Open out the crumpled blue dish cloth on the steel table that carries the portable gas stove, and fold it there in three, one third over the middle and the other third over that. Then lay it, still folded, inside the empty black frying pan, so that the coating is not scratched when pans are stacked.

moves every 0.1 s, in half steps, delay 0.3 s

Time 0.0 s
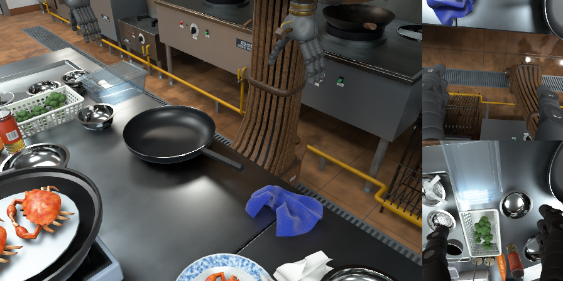C536 R385596542500600500568500426126t500425645i523574647m500574647r477574647e445567596 L553599465500600500432500574126t500576645i523426647m500426647r477426647e633549494

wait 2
L499500502502498501500
L493502503502496504500
L490502503503496507500
R502498501 L487502505504494508500
L483504507506490509500
L480504508506488512500
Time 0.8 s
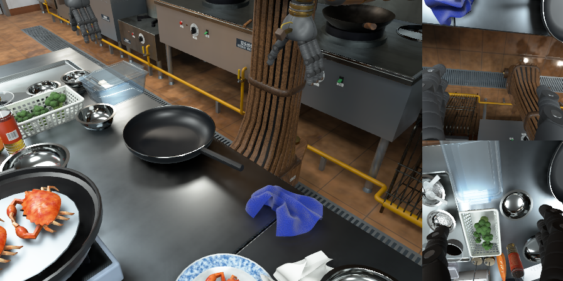C536 R385597541500600500568500426126t500425645i523574647m500574647r477574647e445567596 L552599466498600501431498572126t500576645i523426647m500426647r477426647e633550494

L475504507510486514500
L471504509511482515500
L466504510512480518500
L463502511515478520500
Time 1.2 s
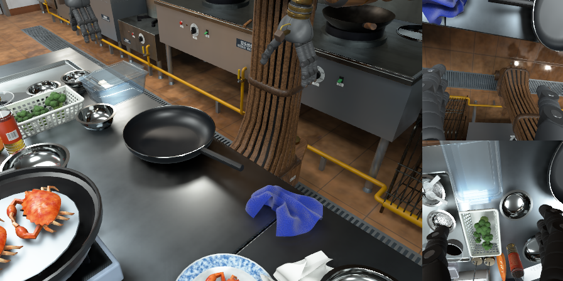C536 R385596542500600500568500426126t500425645i523574647m500574647r477574647e445567596 L548600467490599505426489567126t500576645i523426647m500426647r477426647e634550494

L459500510518474523500
L457496509518472523500
L455494508521470522500
L453490504524466525500
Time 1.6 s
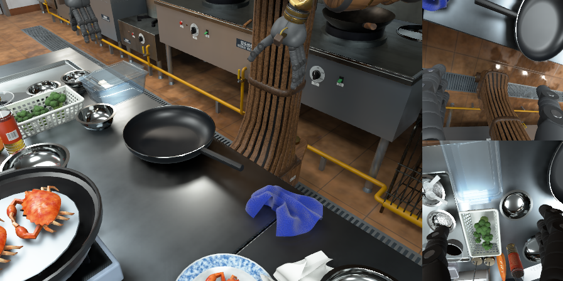C536 R385596542500600500568500426126t500425645i523574647m500574647r477574647e445567596 L540601469475596513419472552126t500576645i523426647m500426647r477426647e633552495

L451488500527464527500
L451484497529462528500
L451480492532458528500
L452474485536456528500
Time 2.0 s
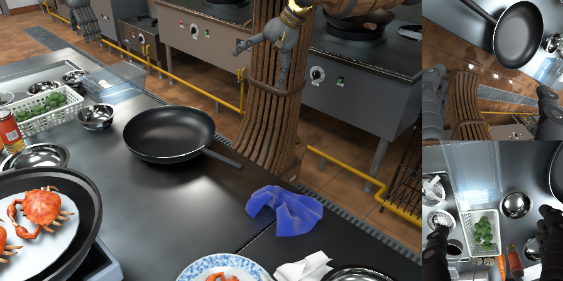C536 R385596542500600500568500426126t500425645i523574647m500574647r477574647e445567596 L529599471454587520417450524126t500576645i523426647m500426647r477426647e633554495

L453472479538454529500
L458470470541450529500
L462468461545448530500
L469466451550448530500
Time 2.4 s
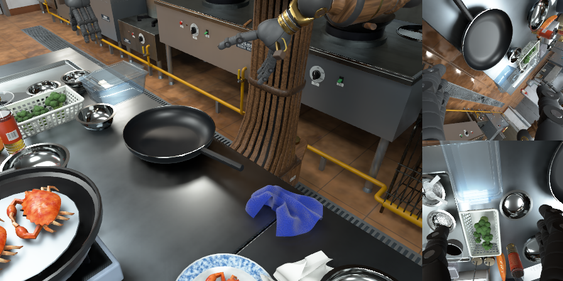C536 R385596542500600500568500426126t500425645i523574647m500574647r477574647e445567596 L518594468431569522428433483126t500576645i523426647m500426647r477426647e633556497

L476466441551448532500
L483468431553446533500
L492468421553444535500
L504472412553442535500
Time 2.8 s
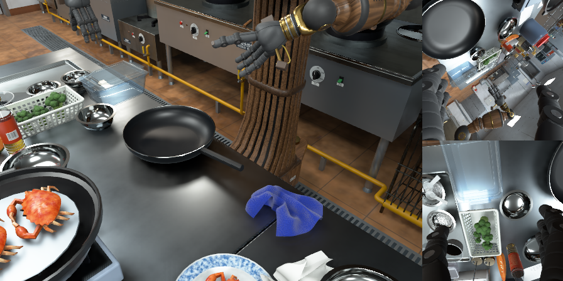C536 R385596542500600500568500426126t500425645i523574647m500574647r477574647e445567596 L509586458411545511459435435126t500576645i523426647m500426647r477426647e634558498

L515476403555442537500
L528480395553442540500
L542486390550440540500
L554494386548438539500
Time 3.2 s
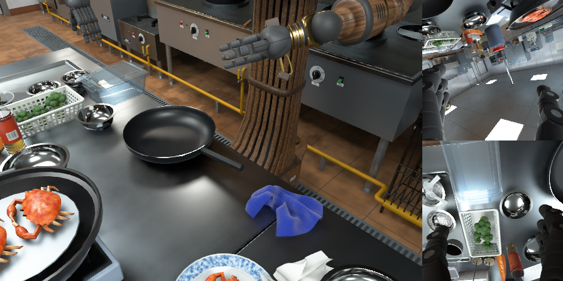C536 R385596542500600500568500426126t500425645i523574647m500574647r477574647e445567596 L508579439404521484508465407126t500576645i523426647m500426647r477426647e633560500

L564500386544438538500
L569506392537440534500
L574516403534444529500
L573526415535448523500
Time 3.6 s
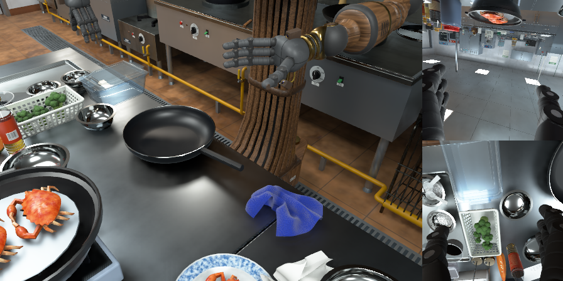C536 R385596542500600500568500426126t500425645i523574647m500574647r477574647e445567596 L519576414416507447554511416126t500576645i523426647m500426647r477426647e632563501

L568536428534452517500
L562544441535456513500
L556550452535458510500
L550558464537462507500
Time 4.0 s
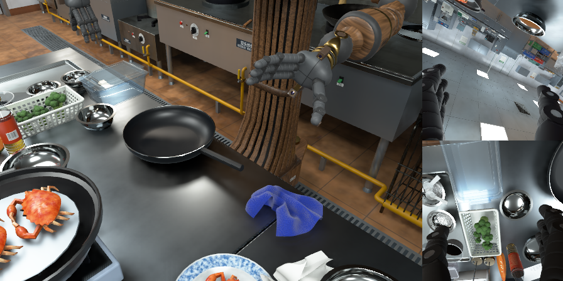C536 R385596542500600500568500426126t500425645i523574647m500574647r477574647e445567596 L535581392442511419576543451126t500576645i523426647m500426647r477426647e629567501

L542566476544468504500
L533570484548474502500
L522574493550478499500
L510572500550486496500
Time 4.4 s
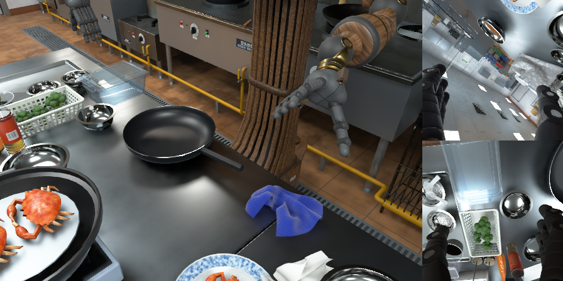C536 R385596542500600500568500426126t500425645i523574647m500574647r477574647e445567596 L548594382466532411581557490126t500576645i523426647m500426647r477426647e623572500

L496560502545494495500
L487544501537500492500
L481530499531506490500
L478520499527510490500
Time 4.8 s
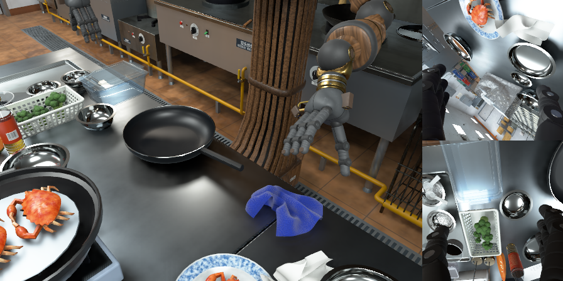C536 R385596542500600500568500426126t500425645i523574647m500574647r477574647e445567596 L552611381478563426581554522126t500576645i523426647m500426647r477426647e613575497

L477514501523512489500
L476510500519514487500
L477506501518518486500
L475502504516520487500
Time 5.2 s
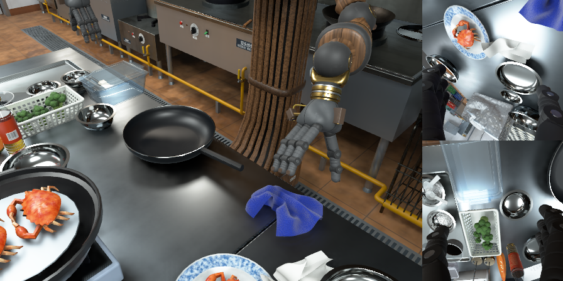C536 R385596542500600500568500426126t500425645i523574647m500574647r477574647e445567596 L548618381480580443586542529126t500576645i523426647m500426647r477426647e599575492

L475500507515522486500
L480500508516524484500
L483498510516524484500
L485494511513524485500
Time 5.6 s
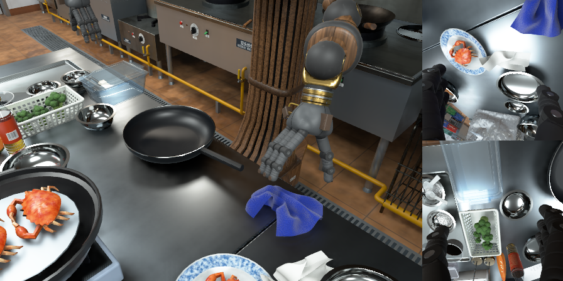C536 R385596542500600500568500426126t500425645i523574647m500574647r477574647e445567596 L542620382482588457593529521126t500576645i523426647m500426647r477426647e587572487

L485494514513526485500
L487492515513528485500
L490490515513526485500
L490488515512526486500
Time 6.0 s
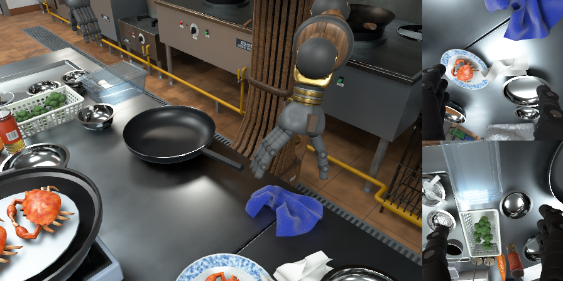C536 R385596542500600500568500426126t500425645i523574647m500574647r477574647e445567596 L539620385485594471599517504126t500576645i523426647m500426647r477426647e577566483

L491488516511526488500
L492488519513524489500
L492486519511522491500
L493486517510520493500
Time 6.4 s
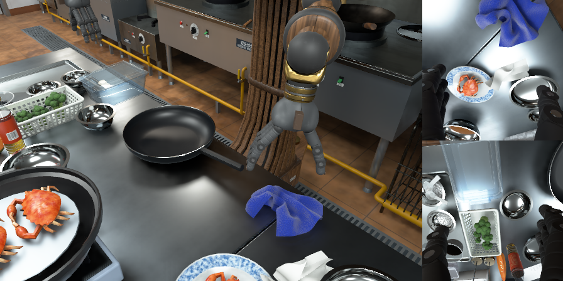C536 R385596542500600500568500426126t500425645i523574647m500574647r477574647e445567596 L536618388491598482599507485126t500576645i523426647m500426647r477426647e569559480

L494488515509520491500
L495488514509518491500
L495488514509516494500
L496490512508514496500
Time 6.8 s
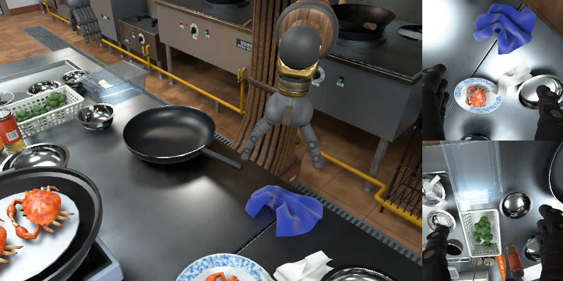C536 R385596542500600500568500426126t500425645i523574647m500574647r477574647e445567596 L535615392495600492595502469126t500576645i523426647m500426647r477426647e564553479

L496492509505510496500
L497492508504508498500
L500494507504506498500
L499494504503504500500
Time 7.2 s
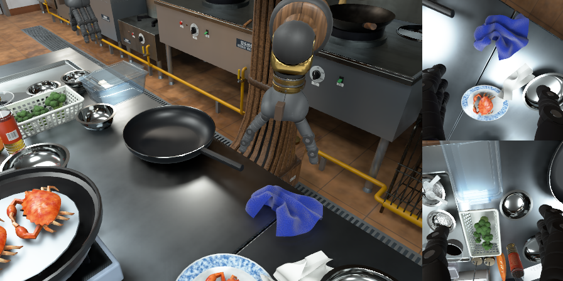C536 R385596542500600500568500426126t500425645i523574647m500574647r477574647e445567596 L533613395499600498591500458126t500576645i523426647m500426647r477426647e560548478

hold
hold
hold
R500500500 L502502501
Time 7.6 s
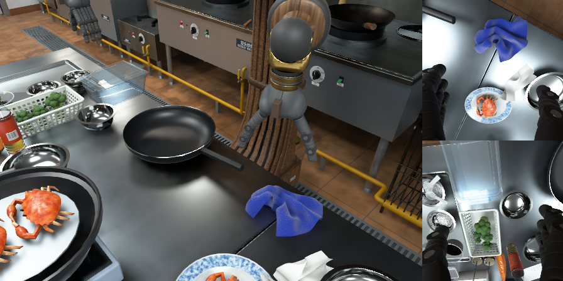C536 R385596542500600500568500426126t500425645i523574647m500574647r477574647e445567596 L533612396500600500589500454126t500576645i523426647m500426647r477426647e559546478

R500510500e500510500 L502510501e502514501
R500522500e500524500 L500522500e500526500
R502536501e500538500 L500534500e500538500
R500546500e502544501 L498546499e497538500
R500554500e502546501 L500556500e496536499
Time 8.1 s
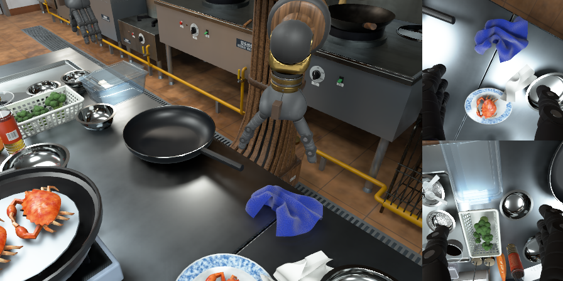C536 R385598542500600500568500426126t500425645i523574647m500574647r477574647e445568596 L533614396500600500589500454126t500576645i523426647m500426647r477426647e559547478

R500548500e502544501 L499548502e497538500
R502540501e500542500 L499540502e500540500
R502536501e500540500 L502538501e500540500
R502538501e500540500 L502538501e500540500
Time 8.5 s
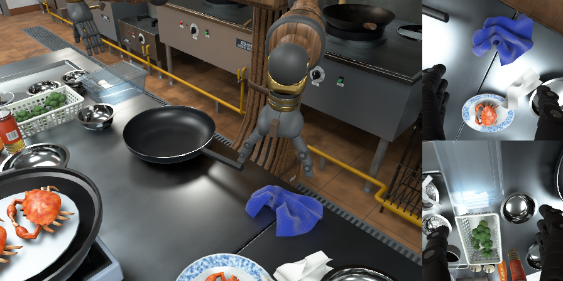C536 R385608541500600500568500426126t500425645i523574647m500574647r477574647e445577596 L533624396500600500589500454126t500576645i523426647m500426647r477426647e559555477

R500538500e500538500 L500536500e500540500
R500538500e500538500 L500536500e500540500
R499536502e500538500 L500538500e500540500
R500538503e500540500 L502538501e500540500
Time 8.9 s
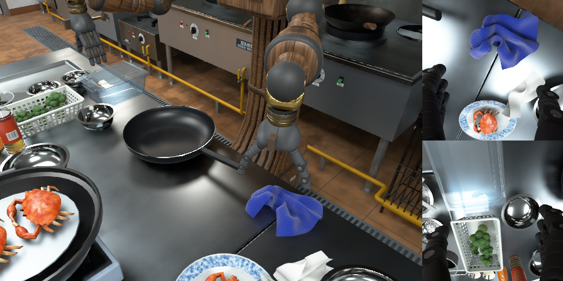C536 R385618542500600500568500426126t500425645i523574647m500574647r477574647e445586596 L533634396500600500589500454126t500576645i523426647m500426647r477426647e559564477

R502536501e500540500 L502536501e500538500
R500532500e498536499 L500532500e500540500
R500522500e497532498 L500522500e502544501
R500510500 L502510501e500528500
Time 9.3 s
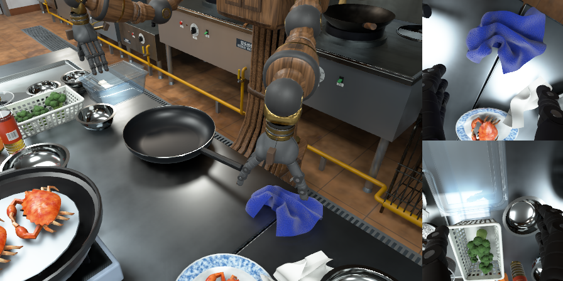C536 R385626542500600500568500426126t500425645i523574647m500574647r477574647e445595596 L533642396500600500589500454126t500576645i523426647m500426647r477426647e559573478

L502502501
hold
hold
hold
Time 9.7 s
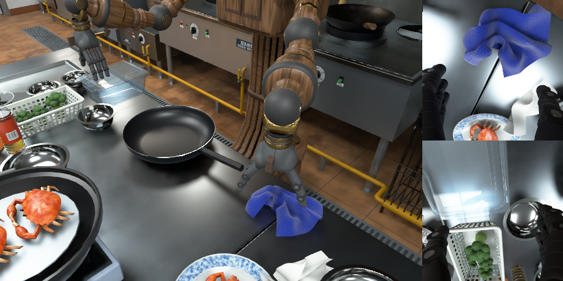C536 R385630541500600500568500426126t500425645i523574647m500574647r477574647e444602596 L533646396500600500589500454126t500576645i523426647m500426647r477426647e559581478

L498504499499502502500t500497500i500503500m500503500r500503500
L498508499496502502500t500488500i500512500m500512500r500512500
L500514497494500505500t500488500i500512500m500512500r500512500
L500520497493500507500t500490500i500511500m500511500r500511500
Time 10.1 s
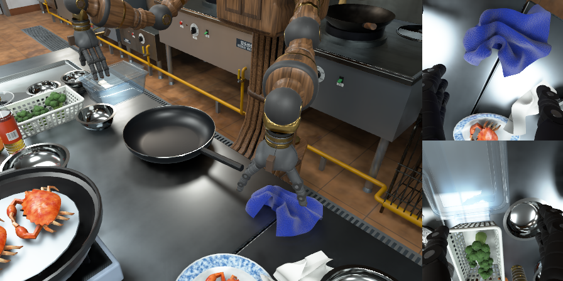C536 R385630541500600500568500426126t500425645i523574647m500574647r477574647e445601596 L533646396500600500589500454126t500576645i523426647m500426647r477426647e559580478

L498524496491500509500t500493500i500511500m500511500r500511500
L498524496490500510500t500494500i500511500m500511500r500511500
L498524496490500510500t500494500i500511500m500511500r500511500
L497524498491500509500t500493500i500510500m500510500r500510500
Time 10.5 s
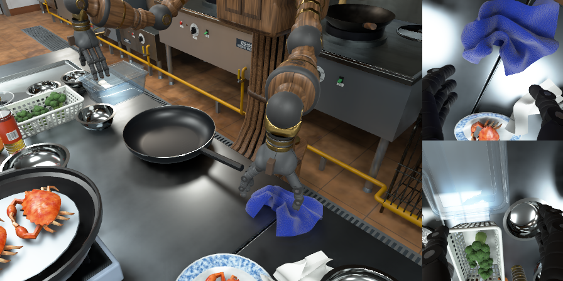C536 R385630541500600500568500426126t500425645i523574647m500574647r477574647e445601596 L532650395495600495588502453106t500563645i523440647m500440647r477440647e562587479

L497522498493500507500t500492499i500504500m500504500r500504500
L498520499494500505500t500492499i500504500m500504500r500504500
L500520500t500491500
L502522501t500497501i500504500m500504500r500504500
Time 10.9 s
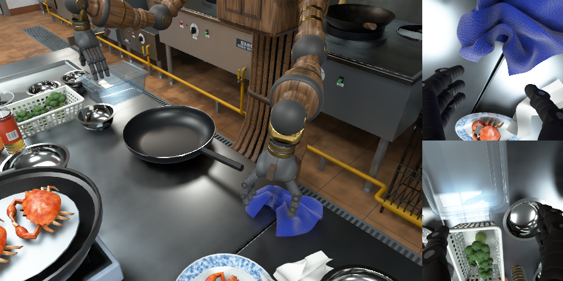C536 R385630541500600500568500426126t500425645i523574647m500574647r477574647e445601596 L532655394489599488588504453087t500557646i523452647m500452647r477452647e567594482

L500520500t500499500i500501500m500501500r500501500
L500520500t500499500i500501500m500501500r500501500
L500520500t500488499i500506500m500506500r500506500
L500520500t500497500i500499500m500499500r500499500
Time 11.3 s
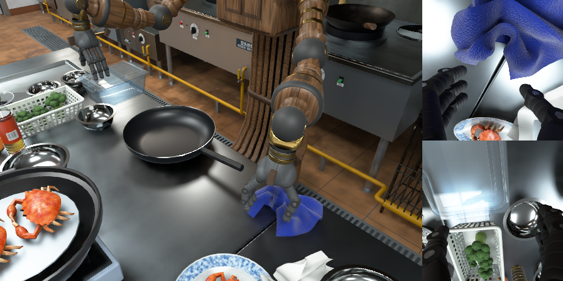C536 R385630541500600500568500426126t500425645i523574647m500574647r477574647e445601596 L531660394487598487588505453077t500550646i523455647m500455647r477455647e568597483

L500520500t500495500i500503500m500503500r500503500
L500518503t500503500i500497500m500497500r500497500
L499518502
L500518500
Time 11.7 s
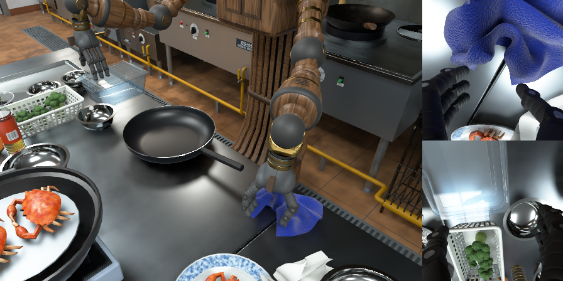C536 R385630541500600500568500426126t500425645i523574647m500574647r477574647e445601596 L531664394487598486588505453068t500544645i523458647m500458647r477458647e566596482

L501510498
L502506501
L502504501
hold
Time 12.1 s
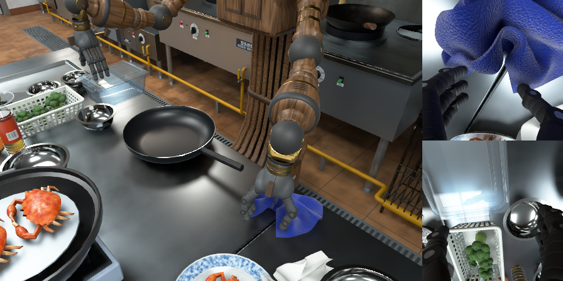C536 R385630541500600500568500426126t500425645i523574647m500574647r477574647e445601596 L531669394487598487588505453073t500546645i523456647m500456647r477456647e565595482

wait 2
L500500500
L500504500
L500506500
L502506501
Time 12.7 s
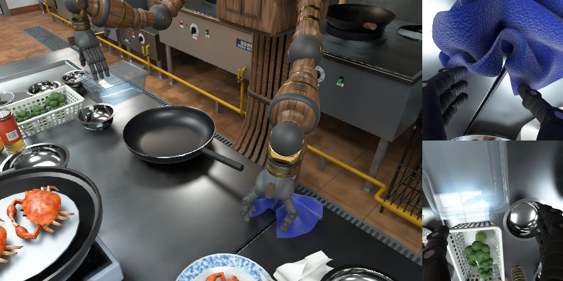C536 R385630541500600500568500426126t500425645i523574647m500574647r477574647e445601596 L531670394487598486588505453074t500547645i523455647m500456647r477456647e564594482

L500508500
hold
hold
L500508503t500500499
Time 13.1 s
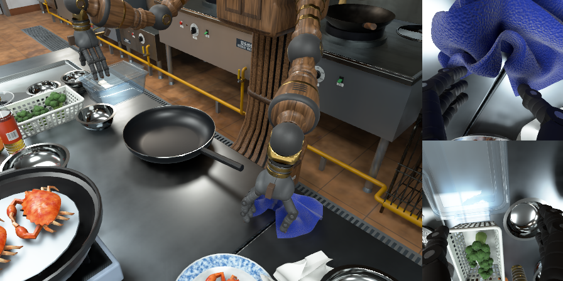C536 R385630542500600500568500426126t500425645i523574647m500574647r477574647e445601596 L531670394487598486588505453074t500547645i523455647m500456647r477456647e564593482

hold
Li500499500
hold
Lt500509500i500490500m500491500r500491500
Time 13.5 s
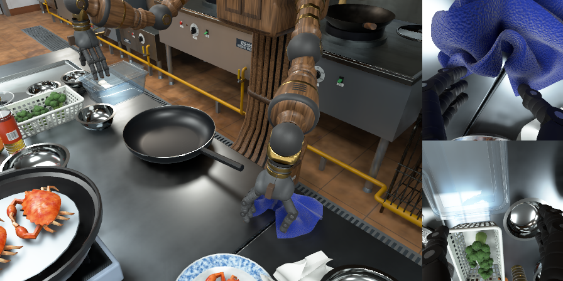C536 R385630542500600500568500426126t500425645i523574647m500574647r477574647e445601596 L531670394487598486588505453074t500547645i523455647m500456647r477456647e563593482

Lt500521500i500479500m500483500r500483500
L502508501t500531498i500468498m500478500r500478500
Lt500530497i500469496m500479500r500479500
Lt500517498i500486498
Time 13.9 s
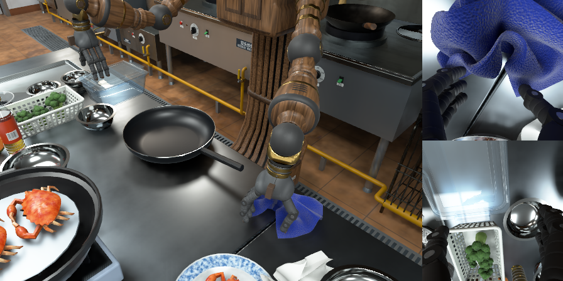C536 R385630542500600500568500426126t500425645i523574647m500574647r477574647e445601596 L531670394487598486588505453081t500550645i523451647m500452647r477452647e564593482

L502508501t500505500i500500501m500492499r500492499
hold
L500506503500502500500t500496502i500505502
L500508503t500495502
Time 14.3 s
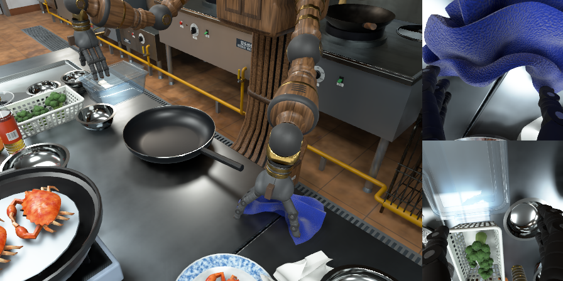C536 R385630542500600500568500426126t500425645i523574647m500574647r477574647e445601596 L531671394488598486588504453126t500580643i523420644m500428647r477428647e563594482

hold
Lt500494502i500503501
Lt500494503i500504501
L500510503t500494503
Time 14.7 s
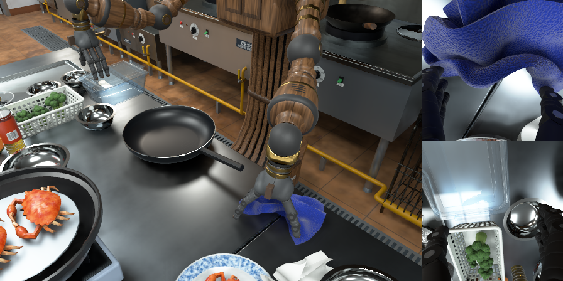C536 R385630542500600500568500426126t500425645i523574647m500574647r477574647e445601596 L532671394488598485588503452126t500579643i523424646m500426647r477426647e563594482

Lt500494503
Lt500493503i500504502
Lt500493503
Li500504502
L498510503t500493503
Lt500492503i500505502
hold
Lt500492504
L503510507502502501500t500493503
L510510514500504503500
R501500498 L520512524500508503500
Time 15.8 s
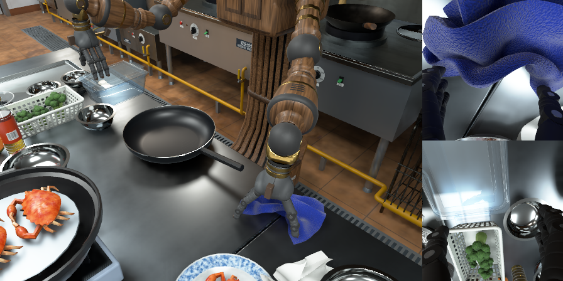C536 R385630542500600500568500426126t500425645i523574647m500574647r477574647e445601596 L532670394489598485588503452126t500576645i523426646m500426647r477426647e563594482

L534510539502512501500
L546510550503514502500t500497501
L549508555502516504500t500498501
L549506555502518504500t500499501i500502501
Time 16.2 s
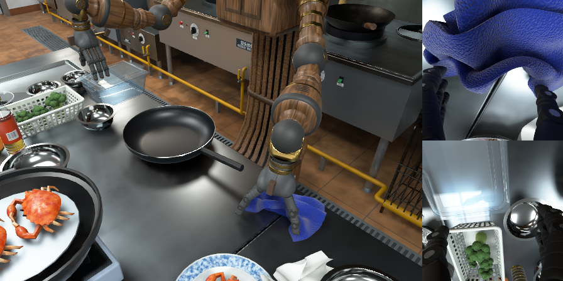C536 R385631542500600500568500426126t500425645i523574647m500574647r477574647e445601596 L534670397488598484586502448126t500573646i523427647m500426647r477426647e569601485

L548504556503518502500t500500501
L547504555503518502500t500499500
L543502550502516504500t500499500i500501500
L537502541502514504500t500500499i500500499
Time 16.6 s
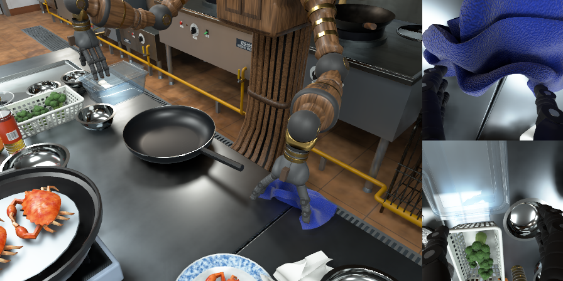C536 R385630542500600500568500426126t500425645i523574647m500574647r477574647e445601596 L544670408485598486579503438126t500573646i523428647m500426647r477426647e589612492

L523504526503510502500i500499500
L511504513t500501499
L503504507t500501499i500498499
L502506504
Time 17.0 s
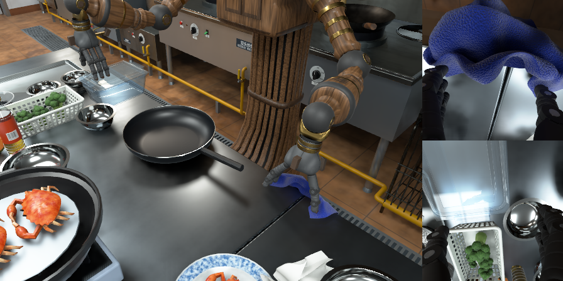C536 R385630542500600500568500426126t500425645i523574647m500574647r477574647e445601596 L553670418483598487571504430126t500573646i523429647m500426647r477426647e608612497

L502508501
Li500499500
L502508501t500500501i500499500
Lt500499501
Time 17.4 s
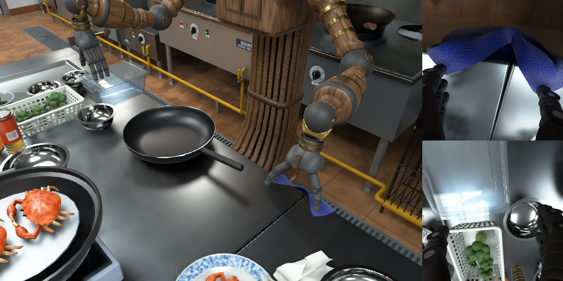C536 R385631542500600500568500426126t500425645i523574647m500574647r477574647e445601596 L553670419482598488570504429126t500576644i523427647m500426647r477426647e610612498

L502508501
L502510501502500501500t500497502
hold
L500510500t500496502i500501501
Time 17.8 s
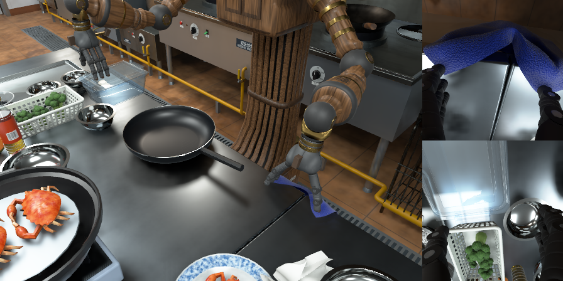C536 R385630542500600500568500426126t500425645i523574647m500574647r477574647e445601596 L553670419483598488570504429126t500577644i523425646m500426647r477426647e610612498

L493512493500500503500
L480512483499498504500i500502501
L465512470497496508500
L453512459496496509500i500505502
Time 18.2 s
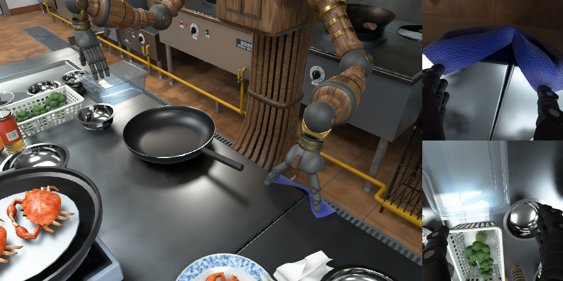C536 R385630542500600500568500426126t500425645i523574647m500574647r477574647e445601596 L553670419483598487570503429126t500577645i523425646m500426647r477426647e610612498

L445514456495498511500t500495502
L445514456494496513500i500505502
L446512455495496511500i500506502
L446512455495496511500t500494502
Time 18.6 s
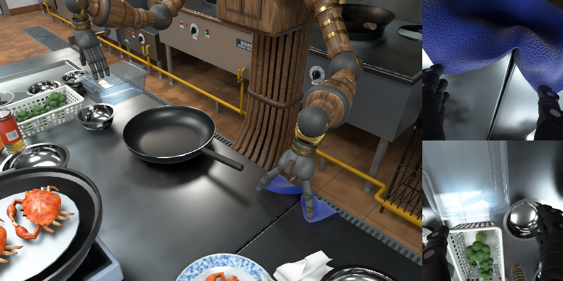C536 R385630542500600500568500426126t500425645i523574647m500574647r477574647e445601596 L545670412478596483572504431126t500577645i523423646m500426647r477426647e602614496

L444512455494496513500i500506502
L444510455493496510500
L446510455493496510500t500495502
L446508455494496513500
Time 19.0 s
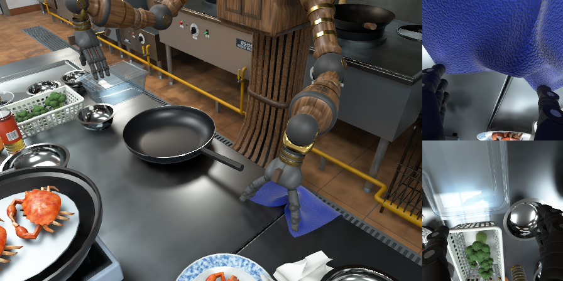C536 R385630542500600500568500426126t500425645i523574647m500574647r477574647e445601596 L534670402472593477574506433126t500576645i523426646m500426647r477426647e588613493

L447506457495496511500
L452506461494496508500
L462506471494498508500
L476504483497498505500t500497501i500501501
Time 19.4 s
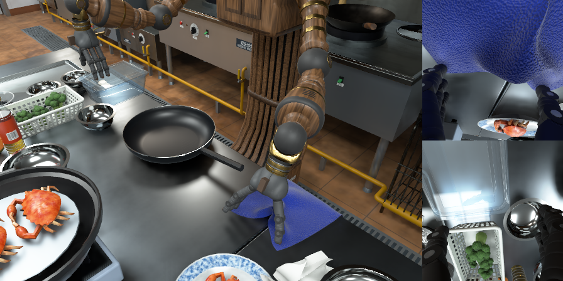C536 R385630542500600500568500426126t500425645i523574647m500574647r477574647e445601596 L522670391466589471575507434126t500575645i523428647m500426647r477426647e574607488

Lt500498501
L498504499500500503500i500500501
Lt500499501i500499500
Lt500500501
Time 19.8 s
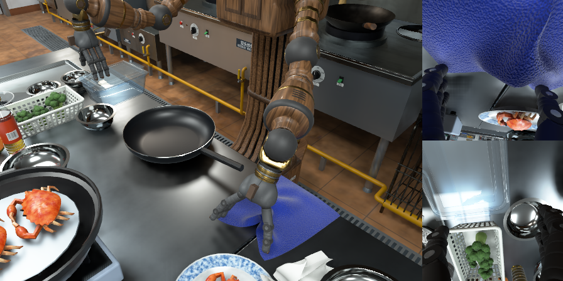C536 R385631542500600500568500426126t500425645i523574647m500574647r477574647e445601596 L515669386463587467576508436126t500574646i523428647m500426647r477426647e563596483

L500496500500500500500t500495500i500505499m500506500r500506500
L500482500t500490499i500511499m500512500r500512500
L502474501502500501500m500512500r500512500
L504474501503498500500t500493498i500509499m500511500r500511500
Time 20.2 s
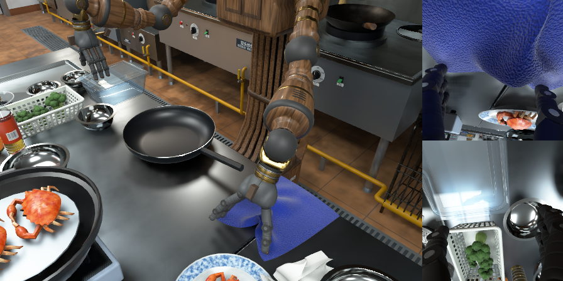C536 R385630542500600500568500426126t500425645i523574647m500574647r477574647e445601596 L515669386463587467576508436126t500574646i523428648m500426647r477426647e562595483

L507478500504494501500t500494499i500510500m500511500r500511500
L511472498507490500500t500494500i500511500m500511500r500511500
L514472498508490499500t500493500i500511500m500511500r500511500
L514476498507492500500t500493500i500511500m500511500r500511500
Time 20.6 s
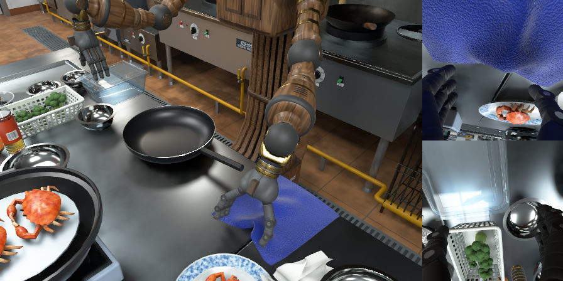C536 R385630541500600500568500426126t500425645i523574647m500574647r477574647e445601596 L515665385463587468577508436107t500564646i523439647m500439647r477439647e565598484

L516486499506496502500t500492500i500511500m500511500r500511500
L516494499508498503500t500492500i500511500m500511500r500511500
L513498499507500505500t500491500i500511500m500512500r500512500
L508498499t500490500i500511500m500511500r500511500
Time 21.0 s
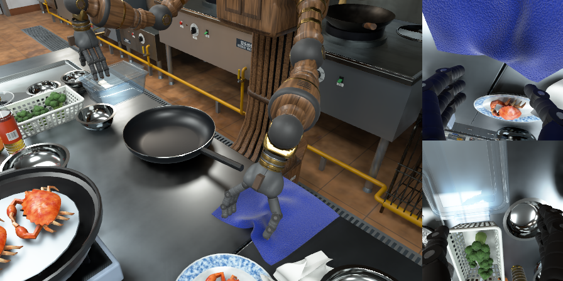C536 R385631541500600500568500426126t500425645i523574647m500574647r477574647e445601596 L518660385465589470581512442087t500557646i523452647m500452647r477452647e566597483

L506500499503500502500t500490500i500505500m500505500r500505500
Lt500490500i500505500m500504500r500504500
L502498501t500491500
L502498501t500497499i500502499
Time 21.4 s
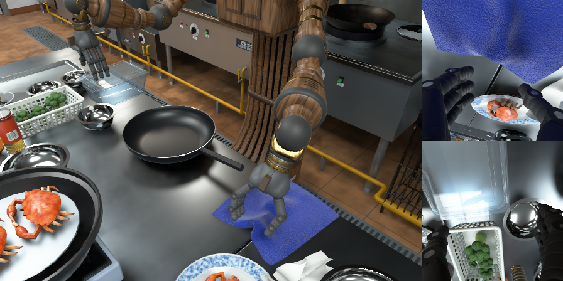C536 R385631541500600500568500426126t500425645i523574647m500574647r477574647e445601596 L521659385463589473581516443063t500547646i523466647m500467647r477467647e567594481

Lt500490498i500507499m500507499r500507499
Lt500495500i500500499m500501500r500501500
Lt500495500i500499500m500499500r500499500
hold
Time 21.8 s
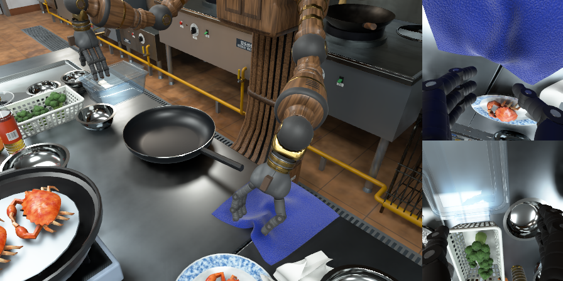C536 R385631542500600500568500426126t500425645i523574647m500574647r477574647e445601596 L521659385463589474581517444053t500539646i523469647m500469647r477469647e567593481

Lm500498500r500498500
hold
hold
L503508502500496500500
L504518505501492498500
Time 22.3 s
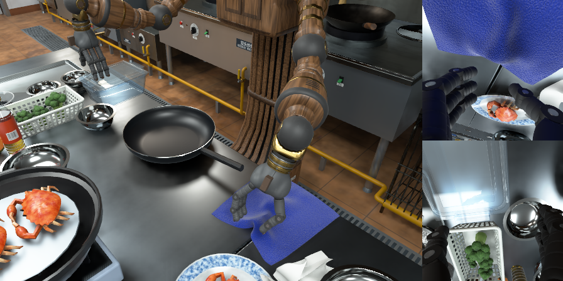C536 R385631542500600500568500426126t500425645i523574647m500574647r477574647e445601596 L521659385463589474581517444046t500533645i523469646m500469647r477469647e567593481

L504530508502488497500
L506538509502488497500
L504534508501490496500
L502526504
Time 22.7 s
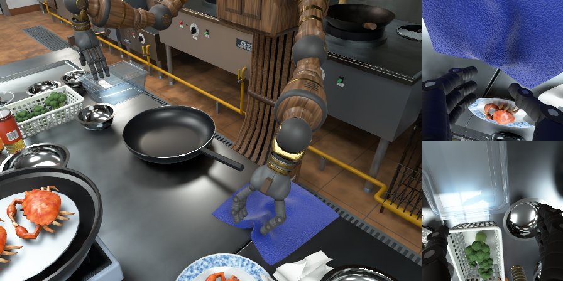C536 R385631542500600500568500426126t500425645i523574647m500574647r477574647e445601596 L522662385465590473583517447046t500533645i523469646m500469647r477469647e567594482

L502518501500498500500
L500510500
hold
hold
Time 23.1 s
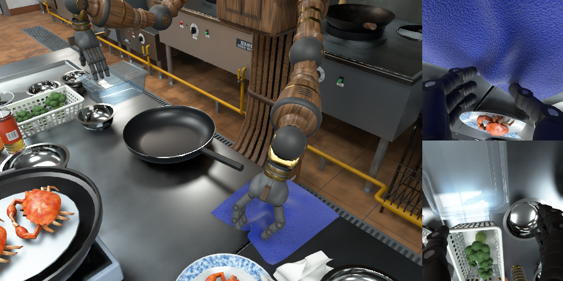C536 R385631541500600500568500426126t500425645i523574647m500574647r477574647e445601596 L522669386468591472587515452046t500533645i523469646m500469647r477469647e566596483

hold
L500506503t500509500i500491500m500492500r500492500
L500506503500502500500t500520499i500483500m500483500r500483500
L500508503500504500500t500530498i500476500m500476500r500476500
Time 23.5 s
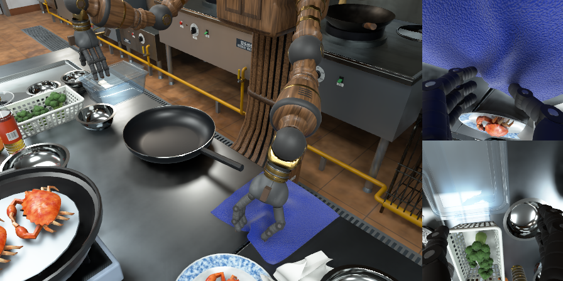C536 R385630542500600500568500426126t500425645i523574647m500574647r477574647e445601596 L522669386468590471587515453046t500532645i523469646m500469647r477469647e565595482

L500510503501504498500t500541496i500474500m500477500r500477500
L502510504501504498500t500538495i500481500m500482500r500482500
L502512504501506498500t500531493m500489499r500489499
L503510502500506500500t500519494
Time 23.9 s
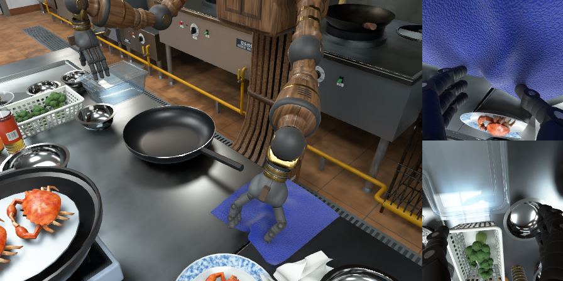C536 R385630542500600500568500426126t500425645i523574647m500574647r477574647e445601596 L522669386468590471586515451078t500547644i523451647m500451647r477451647e564595482

L500508503500506500500t500509497
L499506504500506500500t500502500
L499504504500506500500t500496502m500499500r500499500
L499506504500506500500t500493504
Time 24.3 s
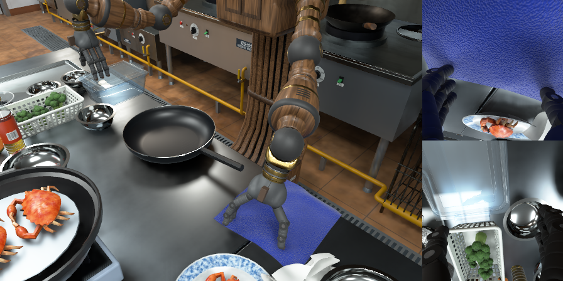C536 R385631542500600500568500426126t500425645i523574647m500574647r477574647e445601596 L522670386469591471584512447125t500580639i523437647m500437647r477437647e564595482

L499506504500506500500t500490505
L499508504500506500500t500489505m500501500r500501500
L497510505500506500500t500484506i500502501m500503501r500503501
L497510505500506500500t500481506i500505501m500506501r500506501
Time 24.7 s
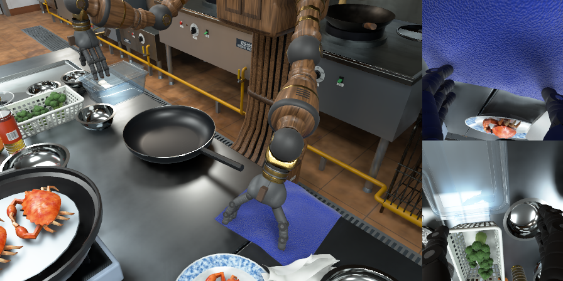C536 R385630542500600500568500426126t500425645i523574647m500574647r477574647e445601596 L522670387469591471582510444126t500580640i523436647m500436646r477436646e564595482

L497510505500508500500t500478506i500507502m500507502r500507502
L498512506
L497514508503504500500t500486503i500506501m500503500r500503500
L500514507504504501500t500491502i500504501
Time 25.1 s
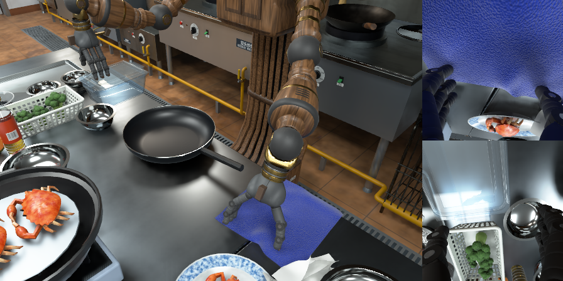C536 R385630542500600500568500426126t500425645i523574647m500574647r477574647e445601596 L521670387469590471580508440114t500571644i523436647m500439647r477439647e564595483

Lt500495501i500503500m500499499r500499499
Lt500497500
hold
Li500502500
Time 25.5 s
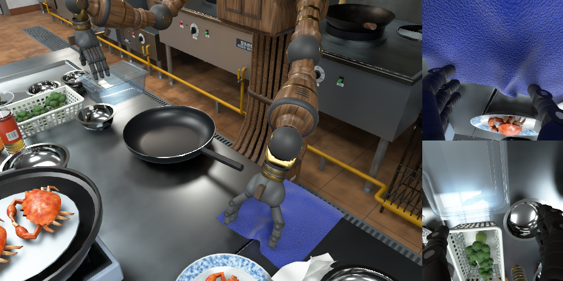C536 R385630542500600500568500426126t500425645i523574647m500574647r477574647e445601596 L521669387469591471579507438101t500563646i523439647m500444648r477444648e564595483

L500514507t500499500
L499514509t500503500i500497500m500495500r500495500
L497512510503502500500t500506501i500492501m500488500r500488500
L494512513t500511500i500490501m500485500r500485500
L492512514504502501500i500492500m500489499r500489499
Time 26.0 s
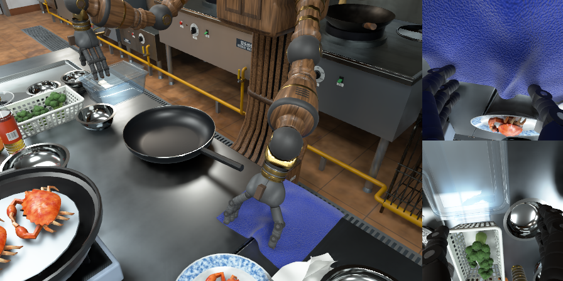C536 R385630542500600500568500426126t500425645i523574647m500574647r477574647e445601596 L521669387469591471578507438103t500563646i523439647m500442647r477442647e564595483

L495512514504502501500t500508499i500492499
L495512514t500505499i500493499
L494512515504502501500t500503499i500494499m500499500r500499500
L494512515i500497499
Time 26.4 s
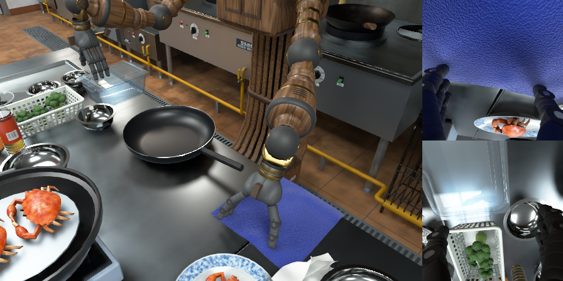C536 R385630542500600500568500426126t500425645i523574647m500574647r477574647e445601596 L519670389469591472577507437126t500572646i523429647m500428647r477428647e564598484

L496512517506502499500i500499499
L494510518t500498501i500500499
L496510519504500498500t500497501i500501499
L497510518504500498500t500496502
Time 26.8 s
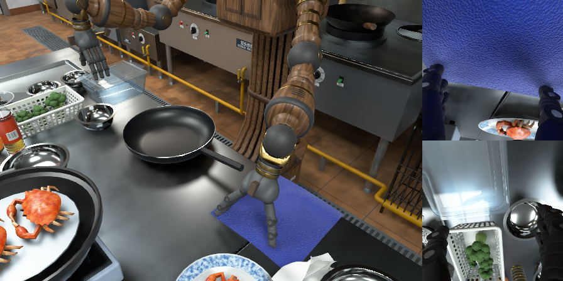C536 R385630542500600500568500426126t500425645i523574647m500574647r477574647e445601596 L518670391469591473577507436126t500579643i523423646m500426647r477426647e565600485

L498510516506500499500t500495502i500501500
L499510512t500494503i500502501
L500510507
Lt500493503i500502501
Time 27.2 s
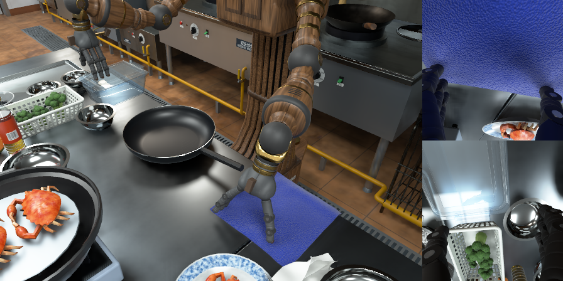C536 R385630542500600500568500426126t500425645i523574647m500574647r477574647e445601596 L517670394471592475576506436126t500579643i523424645m500426647r477426647e566604487

Lt500493503i500503501
Lt500492503
L500500500500500500500
L500490500502500501500t500492503i500503501
L500478503505500503500i500503501
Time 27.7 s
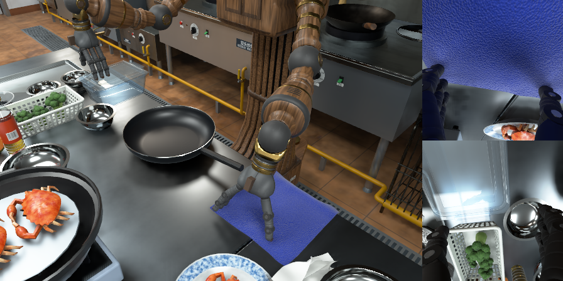C536 R385630542500600500568500426126t500425645i523574647m500574647r477574647e445601596 L517670395472593475577506436126t500578644i523424646m500426647r477426647e567604488

L504468505503498502500t500498501i500500501
L508468506503494502500t500503499i500499500
L524472515506480509500t500505499
L540474523511466515500
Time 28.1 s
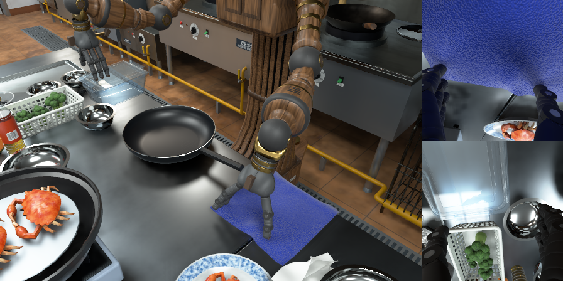C536 R385631541500600500568500426126t500425645i523574647m500574647r477574647e445601596 L517669395472593476577507436126t500572646i523427646m500426647r477426647e568605488

L554482531514456518500t500502499
L560486533515450520500
L561490536515448523500
L561490536517448522500
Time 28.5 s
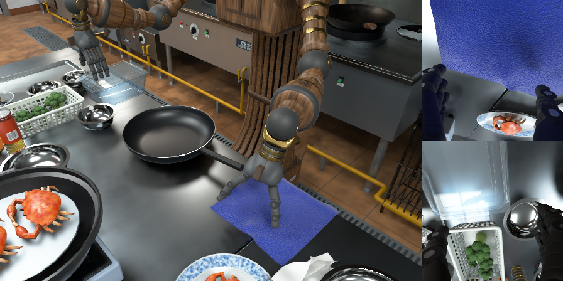C536 R385631542500600500568500426126t500425645i523574647m500574647r477574647e445601596 L522662398469592476585515449126t500575646i523426647m500426647r477426647e577609489

L561492536517448522500
L561494536517448522500
L561496536518448523500
L559498535517450524500
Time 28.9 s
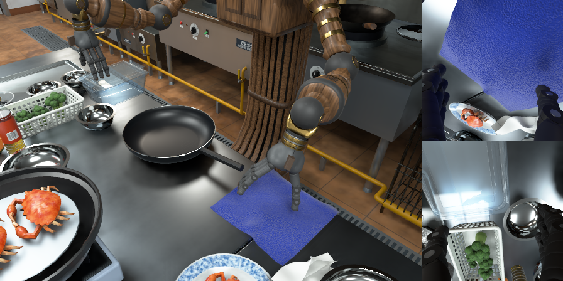C536 R385630542500600500568500426126t500425645i523574647m500574647r477574647e445601596 L535659406465590473594533487126t500575645i523426647m500426647r477426647e600612494

L556498535515450520500
L554498534515452520500
L545498527513460516500
L534498522511470513500
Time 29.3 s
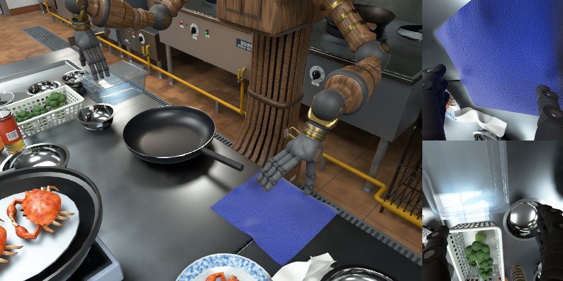C536 R385630541500600500568500426126t500425645i523574647m500574647r477574647e445601596 L548658413461587470584547528126t500575645i523426647m500426647r477426647e623603498

L520498514507484507500
L507500505503494502500
hold
hold
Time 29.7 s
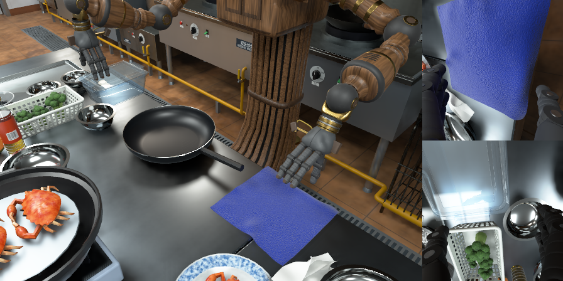C536 R385630542500600500568500426126t500425645i523574647m500574647r477574647e445601596 L558658419461585465564552556126t500575645i523426647m500426647r477426647e638584498

hold
hold
Li500499500r500499500
Li500494497r500494497
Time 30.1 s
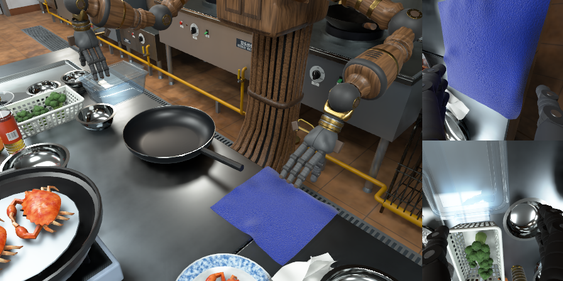C536 R385630541500600500568500426126t500425645i523574647m500574647r477574647e445601596 L559658420461585466562552558126t500575645i523426647m500426647r477426647e639582498

Li500486493r500486493
Li500477486r500482490
Li500482489r500482489
Li500487491r500485490
Li500493495r500489491
Li500495496r500493494
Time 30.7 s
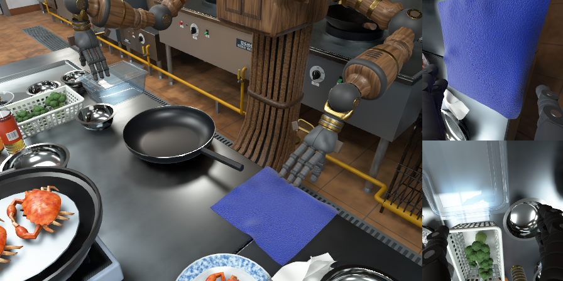C536 R385631541500600500568500426126t500425645i523574647m500574647r477574647e445601596 L559658420461585466562552558126t500575645i523414641m500426647r477414641e639582498

Li500496497
L502502501t500494500m500506500
L503512502t500488500m500512500
L505524506499500502500
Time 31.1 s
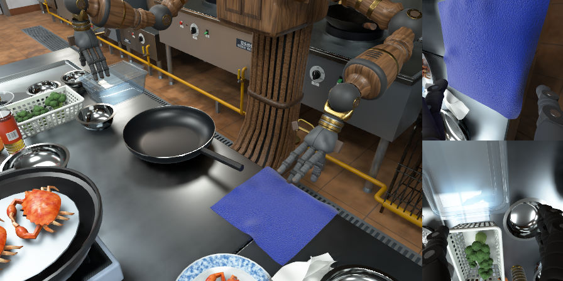C536 R385631542500600500568500426126t500425645i523574647m500574647r477574647e445601596 L559658420461585466562552558126t500575645i523400631m500426647r477399631e639582498

L507538507t500490499m500510499
L509550509t500493499m500511499
L509552509497500500500t500494500m500511500
L505546506t500494500m500505500
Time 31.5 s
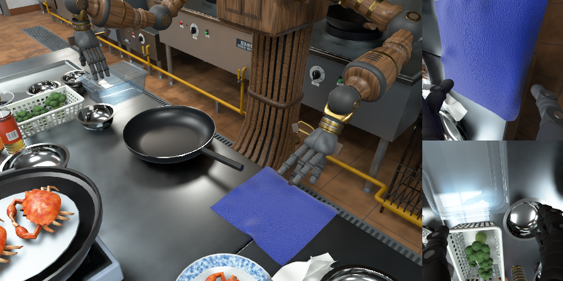C536 R385631542500600500568500426126t500425645i523574647m500574647r477574647e445601596 L559661420461585465562553558112t500566646i523398629m500436647r477398629e639584499

L500534500498500499500t500493500m500506500
L490520493t500492500
L483508486t500499500m500503500
L480502483t500494501i500503502m500514500r500503502
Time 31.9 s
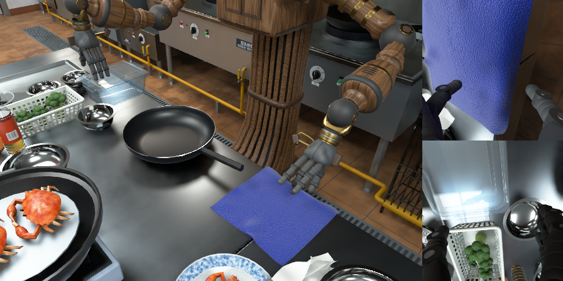C536 R385630541500600500568500426126t500425645i523574647m500574647r477574647e445601596 L561671422460585464562553557094t500559645i523398629m500448647r477398629e638595504

L483500486t500499499i500500499m500501500r500499500
L490500490t500496499i500499499
L496498495t500499499
Lt500498500
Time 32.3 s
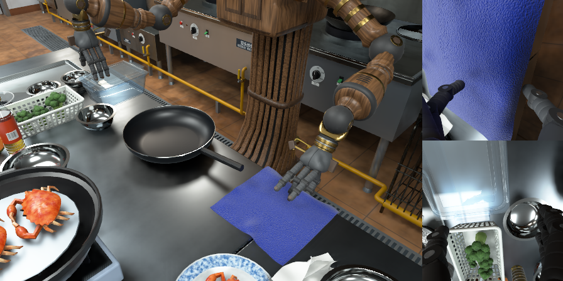C536 R385631541500600500568500426126t500425645i523574647m500574647r477574647e445601596 L558674419460585464562553557084t500554645i523398630m500453647r477398630e632603505

hold
Lt500498500
L500496503t500498500m500506500
L502484504t500499500m500512500
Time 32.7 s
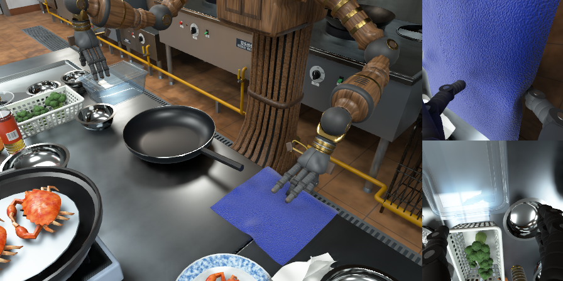C536 R385631542500600500568500426126t500425645i523574647m500574647r477574647e445601596 L556674418461585464562553557081t500551645i523397629m500452646r477397629e630605505

L504474505m500512500
L507468505m500512500
L507470505m500512500
L505476506m500512500
L505484506m500512500
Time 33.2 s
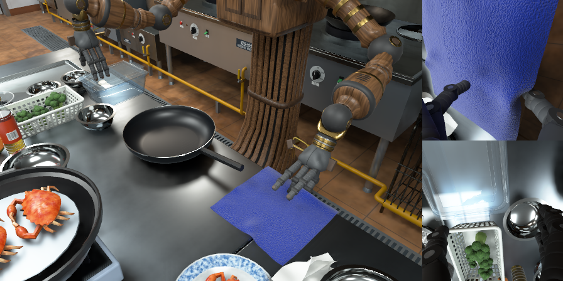C536 R385631541500600500568500426126t500425645i523574647m500574647r477574647e445601596 L557671418461585464562553557071t500550645i523397629m500461646r477397629e632602504

L505492503m500512500
L505500503m500512500
L505502506t500491500i500501501m500506498r500502501
L505502506t500497500i500500501m500499500r500501500
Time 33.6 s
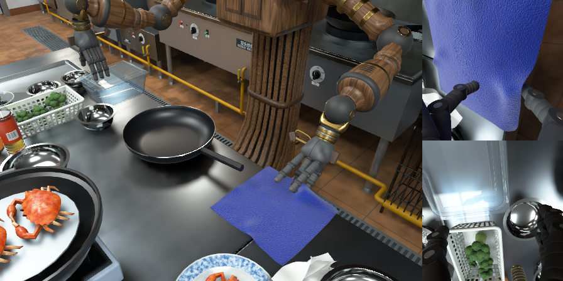C536 R385631541500600500568500426126t500425645i523574647m500574647r477574647e445601596 L558666420461585464562553557059t500550645i523397629m500474647r477397629e636594502

L505504503t500490500m500502500
L505504503t500488500r500499499
L504504505t500488500
L504502505t500488500r500499500
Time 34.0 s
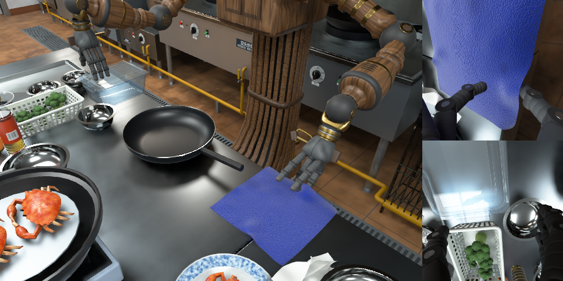C536 R385631541500600500568500426126t500425645i523574647m500574647r477574647e445601596 L559666420461585464562553557046t500547645i523398629m500484646r477398630e638592502

L507502505t500488500
L507502505t500488500
L504502505t500488500
L502502504t500487500
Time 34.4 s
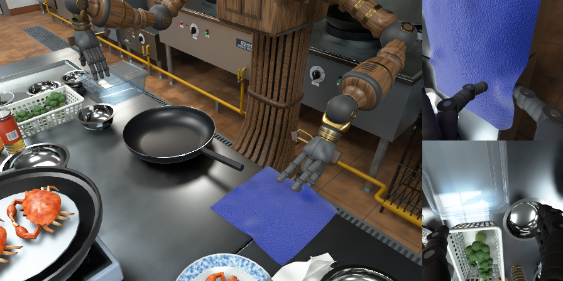C536 R385631541500600500568500426126t500425645i523574647m500574647r477574647e445601596 L560667421461585464562553557032t500535645i523399631m500485646r477397629e638592502

L502502501t500494498i500499499m500510497r500502501
Lt500499500m500500501r500501500
Lt500498500m500501500
Lt500490497i500501500m500510495r500502502
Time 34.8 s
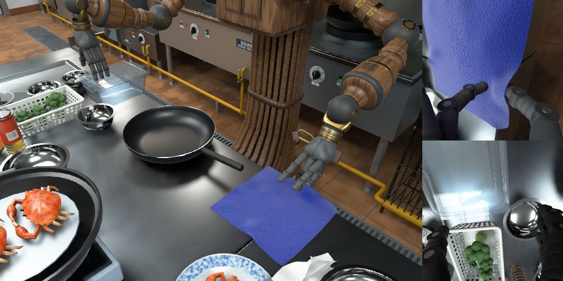C536 R385631542500600500568500426126t500425645i523574647m500574647r477574647e445601596 L561668422460585464562553557019t500522645i523399631m500486646r477397629e639590502

Lt500496500i500498498m500501500r500499499
Lt500496500m500502501
Lt500498501m500498503r500498499
Lt500497501m500502502
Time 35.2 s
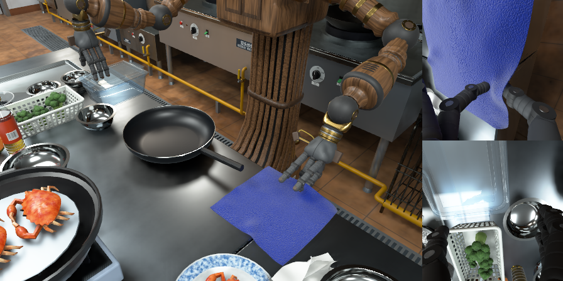C536 R385631541500600500568500426126t500425645i523574647m500574647r477574647e445601596 L561668422461585464562553557014t500519645i523400631m500488646r477399629e639591502

Lt500496501m500504501
Lt500496500m500505500
Lt500495500m500506500
Lt500494500m500506499
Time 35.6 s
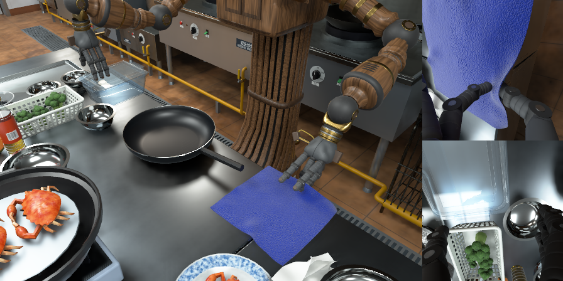C536 R385631541500600500568500426126t500425645i523574647m500574647r477574647e445601596 L561668422461585464562553557004t500514645i523401632m500492647r477397628e639591502

hold
Lt500495498m500508496
Lt500490496i500500499m500516493r500503502
Lt500486493i500503503m500522489r500506505
Li500506505m500522489r500506505
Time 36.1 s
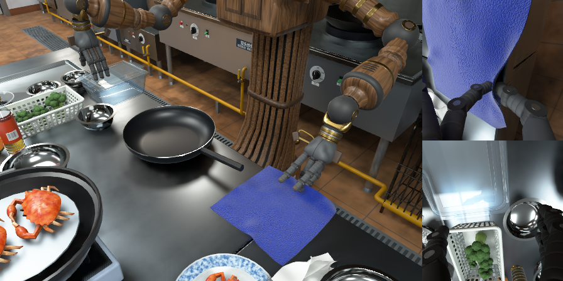C536 R385631542500600500568500426126t500425645i523574647m500574647r477574647e445601596 L561668422461585464562553557000t500511647i523400632m500494649r477397629e639591502

Li500506504r500506505
Li500506504r500506505
Li500504503r500507505
Li500507504r500507505
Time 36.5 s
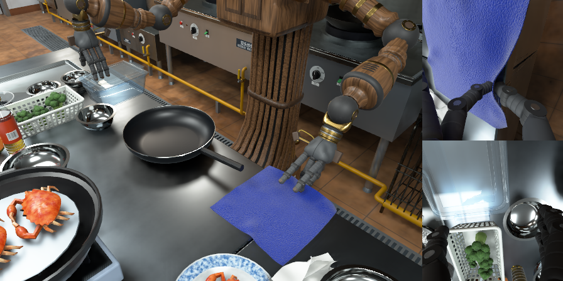C536 R385631542500600500568500426126t500425645i523574647m500574647r477574647e445601596 L561668422461585464562553557000t500511646i523405635m500495648r477403634e639591502

L500492500502502497500
L498482499507502493500i500503502r500505503
L493468493513500485500i500504502r500503502
L488460486518500478500i500504502
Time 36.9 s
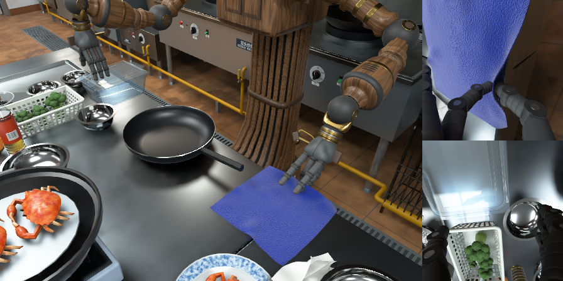C536 R385631542500600500568500426126t500425645i523574647m500574647r477574647e445601596 L561668422461585464562553557000t500511646i523410639m500495648r477409639e639591502

L481464482521500478500i500503501r500502501
L478474479521500478500i500503501r500501500
L475480477519498477500i500503501
L471484475519498477500i500504502r500502501
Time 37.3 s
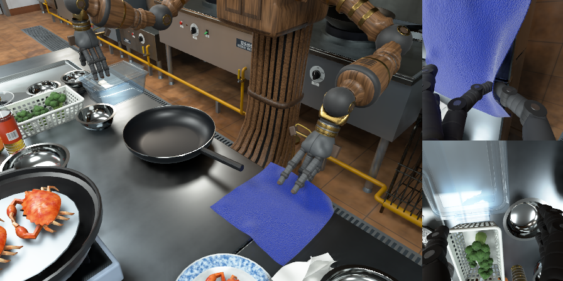C536 R385630542500600500568500426126t500425645i523574647m500574647r477574647e445601596 L560662421470591472568541561000t500511646i523417643m500495648r477413641e634594500

L470488474519500477500r500504502
L466496468519500477500
L464502467519500477500
L465506470517500480500r500503501
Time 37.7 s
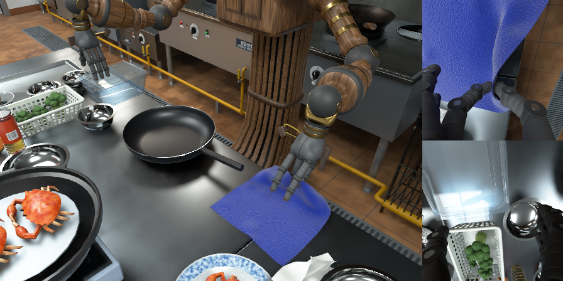C536 R385630541500600500568500426126t500425645i523574647m500574647r477574647e445601596 L554658415487599489573517566000t500511646i523421644m500495648r477416642e611607494

L468510472513500482500
L473512476509500484500r500503501
L478514482504500491500
L484518484499500494500
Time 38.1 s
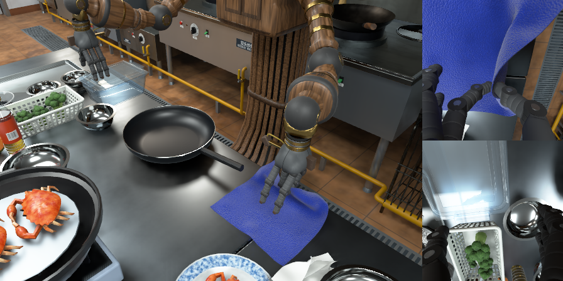C536 R385631541500600500568500426126t500425645i523574647m500574647r477574647e445601596 L546658409502600504574496567000t500511646i523422645m500495648r477420644e582605487

L487520484499500494500
L485518487498500496500
L484514488492502497500
L486514488490502500500
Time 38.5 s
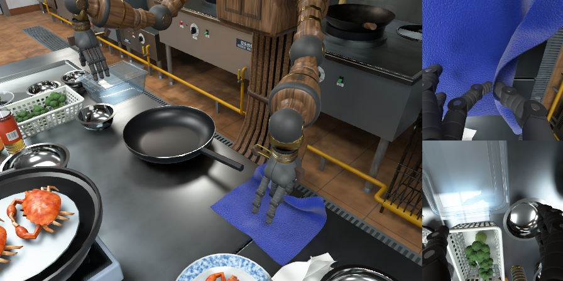C536 R385631542500600500568500426126t500425645i523574647m500574647r477574647e445601596 L542661405508599507574489567000t500510646i523422645m500495648r477422645e566595482

hold
L500502497497500500500
hold
hold
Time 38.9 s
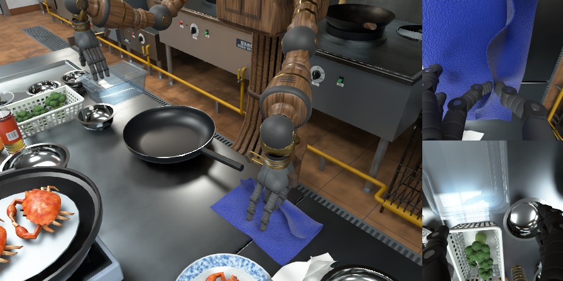C536 R385631542500600500568500426126t500425645i523574647m500574647r477574647e445601596 L539665403510599503574491567000t500510646i523422645m500495648r477422645e559587480

Lt500487494
Lt500498498i500495497m500508495r500495498
Lt500523502i500486492m500479501r500486492
Lt500541500i500482489m500456499r500482489
Li500483489r500484489
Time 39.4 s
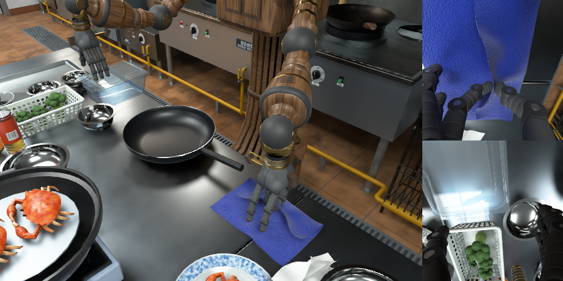C536 R385631541500600500568500426126t500425645i523574647m500574647r477574647e445601596 L539665402510599503574491567000t500510646i523422645m500495648r477422645e559588480

Lt500529498i500488491m500467498r500486490
Lt500516497i500492493r500492494
Li500495496r500495496
Lt500504499m500497499
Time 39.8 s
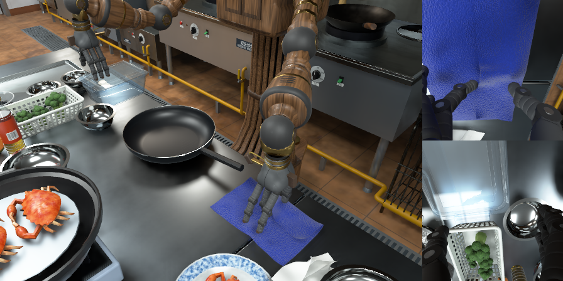C536 R385631541500600500568500426126t500425645i523574647m500574647r477574647e445601596 L539665402510599503574491567045t500532648i523408637m500470649r477408637e559588480

hold
hold
hold
hold
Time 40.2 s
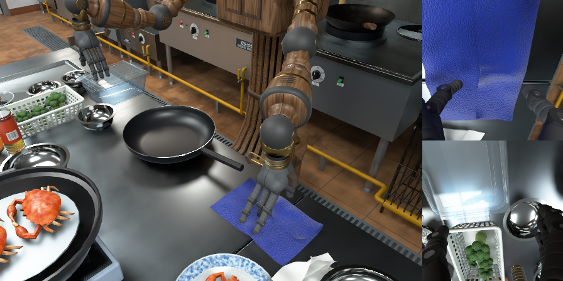C536 R385631541500600500568500426126t500425645i523574647m500574647r477574647e445601596 L539665402510599503574491567088t500553645i523398629m500448647r477398630e559588480

hold
L500498500
L498496496499500502500
L495492494499500504500
L491484491498498506500
L488478489497498508500
L483480493497498510500
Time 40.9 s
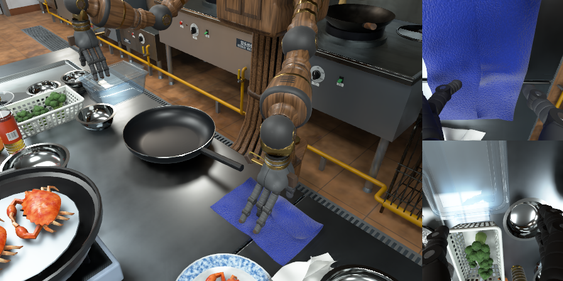C536 R385631541500600500568500426126t500425645i523574647m500574647r477574647e445601596 L538665402509600502574492567090t500554645i523397629m500447647r477399631e559587480

L480486501497500510500
L481510509
L485534511498500503500
L490540510
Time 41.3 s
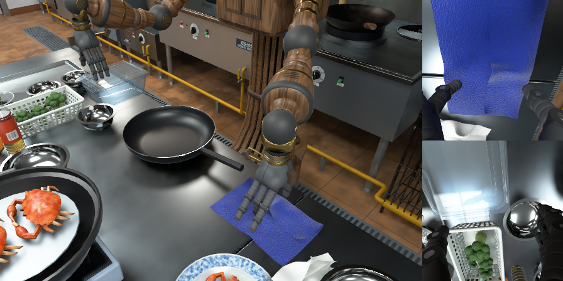C536 R385631542500600500568500426126t500425645i523574647m500574647r477574647e445601596 L535661400502600501574498568090t500554645i523397629m500447647r477399631e559586480

L497536505
L500524500
L500510500
L500502500
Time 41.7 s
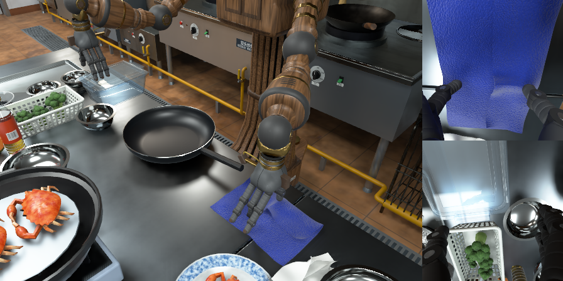C536 R385631541500600500568500426126t500425645i523574647m500574647r477574647e445601596 L532667402500600500574500568090t500554645i523397629m500447647r477399631e560591482

hold
hold
hold
L500500500
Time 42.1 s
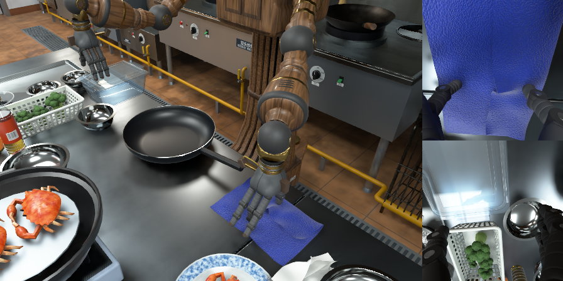C536 R385631542500600500568500426126t500425645i523574647m500574647r477574647e445601596 L532670402500600499574500568090t500554645i523397629m500447647r477399631e557587480

L500504500
L502504504
L507504510
L519506518
L526508529t500501500
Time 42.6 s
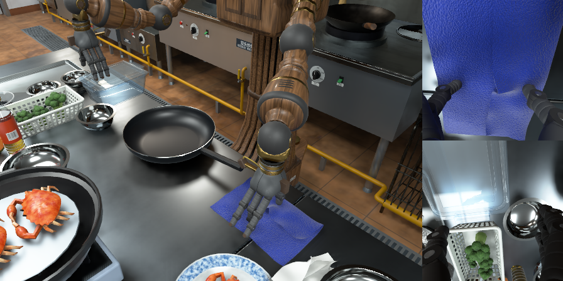C536 R385631541500600500568500426126t500425645i523574647m500574647r477574647e445601596 L532670402500600499574500567090t500554645i523397629m500447647r477399631e557585480

L528508532m500501500
L524508529
L513508519502492501500t500502500
L506510509502474501500
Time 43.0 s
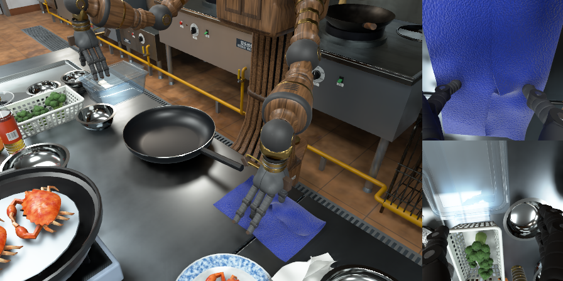C536 R385631542500600500568500426126t500425645i523574647m500574647r477574647e445601596 L535671405500600499574500567090t500554645i523397629m500446646r477399631e565600485

L503508502502454501500m500502500
L502508501502440501500
L503508500499432502500m500502501
L502508501500430500500
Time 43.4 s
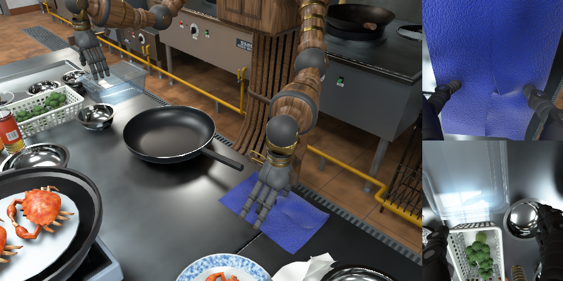C536 R385630542500600500568500426126t500425645i523574647m500574647r477574647e445601596 L538671409500600499568500573091t500555645i523397629m500446646r477399631e572606488

L502508501500430500500
L500508500500428500500t500499501
L502508501502428501500
L502508501502430501500t500498501
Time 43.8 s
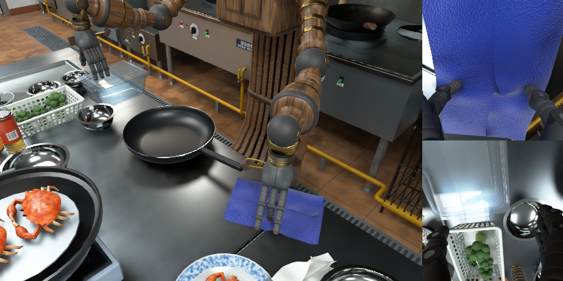C536 R385630542500600500568500426126t500425645i523574647m500574647r477574647e445601596 L538671409500600500526500596091t500556645i523397629m500447646r477399631e572606488

L502510501500430500500
L502508501500430500500t500498500m500500501
L502508501500430500500
L500508500500428500500t500498500
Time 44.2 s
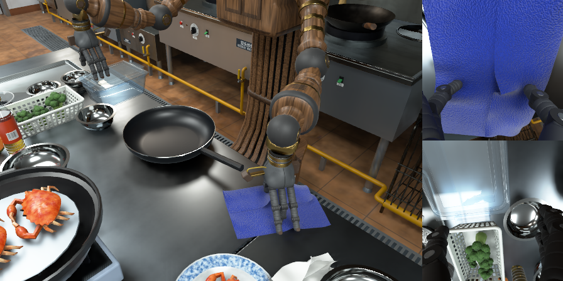C536 R385631542500600500568500426126t500425645i523574647m500574647r477574647e445601596 L538671409500600500480500598091t500556645i523397629m500448647r477399631e572606488

L500508500500428500500
L502508501502430501500t500498500m500501500
L502508501502430501500t500495500i500502501m500507500r500500499
L502508501502430501500t500492500i500505504m500512500r500503503
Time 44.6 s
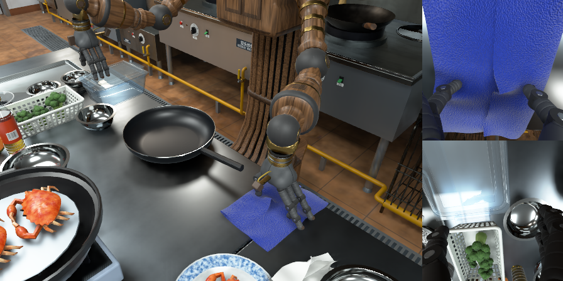C536 R385630542500600500568500426126t500425645i523574647m500574647r477574647e445601596 L538670409500600499429500570090t500555645i523397629m500447647r477399631e572607488

L499508502502430501500i500506505r500507505
L502508501502430501500i500506505m500507500r500506505
L500508503502430501500i500506505
L502508501502430501500t500497500i500506505r500504503
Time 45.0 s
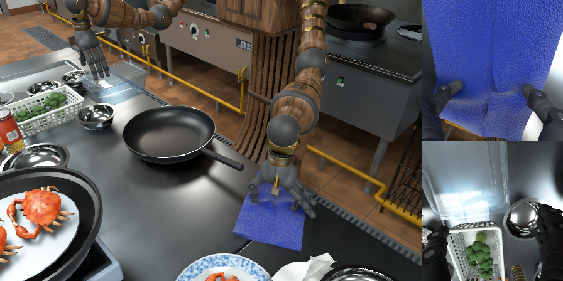C536 R385630542500600500568500426126t500425645i523574647m500574647r477574647e445601596 L538670409500600499403500525084t500552645i523400631m500450647r477401632e572607488

L500508500502430501500i500503502r500499499
L499508502502430501500i500499499r500496497
L499506502500436500500t500498500i500495496r500496496
L500508503500446500500t500498500i500492494r500497497
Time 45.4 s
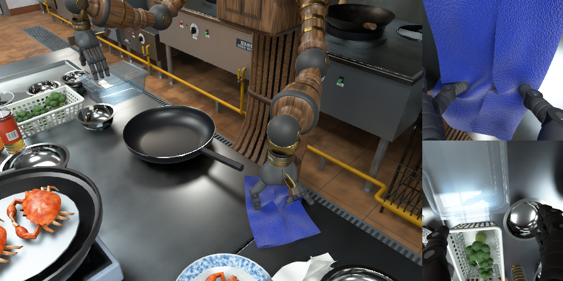C536 R385630542500600500568500426126t500425645i523574647m500574647r477574647e445601596 L539671409500600499404500474073t500547645i523406636m500456646r477407637e572607488

L505508503502468501500t500498500i500492493r500497498
L511508508502488501500t500498500i500494495
L521508515r500498498
L528508522t500497500i500496496m500500501r500499499
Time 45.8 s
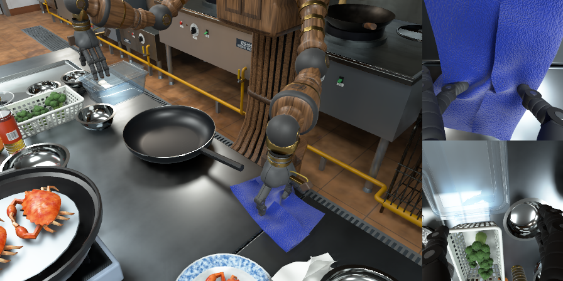C536 R385630542500600500568500426126t500425645i523574647m500574647r477574647e445601596 L538671409500600499423500436071t500546645i523407637m500457646r477405635e572607488

L528508520
L521508515r500498499
L511508508t500497500m500499500
Li500495496r500499499
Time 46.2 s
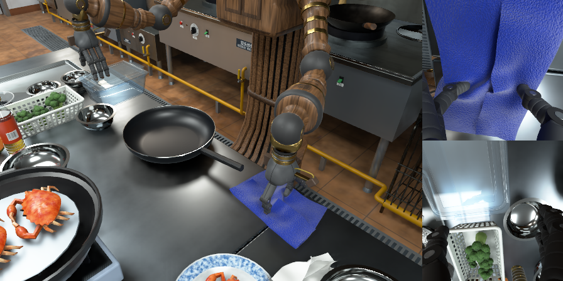C536 R385631542500600500568500426126t500425645i523574647m500574647r477574647e445601596 L542671412500600500429500429068t500545645i523402633m500459646r477402633e578610490

hold
hold
Lm500499501
L503508502500498500500t500500501m500497501
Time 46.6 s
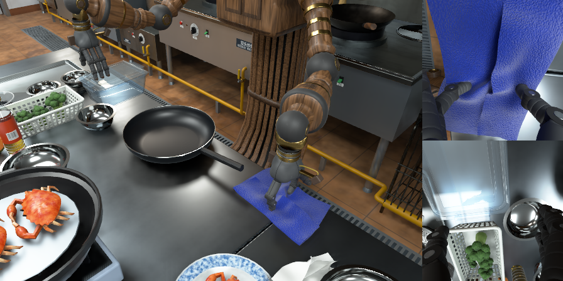C536 R385630542500600500568500426126t500425645i523574647m500574647r477574647e445601596 L544671414500600500429500429065t500543645i523403634m500461646r477400631e582611491

Lt500507501i500499499m500491501r500499499
L503508502t500512500i500499499m500486501r500498498
L505508503500498500500t500512500m500485501
L505508503500496500500t500511499i500498498m500487500
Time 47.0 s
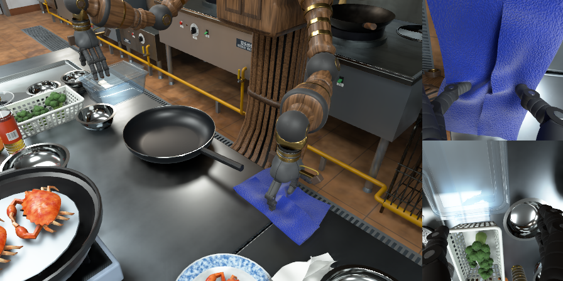C536 R385630542500600500568500426126t500425645i523574647m500574647r477574647e445601596 L544671414500600500429500429064t500543645i523399630m500461646r477399631e582611491

L506508502t500509499m500489500
L506508502502498501500
L505508503m500493500
L505508503499496502500
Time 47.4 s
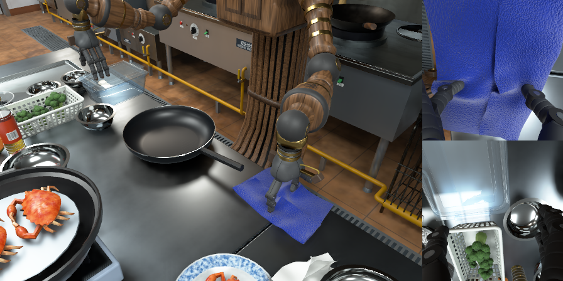C536 R385631542500600500568500426126t500425645i523574647m500574647r477574647e445601596 L545670414500600499431500428087t500554645i523399631m500449647r477398629e583612492

L505508503
L505506503502498501500
Lt500501500m500497500
Lt500499500i500498498
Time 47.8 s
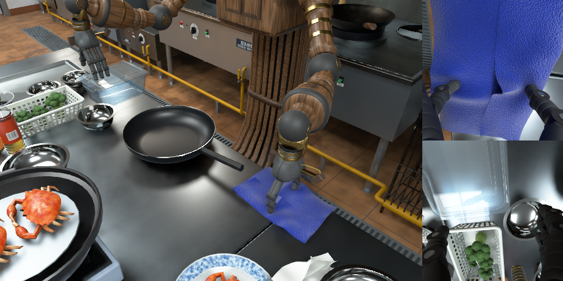C536 R385631542500600500568500426126t500425645i523574647m500574647r477574647e445601596 L546671415500600500431500427096t500558644i523399631m500445647r477397629e584612492

Lt500494501i500499499m500506501r500501501
Lt500489501i500501501m500514501r500503503
Lt500484501i500504503m500523500r500506505
L502508501t500483500i500506505m500525499r500506505
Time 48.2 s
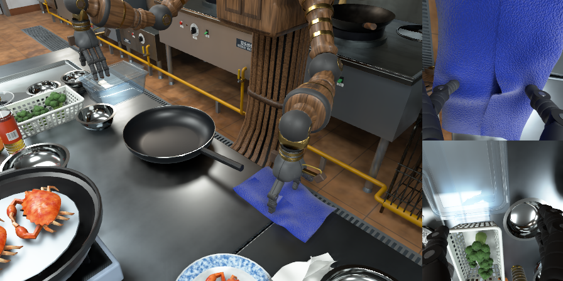C536 R385631542500600500568500426126t500425645i523574647m500574647r477574647e445601596 L546671415500600501433500426097t500558644i523399631m500443647r477397629e584612492

L500494500t500483499i500507506m500523498r500506505
L500480500i500506505m500511499r500506505
L504472501500502503500t500491499i500506504m500503499r500507505
L513470506500506507500t500513500i500491492m500479501r500493494
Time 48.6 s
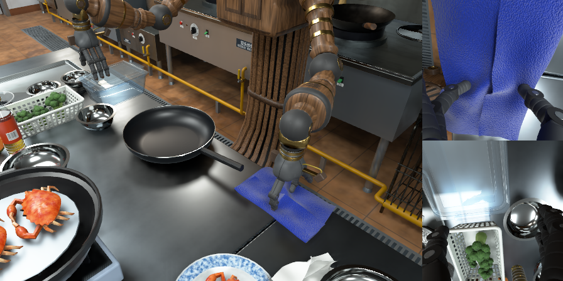C536 R385630542500600500568500426126t500425645i523574647m500574647r477574647e445601596 L546670415500600500433500426063t500545645i523404635m500464646r477403633e584612492

L522476513498510513500t500518500i500488490m500476501
L517486510496508512500i500486488r500490492
Lt500510500
Li500496496
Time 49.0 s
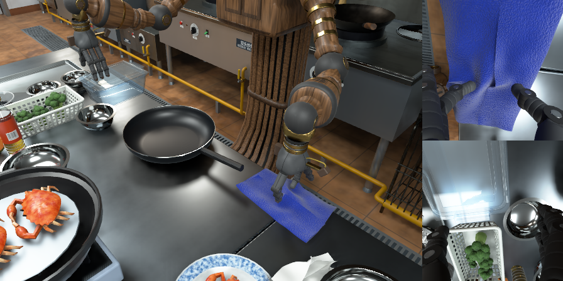C536 R385631541500600500568500426126t500425645i523574647m500574647r477574647e445601596 L548665416496600500430497428061t500540645i523408638m500462647r477405635e589611491

Li500496496
hold
Li500496496
hold
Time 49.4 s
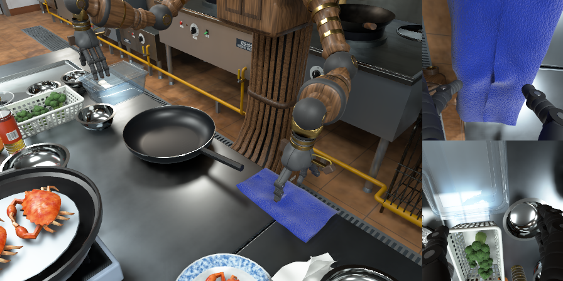C536 R385630541500600500568500426126t500425645i523574647m500574647r477574647e445601596 L549664417492600499429494430088t500553645i523401632m500448647r477398629e595611492

L506498502499502504500
L516494509496508517500
L528490515491512526500
L535488520485510531500i500496496
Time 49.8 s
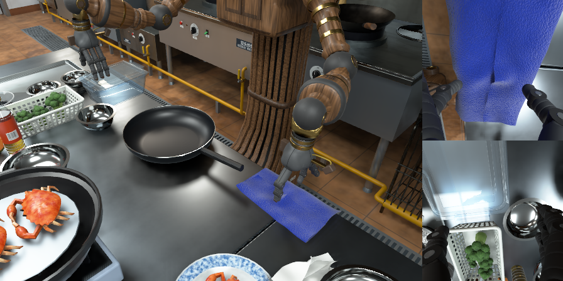C536 R385630542500600500568500426126t500425645i523574647m500574647r477574647e445601596 L549664417492600499429493430088t500554645i523401632m500448647r477397629e595611492

L535492520482508532500
L529500518482506529500
L523508516481502526500i500496496
L521514515481498523500
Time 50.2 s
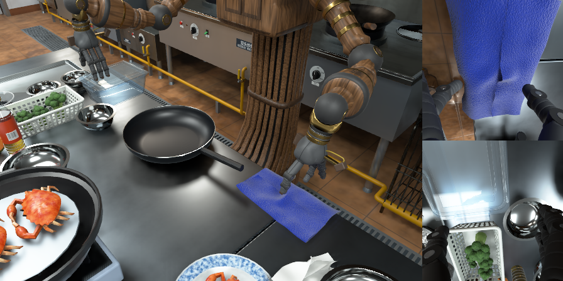C536 R385630541500600500568500426126t500425645i523574647m500574647r477574647e445601596 L555662420473596492427474437089t500554645i523401633m500448647r477397629e614607496

L516526512483498517500
L508546503488496506500i500496496
L495554494494494498500
L480540483496496495500
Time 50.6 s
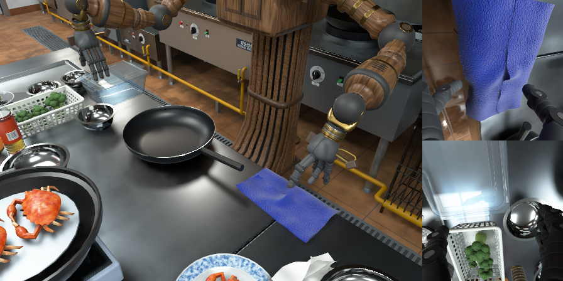C536 R385631541500600500568500426126t500425645i523574647m500574647r477574647e445601596 L560664423457588479433453443089t500554645i523402633m500448647r477397629e635592500

L475520480496496495500
L478506482i500496496
L486500488500498497500
hold
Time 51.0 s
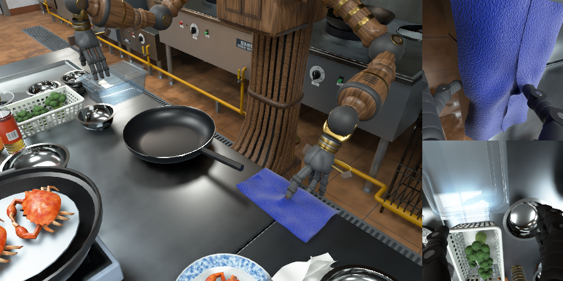C536 R385630542500600500568500426126t500425645i523574647m500574647r477574647e445601596 L558673421458587474434451443089t500554645i523402633m500448647r477397629e632601504

L498500499i500494494
L500500500
hold
L502498501t500496500i500496496m500504500
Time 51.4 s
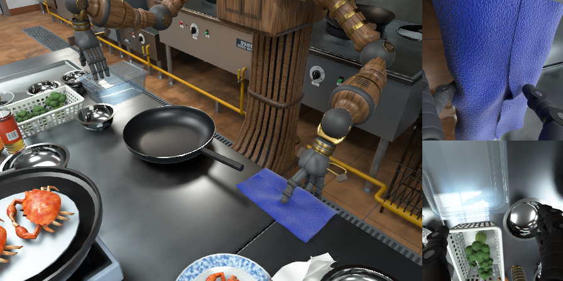C536 R385631542500600500568500426126t500425645i523574647m500574647r477574647e445601596 L555674418460587472434452442089t500554645i523402633m500448647r477397629e627606503

L505498506t500495500m500505500
L512500511m500505500
L522496518502502501500m500505500
L525488523503504502500t500498500m500505500
L521466519510506500500t500498500i500496496
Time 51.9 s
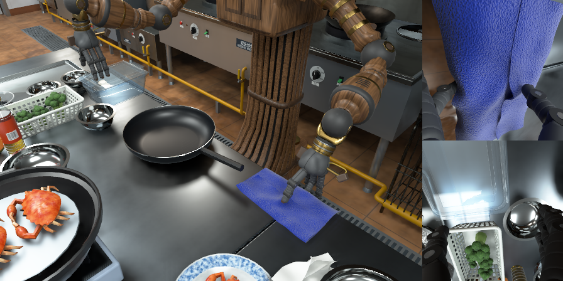C536 R385631541500600500568500426126t500425645i523574647m500574647r477574647e445601596 L555674419460587472434451442084t500552645i523401633m500450647r477397629e628606504

L512444514513508495500t500497500m500502500
L502436504512514484500t500497500
L492444497507518473500t500493500i500497497m500514499r500502502
L481464489500528468500t500498500i500496496m500501500r500500499
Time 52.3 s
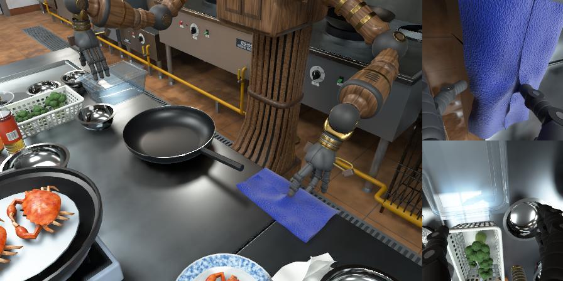C536 R385630542500600500568500426126t500425645i523574647m500574647r477574647e445601596 L560671423459588476433453442076t500549645i523402633m500455647r477397629e634597502

L474484484497540466500t500495500i500496497m500508500r500501501
L469496481499550467500t500501500m500493501r500499499
L468500480505558469500m500495500
L467502481508562471500i500497497
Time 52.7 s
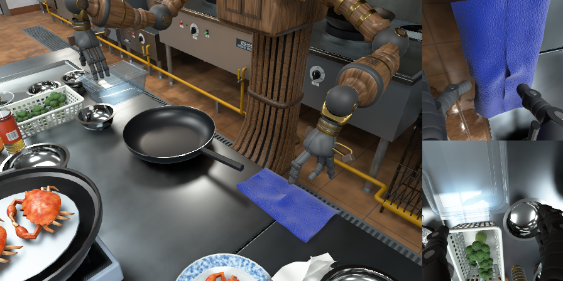C536 R385630542500600500568500426126t500425645i523574647m500574647r477574647e445601596 L560660423470594485421467448066t500545645i523402633m500461646r477398630e629597498

L466500483506562475500
L466500483504564481500i500499499
L467500481502566487500
L467500481500566493500
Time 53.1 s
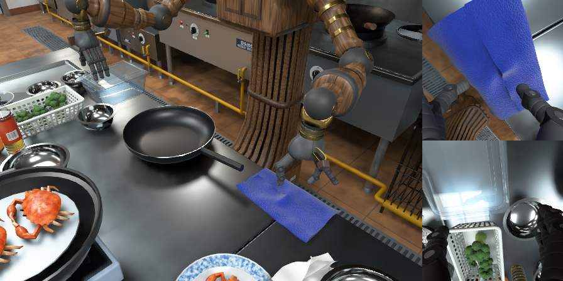C536 R385631541500600500568500426126t500425645i523574647m500574647r477574647e445601596 L553660419490599496401490490070t500545645i523399630m500457647r477397629e604609493

L467502481500566497500
L469504481498566499500
L473508483497560500500
L479520488499544502500
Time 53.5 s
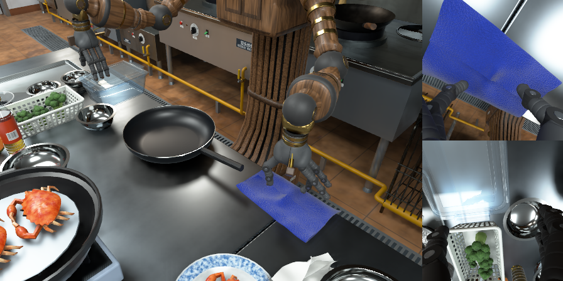C536 R385631541500600500568500426126t500425645i523574647m500574647r477574647e445601596 L546660415500600500408500538071t500545645i523397629m500456647r477397629e586610490

L487532494500526500500
L494536498500512500500
L498532499
L501520498
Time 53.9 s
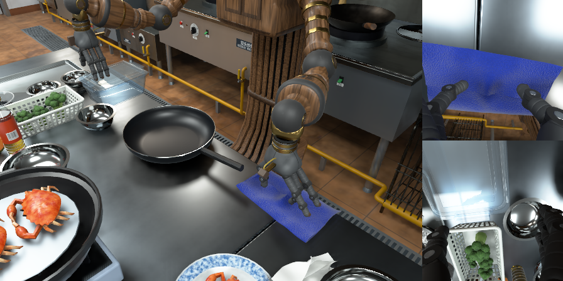C536 R385631542500600500568500426126t500425645i523574647m500574647r477574647e445601596 L540662411500600500432500574071t500545645i523397629m500456647r477397629e577607488

L500510500
hold
hold
hold
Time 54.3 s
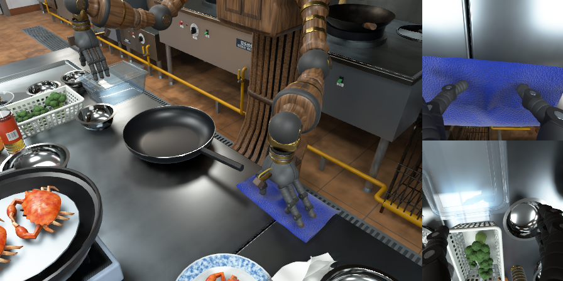C536 R385631541500600500568500426126t500425645i523574647m500574647r477574647e445601596 L539669410500600500436500577071t500545645i523397629m500456647r477397629e574607489

L500500500t500507500m500493500
L500504500
L500506500
L502506501
L502508501
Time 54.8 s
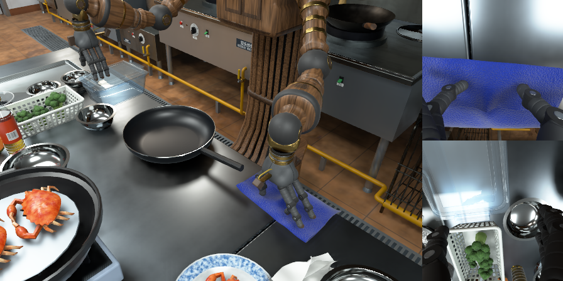C536 R385631541500600500568500426126t500425645i523574647m500574647r477574647e445601596 L539670410500600500436500577073t500546645i523397629m500455647r477397629e574608489

L502510501m500498500
hold
L502508501
L500508500m500497501
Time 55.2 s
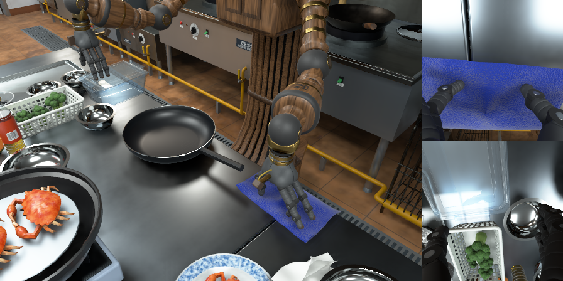C536 R385630542500600500568500426126t500425645i523574647m500574647r477574647e445601596 L539670410500600500436500577083t500551645i523397629m500451646r477397629e574608489

L498508499
L498508496500498500500t500502500
L496508495500494500500
L493508493502494501500
L493508493502494501500m500497500
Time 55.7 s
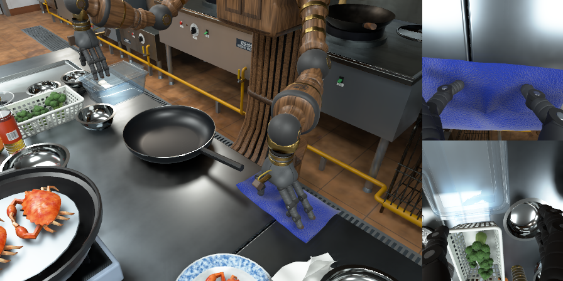C536 R385630542500600500568500426126t500425645i523574647m500574647r477574647e445601596 L539670410500600499436501577084t500551645i523397629m500450646r477397629e574608489

L493508493502494501500
L496508495
L500508497500498500500
hold
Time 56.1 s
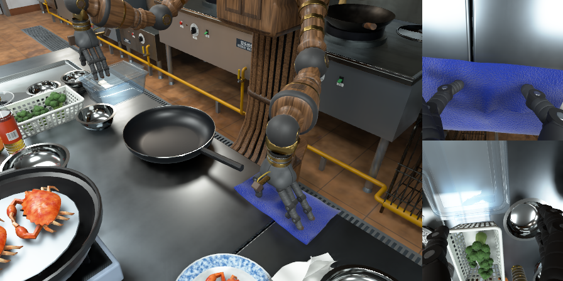C536 R385630542500600500568500426126t500425645i523574647m500574647r477574647e445601596 L538670409500600499433501574085t500552645i523397629m500449647r477397629e571606488

L500508500
hold
Lt500502499
L500496500t500499500m500501500
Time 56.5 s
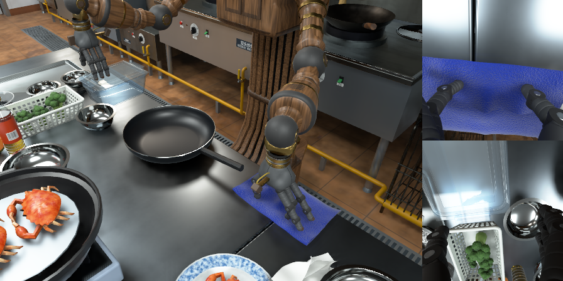C536 R385630542500600500568500426126t500425645i523574647m500574647r477574647e445601596 L537671408500600499432501573085t500552645i523397629m500449647r477397629e570605487

L500484500t500491500i500503502m500514500r500503503
L503474500t500482500i500506505m500526498r500506505
L506470502499506502500t500477498i500506505m500534495r500506505
L508476506496512502500t500504500i500497498m500492500r500498498
L507488505499510502500
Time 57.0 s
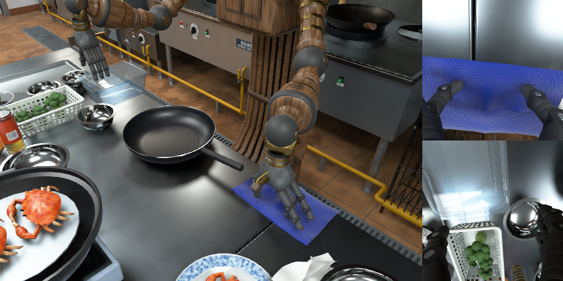C536 R385631542500600500568500426126t500425645i523574647m500574647r477574647e445601596 L537670408500600499432501573085t500552645i523398629m500449647r477397629e571605487

L503496502500504500500
Lt500507500
hold
L500500500
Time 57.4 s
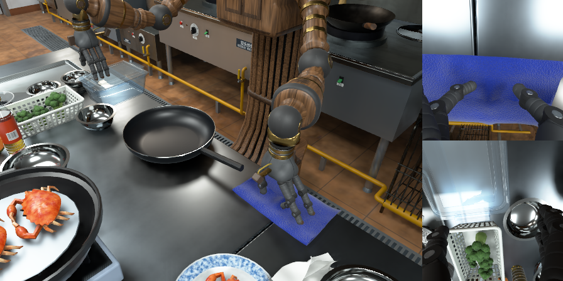C536 R385630542500600500568500426126t500425645i523574647m500574647r477574647e445601596 L538665408499600497436501577063t500543645i523399630m500462647r477400631e574607488

hold
hold
L513494506493518503500
L522490513487538505500
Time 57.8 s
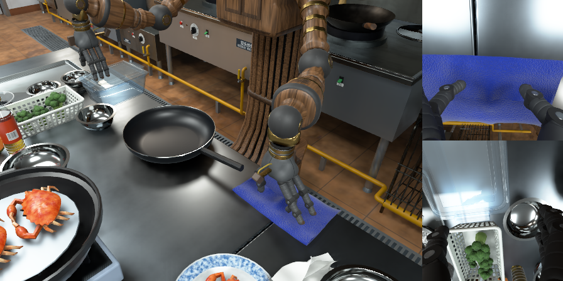C536 R385631541500600500568500426126t500425645i523574647m500574647r477574647e445601596 L538665408499600497436501577079t500549645i523397629m500453647r477398629e575607488

L531490519484550508500
L534490522483556510500
L534494522481558509500
L533496519483558507500
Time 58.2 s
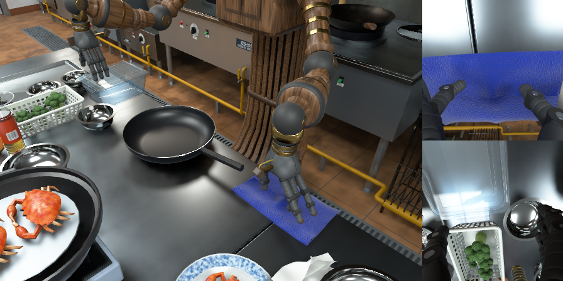C536 R385631541500600500568500426126t500425645i523574647m500574647r477574647e445601596 L540664409497600492447505585079t500549645i523397629m500453647r477398629e582610490

L533496519481556506500
L535496520478556504500
L535496520474556501500
L535496520472554502500
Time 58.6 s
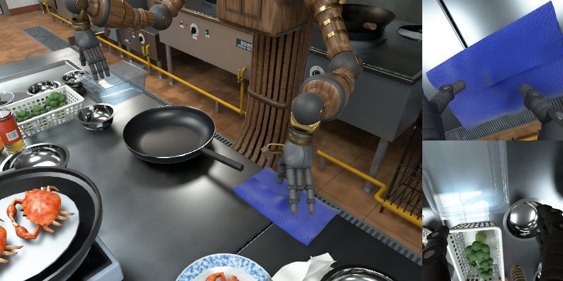C536 R385630542500600500568500426126t500425645i523574647m500574647r477574647e445601596 L547662414485597483488516598079t500549645i523397629m500453647r477398629e603612495

L535496520470554501500
L533498519471552499500
L529504518474548499500
L524514515478540499500
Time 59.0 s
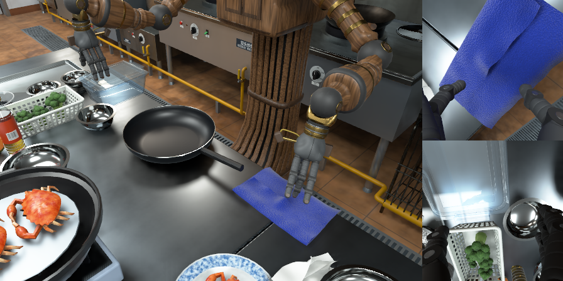C536 R385630541500600500568500426126t500425645i523574647m500574647r477574647e445601596 L555661418474593472528535590079t500549645i523397629m500453647r477398629e625603499

L517530510486530500500
L512542504490520500500
L501548496
L493544490
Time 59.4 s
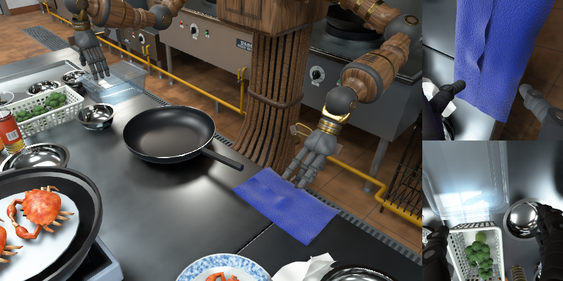C536 R385630542500600500568500426126t500425645i523574647m500574647r477574647e445601596 L561663422464587465557550565079t500549645i523397629m500453647r477398629e639585500

L483530486500500500500
L479514481
L480506483
L485502490
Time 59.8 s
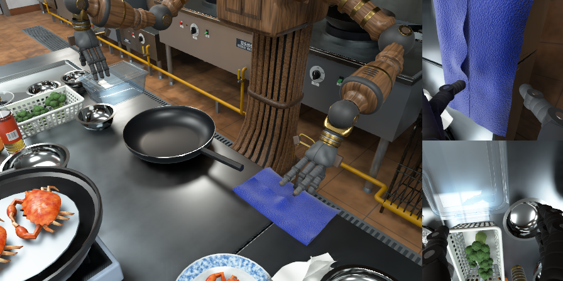C536 R385630541500600500568500426126t500425645i523574647m500574647r477574647e445601596 L561672421461585465563553557079t500549645i523397629m500453647r477398629e637597504

L492500494
hold
L500498500
hold
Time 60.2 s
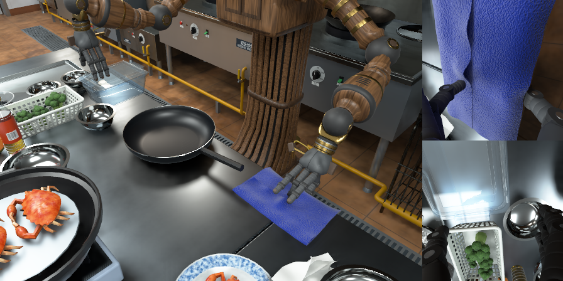C536 R385631541500600500568500426126t500425645i523574647m500574647r477574647e445601596 L557675418461585465563553557079t500549645i523397629m500453647r477398629e630605505

hold
Lt500499500
L502492501t500498500m500508500
L505480503m500512500
L507472505t500499500m500512500
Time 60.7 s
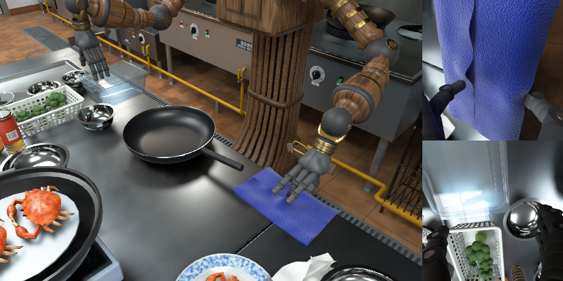C536 R385631541500600500568500426126t500425645i523574647m500574647r477574647e445601596 L557674417461585465563553557080t500550645i523397629m500453647r477398629e630605505

L507470505m500512500
L505472506m500512500
L507476505m500512500
L505486506m500512500
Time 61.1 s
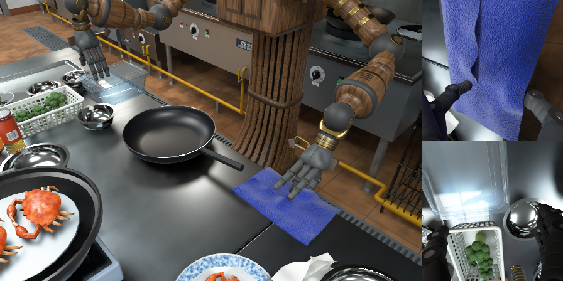C536 R385631541500600500568500426126t500425645i523574647m500574647r477574647e445601596 L558671418461585464563553557070t500549645i523397629m500462647r477398629e633601504

L504494505m500512500
L505500503t500497500m500502500
L505502503t500489500i500502501m500509497r500502502
L505504506t500496500i500501500m500504500r500499500
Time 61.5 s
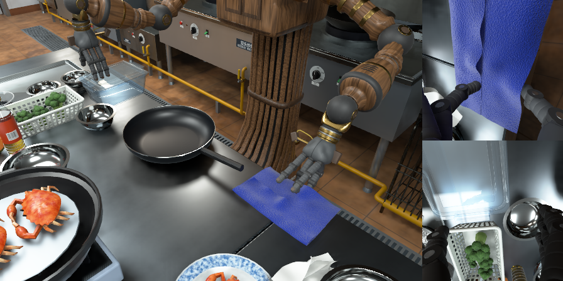C536 R385631541500600500568500426126t500425645i523574647m500574647r477574647e445601596 L559666419461585465563553557055t500550645i523397629m500477647r477398629e636594502

R502498504 L506502509t500489500
R501498498 L510502507t500488500i500497497m500502501
R501498496 L509502501t500488500
R502500494 L506504502t500488500
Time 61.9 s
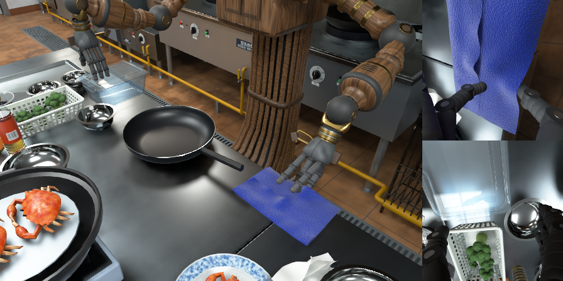C536 R385631542500600500567500426126t500425645i523574647m500574647r477574647e445602597 L559667420461585465563553557042t500544645i523401633m500484646r477397629e637593502

L507504505t500488500
L505502506t500487500r500499499
Lt500487500
R497500500 L497502500t500495498i500497497m500509497r500500499
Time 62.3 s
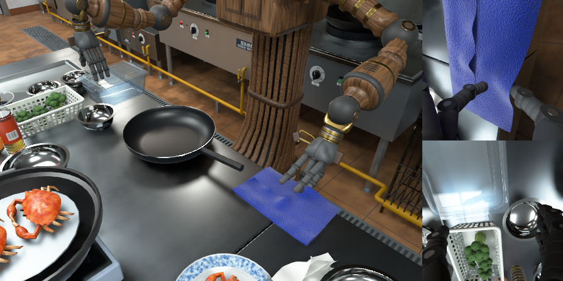C536 R385631541500600500568500427126t500425645i523574647m500574647r477574647e445601596 L561668421461585465563553557028t500531645i523401633m500486646r477398630e639591502

Lt500487495i500499499m500523490r500502502
Lt500498499i500496496m500501499r500499499
R500498503 Lt500491498i500497498m500507497r500499499
Lt500504502i500495495m500492504r500496497
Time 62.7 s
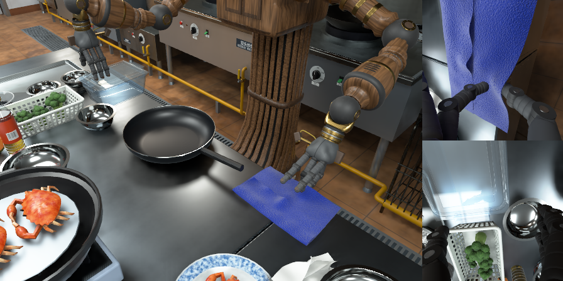C536 R385631541500600500568500426126t500425645i523574647m500574647r477574647e445601596 L562668421461585465563553557013t500520645i523402633m500490645r477400631e639591502

L499498502t500501500i500497497m500500501r500498498
Lt500498499i500502501m500505499r500501501
Lt500493497i500506505m500512495r500506505
Lt500503502i500501501m500495503r500502502
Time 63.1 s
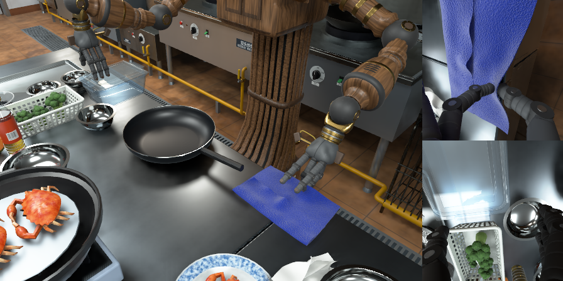C536 R385630542500600500568500426126t500425645i523574647m500574647r477574647e445601596 L562668421461585465563553557004t500515643i523400631m500494644r477400631e639591502

L503498502t500504502i500496497m500494503r500497497
Lt500500501i500496497m500501500
Lt500494498i500503502m500510496r500500499
L500500500t500490496i500506505m500515493r500504503
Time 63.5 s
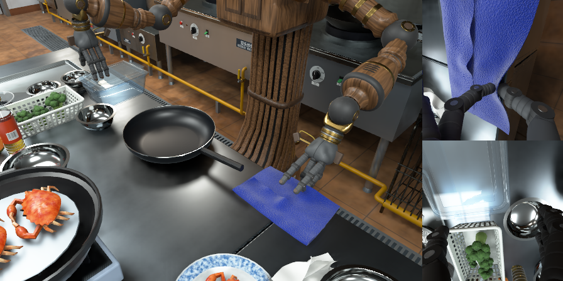C536 R385631542500600500568500426126t500425645i523574647m500574647r477574647e444601596 L561668421461585465563553557003t500516644i523402633m500495645r477402634e639591502

Lt500497501i500498498m500500502r500496496
Lt500500501m500498501
R502500501 L503498502t500496499i500499499m500505498r500494495
L505498503t500491496i500506505m500513493r500499499
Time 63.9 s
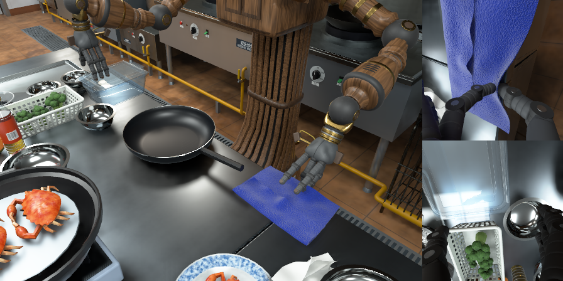C536 R385631541500600500568500426126t500425645i523574647m500574647r477574647e444601596 L561668421461585465563553557000t500515644i523403634m500498644r477406636e639591502

R503498502 Lt500490496i500506505m500514493r500503503
R499496504 L499498502i500506505r500505504
R495500504 L497500500i500507505m500513494r500504503
L496500499i500507505r500504503
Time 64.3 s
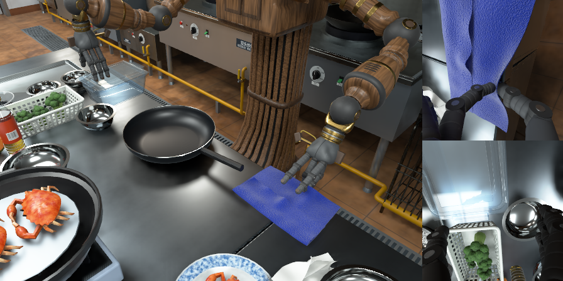C536 R386631541500600500568500427126t500425645i523574647m500574647r477574647e445602596 L563668421461585464563553557000t500514644i523402633m500497645r477404635e640590502

R501498498 L500498500i500507504
L503498500i500506503
Li500505503r500502501
L500500500i500506503
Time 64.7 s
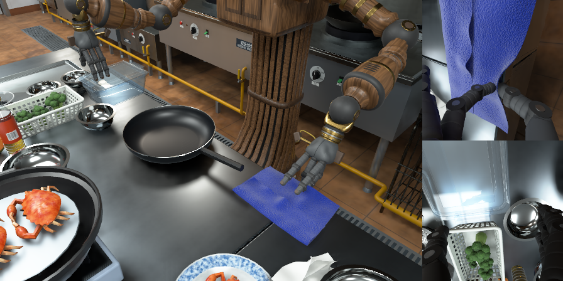C536 R385631542500600500568500426126t500425645i523574647m500574647r477574647e445601596 L562668422461585465563553557000t500514644i523410639m500497645r477409639e639591503

Li500506503
R500500500 L502496501501500498500i500504502r500502501
R500500503 L500486503503500495500i500504502r500504502
R503498502 L500474500510500490500
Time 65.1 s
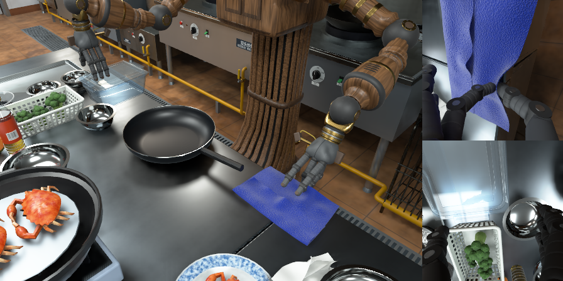C536 R385630541500600500568500426126t500425645i523574647m500574647r477574647e444601596 L562668421461585465563553557000t500514644i523416642m500497645r477412640e639591502

R504498498 L494466491516498482500r500504502
L486464482519498477500r500504502
R501500496 L479470478522500476500i500501500r500504502
R501498498 L477474477521500478500
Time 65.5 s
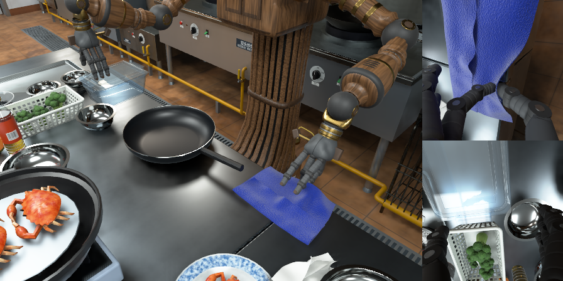C536 R385631542500600500567500426126t500425645i523574647m500574647r477574647e445602597 L561665421464588468565548559000t500513644i523421645m500498645r477415642e638590501

L475480477518500478500r500503501
L469486475519500477500
L463492473520500475500r500502501
L457500467519500477500r500502501
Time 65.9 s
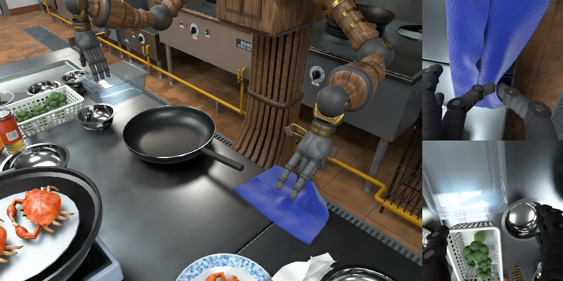C536 R386630541500600500568500427126t500425645i523574647m500574647r477574647e445601596 L558658416482597483571525566000t500513644i523423645m500498645r477419644e622603497

R498502499 L460506467518500478500m500513493
L466508471514500483500r500501500
L473510476510500485500
L476514478506500487500
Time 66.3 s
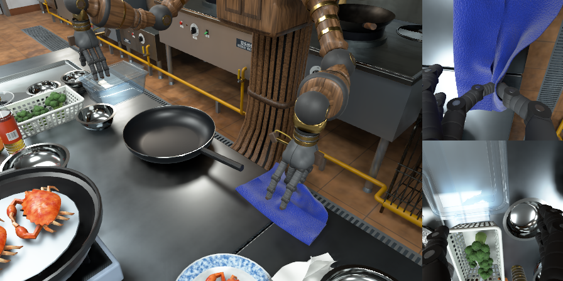C536 R385631541500600500568500426126t500425645i523574647m500574647r477574647e445602596 L550658410498600499574503567000t500513644i523422645m500497645r477422645e592608489

L477518481501500491500
L479522481497500493500
R502498501 L483520483495502497500
L485516487491502499500
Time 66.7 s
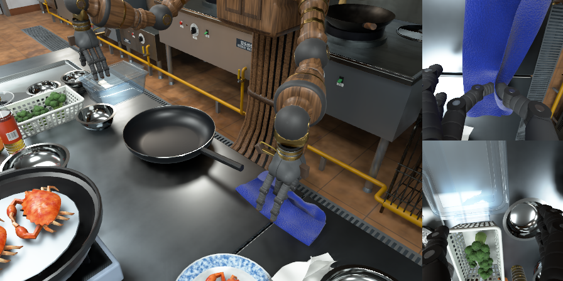C536 R385631541500600500568500426126t500425645i523574647m500574647r477574647e445601596 L544660405507599507573490567000t500513644i523422645m500498645r477423645e569597483

L490514490491502499500
L495508494
hold
hold
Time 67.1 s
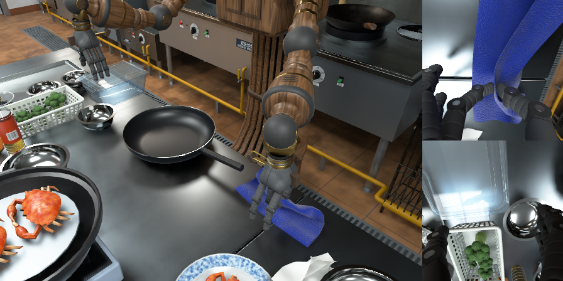C536 R385631541500600500568500426126t500425645i523574647m500574647r477574647e445601596 L540665402510599503574490567000t500513644i523422645m500498645r477423645e560587480

hold
hold
R500500500
L504498501
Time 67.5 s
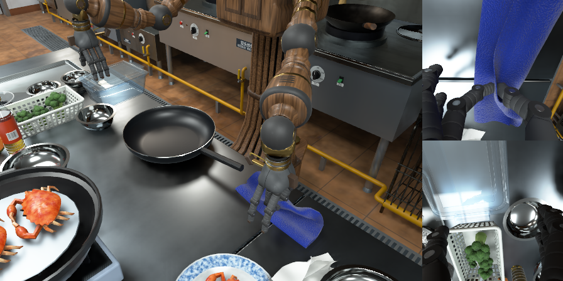C536 R385631541500600500568500426126t500425645i523574647m500574647r477574647e445601596 L539665401510599502574491566000t500513644i523422645m500498645r477423645e558585480

L504498501
L505500503
R504498501
R502496501
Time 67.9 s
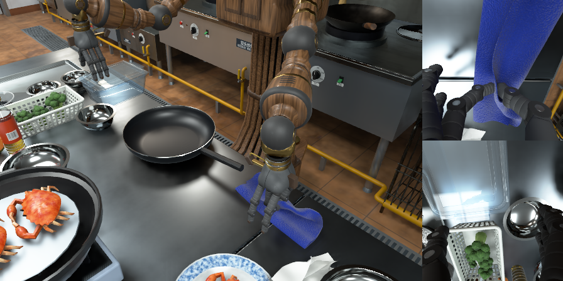C536 R385631541500600500568500426126t500425645i523574647m500574647r477574647e444601596 L539665401510599502574491567000t500513644i523422645m500498645r477423645e558587480

R498498503 L496498499
R495502504 L497496500500504500500
R496502502 L500494503503510500500
L507490507506520499500
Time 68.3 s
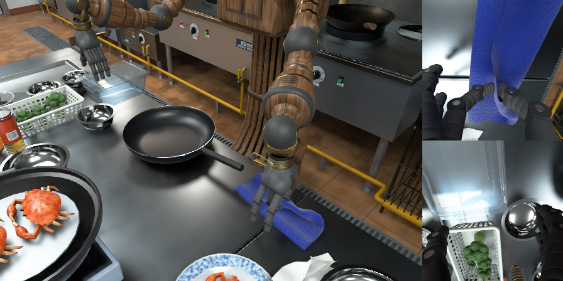C536 R386630541500600500568500426126t500425645i523574647m500574647r477574647e445601596 L541665402510599502574491567000t500513644i523422645m500498645r477423645e560588480

L512486511506530499500
L518486513506534499500
R503498500 L518486513506534499500
L512488511507534497500
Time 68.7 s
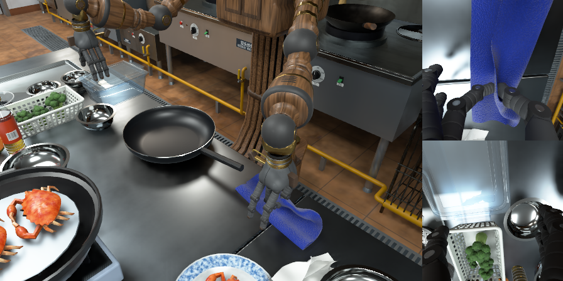C536 R385631542500600500567500426126t500425645i523574647m500574647r477574647e445601596 L540664403511599503581489557000t500513644i523422645m500498645r477423645e560589481

L507492507505536496500
L504494505501536496500
L504496505501536496500
L502496504501536496500
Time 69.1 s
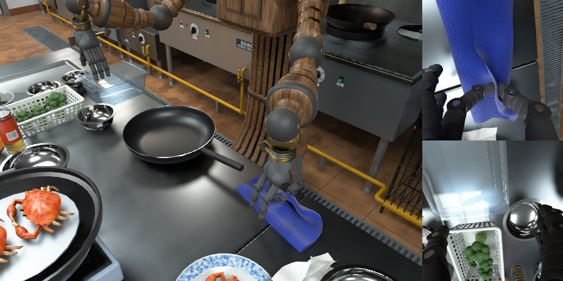C536 R385631542500600500568500426126t500425645i523574647m500574647r477574647e445602596 L543661405513599504593486533000t500513644i523422645m500498645r477423645e565596483

R500498500 L502496504501534496500
L502496504501534496500
L502496504501536496500
L502496504501530496500
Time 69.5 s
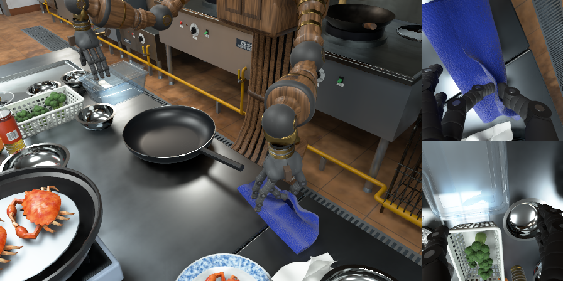C536 R385631542500600500568500426126t500425645i523574647m500574647r477574647e445602596 L544660406517598500598483507000t500513644i523422645m500498645r477423645e567600485

L502498504500522497500
L503500502500514500500
L502498501500506500500
R501498498
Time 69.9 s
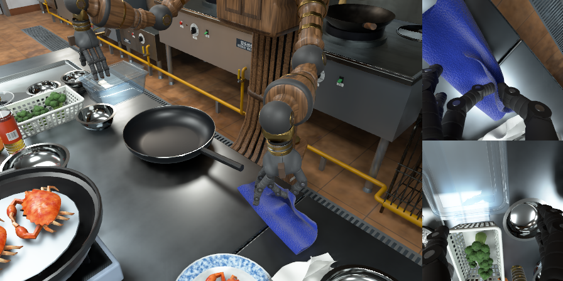C536 R385630542500600500568500426126t500425645i523574647m500574647r477574647e445601596 L545659406520598496596480483000t500513644i523422645m500498645r477423645e569603486

hold
L500500500
hold
L500498500500498500500
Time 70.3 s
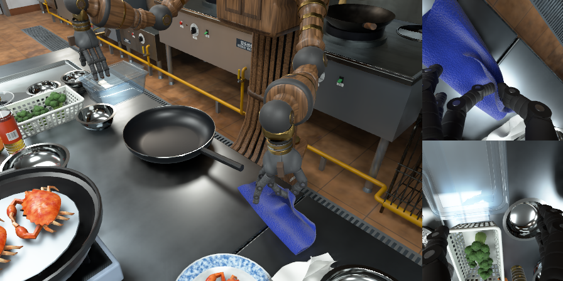C536 R385630541500600500568500426126t500425645i523574647m500574647r477574647e445601596 L545659407520598495595479479000t500513644i523422645m500498645r477423645e570604487

L500498500500492500500
L498500499499484502500
L500502497500476503500
L498502496499470504500
L498502496499466504500
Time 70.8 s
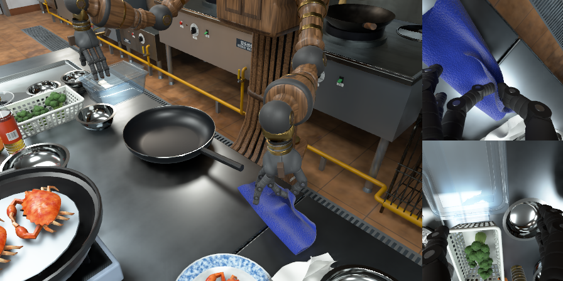C536 R385630541500600500568500426126t500425645i523574647m500574647r477574647e445601596 L545660406520598496596480483000t500513644i523422645m500498645r477423645e569604487

L498500496500464503500
L498500496500466503500
L497502498498466503500
L498502499498466503500
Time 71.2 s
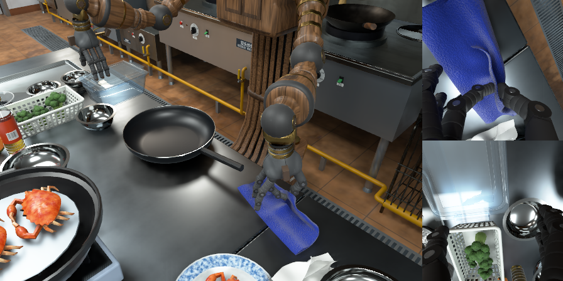C536 R385630541500600500568500426126t500425645i523574647m500574647r477574647e445601596 L544660406518598501598482506000t500513644i523422645m500498645r477423645e567601485

L498500496499466504500
L497502493499466504500
L495504494498466506500
L490508490495466507500
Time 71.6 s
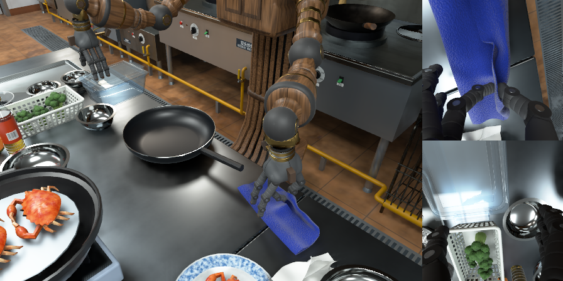C536 R385630541500600500568500426126t500425645i523574647m500574647r477574647e445601596 L544661405515599504594485532000t500513644i523422645m500498645r477423645e565597483

L486510488494468508500
L483512486493472510500
L485514487492476511500
L485512487491486513500
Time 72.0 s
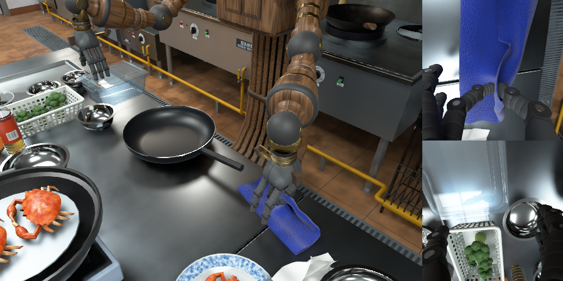C536 R385630541500600500568500426126t500425645i523574647m500574647r477574647e445601596 L542662403510599506584489553000t500513644i523422645m500498645r477423645e563591481

L488514489490494510500
L490510490491498509500
L493508495493500507500
L497502498
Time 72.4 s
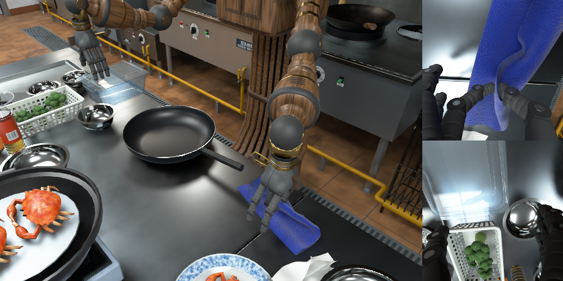C536 R385630541500600500568500426126t500425645i523574647m500574647r477574647e445602596 L538665400500600500574500567000t500513644i523422645m500498645r477423645e562590480

hold
hold
L500500500
hold
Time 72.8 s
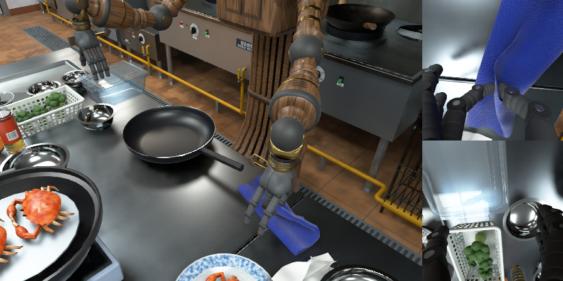C536 R385630541500600500568500426126t500425645i523574647m500574647r477574647e445602596 L537667399496600496574506567000t500513644i523422645m500498645r477423645e565594482

hold
L498500499499504502500
L494500498498508503500
L491502496497514505500
L490502493495516507500
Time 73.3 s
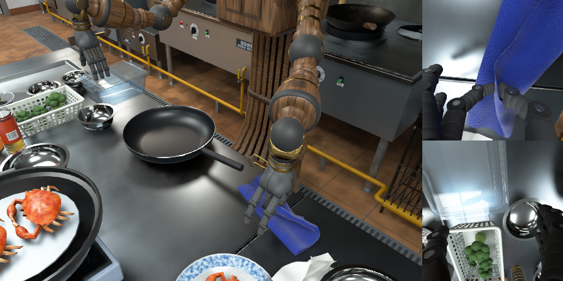C536 R385630541500600500568500426126t500425645i523574647m500574647r477574647e445601596 L537667399496600496574506567000t500513644i523422645m500498645r477423645e565594482

L492500494495514507500
L495500497497510505500
hold
L500500500
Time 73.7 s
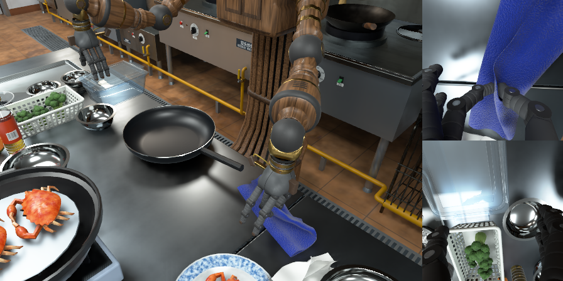C536 R385630541500600500568500426126t500425645i523574647m500574647r477574647e445601596 L535668398492600494579510560000t500513644i523422645m500498645r477423645e565594482

R499500502
hold
hold
hold
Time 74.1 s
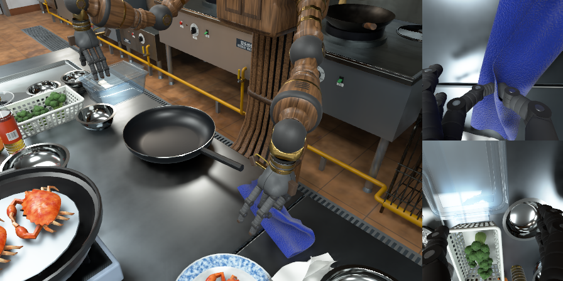C536 R385630541500600500568500426126t500425645i523574647m500574647r477574647e445601596 L534668397490599493582512556000t500513644i523422645m500498645r477423645e565594482

L499498502
L497498500
hold
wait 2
Lt500493497i500498499m500509495r500497499
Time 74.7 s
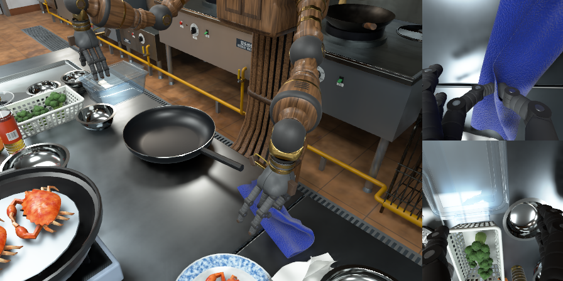C536 R385630541500600500568500426126t500425645i523574647m500574647r477574647e445601596 L534668397490599493582512556000t500513644i523422645m500498645r477423645e565594482

Lt500503500i500488494m500494500r500489494
Lt500514501i500482490m500478502r500482490
Lt500518501i500483489m500473502r500484490
Lt500516501i500487491r500487491
Lt500510500i500490492r500490492
hold
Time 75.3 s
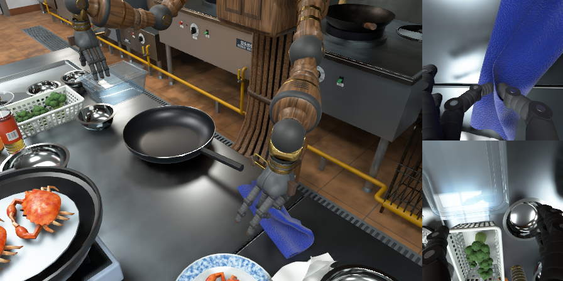C536 R385630541500600500568500426126t500425645i523574647m500574647r477574647e445601596 L533668397490599493582512556006t500516644i523413641m500492645r477413641e565594482

hold
hold
Li500498498
hold
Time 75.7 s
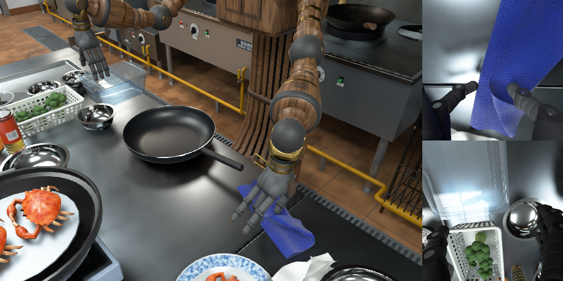C536 R385631541500600500568500426126t500425645i523574647m500574647r477574647e445601596 L533668397490599493582512556042t500530645i523399630m500471647r477400631e565594482

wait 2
L498498499
L495496497
L491494496499500502500
L487488494497500505500
L487480494495500507500
L495470494495500507500
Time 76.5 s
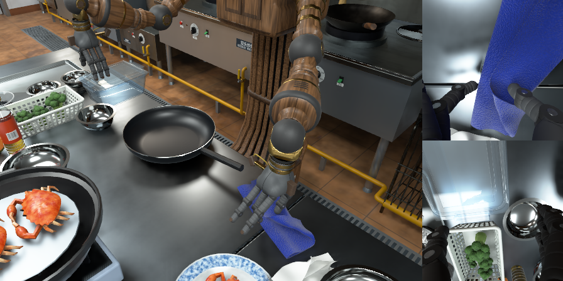C536 R385630541500600500568500426126t500425645i523574647m500574647r477574647e445601596 L533668397490599493582512556044t500532645i523399631m500470647r477398629e564593481

L502462497497500508500
L518462506496500509500
L534466517494500508500
L551470524494500508500
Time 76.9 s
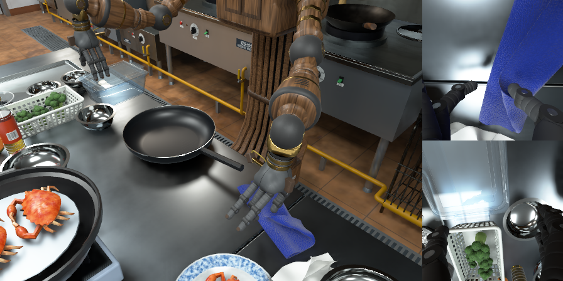C536 R385631541500600500568500426126t500425645i523574647m500574647r477574647e445601596 L530663395486598490581517556044t500532645i523399631m500470647r477398629e566595482

L562472530495500511500
R502498501 L561476531496502509500
L547482524497502508500
L528488512
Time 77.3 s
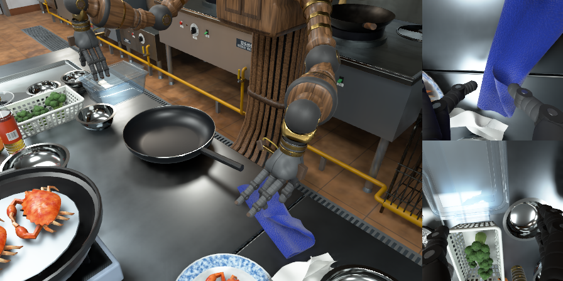C536 R385631541500600500568500426126t500425645i523574647m500574647r477574647e445601596 L537656398480597486580524555044t500532645i523399631m500470647r477398629e582604486

L511494505
hold
hold
L502500501
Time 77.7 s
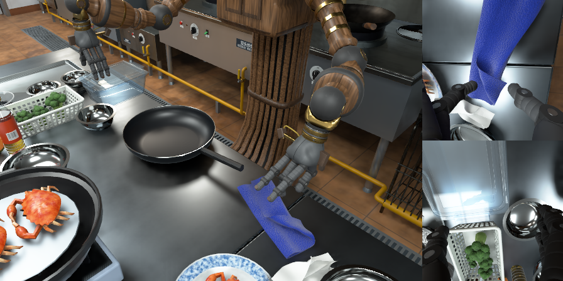C536 R386630542500600500568500426126t500425645i523574647m500574647r477574647e445601596 L547651403475595483579530553044t500532645i523399631m500470647r477398629e600605489

hold
L501500498499496502500t500493500i500498498m500507500
L502504494497490500500t500488500m500513500
L504508488497482500500t500488500
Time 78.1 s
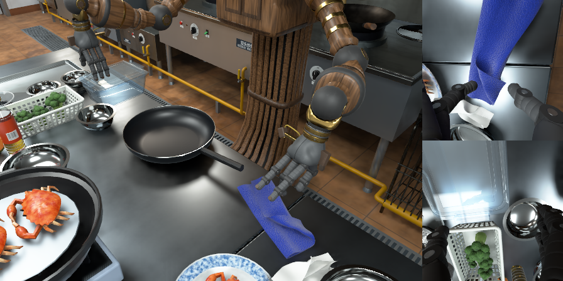C536 R385631541500600500568500426126t500425645i523574647m500574647r477574647e445601596 L547651403475595484579530554044t500532645i523399631m500470647r477398629e601605489

L504514481498474503500t500494500i500498498m500505499
L505518476497468505500t500491497i500499499m500513495r500502502
L505520476495464504500t500495500i500498498m500504500r500499500
L505518476493464503500t500493498i500499499m500511497r500502502
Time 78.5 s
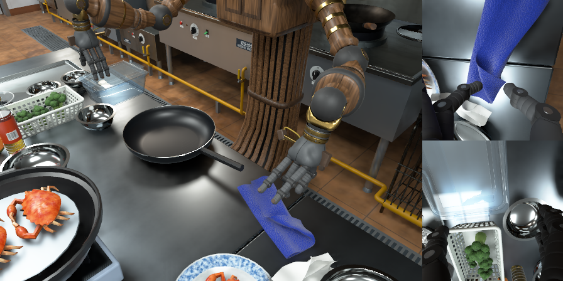C536 R385630541500600500568500426126t500425645i523574647m500574647r477574647e445601596 L548653402476595480574531559026t500523645i523400631m500480647r477398629e601605489

L505518476495466504500t500501501i500497497m500497502r500500499
L503518478496472502500t500497499i500497498m500505498
L502520487497482500500t500501501i500496496m500495502r500498498
L500520493497490500500r500496496
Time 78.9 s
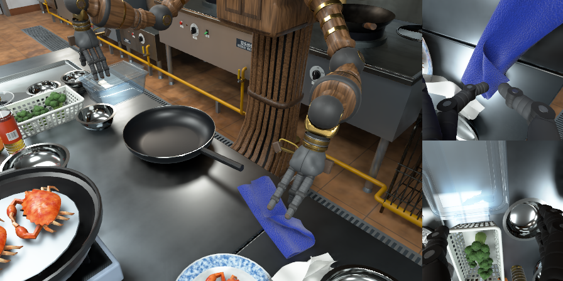C536 R385630541500600500568500426126t500425645i523574647m500574647r477574647e445602596 L549657396479594471556535575012t500517644i523401632m500487645r477398629e598607490

L500520497i500498498m500496502r500496496
L500520497
L500520497r500496496
L496516495r500496496
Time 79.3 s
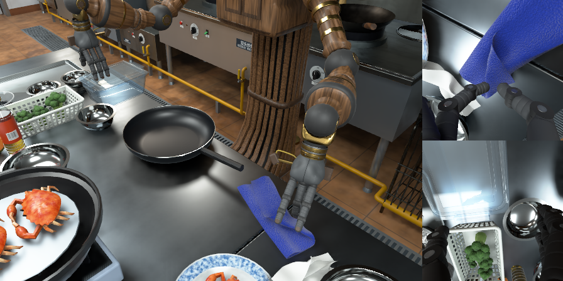C536 R385631541500600500568500426126t500425645i523574647m500574647r477574647e445602596 L550661393482593467544537582010t500516644i523399630m500488645r477401632e595608490

L494508491499500502500
L492504484496500502500
L491500481
L489498480496500502500
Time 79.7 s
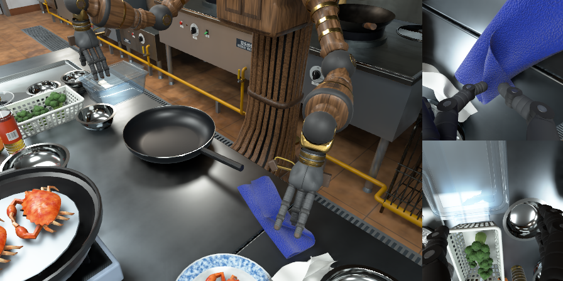C536 R385630541500600500568500426126t500425645i523574647m500574647r477574647e445602596 L549665392483593466543538582014t500517645i523397629m500485647r477401632e592609490

L491498479496500502500
L489498480496500502500
L489496480496500502500
L491498481496500502500
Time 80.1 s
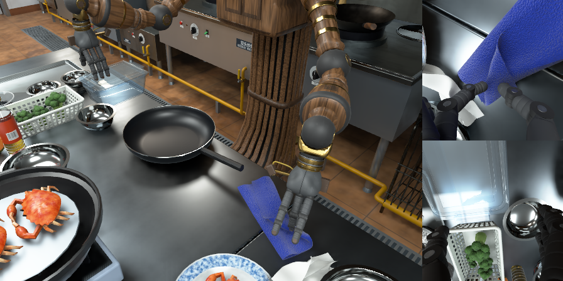C536 R385630541500600500568500426126t500425645i523574647m500574647r477574647e445601596 L547666388481591464542541581014t500517645i523397629m500485647r477401632e588608489

L493498485
L496498492497500500500
L498498496
hold
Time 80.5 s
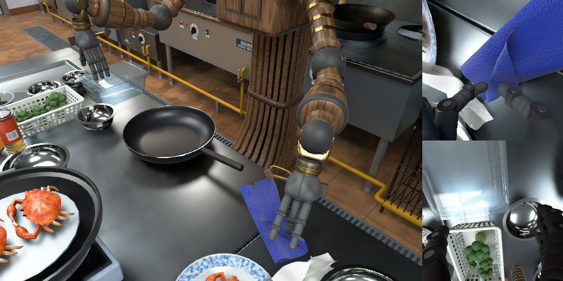C536 R385630541500600500568500426126t500425645i523574647m500574647r477574647e445602596 L545666383480590462542543580014t500517645i523397629m500485647r477401632e583605486

hold
L500494503t500503500m500497500
L502486504t500511500m500489500
L503476507t500519500m500481500
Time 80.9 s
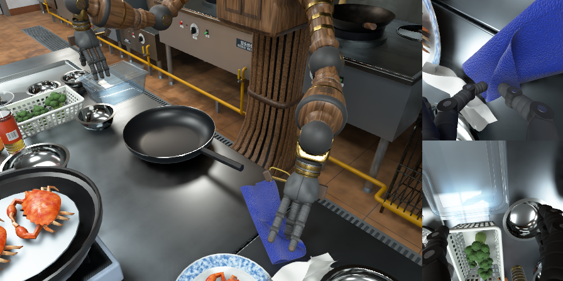C536 R385630541500600500568500426126t500425645i523574647m500574647r477574647e445602596 L544666382479590461541544579014t500517645i523397629m500485647r477401632e582604486

L504468508t500525500m500475500
L501468508502498501500t500528500m500472500
L497476510506494502500t500527500m500471500
L492486511508490503500t500530500m500471500
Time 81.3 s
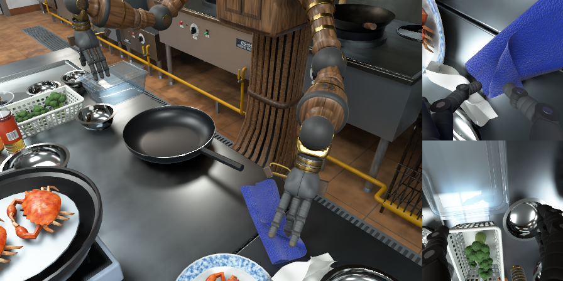C536 R385631541500600500568500426126t500425645i523574647m500574647r477574647e445601596 L544662383479590461541544579038t500528645i523397629m500473647r477401632e584605487

L487494511511486505500t500526500m500478500
L485502511513484506500m500483499
L485504511513484506500t500509500
L486504512513484506500t500505499
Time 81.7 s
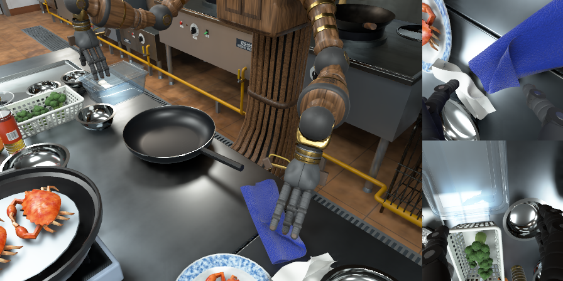C536 R385630541500600500568500426126t500425645i523574647m500574647r477574647e445601596 L544658385480591463537542583095t500555646i523397629m500443648r477401632e586605487

L486504512513482506500t500504499
L485502511515482506500
L485502511515484506500
L484504513513484506500
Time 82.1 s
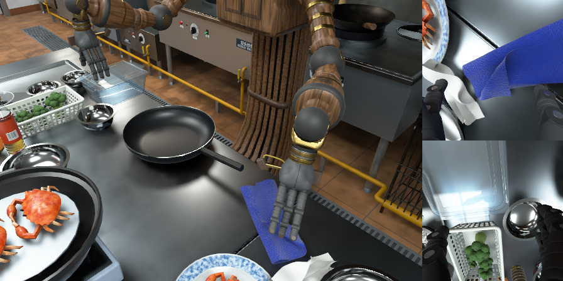C536 R385630541500600500568500426126t500425645i523574647m500574647r477574647e445601596 L540659388479593470523535591126t500573646i523397629m500426647r477401632e582604486

L484504513513484506500
L485502511513484506500
L485502511513482506500
L486504512513482506500
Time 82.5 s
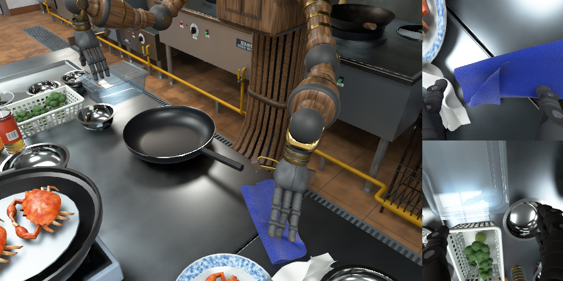C536 R385631541500600500568500426126t500425645i523574647m500574647r477574647e445602596 L536660390478595477509525596126t500576645i523397629m500426647r477401632e578602485

L486504512513484506500
L485504511513484506500
L485504511514484508500
L486502512515484506500
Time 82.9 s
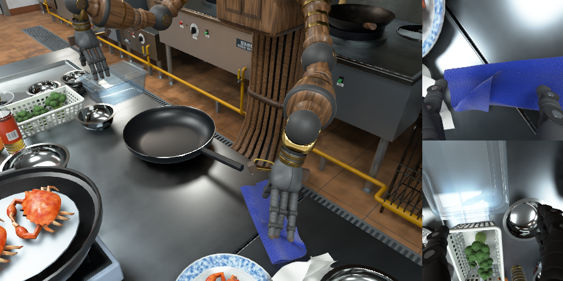C536 R385631541500600500568500426126t500425645i523574647m500574647r477574647e445602596 L533661393476596484495516599126t500576645i523397629m500426647r477401632e575600484

L487502511512484504500
L490502507509488504500
L493502507505492503500
hold
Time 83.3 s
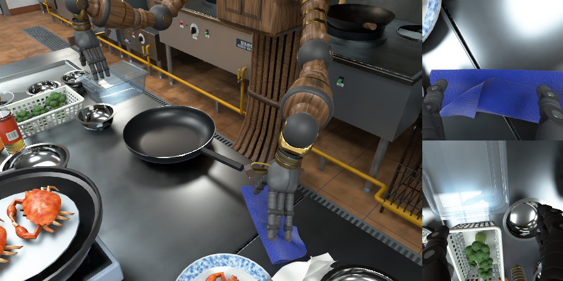C536 R385630541500600500568500426126t500425645i523574647m500574647r477574647e445602596 L530662396473596491482504598126t500576645i523397629m500426647r477401632e572598482

hold
L500498500502500501500
hold
L500498500500500500500
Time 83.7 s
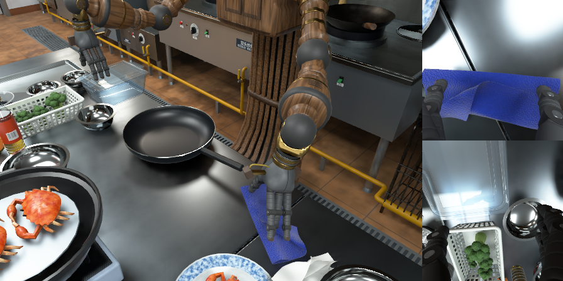C536 R385631541500600500568500426126t500425645i523574647m500574647r477574647e445602596 L528662397472596492477501597126t500576645i523397629m500426647r477401632e571597482

L500500500
L500506500
L499514502499500502500
L497524500
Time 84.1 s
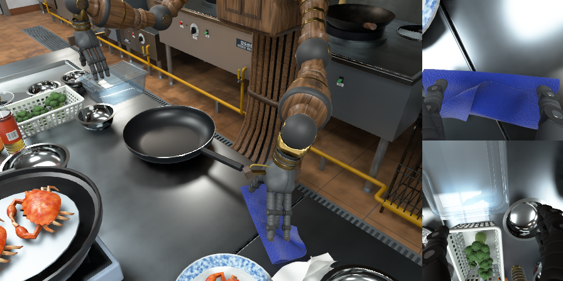C536 R385631541500600500568500426126t500425645i523574647m500574647r477574647e445601596 L528662397472596493477500597126t500576645i523397629m500426647r477401632e570597482

L497530500499500502500
L498524499
L500520500499500502500
L500512500
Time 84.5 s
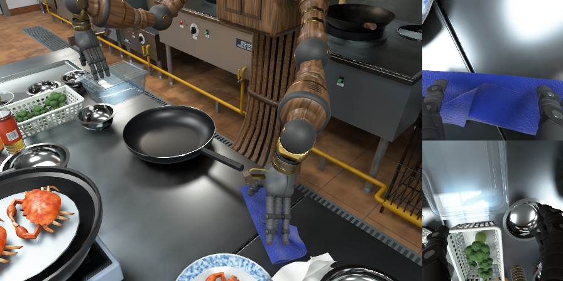C536 R385630541500600500568500426126t500425645i523574647m500574647r477574647e445601596 L528667397471595493477501597126t500576645i523397629m500426647r477401632e569596482

L500508500
hold
hold
hold
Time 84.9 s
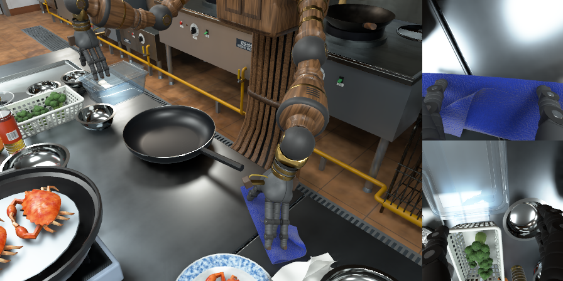C536 R385630541500600500568500426126t500425645i523574647m500574647r477574647e445602596 L528671397470595492477501597126t500576645i523397629m500426647r477401632e567595482

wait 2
L500502500
L500506500
L505508503500498497500t500499501
L510508510501492496500
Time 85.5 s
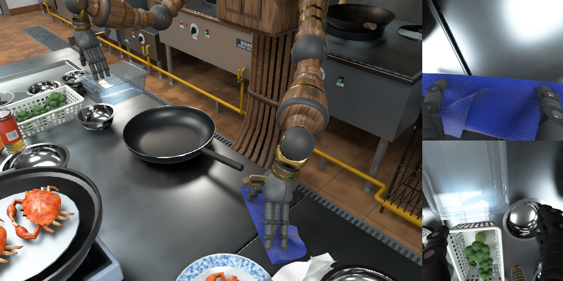C536 R385630541500600500568500426126t500425645i523574647m500574647r477574647e445601596 L528671397470595492477501597126t500576645i523397629m500426647r477401632e567594481

L523508519503484492500m500501500
L535510530504478488500
L543512536505474486500t500498501
L547512538505472486500
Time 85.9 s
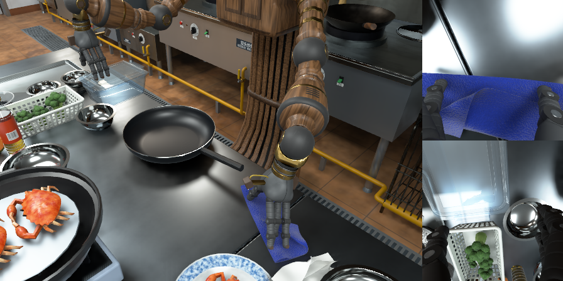C536 R385630542500600500568500426126t500425645i523574647m500574647r477574647e445601596 L529671398472596492473500596126t500577645i523397629m500425647r477401632e568596482

L548512539505474486500t500497501
L548512539505476489500
L549510538504476491500m500501501
L549510538505476489500t500496501
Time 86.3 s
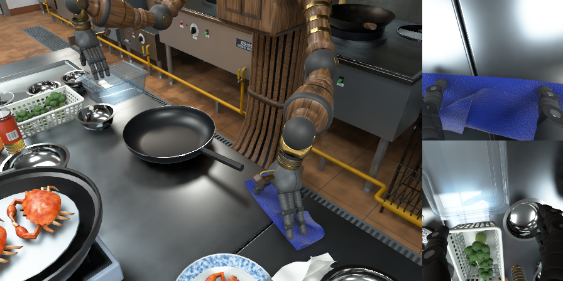C536 R385630542500600500568500426126t500425645i523574647m500574647r477574647e445601596 L538671405483598491454500589126t500577645i523397629m500426646r477401632e580608489

L547510538506478492500m500502501
L543508533505482493500t500496502
L538508529505488493500
L530506524503494495500
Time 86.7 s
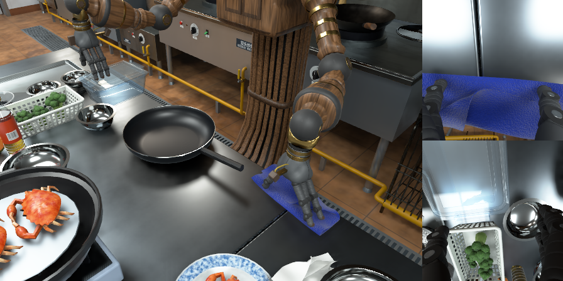C536 R385630542500600500568500426126t500425645i523574647m500574647r477574647e445601596 L547671412490599492441500580126t500577644i523397629m500425646r477401632e592613493

L525506520m500503501
L520508517502500497500
L515508513
L510508507
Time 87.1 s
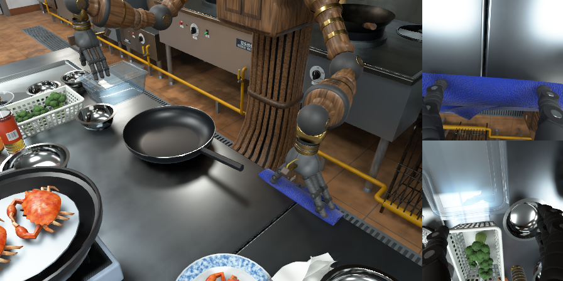C536 R385630542500600500568500426126t500425645i523574647m500574647r477574647e445601596 L555671418493600494433500574126t500576645i523397629m500426646r477401632e601613496

L505508503500500497500
L503508502
hold
L503510502m500501501
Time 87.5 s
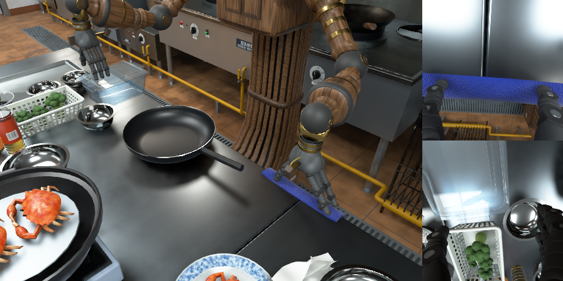C536 R385630542500600500568500426126t500425645i523574647m500574647r477574647e445601596 L557671421494600495433500574126t500576645i523397629m500426647r477401632e605613497

Lt500496502
hold
Lt500496501
hold
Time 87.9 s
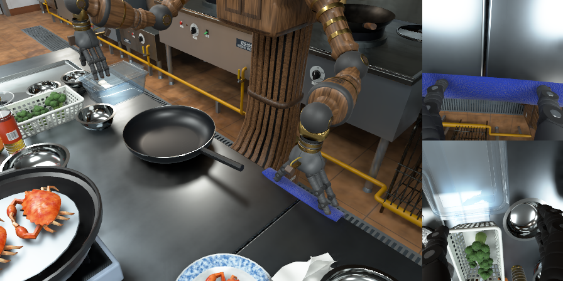C536 R385630542500600500568500426126t500425645i523574647m500574647r477574647e445601596 L557671421494600495433500574126t500576645i523397629m500426647r477401632e606613497

Lt500496501
hold
Lm500502500
hold
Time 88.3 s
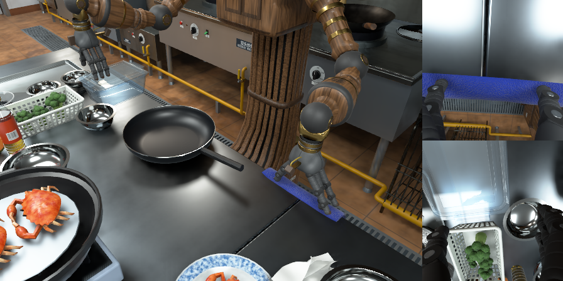C536 R385630542500600500568500426126t500425645i523574647m500574647r477574647e445601596 L558671421495600494433500574126t500576645i523397629m500426647r477401632e606613497

hold
L500510500
L496510495t500495502
L488508489
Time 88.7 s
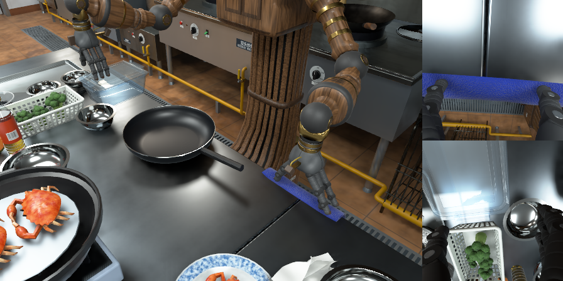C536 R385630542500600500568500426126t500425645i523574647m500574647r477574647e445601596 L558671421495600494433500574126t500576644i523397629m500426646r477401632e606613497

L476508478498500499500
L468510470497500500500
L463510466496498502500
L463508466t500496502
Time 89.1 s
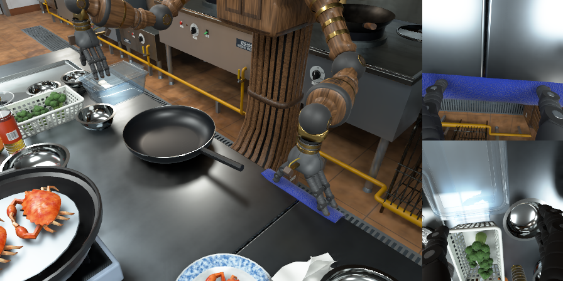C536 R386630542500600500568500426126t500425645i523574647m500574647r477574647e445601596 L556671419495600495433500574126t500575645i523397629m500426646r477401632e603613496

L463508466497500500500
L466508466497500500500m500502502
L467508467496500499500
L466508471496500499500
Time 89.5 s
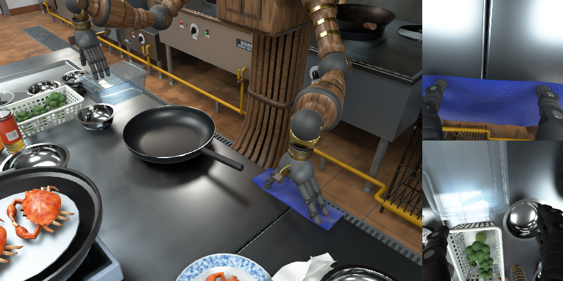C536 R385630542500600500568500426126t500425645i523574647m500574647r477574647e445602596 L548671412493600494433500574126t500575645i523397629m500426646r477401632e592612493

L471508475497500500500t500497502
L475508477496500502500m500503501
L479508481m500504501
L483508486t500497501
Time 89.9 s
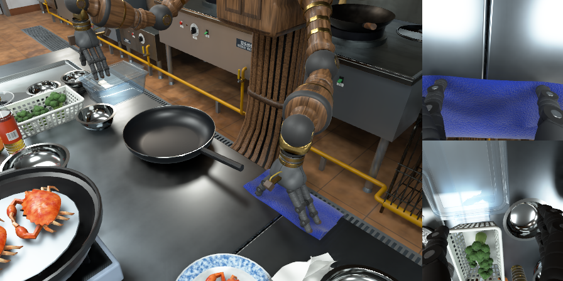C536 R385630542500600500568500426126t500425645i523574647m500574647r477574647e445602596 L541671405492599492433500574126t500575645i523397629m500425647r477401632e580609489

L488508489
L491508491
L495508497
hold
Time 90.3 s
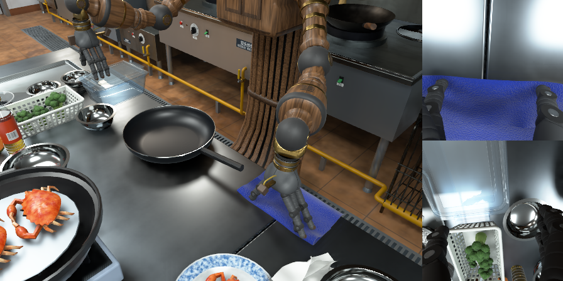C536 R385630542500600500568500426126t500425645i523574647m500574647r477574647e445602596 L537671402491599491433500574126t500575645i523397629m500426647r477401632e574605487

hold
L500488500t500496500m500504500r500497497
L502474501498500499500t500489500m500511500
L506470502496506499500t500490499m500510499
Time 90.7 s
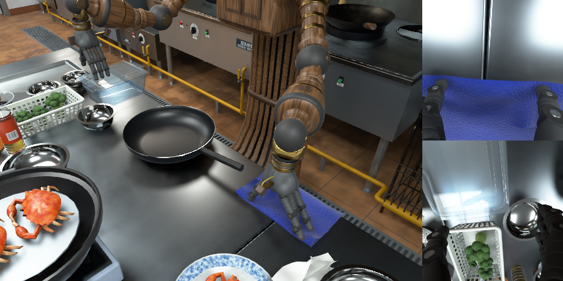C536 R385630542500600500568500426126t500425645i523574647m500574647r477574647e445601596 L536671401490599491433500574126t500575645i523397629m500427647r477401632e572603486

L511472508494516501500t500491499m500510499
L524478517490536500500t500493499m500510499r500496496
L536486525486556500500t500494500m500511500
R500500500 L542492530483566500500t500494500m500505500
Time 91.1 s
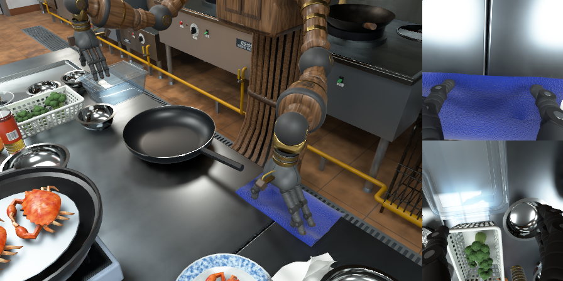C536 R385631541500600500568500426126t500425645i523574647m500574647r477574647e445601596 L537666401491599489435502576110t500565646i523397629m500438647r477402633e575605487

L545494530481570499500t500493499m500505500
L546494532478570499500t500494500m500501500
L544494531477568498500t500495501i500503503m500517500r500497497
L542494530474564499500t500501500i500500501m500501500r500495496
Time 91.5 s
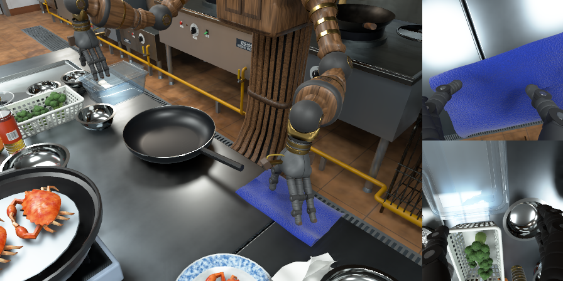C536 R385631541500600500568500426126t500425645i523574647m500574647r477574647e445601596 L544663406486598484466511594094t500559645i523397629m500447647r477402633e591611491

L542494527470560498500t500498500m500499500
L540496526470556498500t500498499r500496496
L536496525473552500500r500497497
L533500523474548501500r500497497
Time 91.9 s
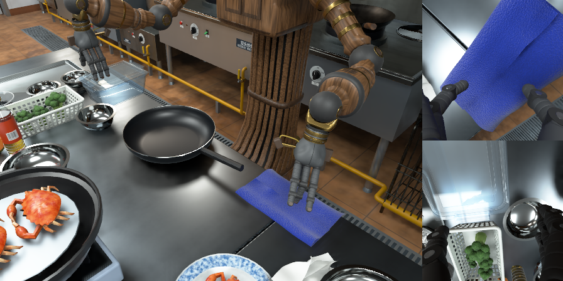C536 R385631541500600500568500426126t500425645i523574647m500574647r477574647e445601596 L553662413478594475517529594080t500554646i523398630m500456647r477402633e616608497

L531514519476544500500t500499500r500497498
L524532515481534499500
L514556505490518500500r500497497
L499564494
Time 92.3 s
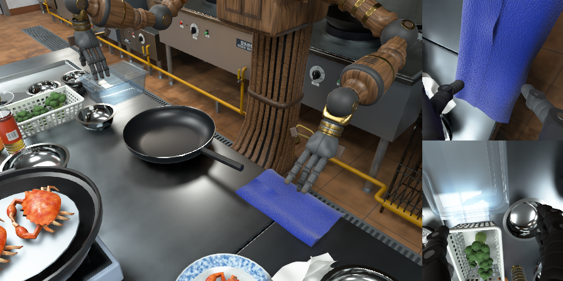C536 R385630541500600500568500426126t500425645i523574647m500574647r477574647e445601596 L562662419465587465555549568084t500552645i523399630m500450647r477400632e637590500

L483546483500500500500r500499499
L476522478
L477508481
L483502486
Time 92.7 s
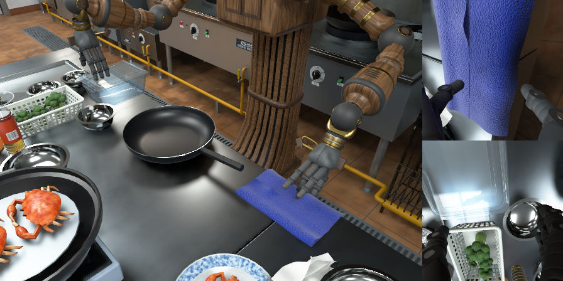C536 R385630541500600500568500426126t500425645i523574647m500574647r477574647e445601596 L563673419461585464562553557084t500552645i523399630m500450647r477397629e637595504

L493500493
hold
L500498500
hold
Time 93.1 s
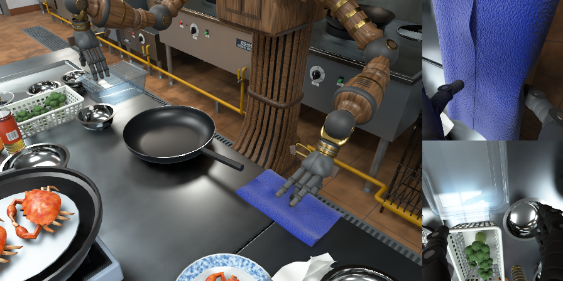C536 R385631541500600500568500426126t500425645i523574647m500574647r477574647e445601596 L559675415461585464562553557084t500552645i523399630m500450647r477397629e629605504

hold
L502484504m500502500
L505468506m500511500
L508464506m500512500
L508466506m500512500
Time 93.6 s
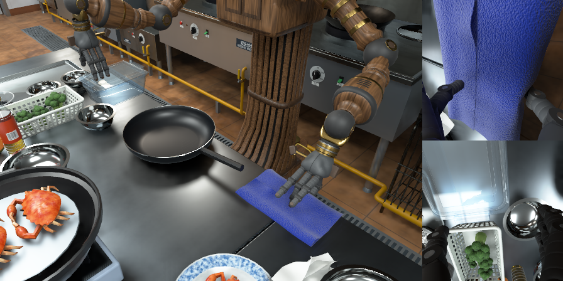C536 R385631541500600500568500426126t500425645i523574647m500574647r477574647e445601596 L559675415461585464562553557085t500552645i523399630m500450647r477397629e629605504

L507472507m500512500
L506480509m500512500
L505492506m500512500
L507500505m500512500
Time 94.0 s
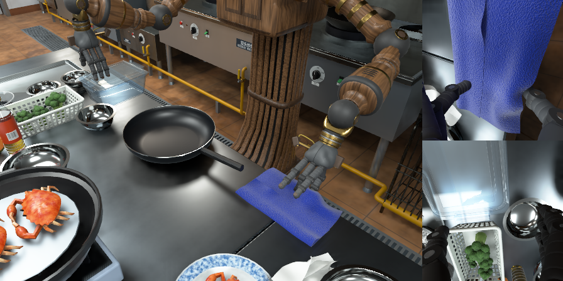C536 R385631541500600500568500426126t500425645i523574647m500574647r477574647e445601596 L560667416461585463562553557072t500552645i523399630m500462647r477397629e634597502

L507504505m500513500
L507504505t500497500m500509500
L505504506t500488500i500500499m500508497r500502502
L505504506t500494500i500499499m500503500r500500501
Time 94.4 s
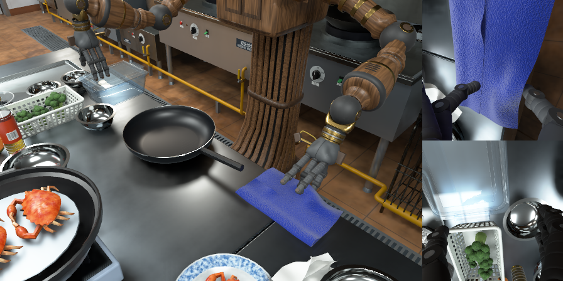C536 R385631541500600500568500426126t500425645i523574647m500574647r477574647e445601596 L561666418461585464562553557059t500552645i523399630m500476647r477397629e637592501

L504502505t500488500m500503500
L505504503t500488500i500497497
L507504505t500488500
L505504506t500488500r500499499
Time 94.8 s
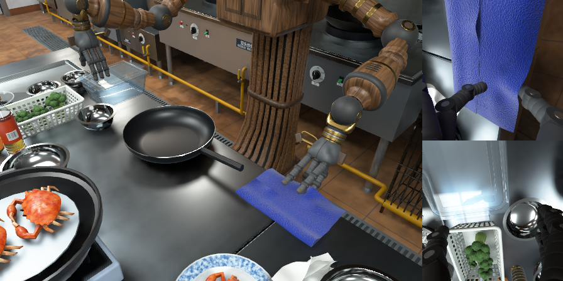C536 R385631541500600500568500426126t500425645i523574647m500574647r477574647e445601596 L563667419461585464562553557043t500545645i523401632m500484646r477398629e638591502

L504502505t500488499
L504502505t500487499
Lt500487500
Lt500488500
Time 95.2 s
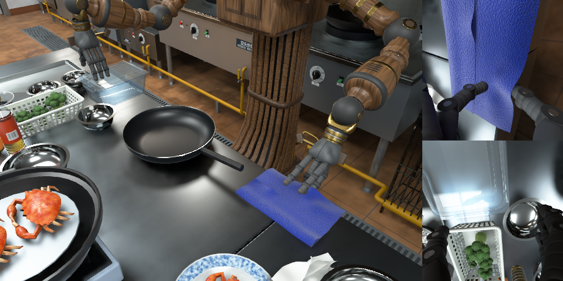C536 R385631541500600500568500426126t500425645i523574647m500574647r477574647e445601596 L564668420461585464562553557029t500533645i523401632m500486646r477399630e639589502

Lt500494498i500498498m500513495r500500499
Lt500497500i500496497m500500501r500498498
Lt500496499i500497497m500504499r500499499
Lt500500501i500496496m500497502r500497497
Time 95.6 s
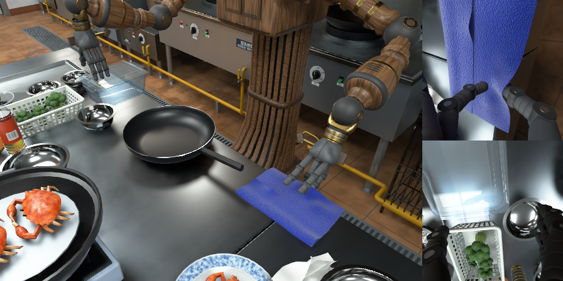C536 R385631541500600500568500426126t500425645i523574647m500574647r477574647e445601596 L564668420461585464562553557016t500519645i523401632m500486646r477399631e640589502

Lt500496501m500503501r500497497
L502500501
Lt500496500m500504500
Lt500495500m500505500
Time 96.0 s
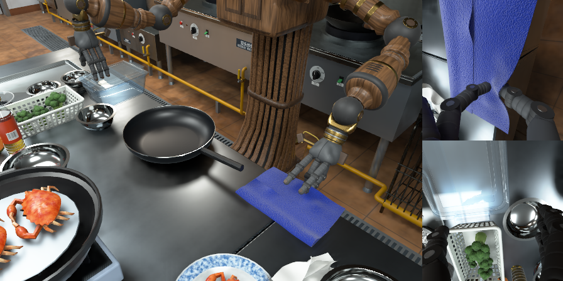C536 R385631541500600500568500426126t500425645i523574647m500574647r477574647e445601596 L564668420461585464562553557009t500517644i523399630m500490646r477401632e640589502

L500498500t500495500m500505500
Lt500495500m500505500
L502498501t500494500m500506500
Lt500493499m500506499
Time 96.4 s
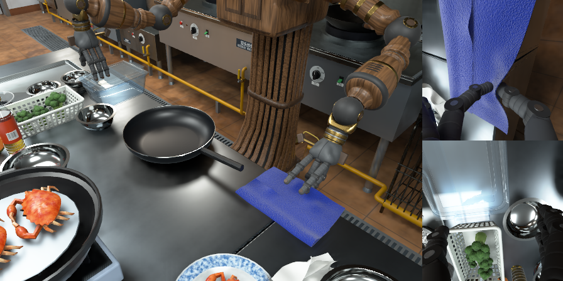C536 R385631541500600500568500426126t500425645i523574647m500574647r477574647e445601596 L564668420461585464562553557001t500513645i523397629m500494647r477401632e640589502

Lt500494498i500500501m500508497
L500494500502500497500t500489495i500503503m500516492r500499499
L498488499505500493500t500485493i500506505m500522489r500503502
L491474491511500488500i500506505r500505504
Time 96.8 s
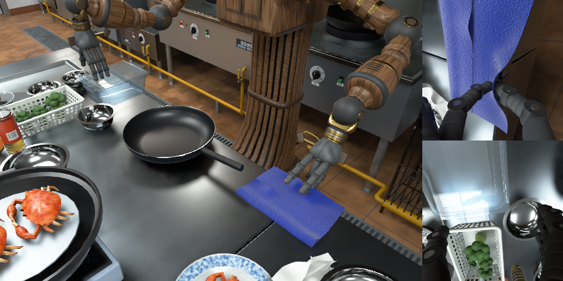C536 R385631541500600500568500426126t500425645i523574647m500574647r477574647e445601596 L564668420461585464562553557000t500512647i523397629m500494649r477401632e640588502

L484464484518500481500i500506505r500506504
L481464479521502478500i500506505m500522489r500504503
L479472478521500478500i500507505
L476478478519500479500i500507505
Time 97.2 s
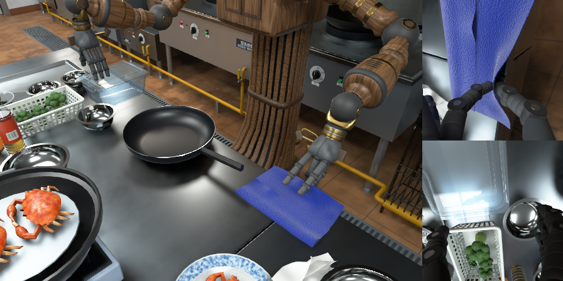C536 R385630541500600500568500426126t500425645i523574647m500574647r477574647e445601596 L563664419467589469566545560000t500511646i523403633m500494648r477407637e638589500

L473484476519500477500i500507504r500500499
L471488475519500477500i500507504
L466494471519498477500
L464500467519498477500i500506503r500498499
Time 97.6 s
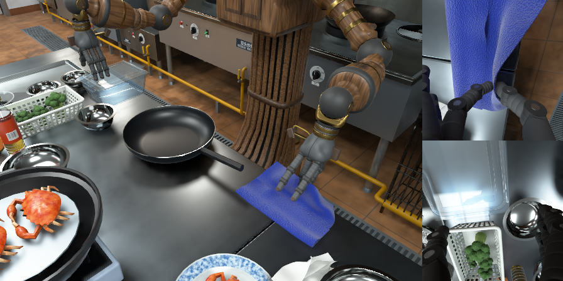C536 R385631541500600500568500426126t500425645i523574647m500574647r477574647e445601596 L559659414482597484572524565000t500511646i523410639m500494648r477411640e620603496

L465504470517500480500i500505503
L470508474513500482500i500505502
L475512477510500485500
L479512481504500491500
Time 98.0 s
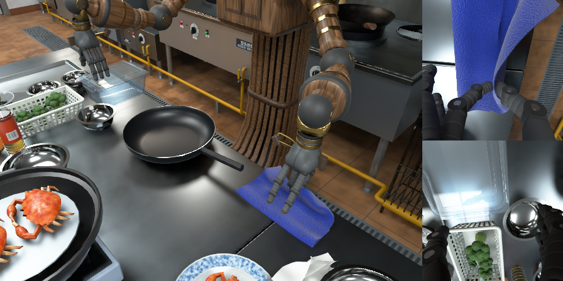C536 R385631541500600500568500426126t500425645i523574647m500574647r477574647e445601596 L552658408498600499574502568000t500511646i523417643m500494648r477415642e591606488

L483514483499500494500i500502501
L486518482498500496500
L486516485497502498500
L484514488494502498500
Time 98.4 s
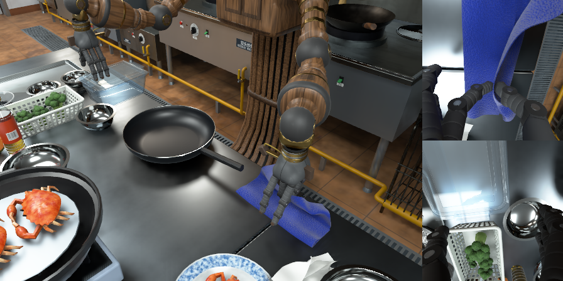C536 R385631541500600500568500426126t500425645i523574647m500574647r477574647e445601596 L546660404507600506573491567000t500512647i523421644m500494648r477412640e570596482

L486516488490500500500
L493508493
L500504497
hold
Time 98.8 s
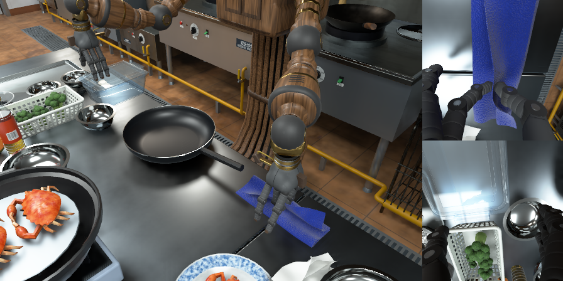C536 R385631541500600500568500426126t500425645i523574647m500574647r477574647e445601596 L543664401508600504574492567000t500512646i523423645m500494648r477412640e562587479

hold
hold
Lt500493496i500496498m500513493r500498498
Lt500515500i500486492m500486500r500496497
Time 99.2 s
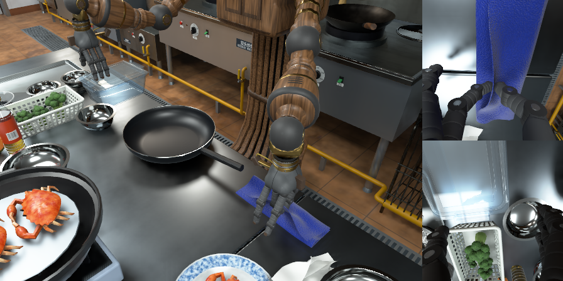C536 R385631541500600500568500426126t500425645i523574647m500574647r477574647e445601596 L542665400508600501574493567000t500512646i523423645m500494648r477412640e561587479

Lt500536499i500481489m500461499r500488491
Lt500535500i500483489m500461500
Lt500529499i500487491m500464498
Lt500518498i500491493m500481498r500496497
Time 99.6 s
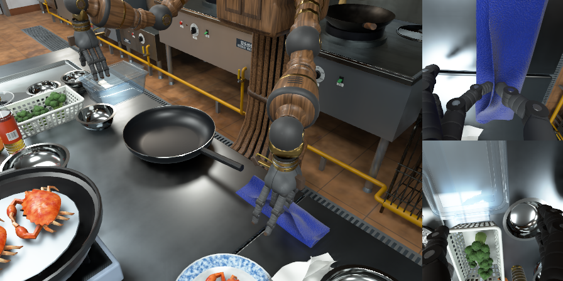C536 R385631541500600500568500426126t500425645i523574647m500574647r477574647e445601596 L542665400508600501574493567007t500516646i523415642m500491647r477412641e561587479

Lr500496496
hold
hold
hold
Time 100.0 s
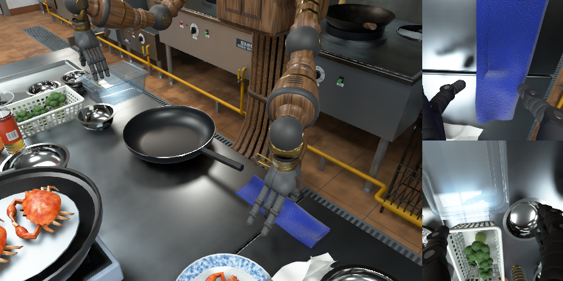C536 R385631541500600500568500426126t500425645i523574647m500574647r477574647e445601596 L542665400508600501574493567080t500549646i523398630m500451647r477401632e561587479

hold
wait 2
L498498499
L495498497498500503500
L490496493497500508500
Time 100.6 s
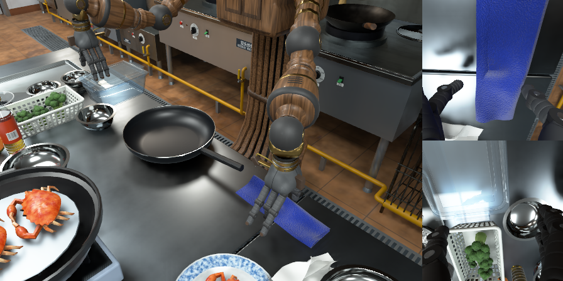C536 R385631541500600500568500426126t500425645i523574647m500574647r477574647e445601596 L542665400508600501574493567086t500552645i523397629m500449647r477398629e561587479

L491490489497500510500
L488476486497500510500
L490472490496492509500
L492468494494482508500
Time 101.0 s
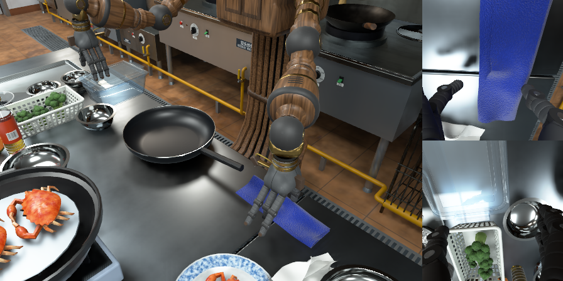C536 R385631541500600500568500426126t500425645i523574647m500574647r477574647e445601596 L541665399505600500574496567086t500552645i523397629m500449647r477398629e561587479

L499478504498464506500
L504492512502444501500
L506500516504432498500
L506502516504430498500
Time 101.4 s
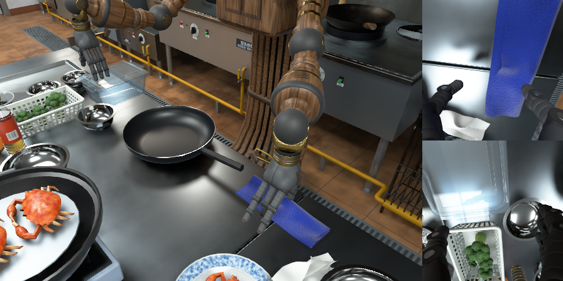C536 R385631541500600500568500426126t500425645i523574647m500574647r477574647e445601596 L539660397499600498571503571086t500552645i523397629m500449647r477398629e565590480

L507502517503428500500
L507502517503428500500
L509502519503428500500
L509502519502428501500
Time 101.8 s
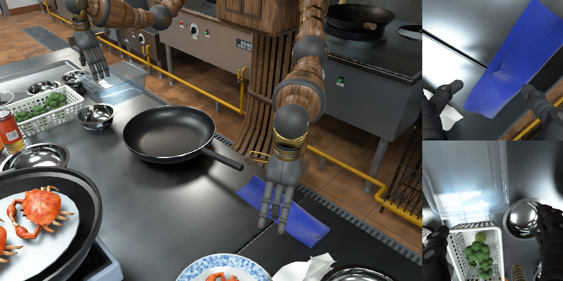C536 R385631541500600500568500426126t500425645i523574647m500574647r477574647e445601596 L539658399499600498535502594086t500552645i523397629m500449647r477398629e568595482

L507504517502428501500
L506504516500430500500
L505514513500442500500
L505528511500460500500
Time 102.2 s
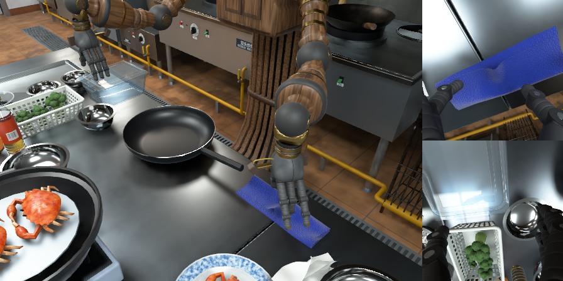C536 R385631541500600500568500426126t500425645i523574647m500574647r477574647e445601596 L541659404500600500474500597086t500552645i523397629m500449647r477398629e572600484

L504536505500478500500
L500538503
L500528500
L500516500
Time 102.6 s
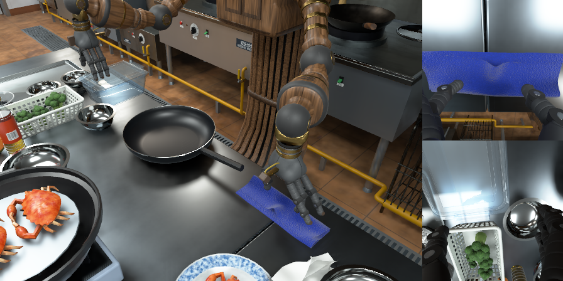C536 R385631541500600500568500426126t500425645i523574647m500574647r477574647e445601596 L542663406500600500436500577086t500552645i523397629m500449647r477398629e575604486

hold
hold
Lt500501500
L500502500t500504500m500497500
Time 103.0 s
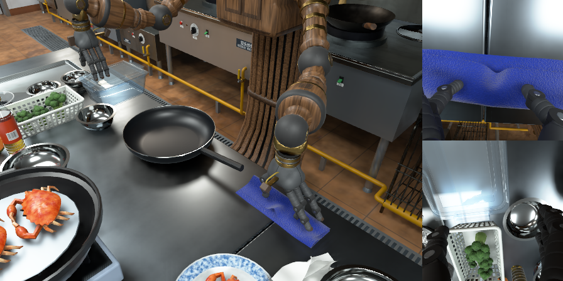C536 R385631541500600500568500426126t500425645i523574647m500574647r477574647e445601596 L542669407500600500433500574086t500552645i523397629m500449647r477398629e574604486

L500506500
L500506500
L500506500
L500506500
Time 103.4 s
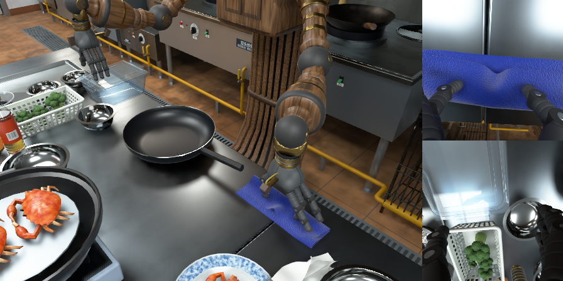C536 R385631541500600500568500426126t500425645i523574647m500574647r477574647e445601596 L542670407500600500433500574088t500554645i523397629m500448647r477398629e573604486

Lm500498500
L499506502500504500500
R501500498 L499506502502510501500
L499506504502518501500t500502500
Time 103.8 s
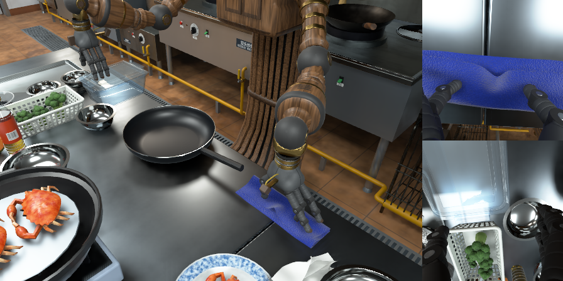C536 R385630542500600500568500426126t500425645i523574647m500574647r477574647e445601596 L542670407500600499433501574091t500555645i523397629m500447647r477398629e573604486

L498506506500528500500
L495506507500534500500m500499500
L495506507502536501500
L495506507502536501500t500502500
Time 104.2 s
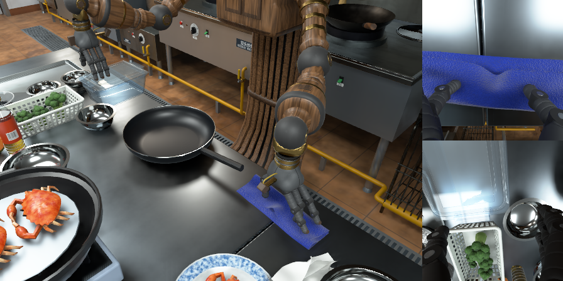C536 R385631542500600500568500426126t500425645i523574647m500574647r477574647e445601596 L542670407500600499441501581093t500555645i523397629m500445647r477398629e573605487

L495508507501536498500
L495508507501538498500t500502500
L495508507500538500500
L497508508502536501500t500503500
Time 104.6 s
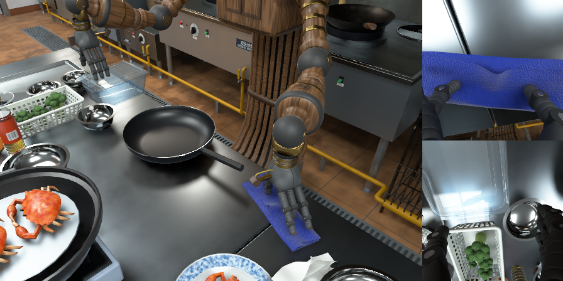C536 R385631542500600500568500426126t500425645i523574647m500574647r477574647e445601596 L541670408500600499464500593093t500556645i523397629m500445646r477398629e574606487

L497506508503536500500
L497508508501538498500
L495508507500538500500
L498508506500536500500
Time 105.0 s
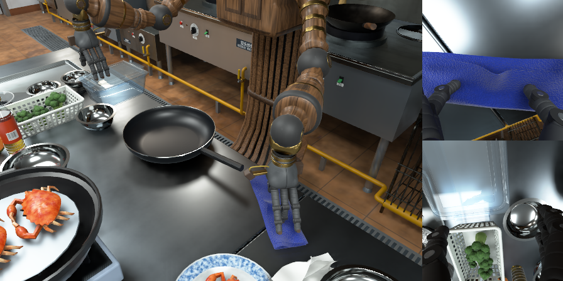C536 R385631542500600500568500426126t500425645i523574647m500574647r477574647e445601596 L540670409499600500488500599093t500556645i523397629m500445646r477398629e574606488

L500508507500536500500
L500508507501538498500
L499508504501538498500
L498508506500536500500
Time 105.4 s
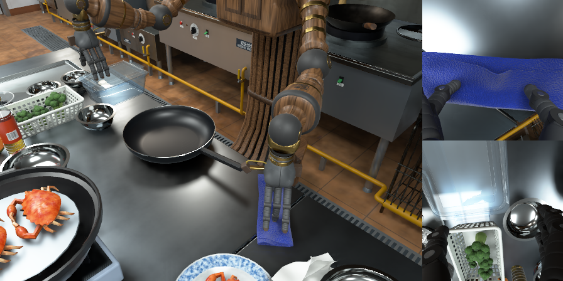C536 R385631542500600500568500426126t500425645i523574647m500574647r477574647e445601596 L539670410500600499518501598094t500557645i523397629m500445647r477398629e574607488

L498508506500536500500t500501500m500499500
L498508506500536500500
L498508506500538500500
L498508506501538498500
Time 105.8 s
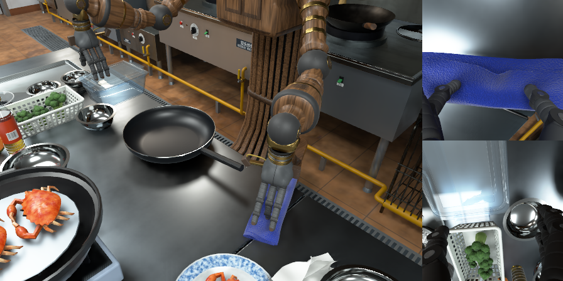C536 R385631542500600500568500426126t500425645i523574647m500574647r477574647e445601596 L539670411500600499544501590094t500557645i523397629m500446646r477398629e574608489

L499508504503536500500
L499508504502528501500
L499508504500520500500
L500508503500512500500
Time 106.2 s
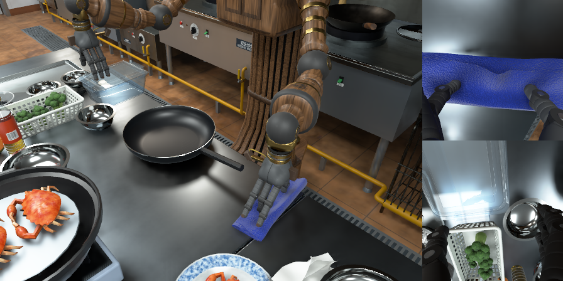C536 R385631542500600500568500426126t500425645i523574647m500574647r477574647e445601596 L538670412500600499564500576094t500557645i523397629m500446646r477398629e574609490

L500508503
hold
hold
L500486500
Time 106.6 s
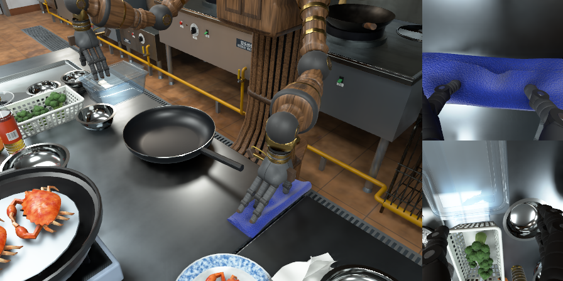C536 R385631542500600500568500426126t500425645i523574647m500574647r477574647e445601596 L538670412499600500576501565094t500557645i523397629m500446646r477398629e575609490

L503474502t500500499
L507470507498500503500t500499500
L514472515493500507500m500501500
L525476520487500515500
L532484528483498520500
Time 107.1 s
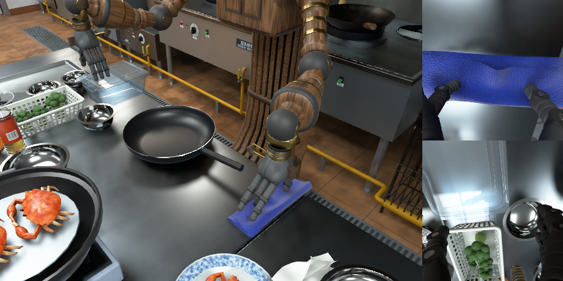C536 R385631541500600500568500426126t500425645i523574647m500574647r477574647e445602596 L538668412500600500576500565095t500557645i523397629m500445646r477398629e576609490

L536486533482498522500
L536488533482500522500
L534490534482500522500
L533494533482498522500
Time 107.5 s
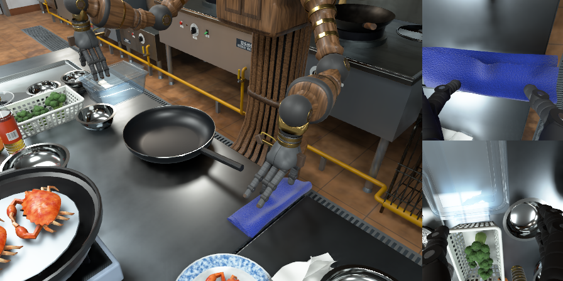C536 R385631541500600500568500426126t500425645i523574647m500574647r477574647e445601596 L542663416492599492575511565093t500556645i523397629m500445646r477398629e594613494

L531496529485498521500
L530496526486500520500
L524504525487500518500
L520528524488500516500
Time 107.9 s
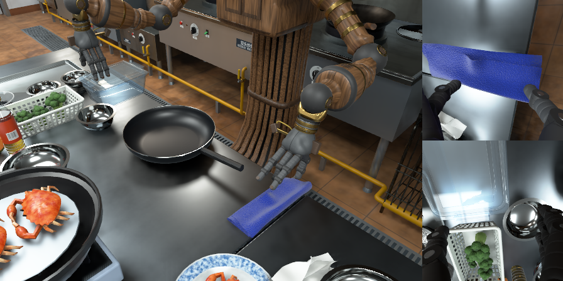C536 R385631541500600500568500426126t500425645i523574647m500574647r477574647e445601596 L550661423475594476570534562093t500556645i523397629m500446646r477398629e623606500

L516550516491500513500
L503558502
L493552490
L478530479
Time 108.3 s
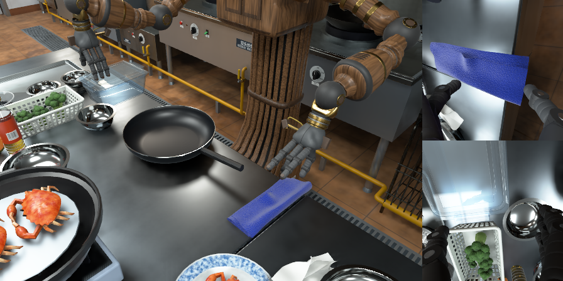C536 R385630541500600500568500426126t500425645i523574647m500574647r477574647e445601596 L555663429464587467565549558093t500556645i523397629m500446646r477398629e639588501

L471512475
L475502480
L485500487
L493498493
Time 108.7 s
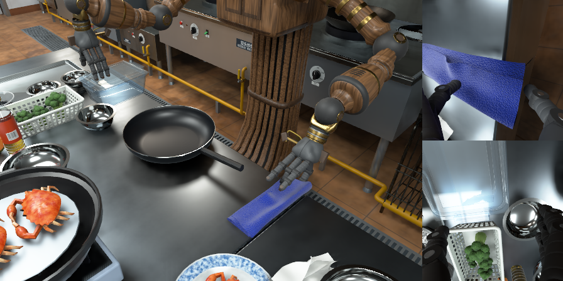C536 R385630541500600500568500426126t500425645i523574647m500574647r477574647e445601596 L553673427461585465563552557093t500556645i523397629m500446646r477398629e635602507

hold
hold
hold
L503488502t500493500m500508500
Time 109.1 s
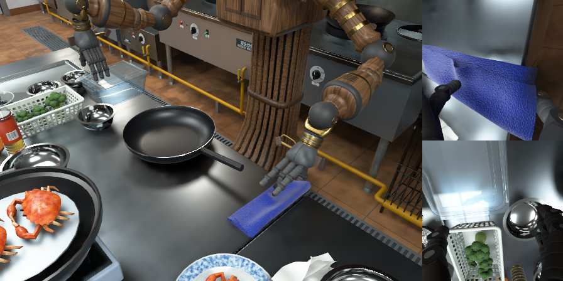C536 R385631541500600500568500426126t500425645i523574647m500574647r477574647e445601596 L549674424461585465563552557093t500556645i523397629m500446646r477398629e629608507

L505476503t500489500m500512500
L505472506t500489500m500512500
L505470506t500503500m500512500
L505474506t500506500m500512500
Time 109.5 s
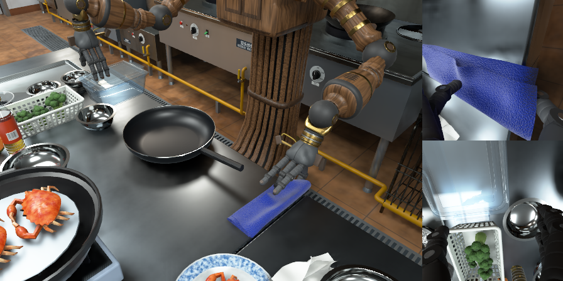C536 R385631541500600500568500426126t500425645i523574647m500574647r477574647e445601596 L550672424461585465563552557091t500556645i523397629m500447646r477398629e629607506

L504480505m500512500
L504490505m500512500
L505496503m500512500
L507500505m500512500
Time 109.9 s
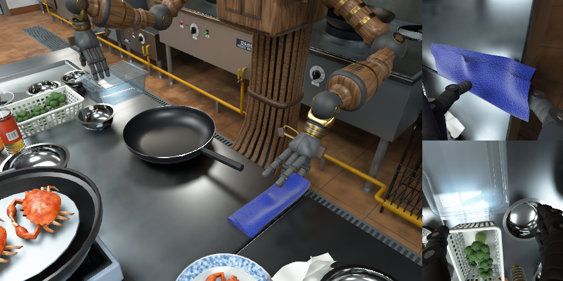C536 R385631541500600500568500426126t500425645i523574647m500574647r477574647e445601596 L551667425461585465563552557073t500552645i523397629m500462646r477398629e634600504

L507502505m500512500
L505504503t500491500m500503499
L504504505t500481499i500502502m500513495r500503503
L504504505t500489500i500500499m500504500r500499500
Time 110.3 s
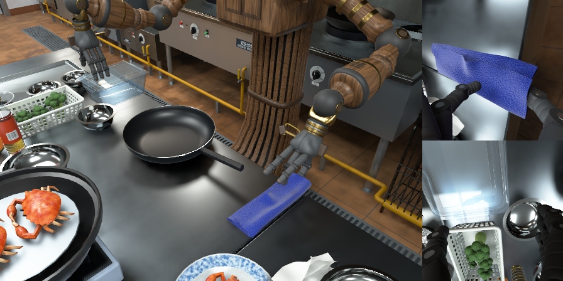C536 R385631541500600500568500426126t500425645i523574647m500574647r477574647e445601596 L552665426461585465563552557061t500555645i523397629m500477647r477398629e636597503

L505504503t500487500m500502501
L505504503t500488500i500499499m500499502r500499499
L505504503t500488500
L504502505t500488500
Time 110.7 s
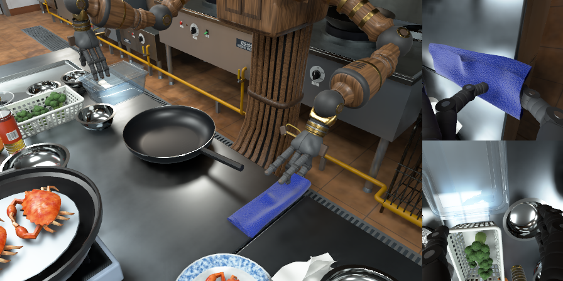C536 R385631541500600500568500426126t500425645i523574647m500574647r477574647e445601596 L553666427461585465563552557039t500543645i523399631m500486645r477397629e637596504

L504502505t500488500
L505502503t500488500
L503502502t500488500
Lt500493498i500499499m500512496r500499499
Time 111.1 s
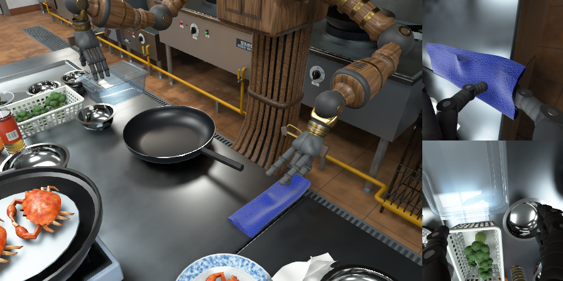C536 R385631541500600500568500426126t500425645i523574647m500574647r477574647e445601596 L554667428461585465563552557028t500531645i523400631m500485646r477399631e638595504

Lt500497500i500498498m500500501r500498498
Lt500495499m500504499
Lt500488496i500501500m500512495r500501500
L502500501t500499500i500498498m500500501r500497497
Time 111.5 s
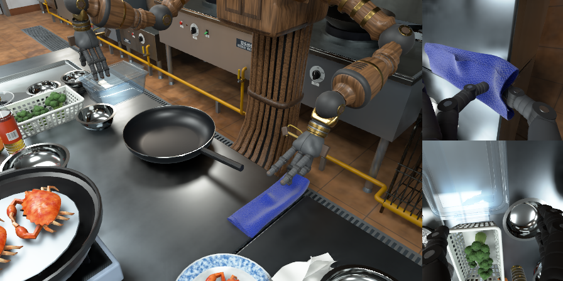C536 R385631541500600500568500426126t500425645i523574647m500574647r477574647e445601596 L554668428461585465563552557012t500519644i523400631m500490645r477400632e638595504

Lt500498500i500498498m500503500r500498498
Lt500496499i500499500m500507498r500499499
Lt500492497i500503503m500513494r500503503
Lt500492497i500506504r500505504
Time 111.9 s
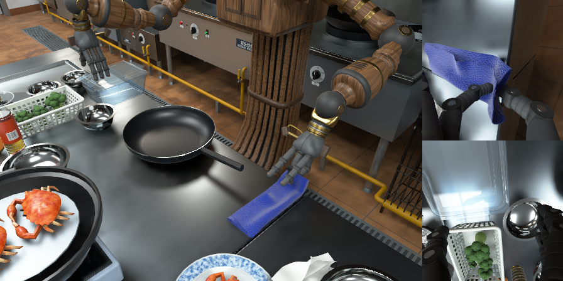C536 R385631541500600500568500426126t500425645i523574647m500574647r477574647e445601596 L554668428461585465563552557004t500515643i523402633m500493645r477402634e638595504

Li500506505r500505504
Li500507505r500505503
Li500507504r500504503
hold
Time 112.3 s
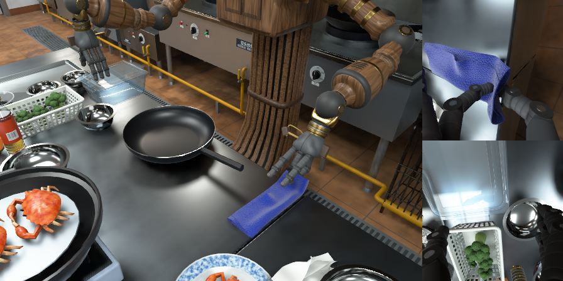C536 R385631541500600500568500426126t500425645i523574647m500574647r477574647e445601596 L554668428461585465563552557002t500514643i523406636m500495644r477406636e638595504

L497494500499500502500i500505503
L497486500i500507503
L497472498499500502500i500507503
L496458495498498503500i500505502
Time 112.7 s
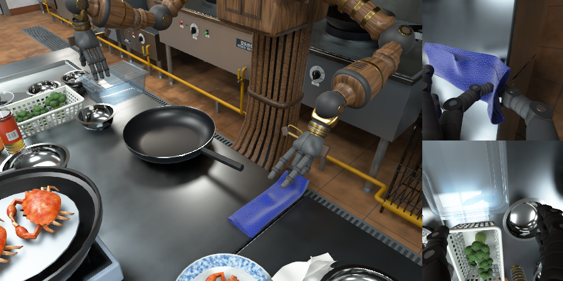C536 R385631541500600500568500426126t500425645i523574647m500574647r477574647e445601596 L554668428461585465563552557002t500514643i523414641m500495644r477411640e638595504

L493446493495498504500i500504502
L490438490494500505500i500502501r500501500
L483434486497500505500
L476432483498500503500
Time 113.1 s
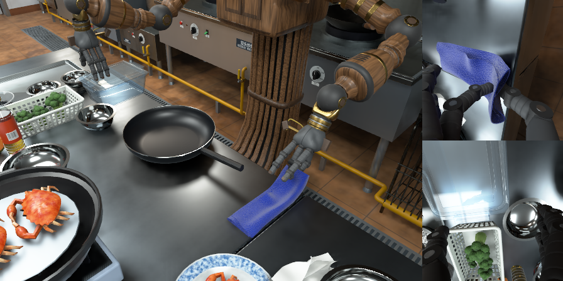C536 R385631541500600500568500426126t500425645i523574647m500574647r477574647e445601596 L553661427460584463562555557002t500514643i523420644m500495644r477411640e640587501

L469430475497500505500r500504502
L463428469494500508500r500506503
L462428468494500508500
L460428469494502505500r500505503
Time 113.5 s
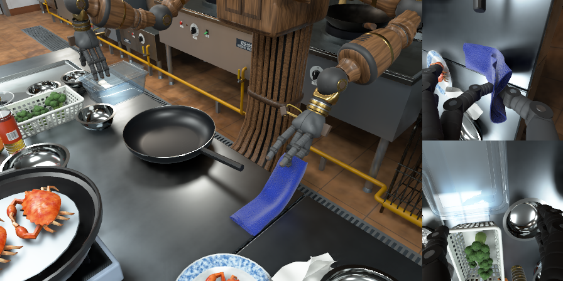C536 R385631541500600500568500426126t500425645i523574647m500574647r477574647e445601596 L549646424457581460560558555002t500514643i523422645m500495644r477412640e639569494

L457428474494504505500r500505502
L453428479494504505500
L453428484494504508500r500502501
L451428490494506508500r500501500
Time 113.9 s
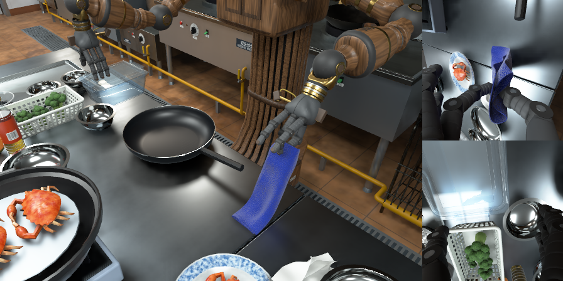C536 R385630541500600500568500426126t500425645i523574647m500574647r477574647e445601596 L540630417453577458557564552002t500514643i523422645m500495644r477418644e636577494

L453430491494508505500
L454434492494506505500
L465450494497504505500
L478466497498504503500
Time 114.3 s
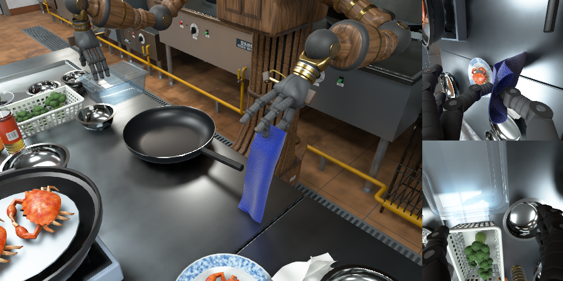C536 R385631541500600500568500426126t500425645i523574647m500574647r477574647e445601596 L529614414447573457556568547002t500514643i523422645m500494645r477422645e627588492

L488482499
hold
hold
hold
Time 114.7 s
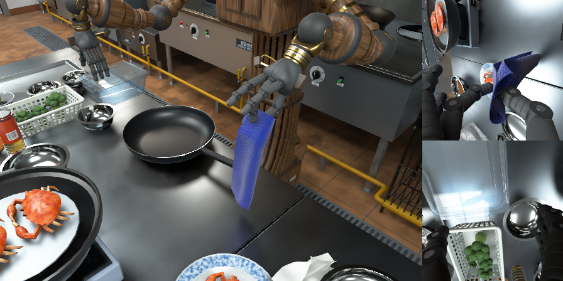C536 R385631541500600500568500426126t500425645i523574647m500574647r477574647e445602596 L522605412444571457556571543002t500514643i523422645m500494645r477423645e617594489

Lm500512495
L496496502
L485490507500502500500
L470484515500504500500t500492497
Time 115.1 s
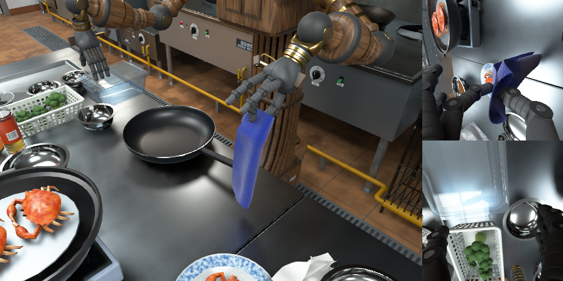C536 R385631541500600500568500426126t500425645i523574647m500574647r477574647e445601596 L522604412443570457556571543002t500514643i523422645m500494645r477423645e616595489

L452474522498506499500m500512494
L438466529498508499500
L425460537500510500500
L418462542500512500500
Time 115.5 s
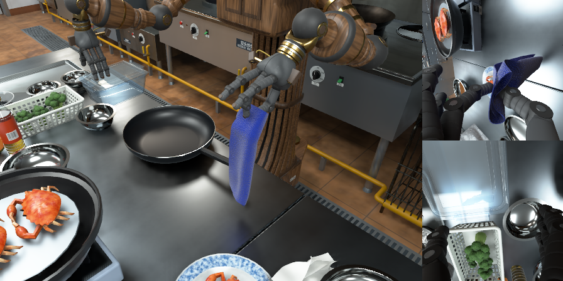C536 R385630541500600500568500426126t500425645i523574647m500574647r477574647e445601596 L519603414443570458556571542002t500514644i523422645m500495645r477423645e612597488

L415466547500512500500
L414474549500512500500
L413484553500512500500
L413490556500512500500
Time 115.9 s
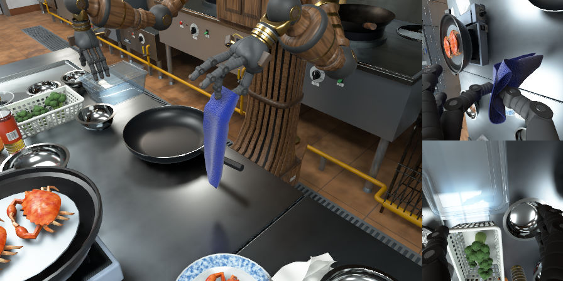C536 R385631541500600500568500426126t500425645i523574647m500574647r477574647e445601596 L501594423440571463560571537002t500514644i523422645m500495645r477423645e592605487

L412494558500514500500
L413496561500514500500
L413498561500512500500
L413498561500512500500
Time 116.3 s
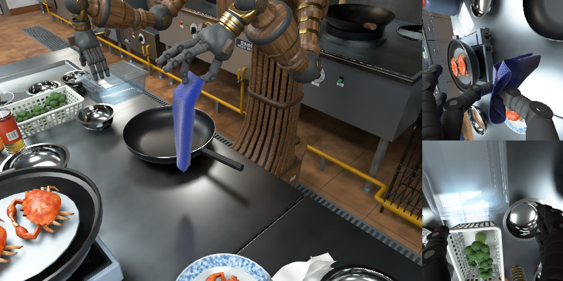C536 R385631541500600500568500426126t500425645i523574647m500574647r477574647e445602596 L481591435436571469563571531002t500514644i523422645m500495645r477423645e568610491

L412496558500512500500
L415498557500512500500
L419498555499512502500
L424500552499510502500
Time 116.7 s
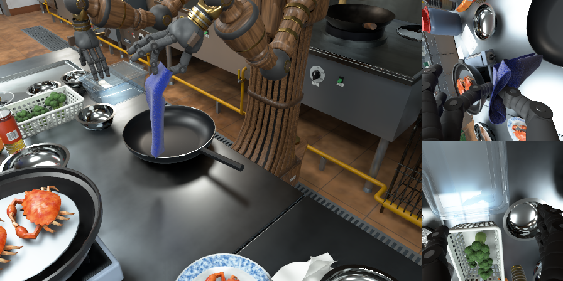C536 R385631541500600500568500426126t500425645i523574647m500574647r477574647e445602596 L461591448434571476566571525002t500514644i523422645m500495645r477423645e546612501

L432502547500506500500
L436502545500506500500
L435502542
L439504540500504500500
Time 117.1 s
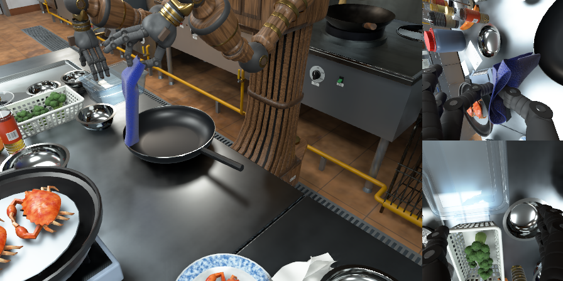C536 R385631541500600500568500426126t500425645i523574647m500574647r477574647e445601596 L446591459432571480568571519002t500514644i523422645m500495645r477423645e530610512

L443506538500506500500
L451514531
L461522524499502502500
L474528516
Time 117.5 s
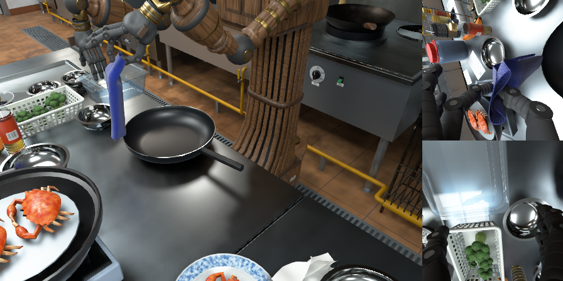C536 R385631541500600500568500426126t500425645i523574647m500574647r477574647e445601596 L430592469432571483569570517002t500514644i523422645m500495645r477423645e520607521

L487530508
L495526504
L499518502500502500500
L500510500
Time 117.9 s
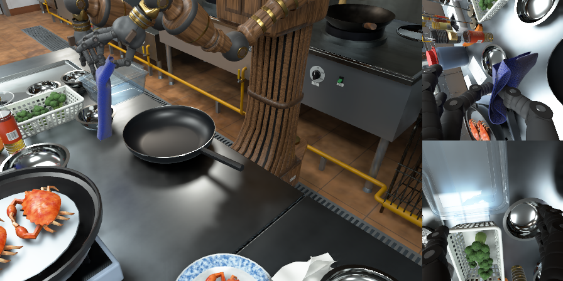C536 R385631541500600500568500426126t500425645i523574647m500574647r477574647e445601596 L422597474431571484569571515002t500514644i523422645m500495645r477423645e516606527

hold
L500500500
hold
hold
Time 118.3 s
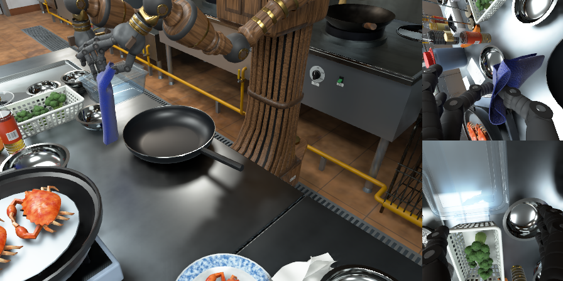C536 R385631541500600500568500426126t500425645i523574647m500574647r477574647e445601596 L421601474431571485569571515002t500514644i523422645m500495645r477423645e517608528

hold
hold
hold
hold
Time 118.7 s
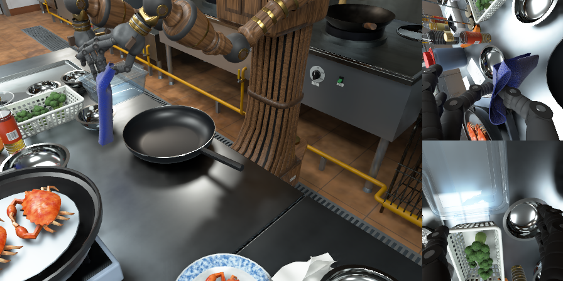C536 R385631541500600500568500426126t500425645i523574647m500574647r477574647e445601596 L421601474431571485569571515002t500514644i523422645m500495645r477423645e517608528

hold
hold
hold
hold
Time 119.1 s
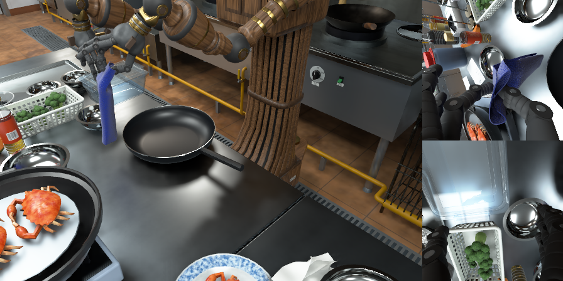C536 R385631541500600500568500426126t500425645i523574647m500574647r477574647e445601596 L421601474431571485569571515002t500514644i523422645m500495645r477423645e517608528

hold
hold
hold
hold
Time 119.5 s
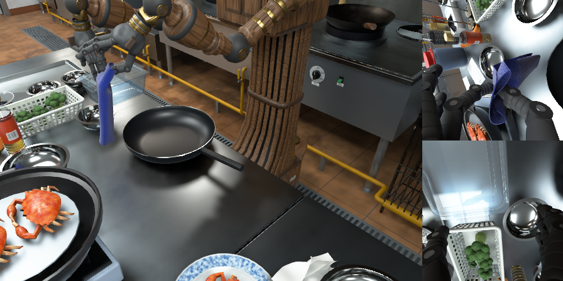C536 R385631541500600500568500426126t500425645i523574647m500574647r477574647e445601596 L421601474431571485569571515002t500514644i523422645m500495645r477423645e517608528

hold
hold
hold
hold
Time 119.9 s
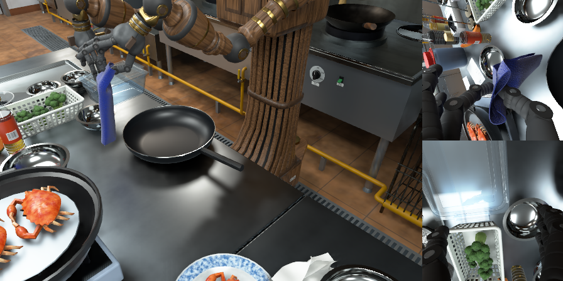C536 R385631541500600500568500426126t500425645i523574647m500574647r477574647e445601596 L421601474431571485569571515002t500514644i523422645m500495645r477423645e517608528

hold
hold
hold
hold
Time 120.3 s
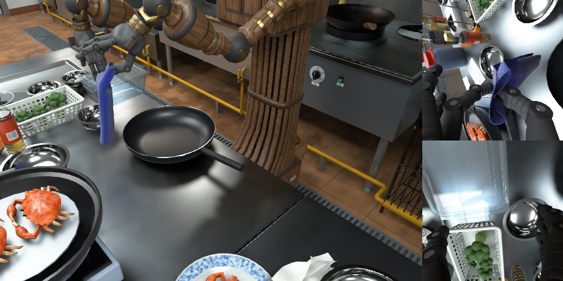C536 R385631541500600500568500426126t500425645i523574647m500574647r477574647e445601596 L421601474431571485569571515002t500514644i523422645m500495645r477423645e517608528

hold
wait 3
L505506503
L509514504
L519524508
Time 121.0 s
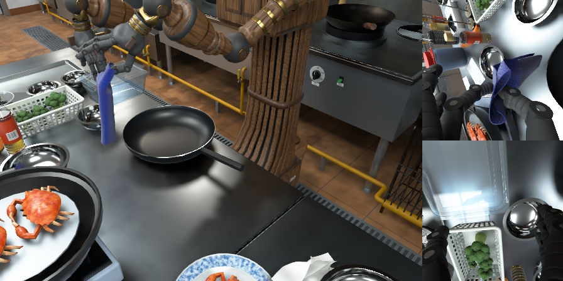C536 R385631541500600500568500426126t500425645i523574647m500574647r477574647e445601596 L421601474431571485569571515002t500514644i523422645m500495645r477423645e517608528

L527530510
L542530513
L553526515
L560522518
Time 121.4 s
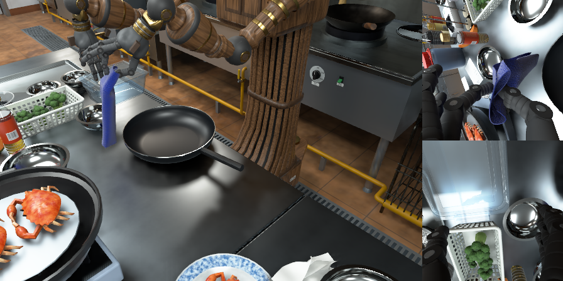C536 R385631541500600500568500426126t500425645i523574647m500574647r477574647e445601596 L424605475431571485569571515002t500514644i523422645m500495645r477423645e519611529

L565518519
L566520518
L564524516
L562528517
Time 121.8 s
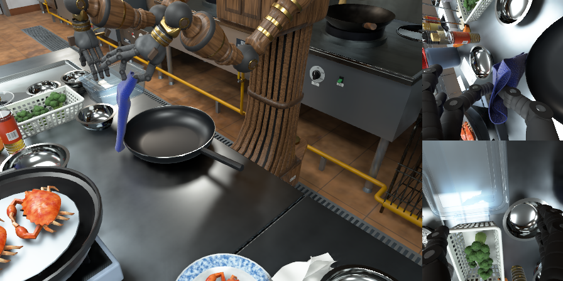C536 R385631541500600500568500426126t500425645i523574647m500574647r477574647e445601596 L434610478431570484569571515002t500514644i523422645m500495645r477423645e526620534

L560530516
L560534516501500498500
L558536515
L554540514502500497500
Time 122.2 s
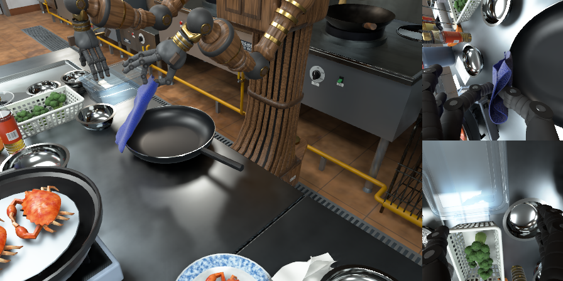C536 R385631541500600500568500426126t500425645i523574647m500574647r477574647e445601596 L450616482431570484569571515002t500514644i523422645m500495645r477423645e536629538

L548544512503500492500
L542548510503500490500
L539550511502500487500
L537550509503500485500
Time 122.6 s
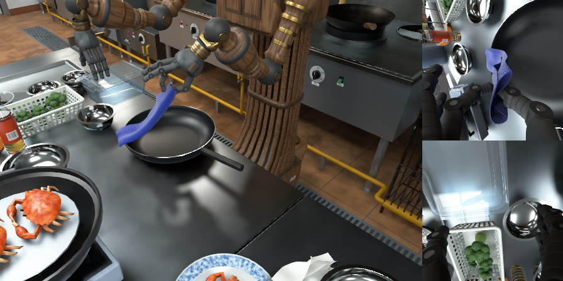C536 R385631541500600500568500426126t500425645i523574647m500574647r477574647e445601596 L463625486432572485570569516002t500514644i523422645m500495645r477423645e549636541

L534548507504500483500
L530548506505500479500
L525546506505500476500
L521544505506500475500
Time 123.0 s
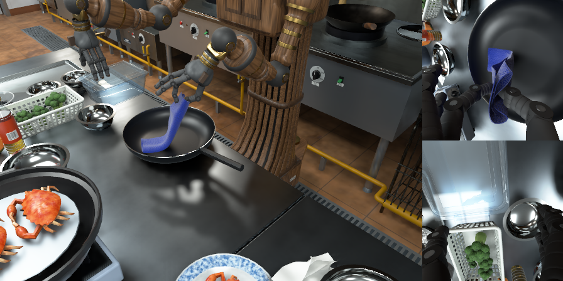C536 R385631541500600500568500426126t500425645i523574647m500574647r477574647e445601596 L471636488440579487577562517002t500514644i523422645m500495645r477423645e557639544

L518542506506500475500
L512538504505500479500
L510536503503500482500
L509534501503500482500
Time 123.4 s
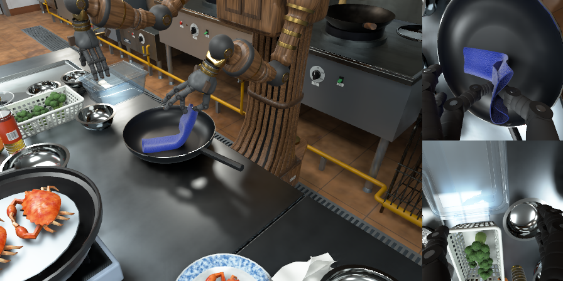C536 R385631541500600500568500426126t500425645i523574647m500574647r477574647e445601596 L477647489455589490586546519002t500514644i523422645m500495645r477423645e557640545

L506532502504500483500
L504530501503500485500
L506530502502500487500
L503522502501500491500
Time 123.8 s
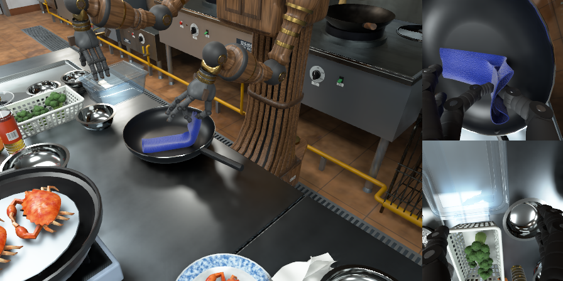C536 R385631541500600500568500426126t500425645i523574647m500574647r477574647e445601596 L479655489467594493592533520002t500514644i523422645m500495645r477423645e554639546

L502512501502500494500
L503506500
hold
hold
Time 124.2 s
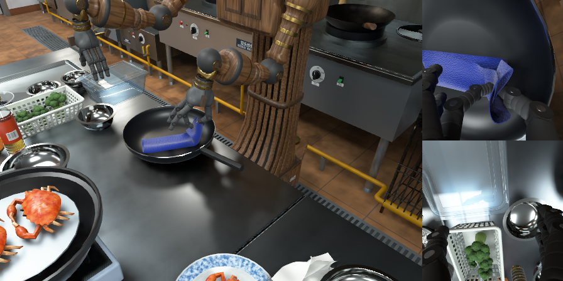C536 R385631541500600500568500426126t500425645i523574647m500574647r477574647e445601596 L480661490476597495595525521002t500514644i523422645m500495645r477423645e552638547

hold
L504498501
L507496500500500497500
L513492502
L518490503501500496500
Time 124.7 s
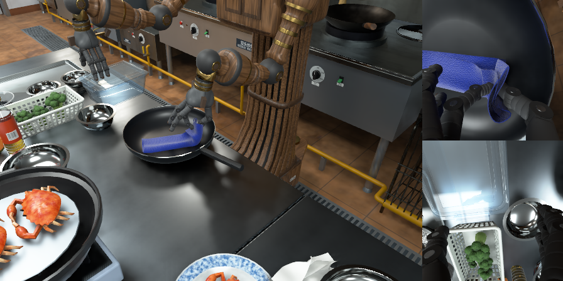C536 R385631541500600500568500426126t500425645i523574647m500574647r477574647e445601596 L481661490476597495595524521002t500514644i523422645m500495645r477423645e552638547

L520492502
L519490501501500496500
L516492502501500496500
L510496503
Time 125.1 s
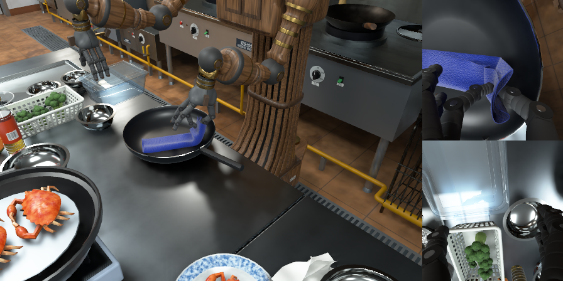C536 R385631541500600500568500426126t500425645i523574647m500574647r477574647e445601596 L483660490479598495595522521002t500514644i523422645m500495645r477423645e553639547

L506498502501500498500
hold
hold
hold
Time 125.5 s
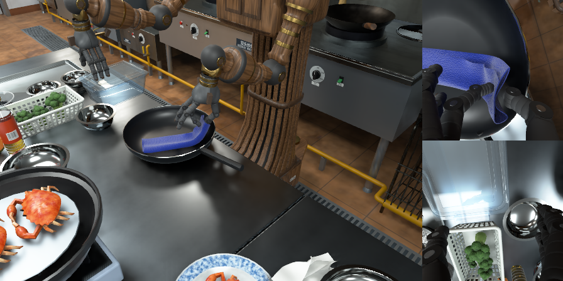C536 R385631541500600500568500426126t500425645i523574647m500574647r477574647e445601596 L487659490481598495596520521002t500514644i523422645m500495645r477423645e554639546

Lt500493498i500498499m500509496r500497499
Lt500499499i500489494m500499499r500488494
Lt500506501i500483490m500488502r500485492
Lt500508501i500481488m500484502r500482489
Lt500509501i500484489m500485502r500485489
Lt500505501m500492501r500489491
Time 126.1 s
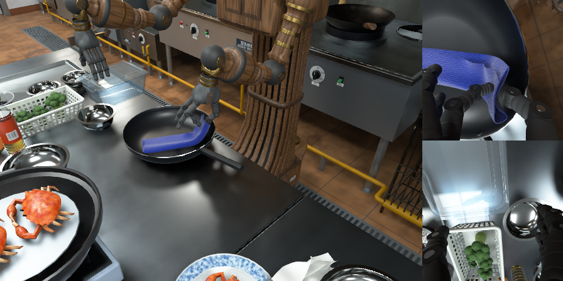C536 R385631541500600500568500426126t500425645i523574647m500574647r477574647e445601596 L487659490481598496596519521002t500514644i523420644m500495645r477419644e554639546

Li500495496r500494495
Lt500501500
hold
hold
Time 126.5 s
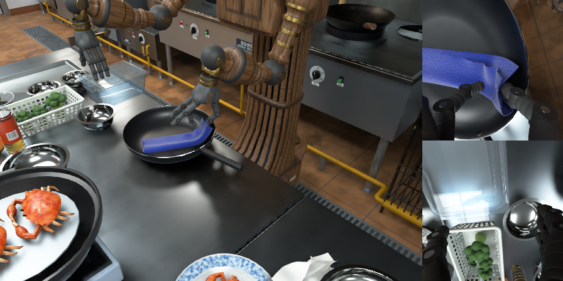C536 R385631541500600500568500426126t500425645i523574647m500574647r477574647e445601596 L487659490481598496596519521025t500522645i523399631m500479647r477400632e554639546

L500498500
L500496500
L502492501499500502500
L504488501498500503500
L509486501498500503500
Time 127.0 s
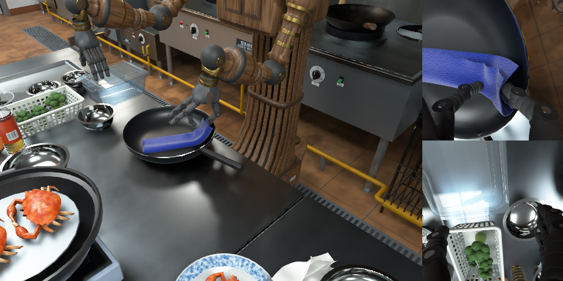C536 R385631541500600500568500426126t500425645i523574647m500574647r477574647e445601596 L487658490481598496596519521026t500523645i523398629m500479647r477397629e554639546

L510484503498500506500
L512478504499500509500
L517472504497500510500
L521466505495500514500
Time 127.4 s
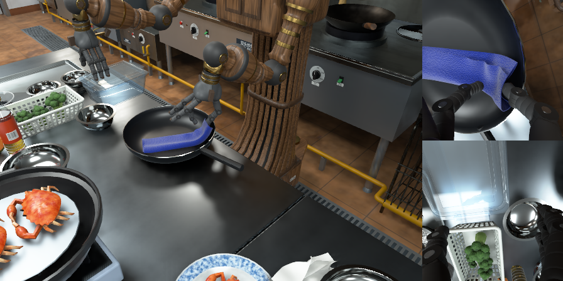C536 R385631541500600500568500426126t500425645i523574647m500574647r477574647e445601596 L488656490479598494595522521026t500523645i523398629m500479647r477397629e555639546

L524458505496500517500
L524446505499500519500
L524438505499502519500
L521434505499502519500
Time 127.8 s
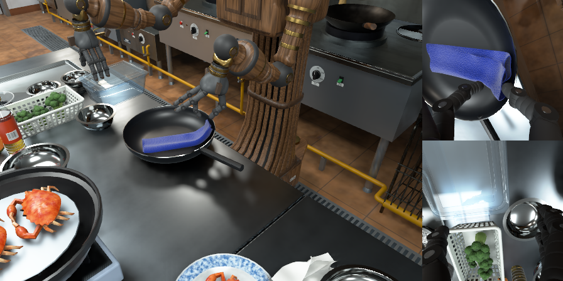C536 R385631541500600500568500426126t500425645i523574647m500574647r477574647e445601596 L492649491470595492593531520026t500523645i523398629m500479647r477397629e561641545

L518434506498500516500
L515444503499500512500
L510462503500502507500
L506478502499502504500
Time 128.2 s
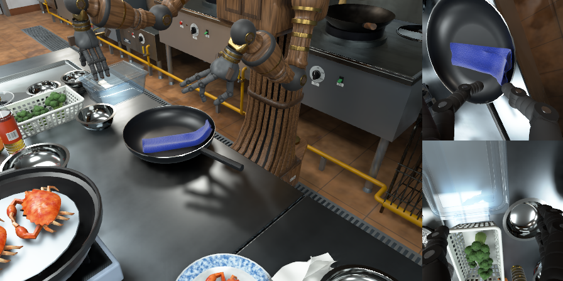C536 R385631541500600500568500426126t500425645i523574647m500574647r477574647e445601596 L496635492457590490588544519026t500523645i523398629m500479647r477397629e571641537

L502492501500500503500
hold
L500500500
hold
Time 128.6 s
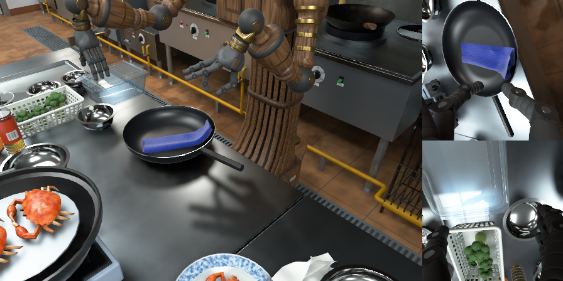C536 R385631541500600500568500426126t500425645i523574647m500574647r477574647e445601596 L498628492452587490585549518026t500523645i523398629m500479647r477397629e577639530

L494500498
L482506494
L463512491
L439520486499500502500
L424524483
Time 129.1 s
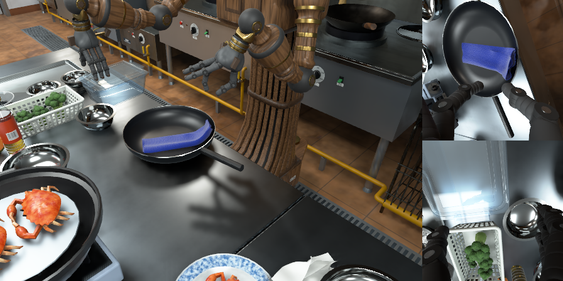C536 R385631541500600500568500426126t500425645i523574647m500574647r477574647e445601596 L498628492452587490585549518026t500523645i523398629m500479647r477397629e576639530

L418528481
L415528479498498503500
L415530479
L419534479
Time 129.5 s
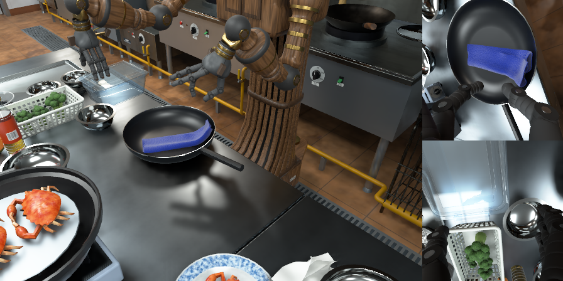C536 R385631541500600500568500426126t500425645i523574647m500574647r477574647e445602596 L488632490451587490585550518026t500523645i523398629m500479647r477397629e562639536

L422538482
L430546482
L437554485
L448560487
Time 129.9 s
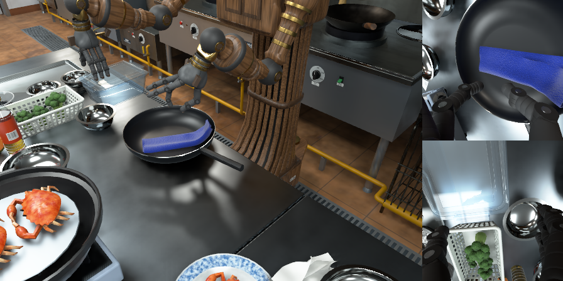C536 R385631541500600500568500426126t500425645i523574647m500574647r477574647e445602596 L467639485450586490584551519026t500523645i523398629m500479647r477397629e548635541

L456560489
L467556491
L477548494
L488538496
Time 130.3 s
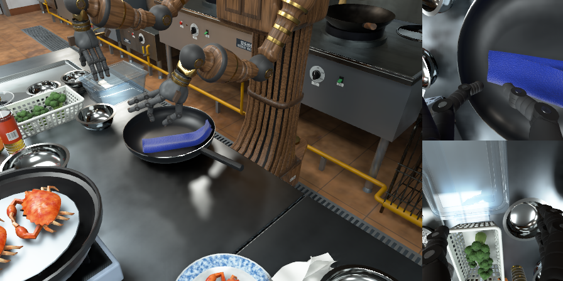C536 R385631541500600500568500426126t500425645i523574647m500574647r477574647e445602596 L452651481451586490584551519026t500523645i523398629m500479647r477397629e540632541

L496530499499500502500
L500520500
L500512500
hold
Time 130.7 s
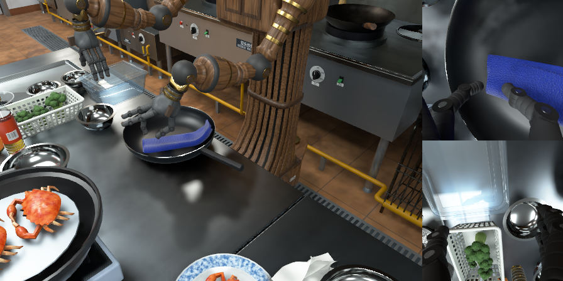C536 R385631541500600500568500426126t500425645i523574647m500574647r477574647e445601596 L447662480450586489584551519026t500523645i523398629m500479647r477397629e539631541

hold
hold
hold
L500500500
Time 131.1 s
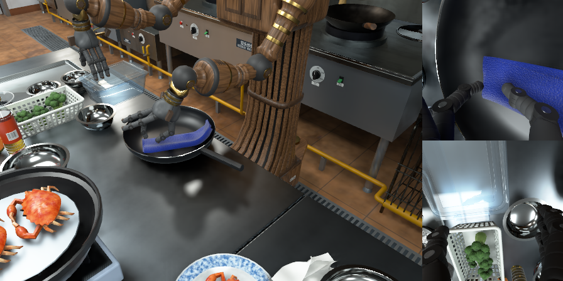C536 R385631541500600500568500426126t500425645i523574647m500574647r477574647e445601596 L446665480450586489584551518026t500523645i523398629m500479647r477397629e540632541

L500502500
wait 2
L502502501
L502504501
L500504500
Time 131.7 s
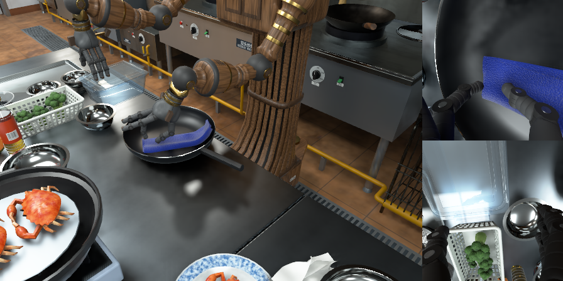C536 R385631541500600500568500426126t500425645i523574647m500574647r477574647e445601596 L446666480450586489584551518026t500523645i523398629m500479647r477397629e540632541

L498502499
L494500498
L488502499
L486502500
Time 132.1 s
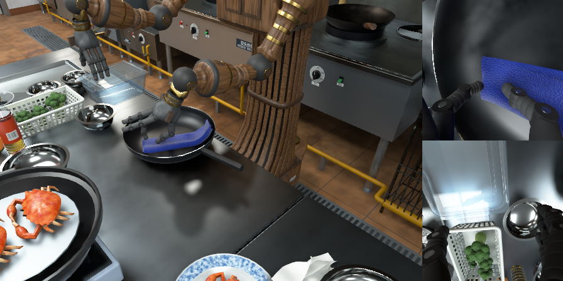C536 R385631541500600500568500426126t500425645i523574647m500574647r477574647e445601596 L446666480450586489584551518026t500523645i523398629m500479647r477397629e540632541

L483502500
L483502500
L483502500
L484504498t500501501
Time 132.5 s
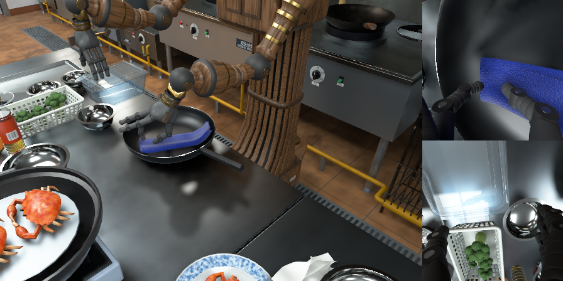C536 R385631541500600500568500426126t500425645i523574647m500574647r477574647e445601596 L444667479450586489584551518026t500522645i523398629m500479647r477397629e538631540

L487504498
L491504499t500502501
L493502500t500503501
L497502500
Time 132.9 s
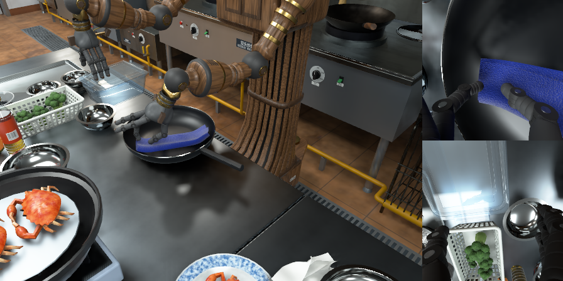C536 R385631541500600500568500426126t500425645i523574647m500574647r477574647e445601596 L440667479450586489584551518024t500521644i523398629m500479647r477397629e535629539

Lt500504502
Lt500504502
Lt500505502
L500492500
L500478500t500505501
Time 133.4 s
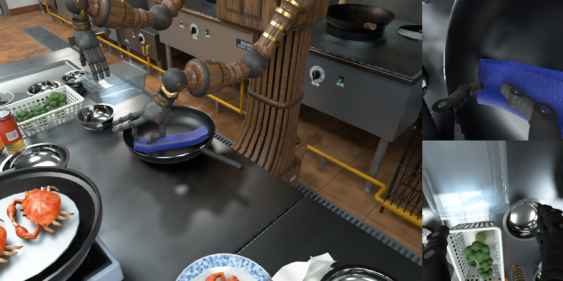C536 R385631541500600500568500426126t500425645i523574647m500574647r477574647e445601596 L439667479450586489584551518024t500521645i523398629m500479647r477397629e534628539

L501468498
L504468501t500499499
L510462503
L518448506
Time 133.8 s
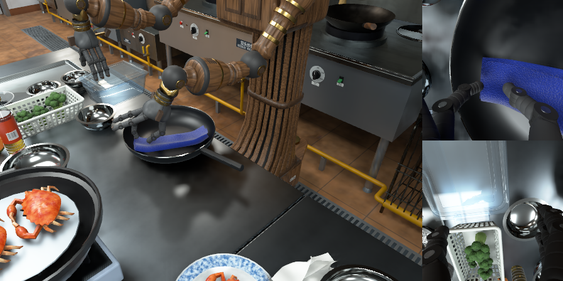C536 R385631541500600500568500426126t500425645i523574647m500574647r477574647e445601596 L439664479450586489584551518028t500525646i523398629m500479647r477397629e534628539

L531436505
L547430506t500499500
L561428507500500500500
L569428507
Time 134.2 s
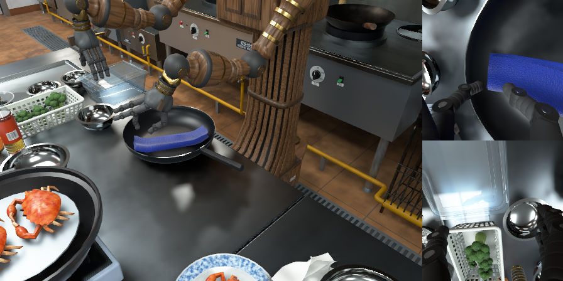C536 R385631541500600500568500426126t500425645i523574647m500574647r477574647e445601596 L441656480450586489584551518027t500524645i523398629m500479647r477397629e534628539

L573430508
L573430508
L571432507
L567432506
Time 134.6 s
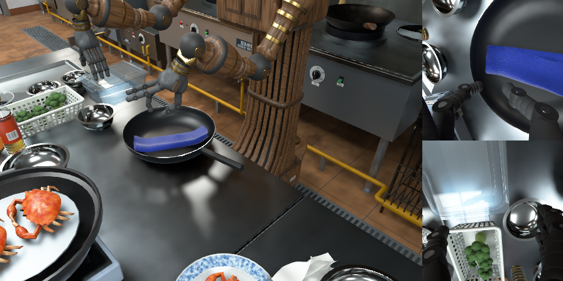C536 R385631541500600500568500426126t500425645i523574647m500574647r477574647e445601596 L454640481449585489583552518027t500523645i523398629m500479647r477397629e539631539

L555444505500500500500
L539460503500500503500
L522478503500500503500
L509492501
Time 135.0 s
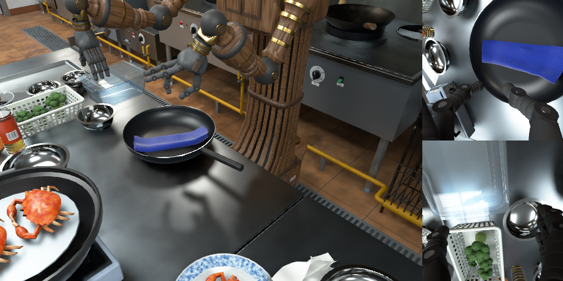C536 R385631541500600500568500426126t500425645i523574647m500574647r477574647e445601596 L471623483449585488583552518026t500523645i523398629m500479647r477397629e545632534

L502498501
hold
hold
hold
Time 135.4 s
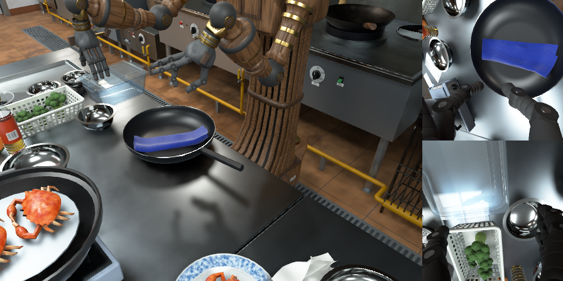C536 R385631541500600500568500426126t500425645i523574647m500574647r477574647e445601596 L475620483448585488582553518026t500523645i523398629m500479647r477397629e549632530

hold
hold
hold
hold
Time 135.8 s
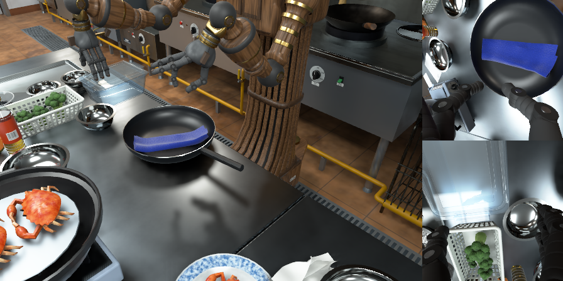C536 R385631541500600500568500426126t500425645i523574647m500574647r477574647e445601596 L475620483448585488583553518026t500523645i523398629m500479647r477397629e549632530

hold
hold
hold
hold
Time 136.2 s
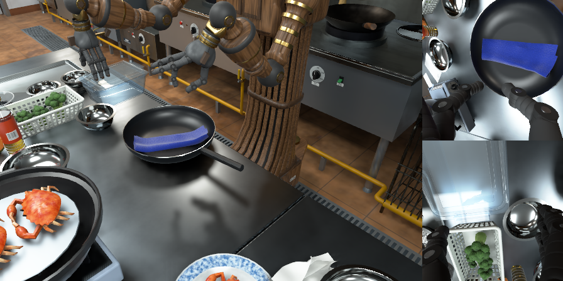C536 R385631541500600500568500426126t500425645i523574647m500574647r477574647e445601596 L475620483448585488583553518026t500523645i523398629m500479647r477397629e549632530

done
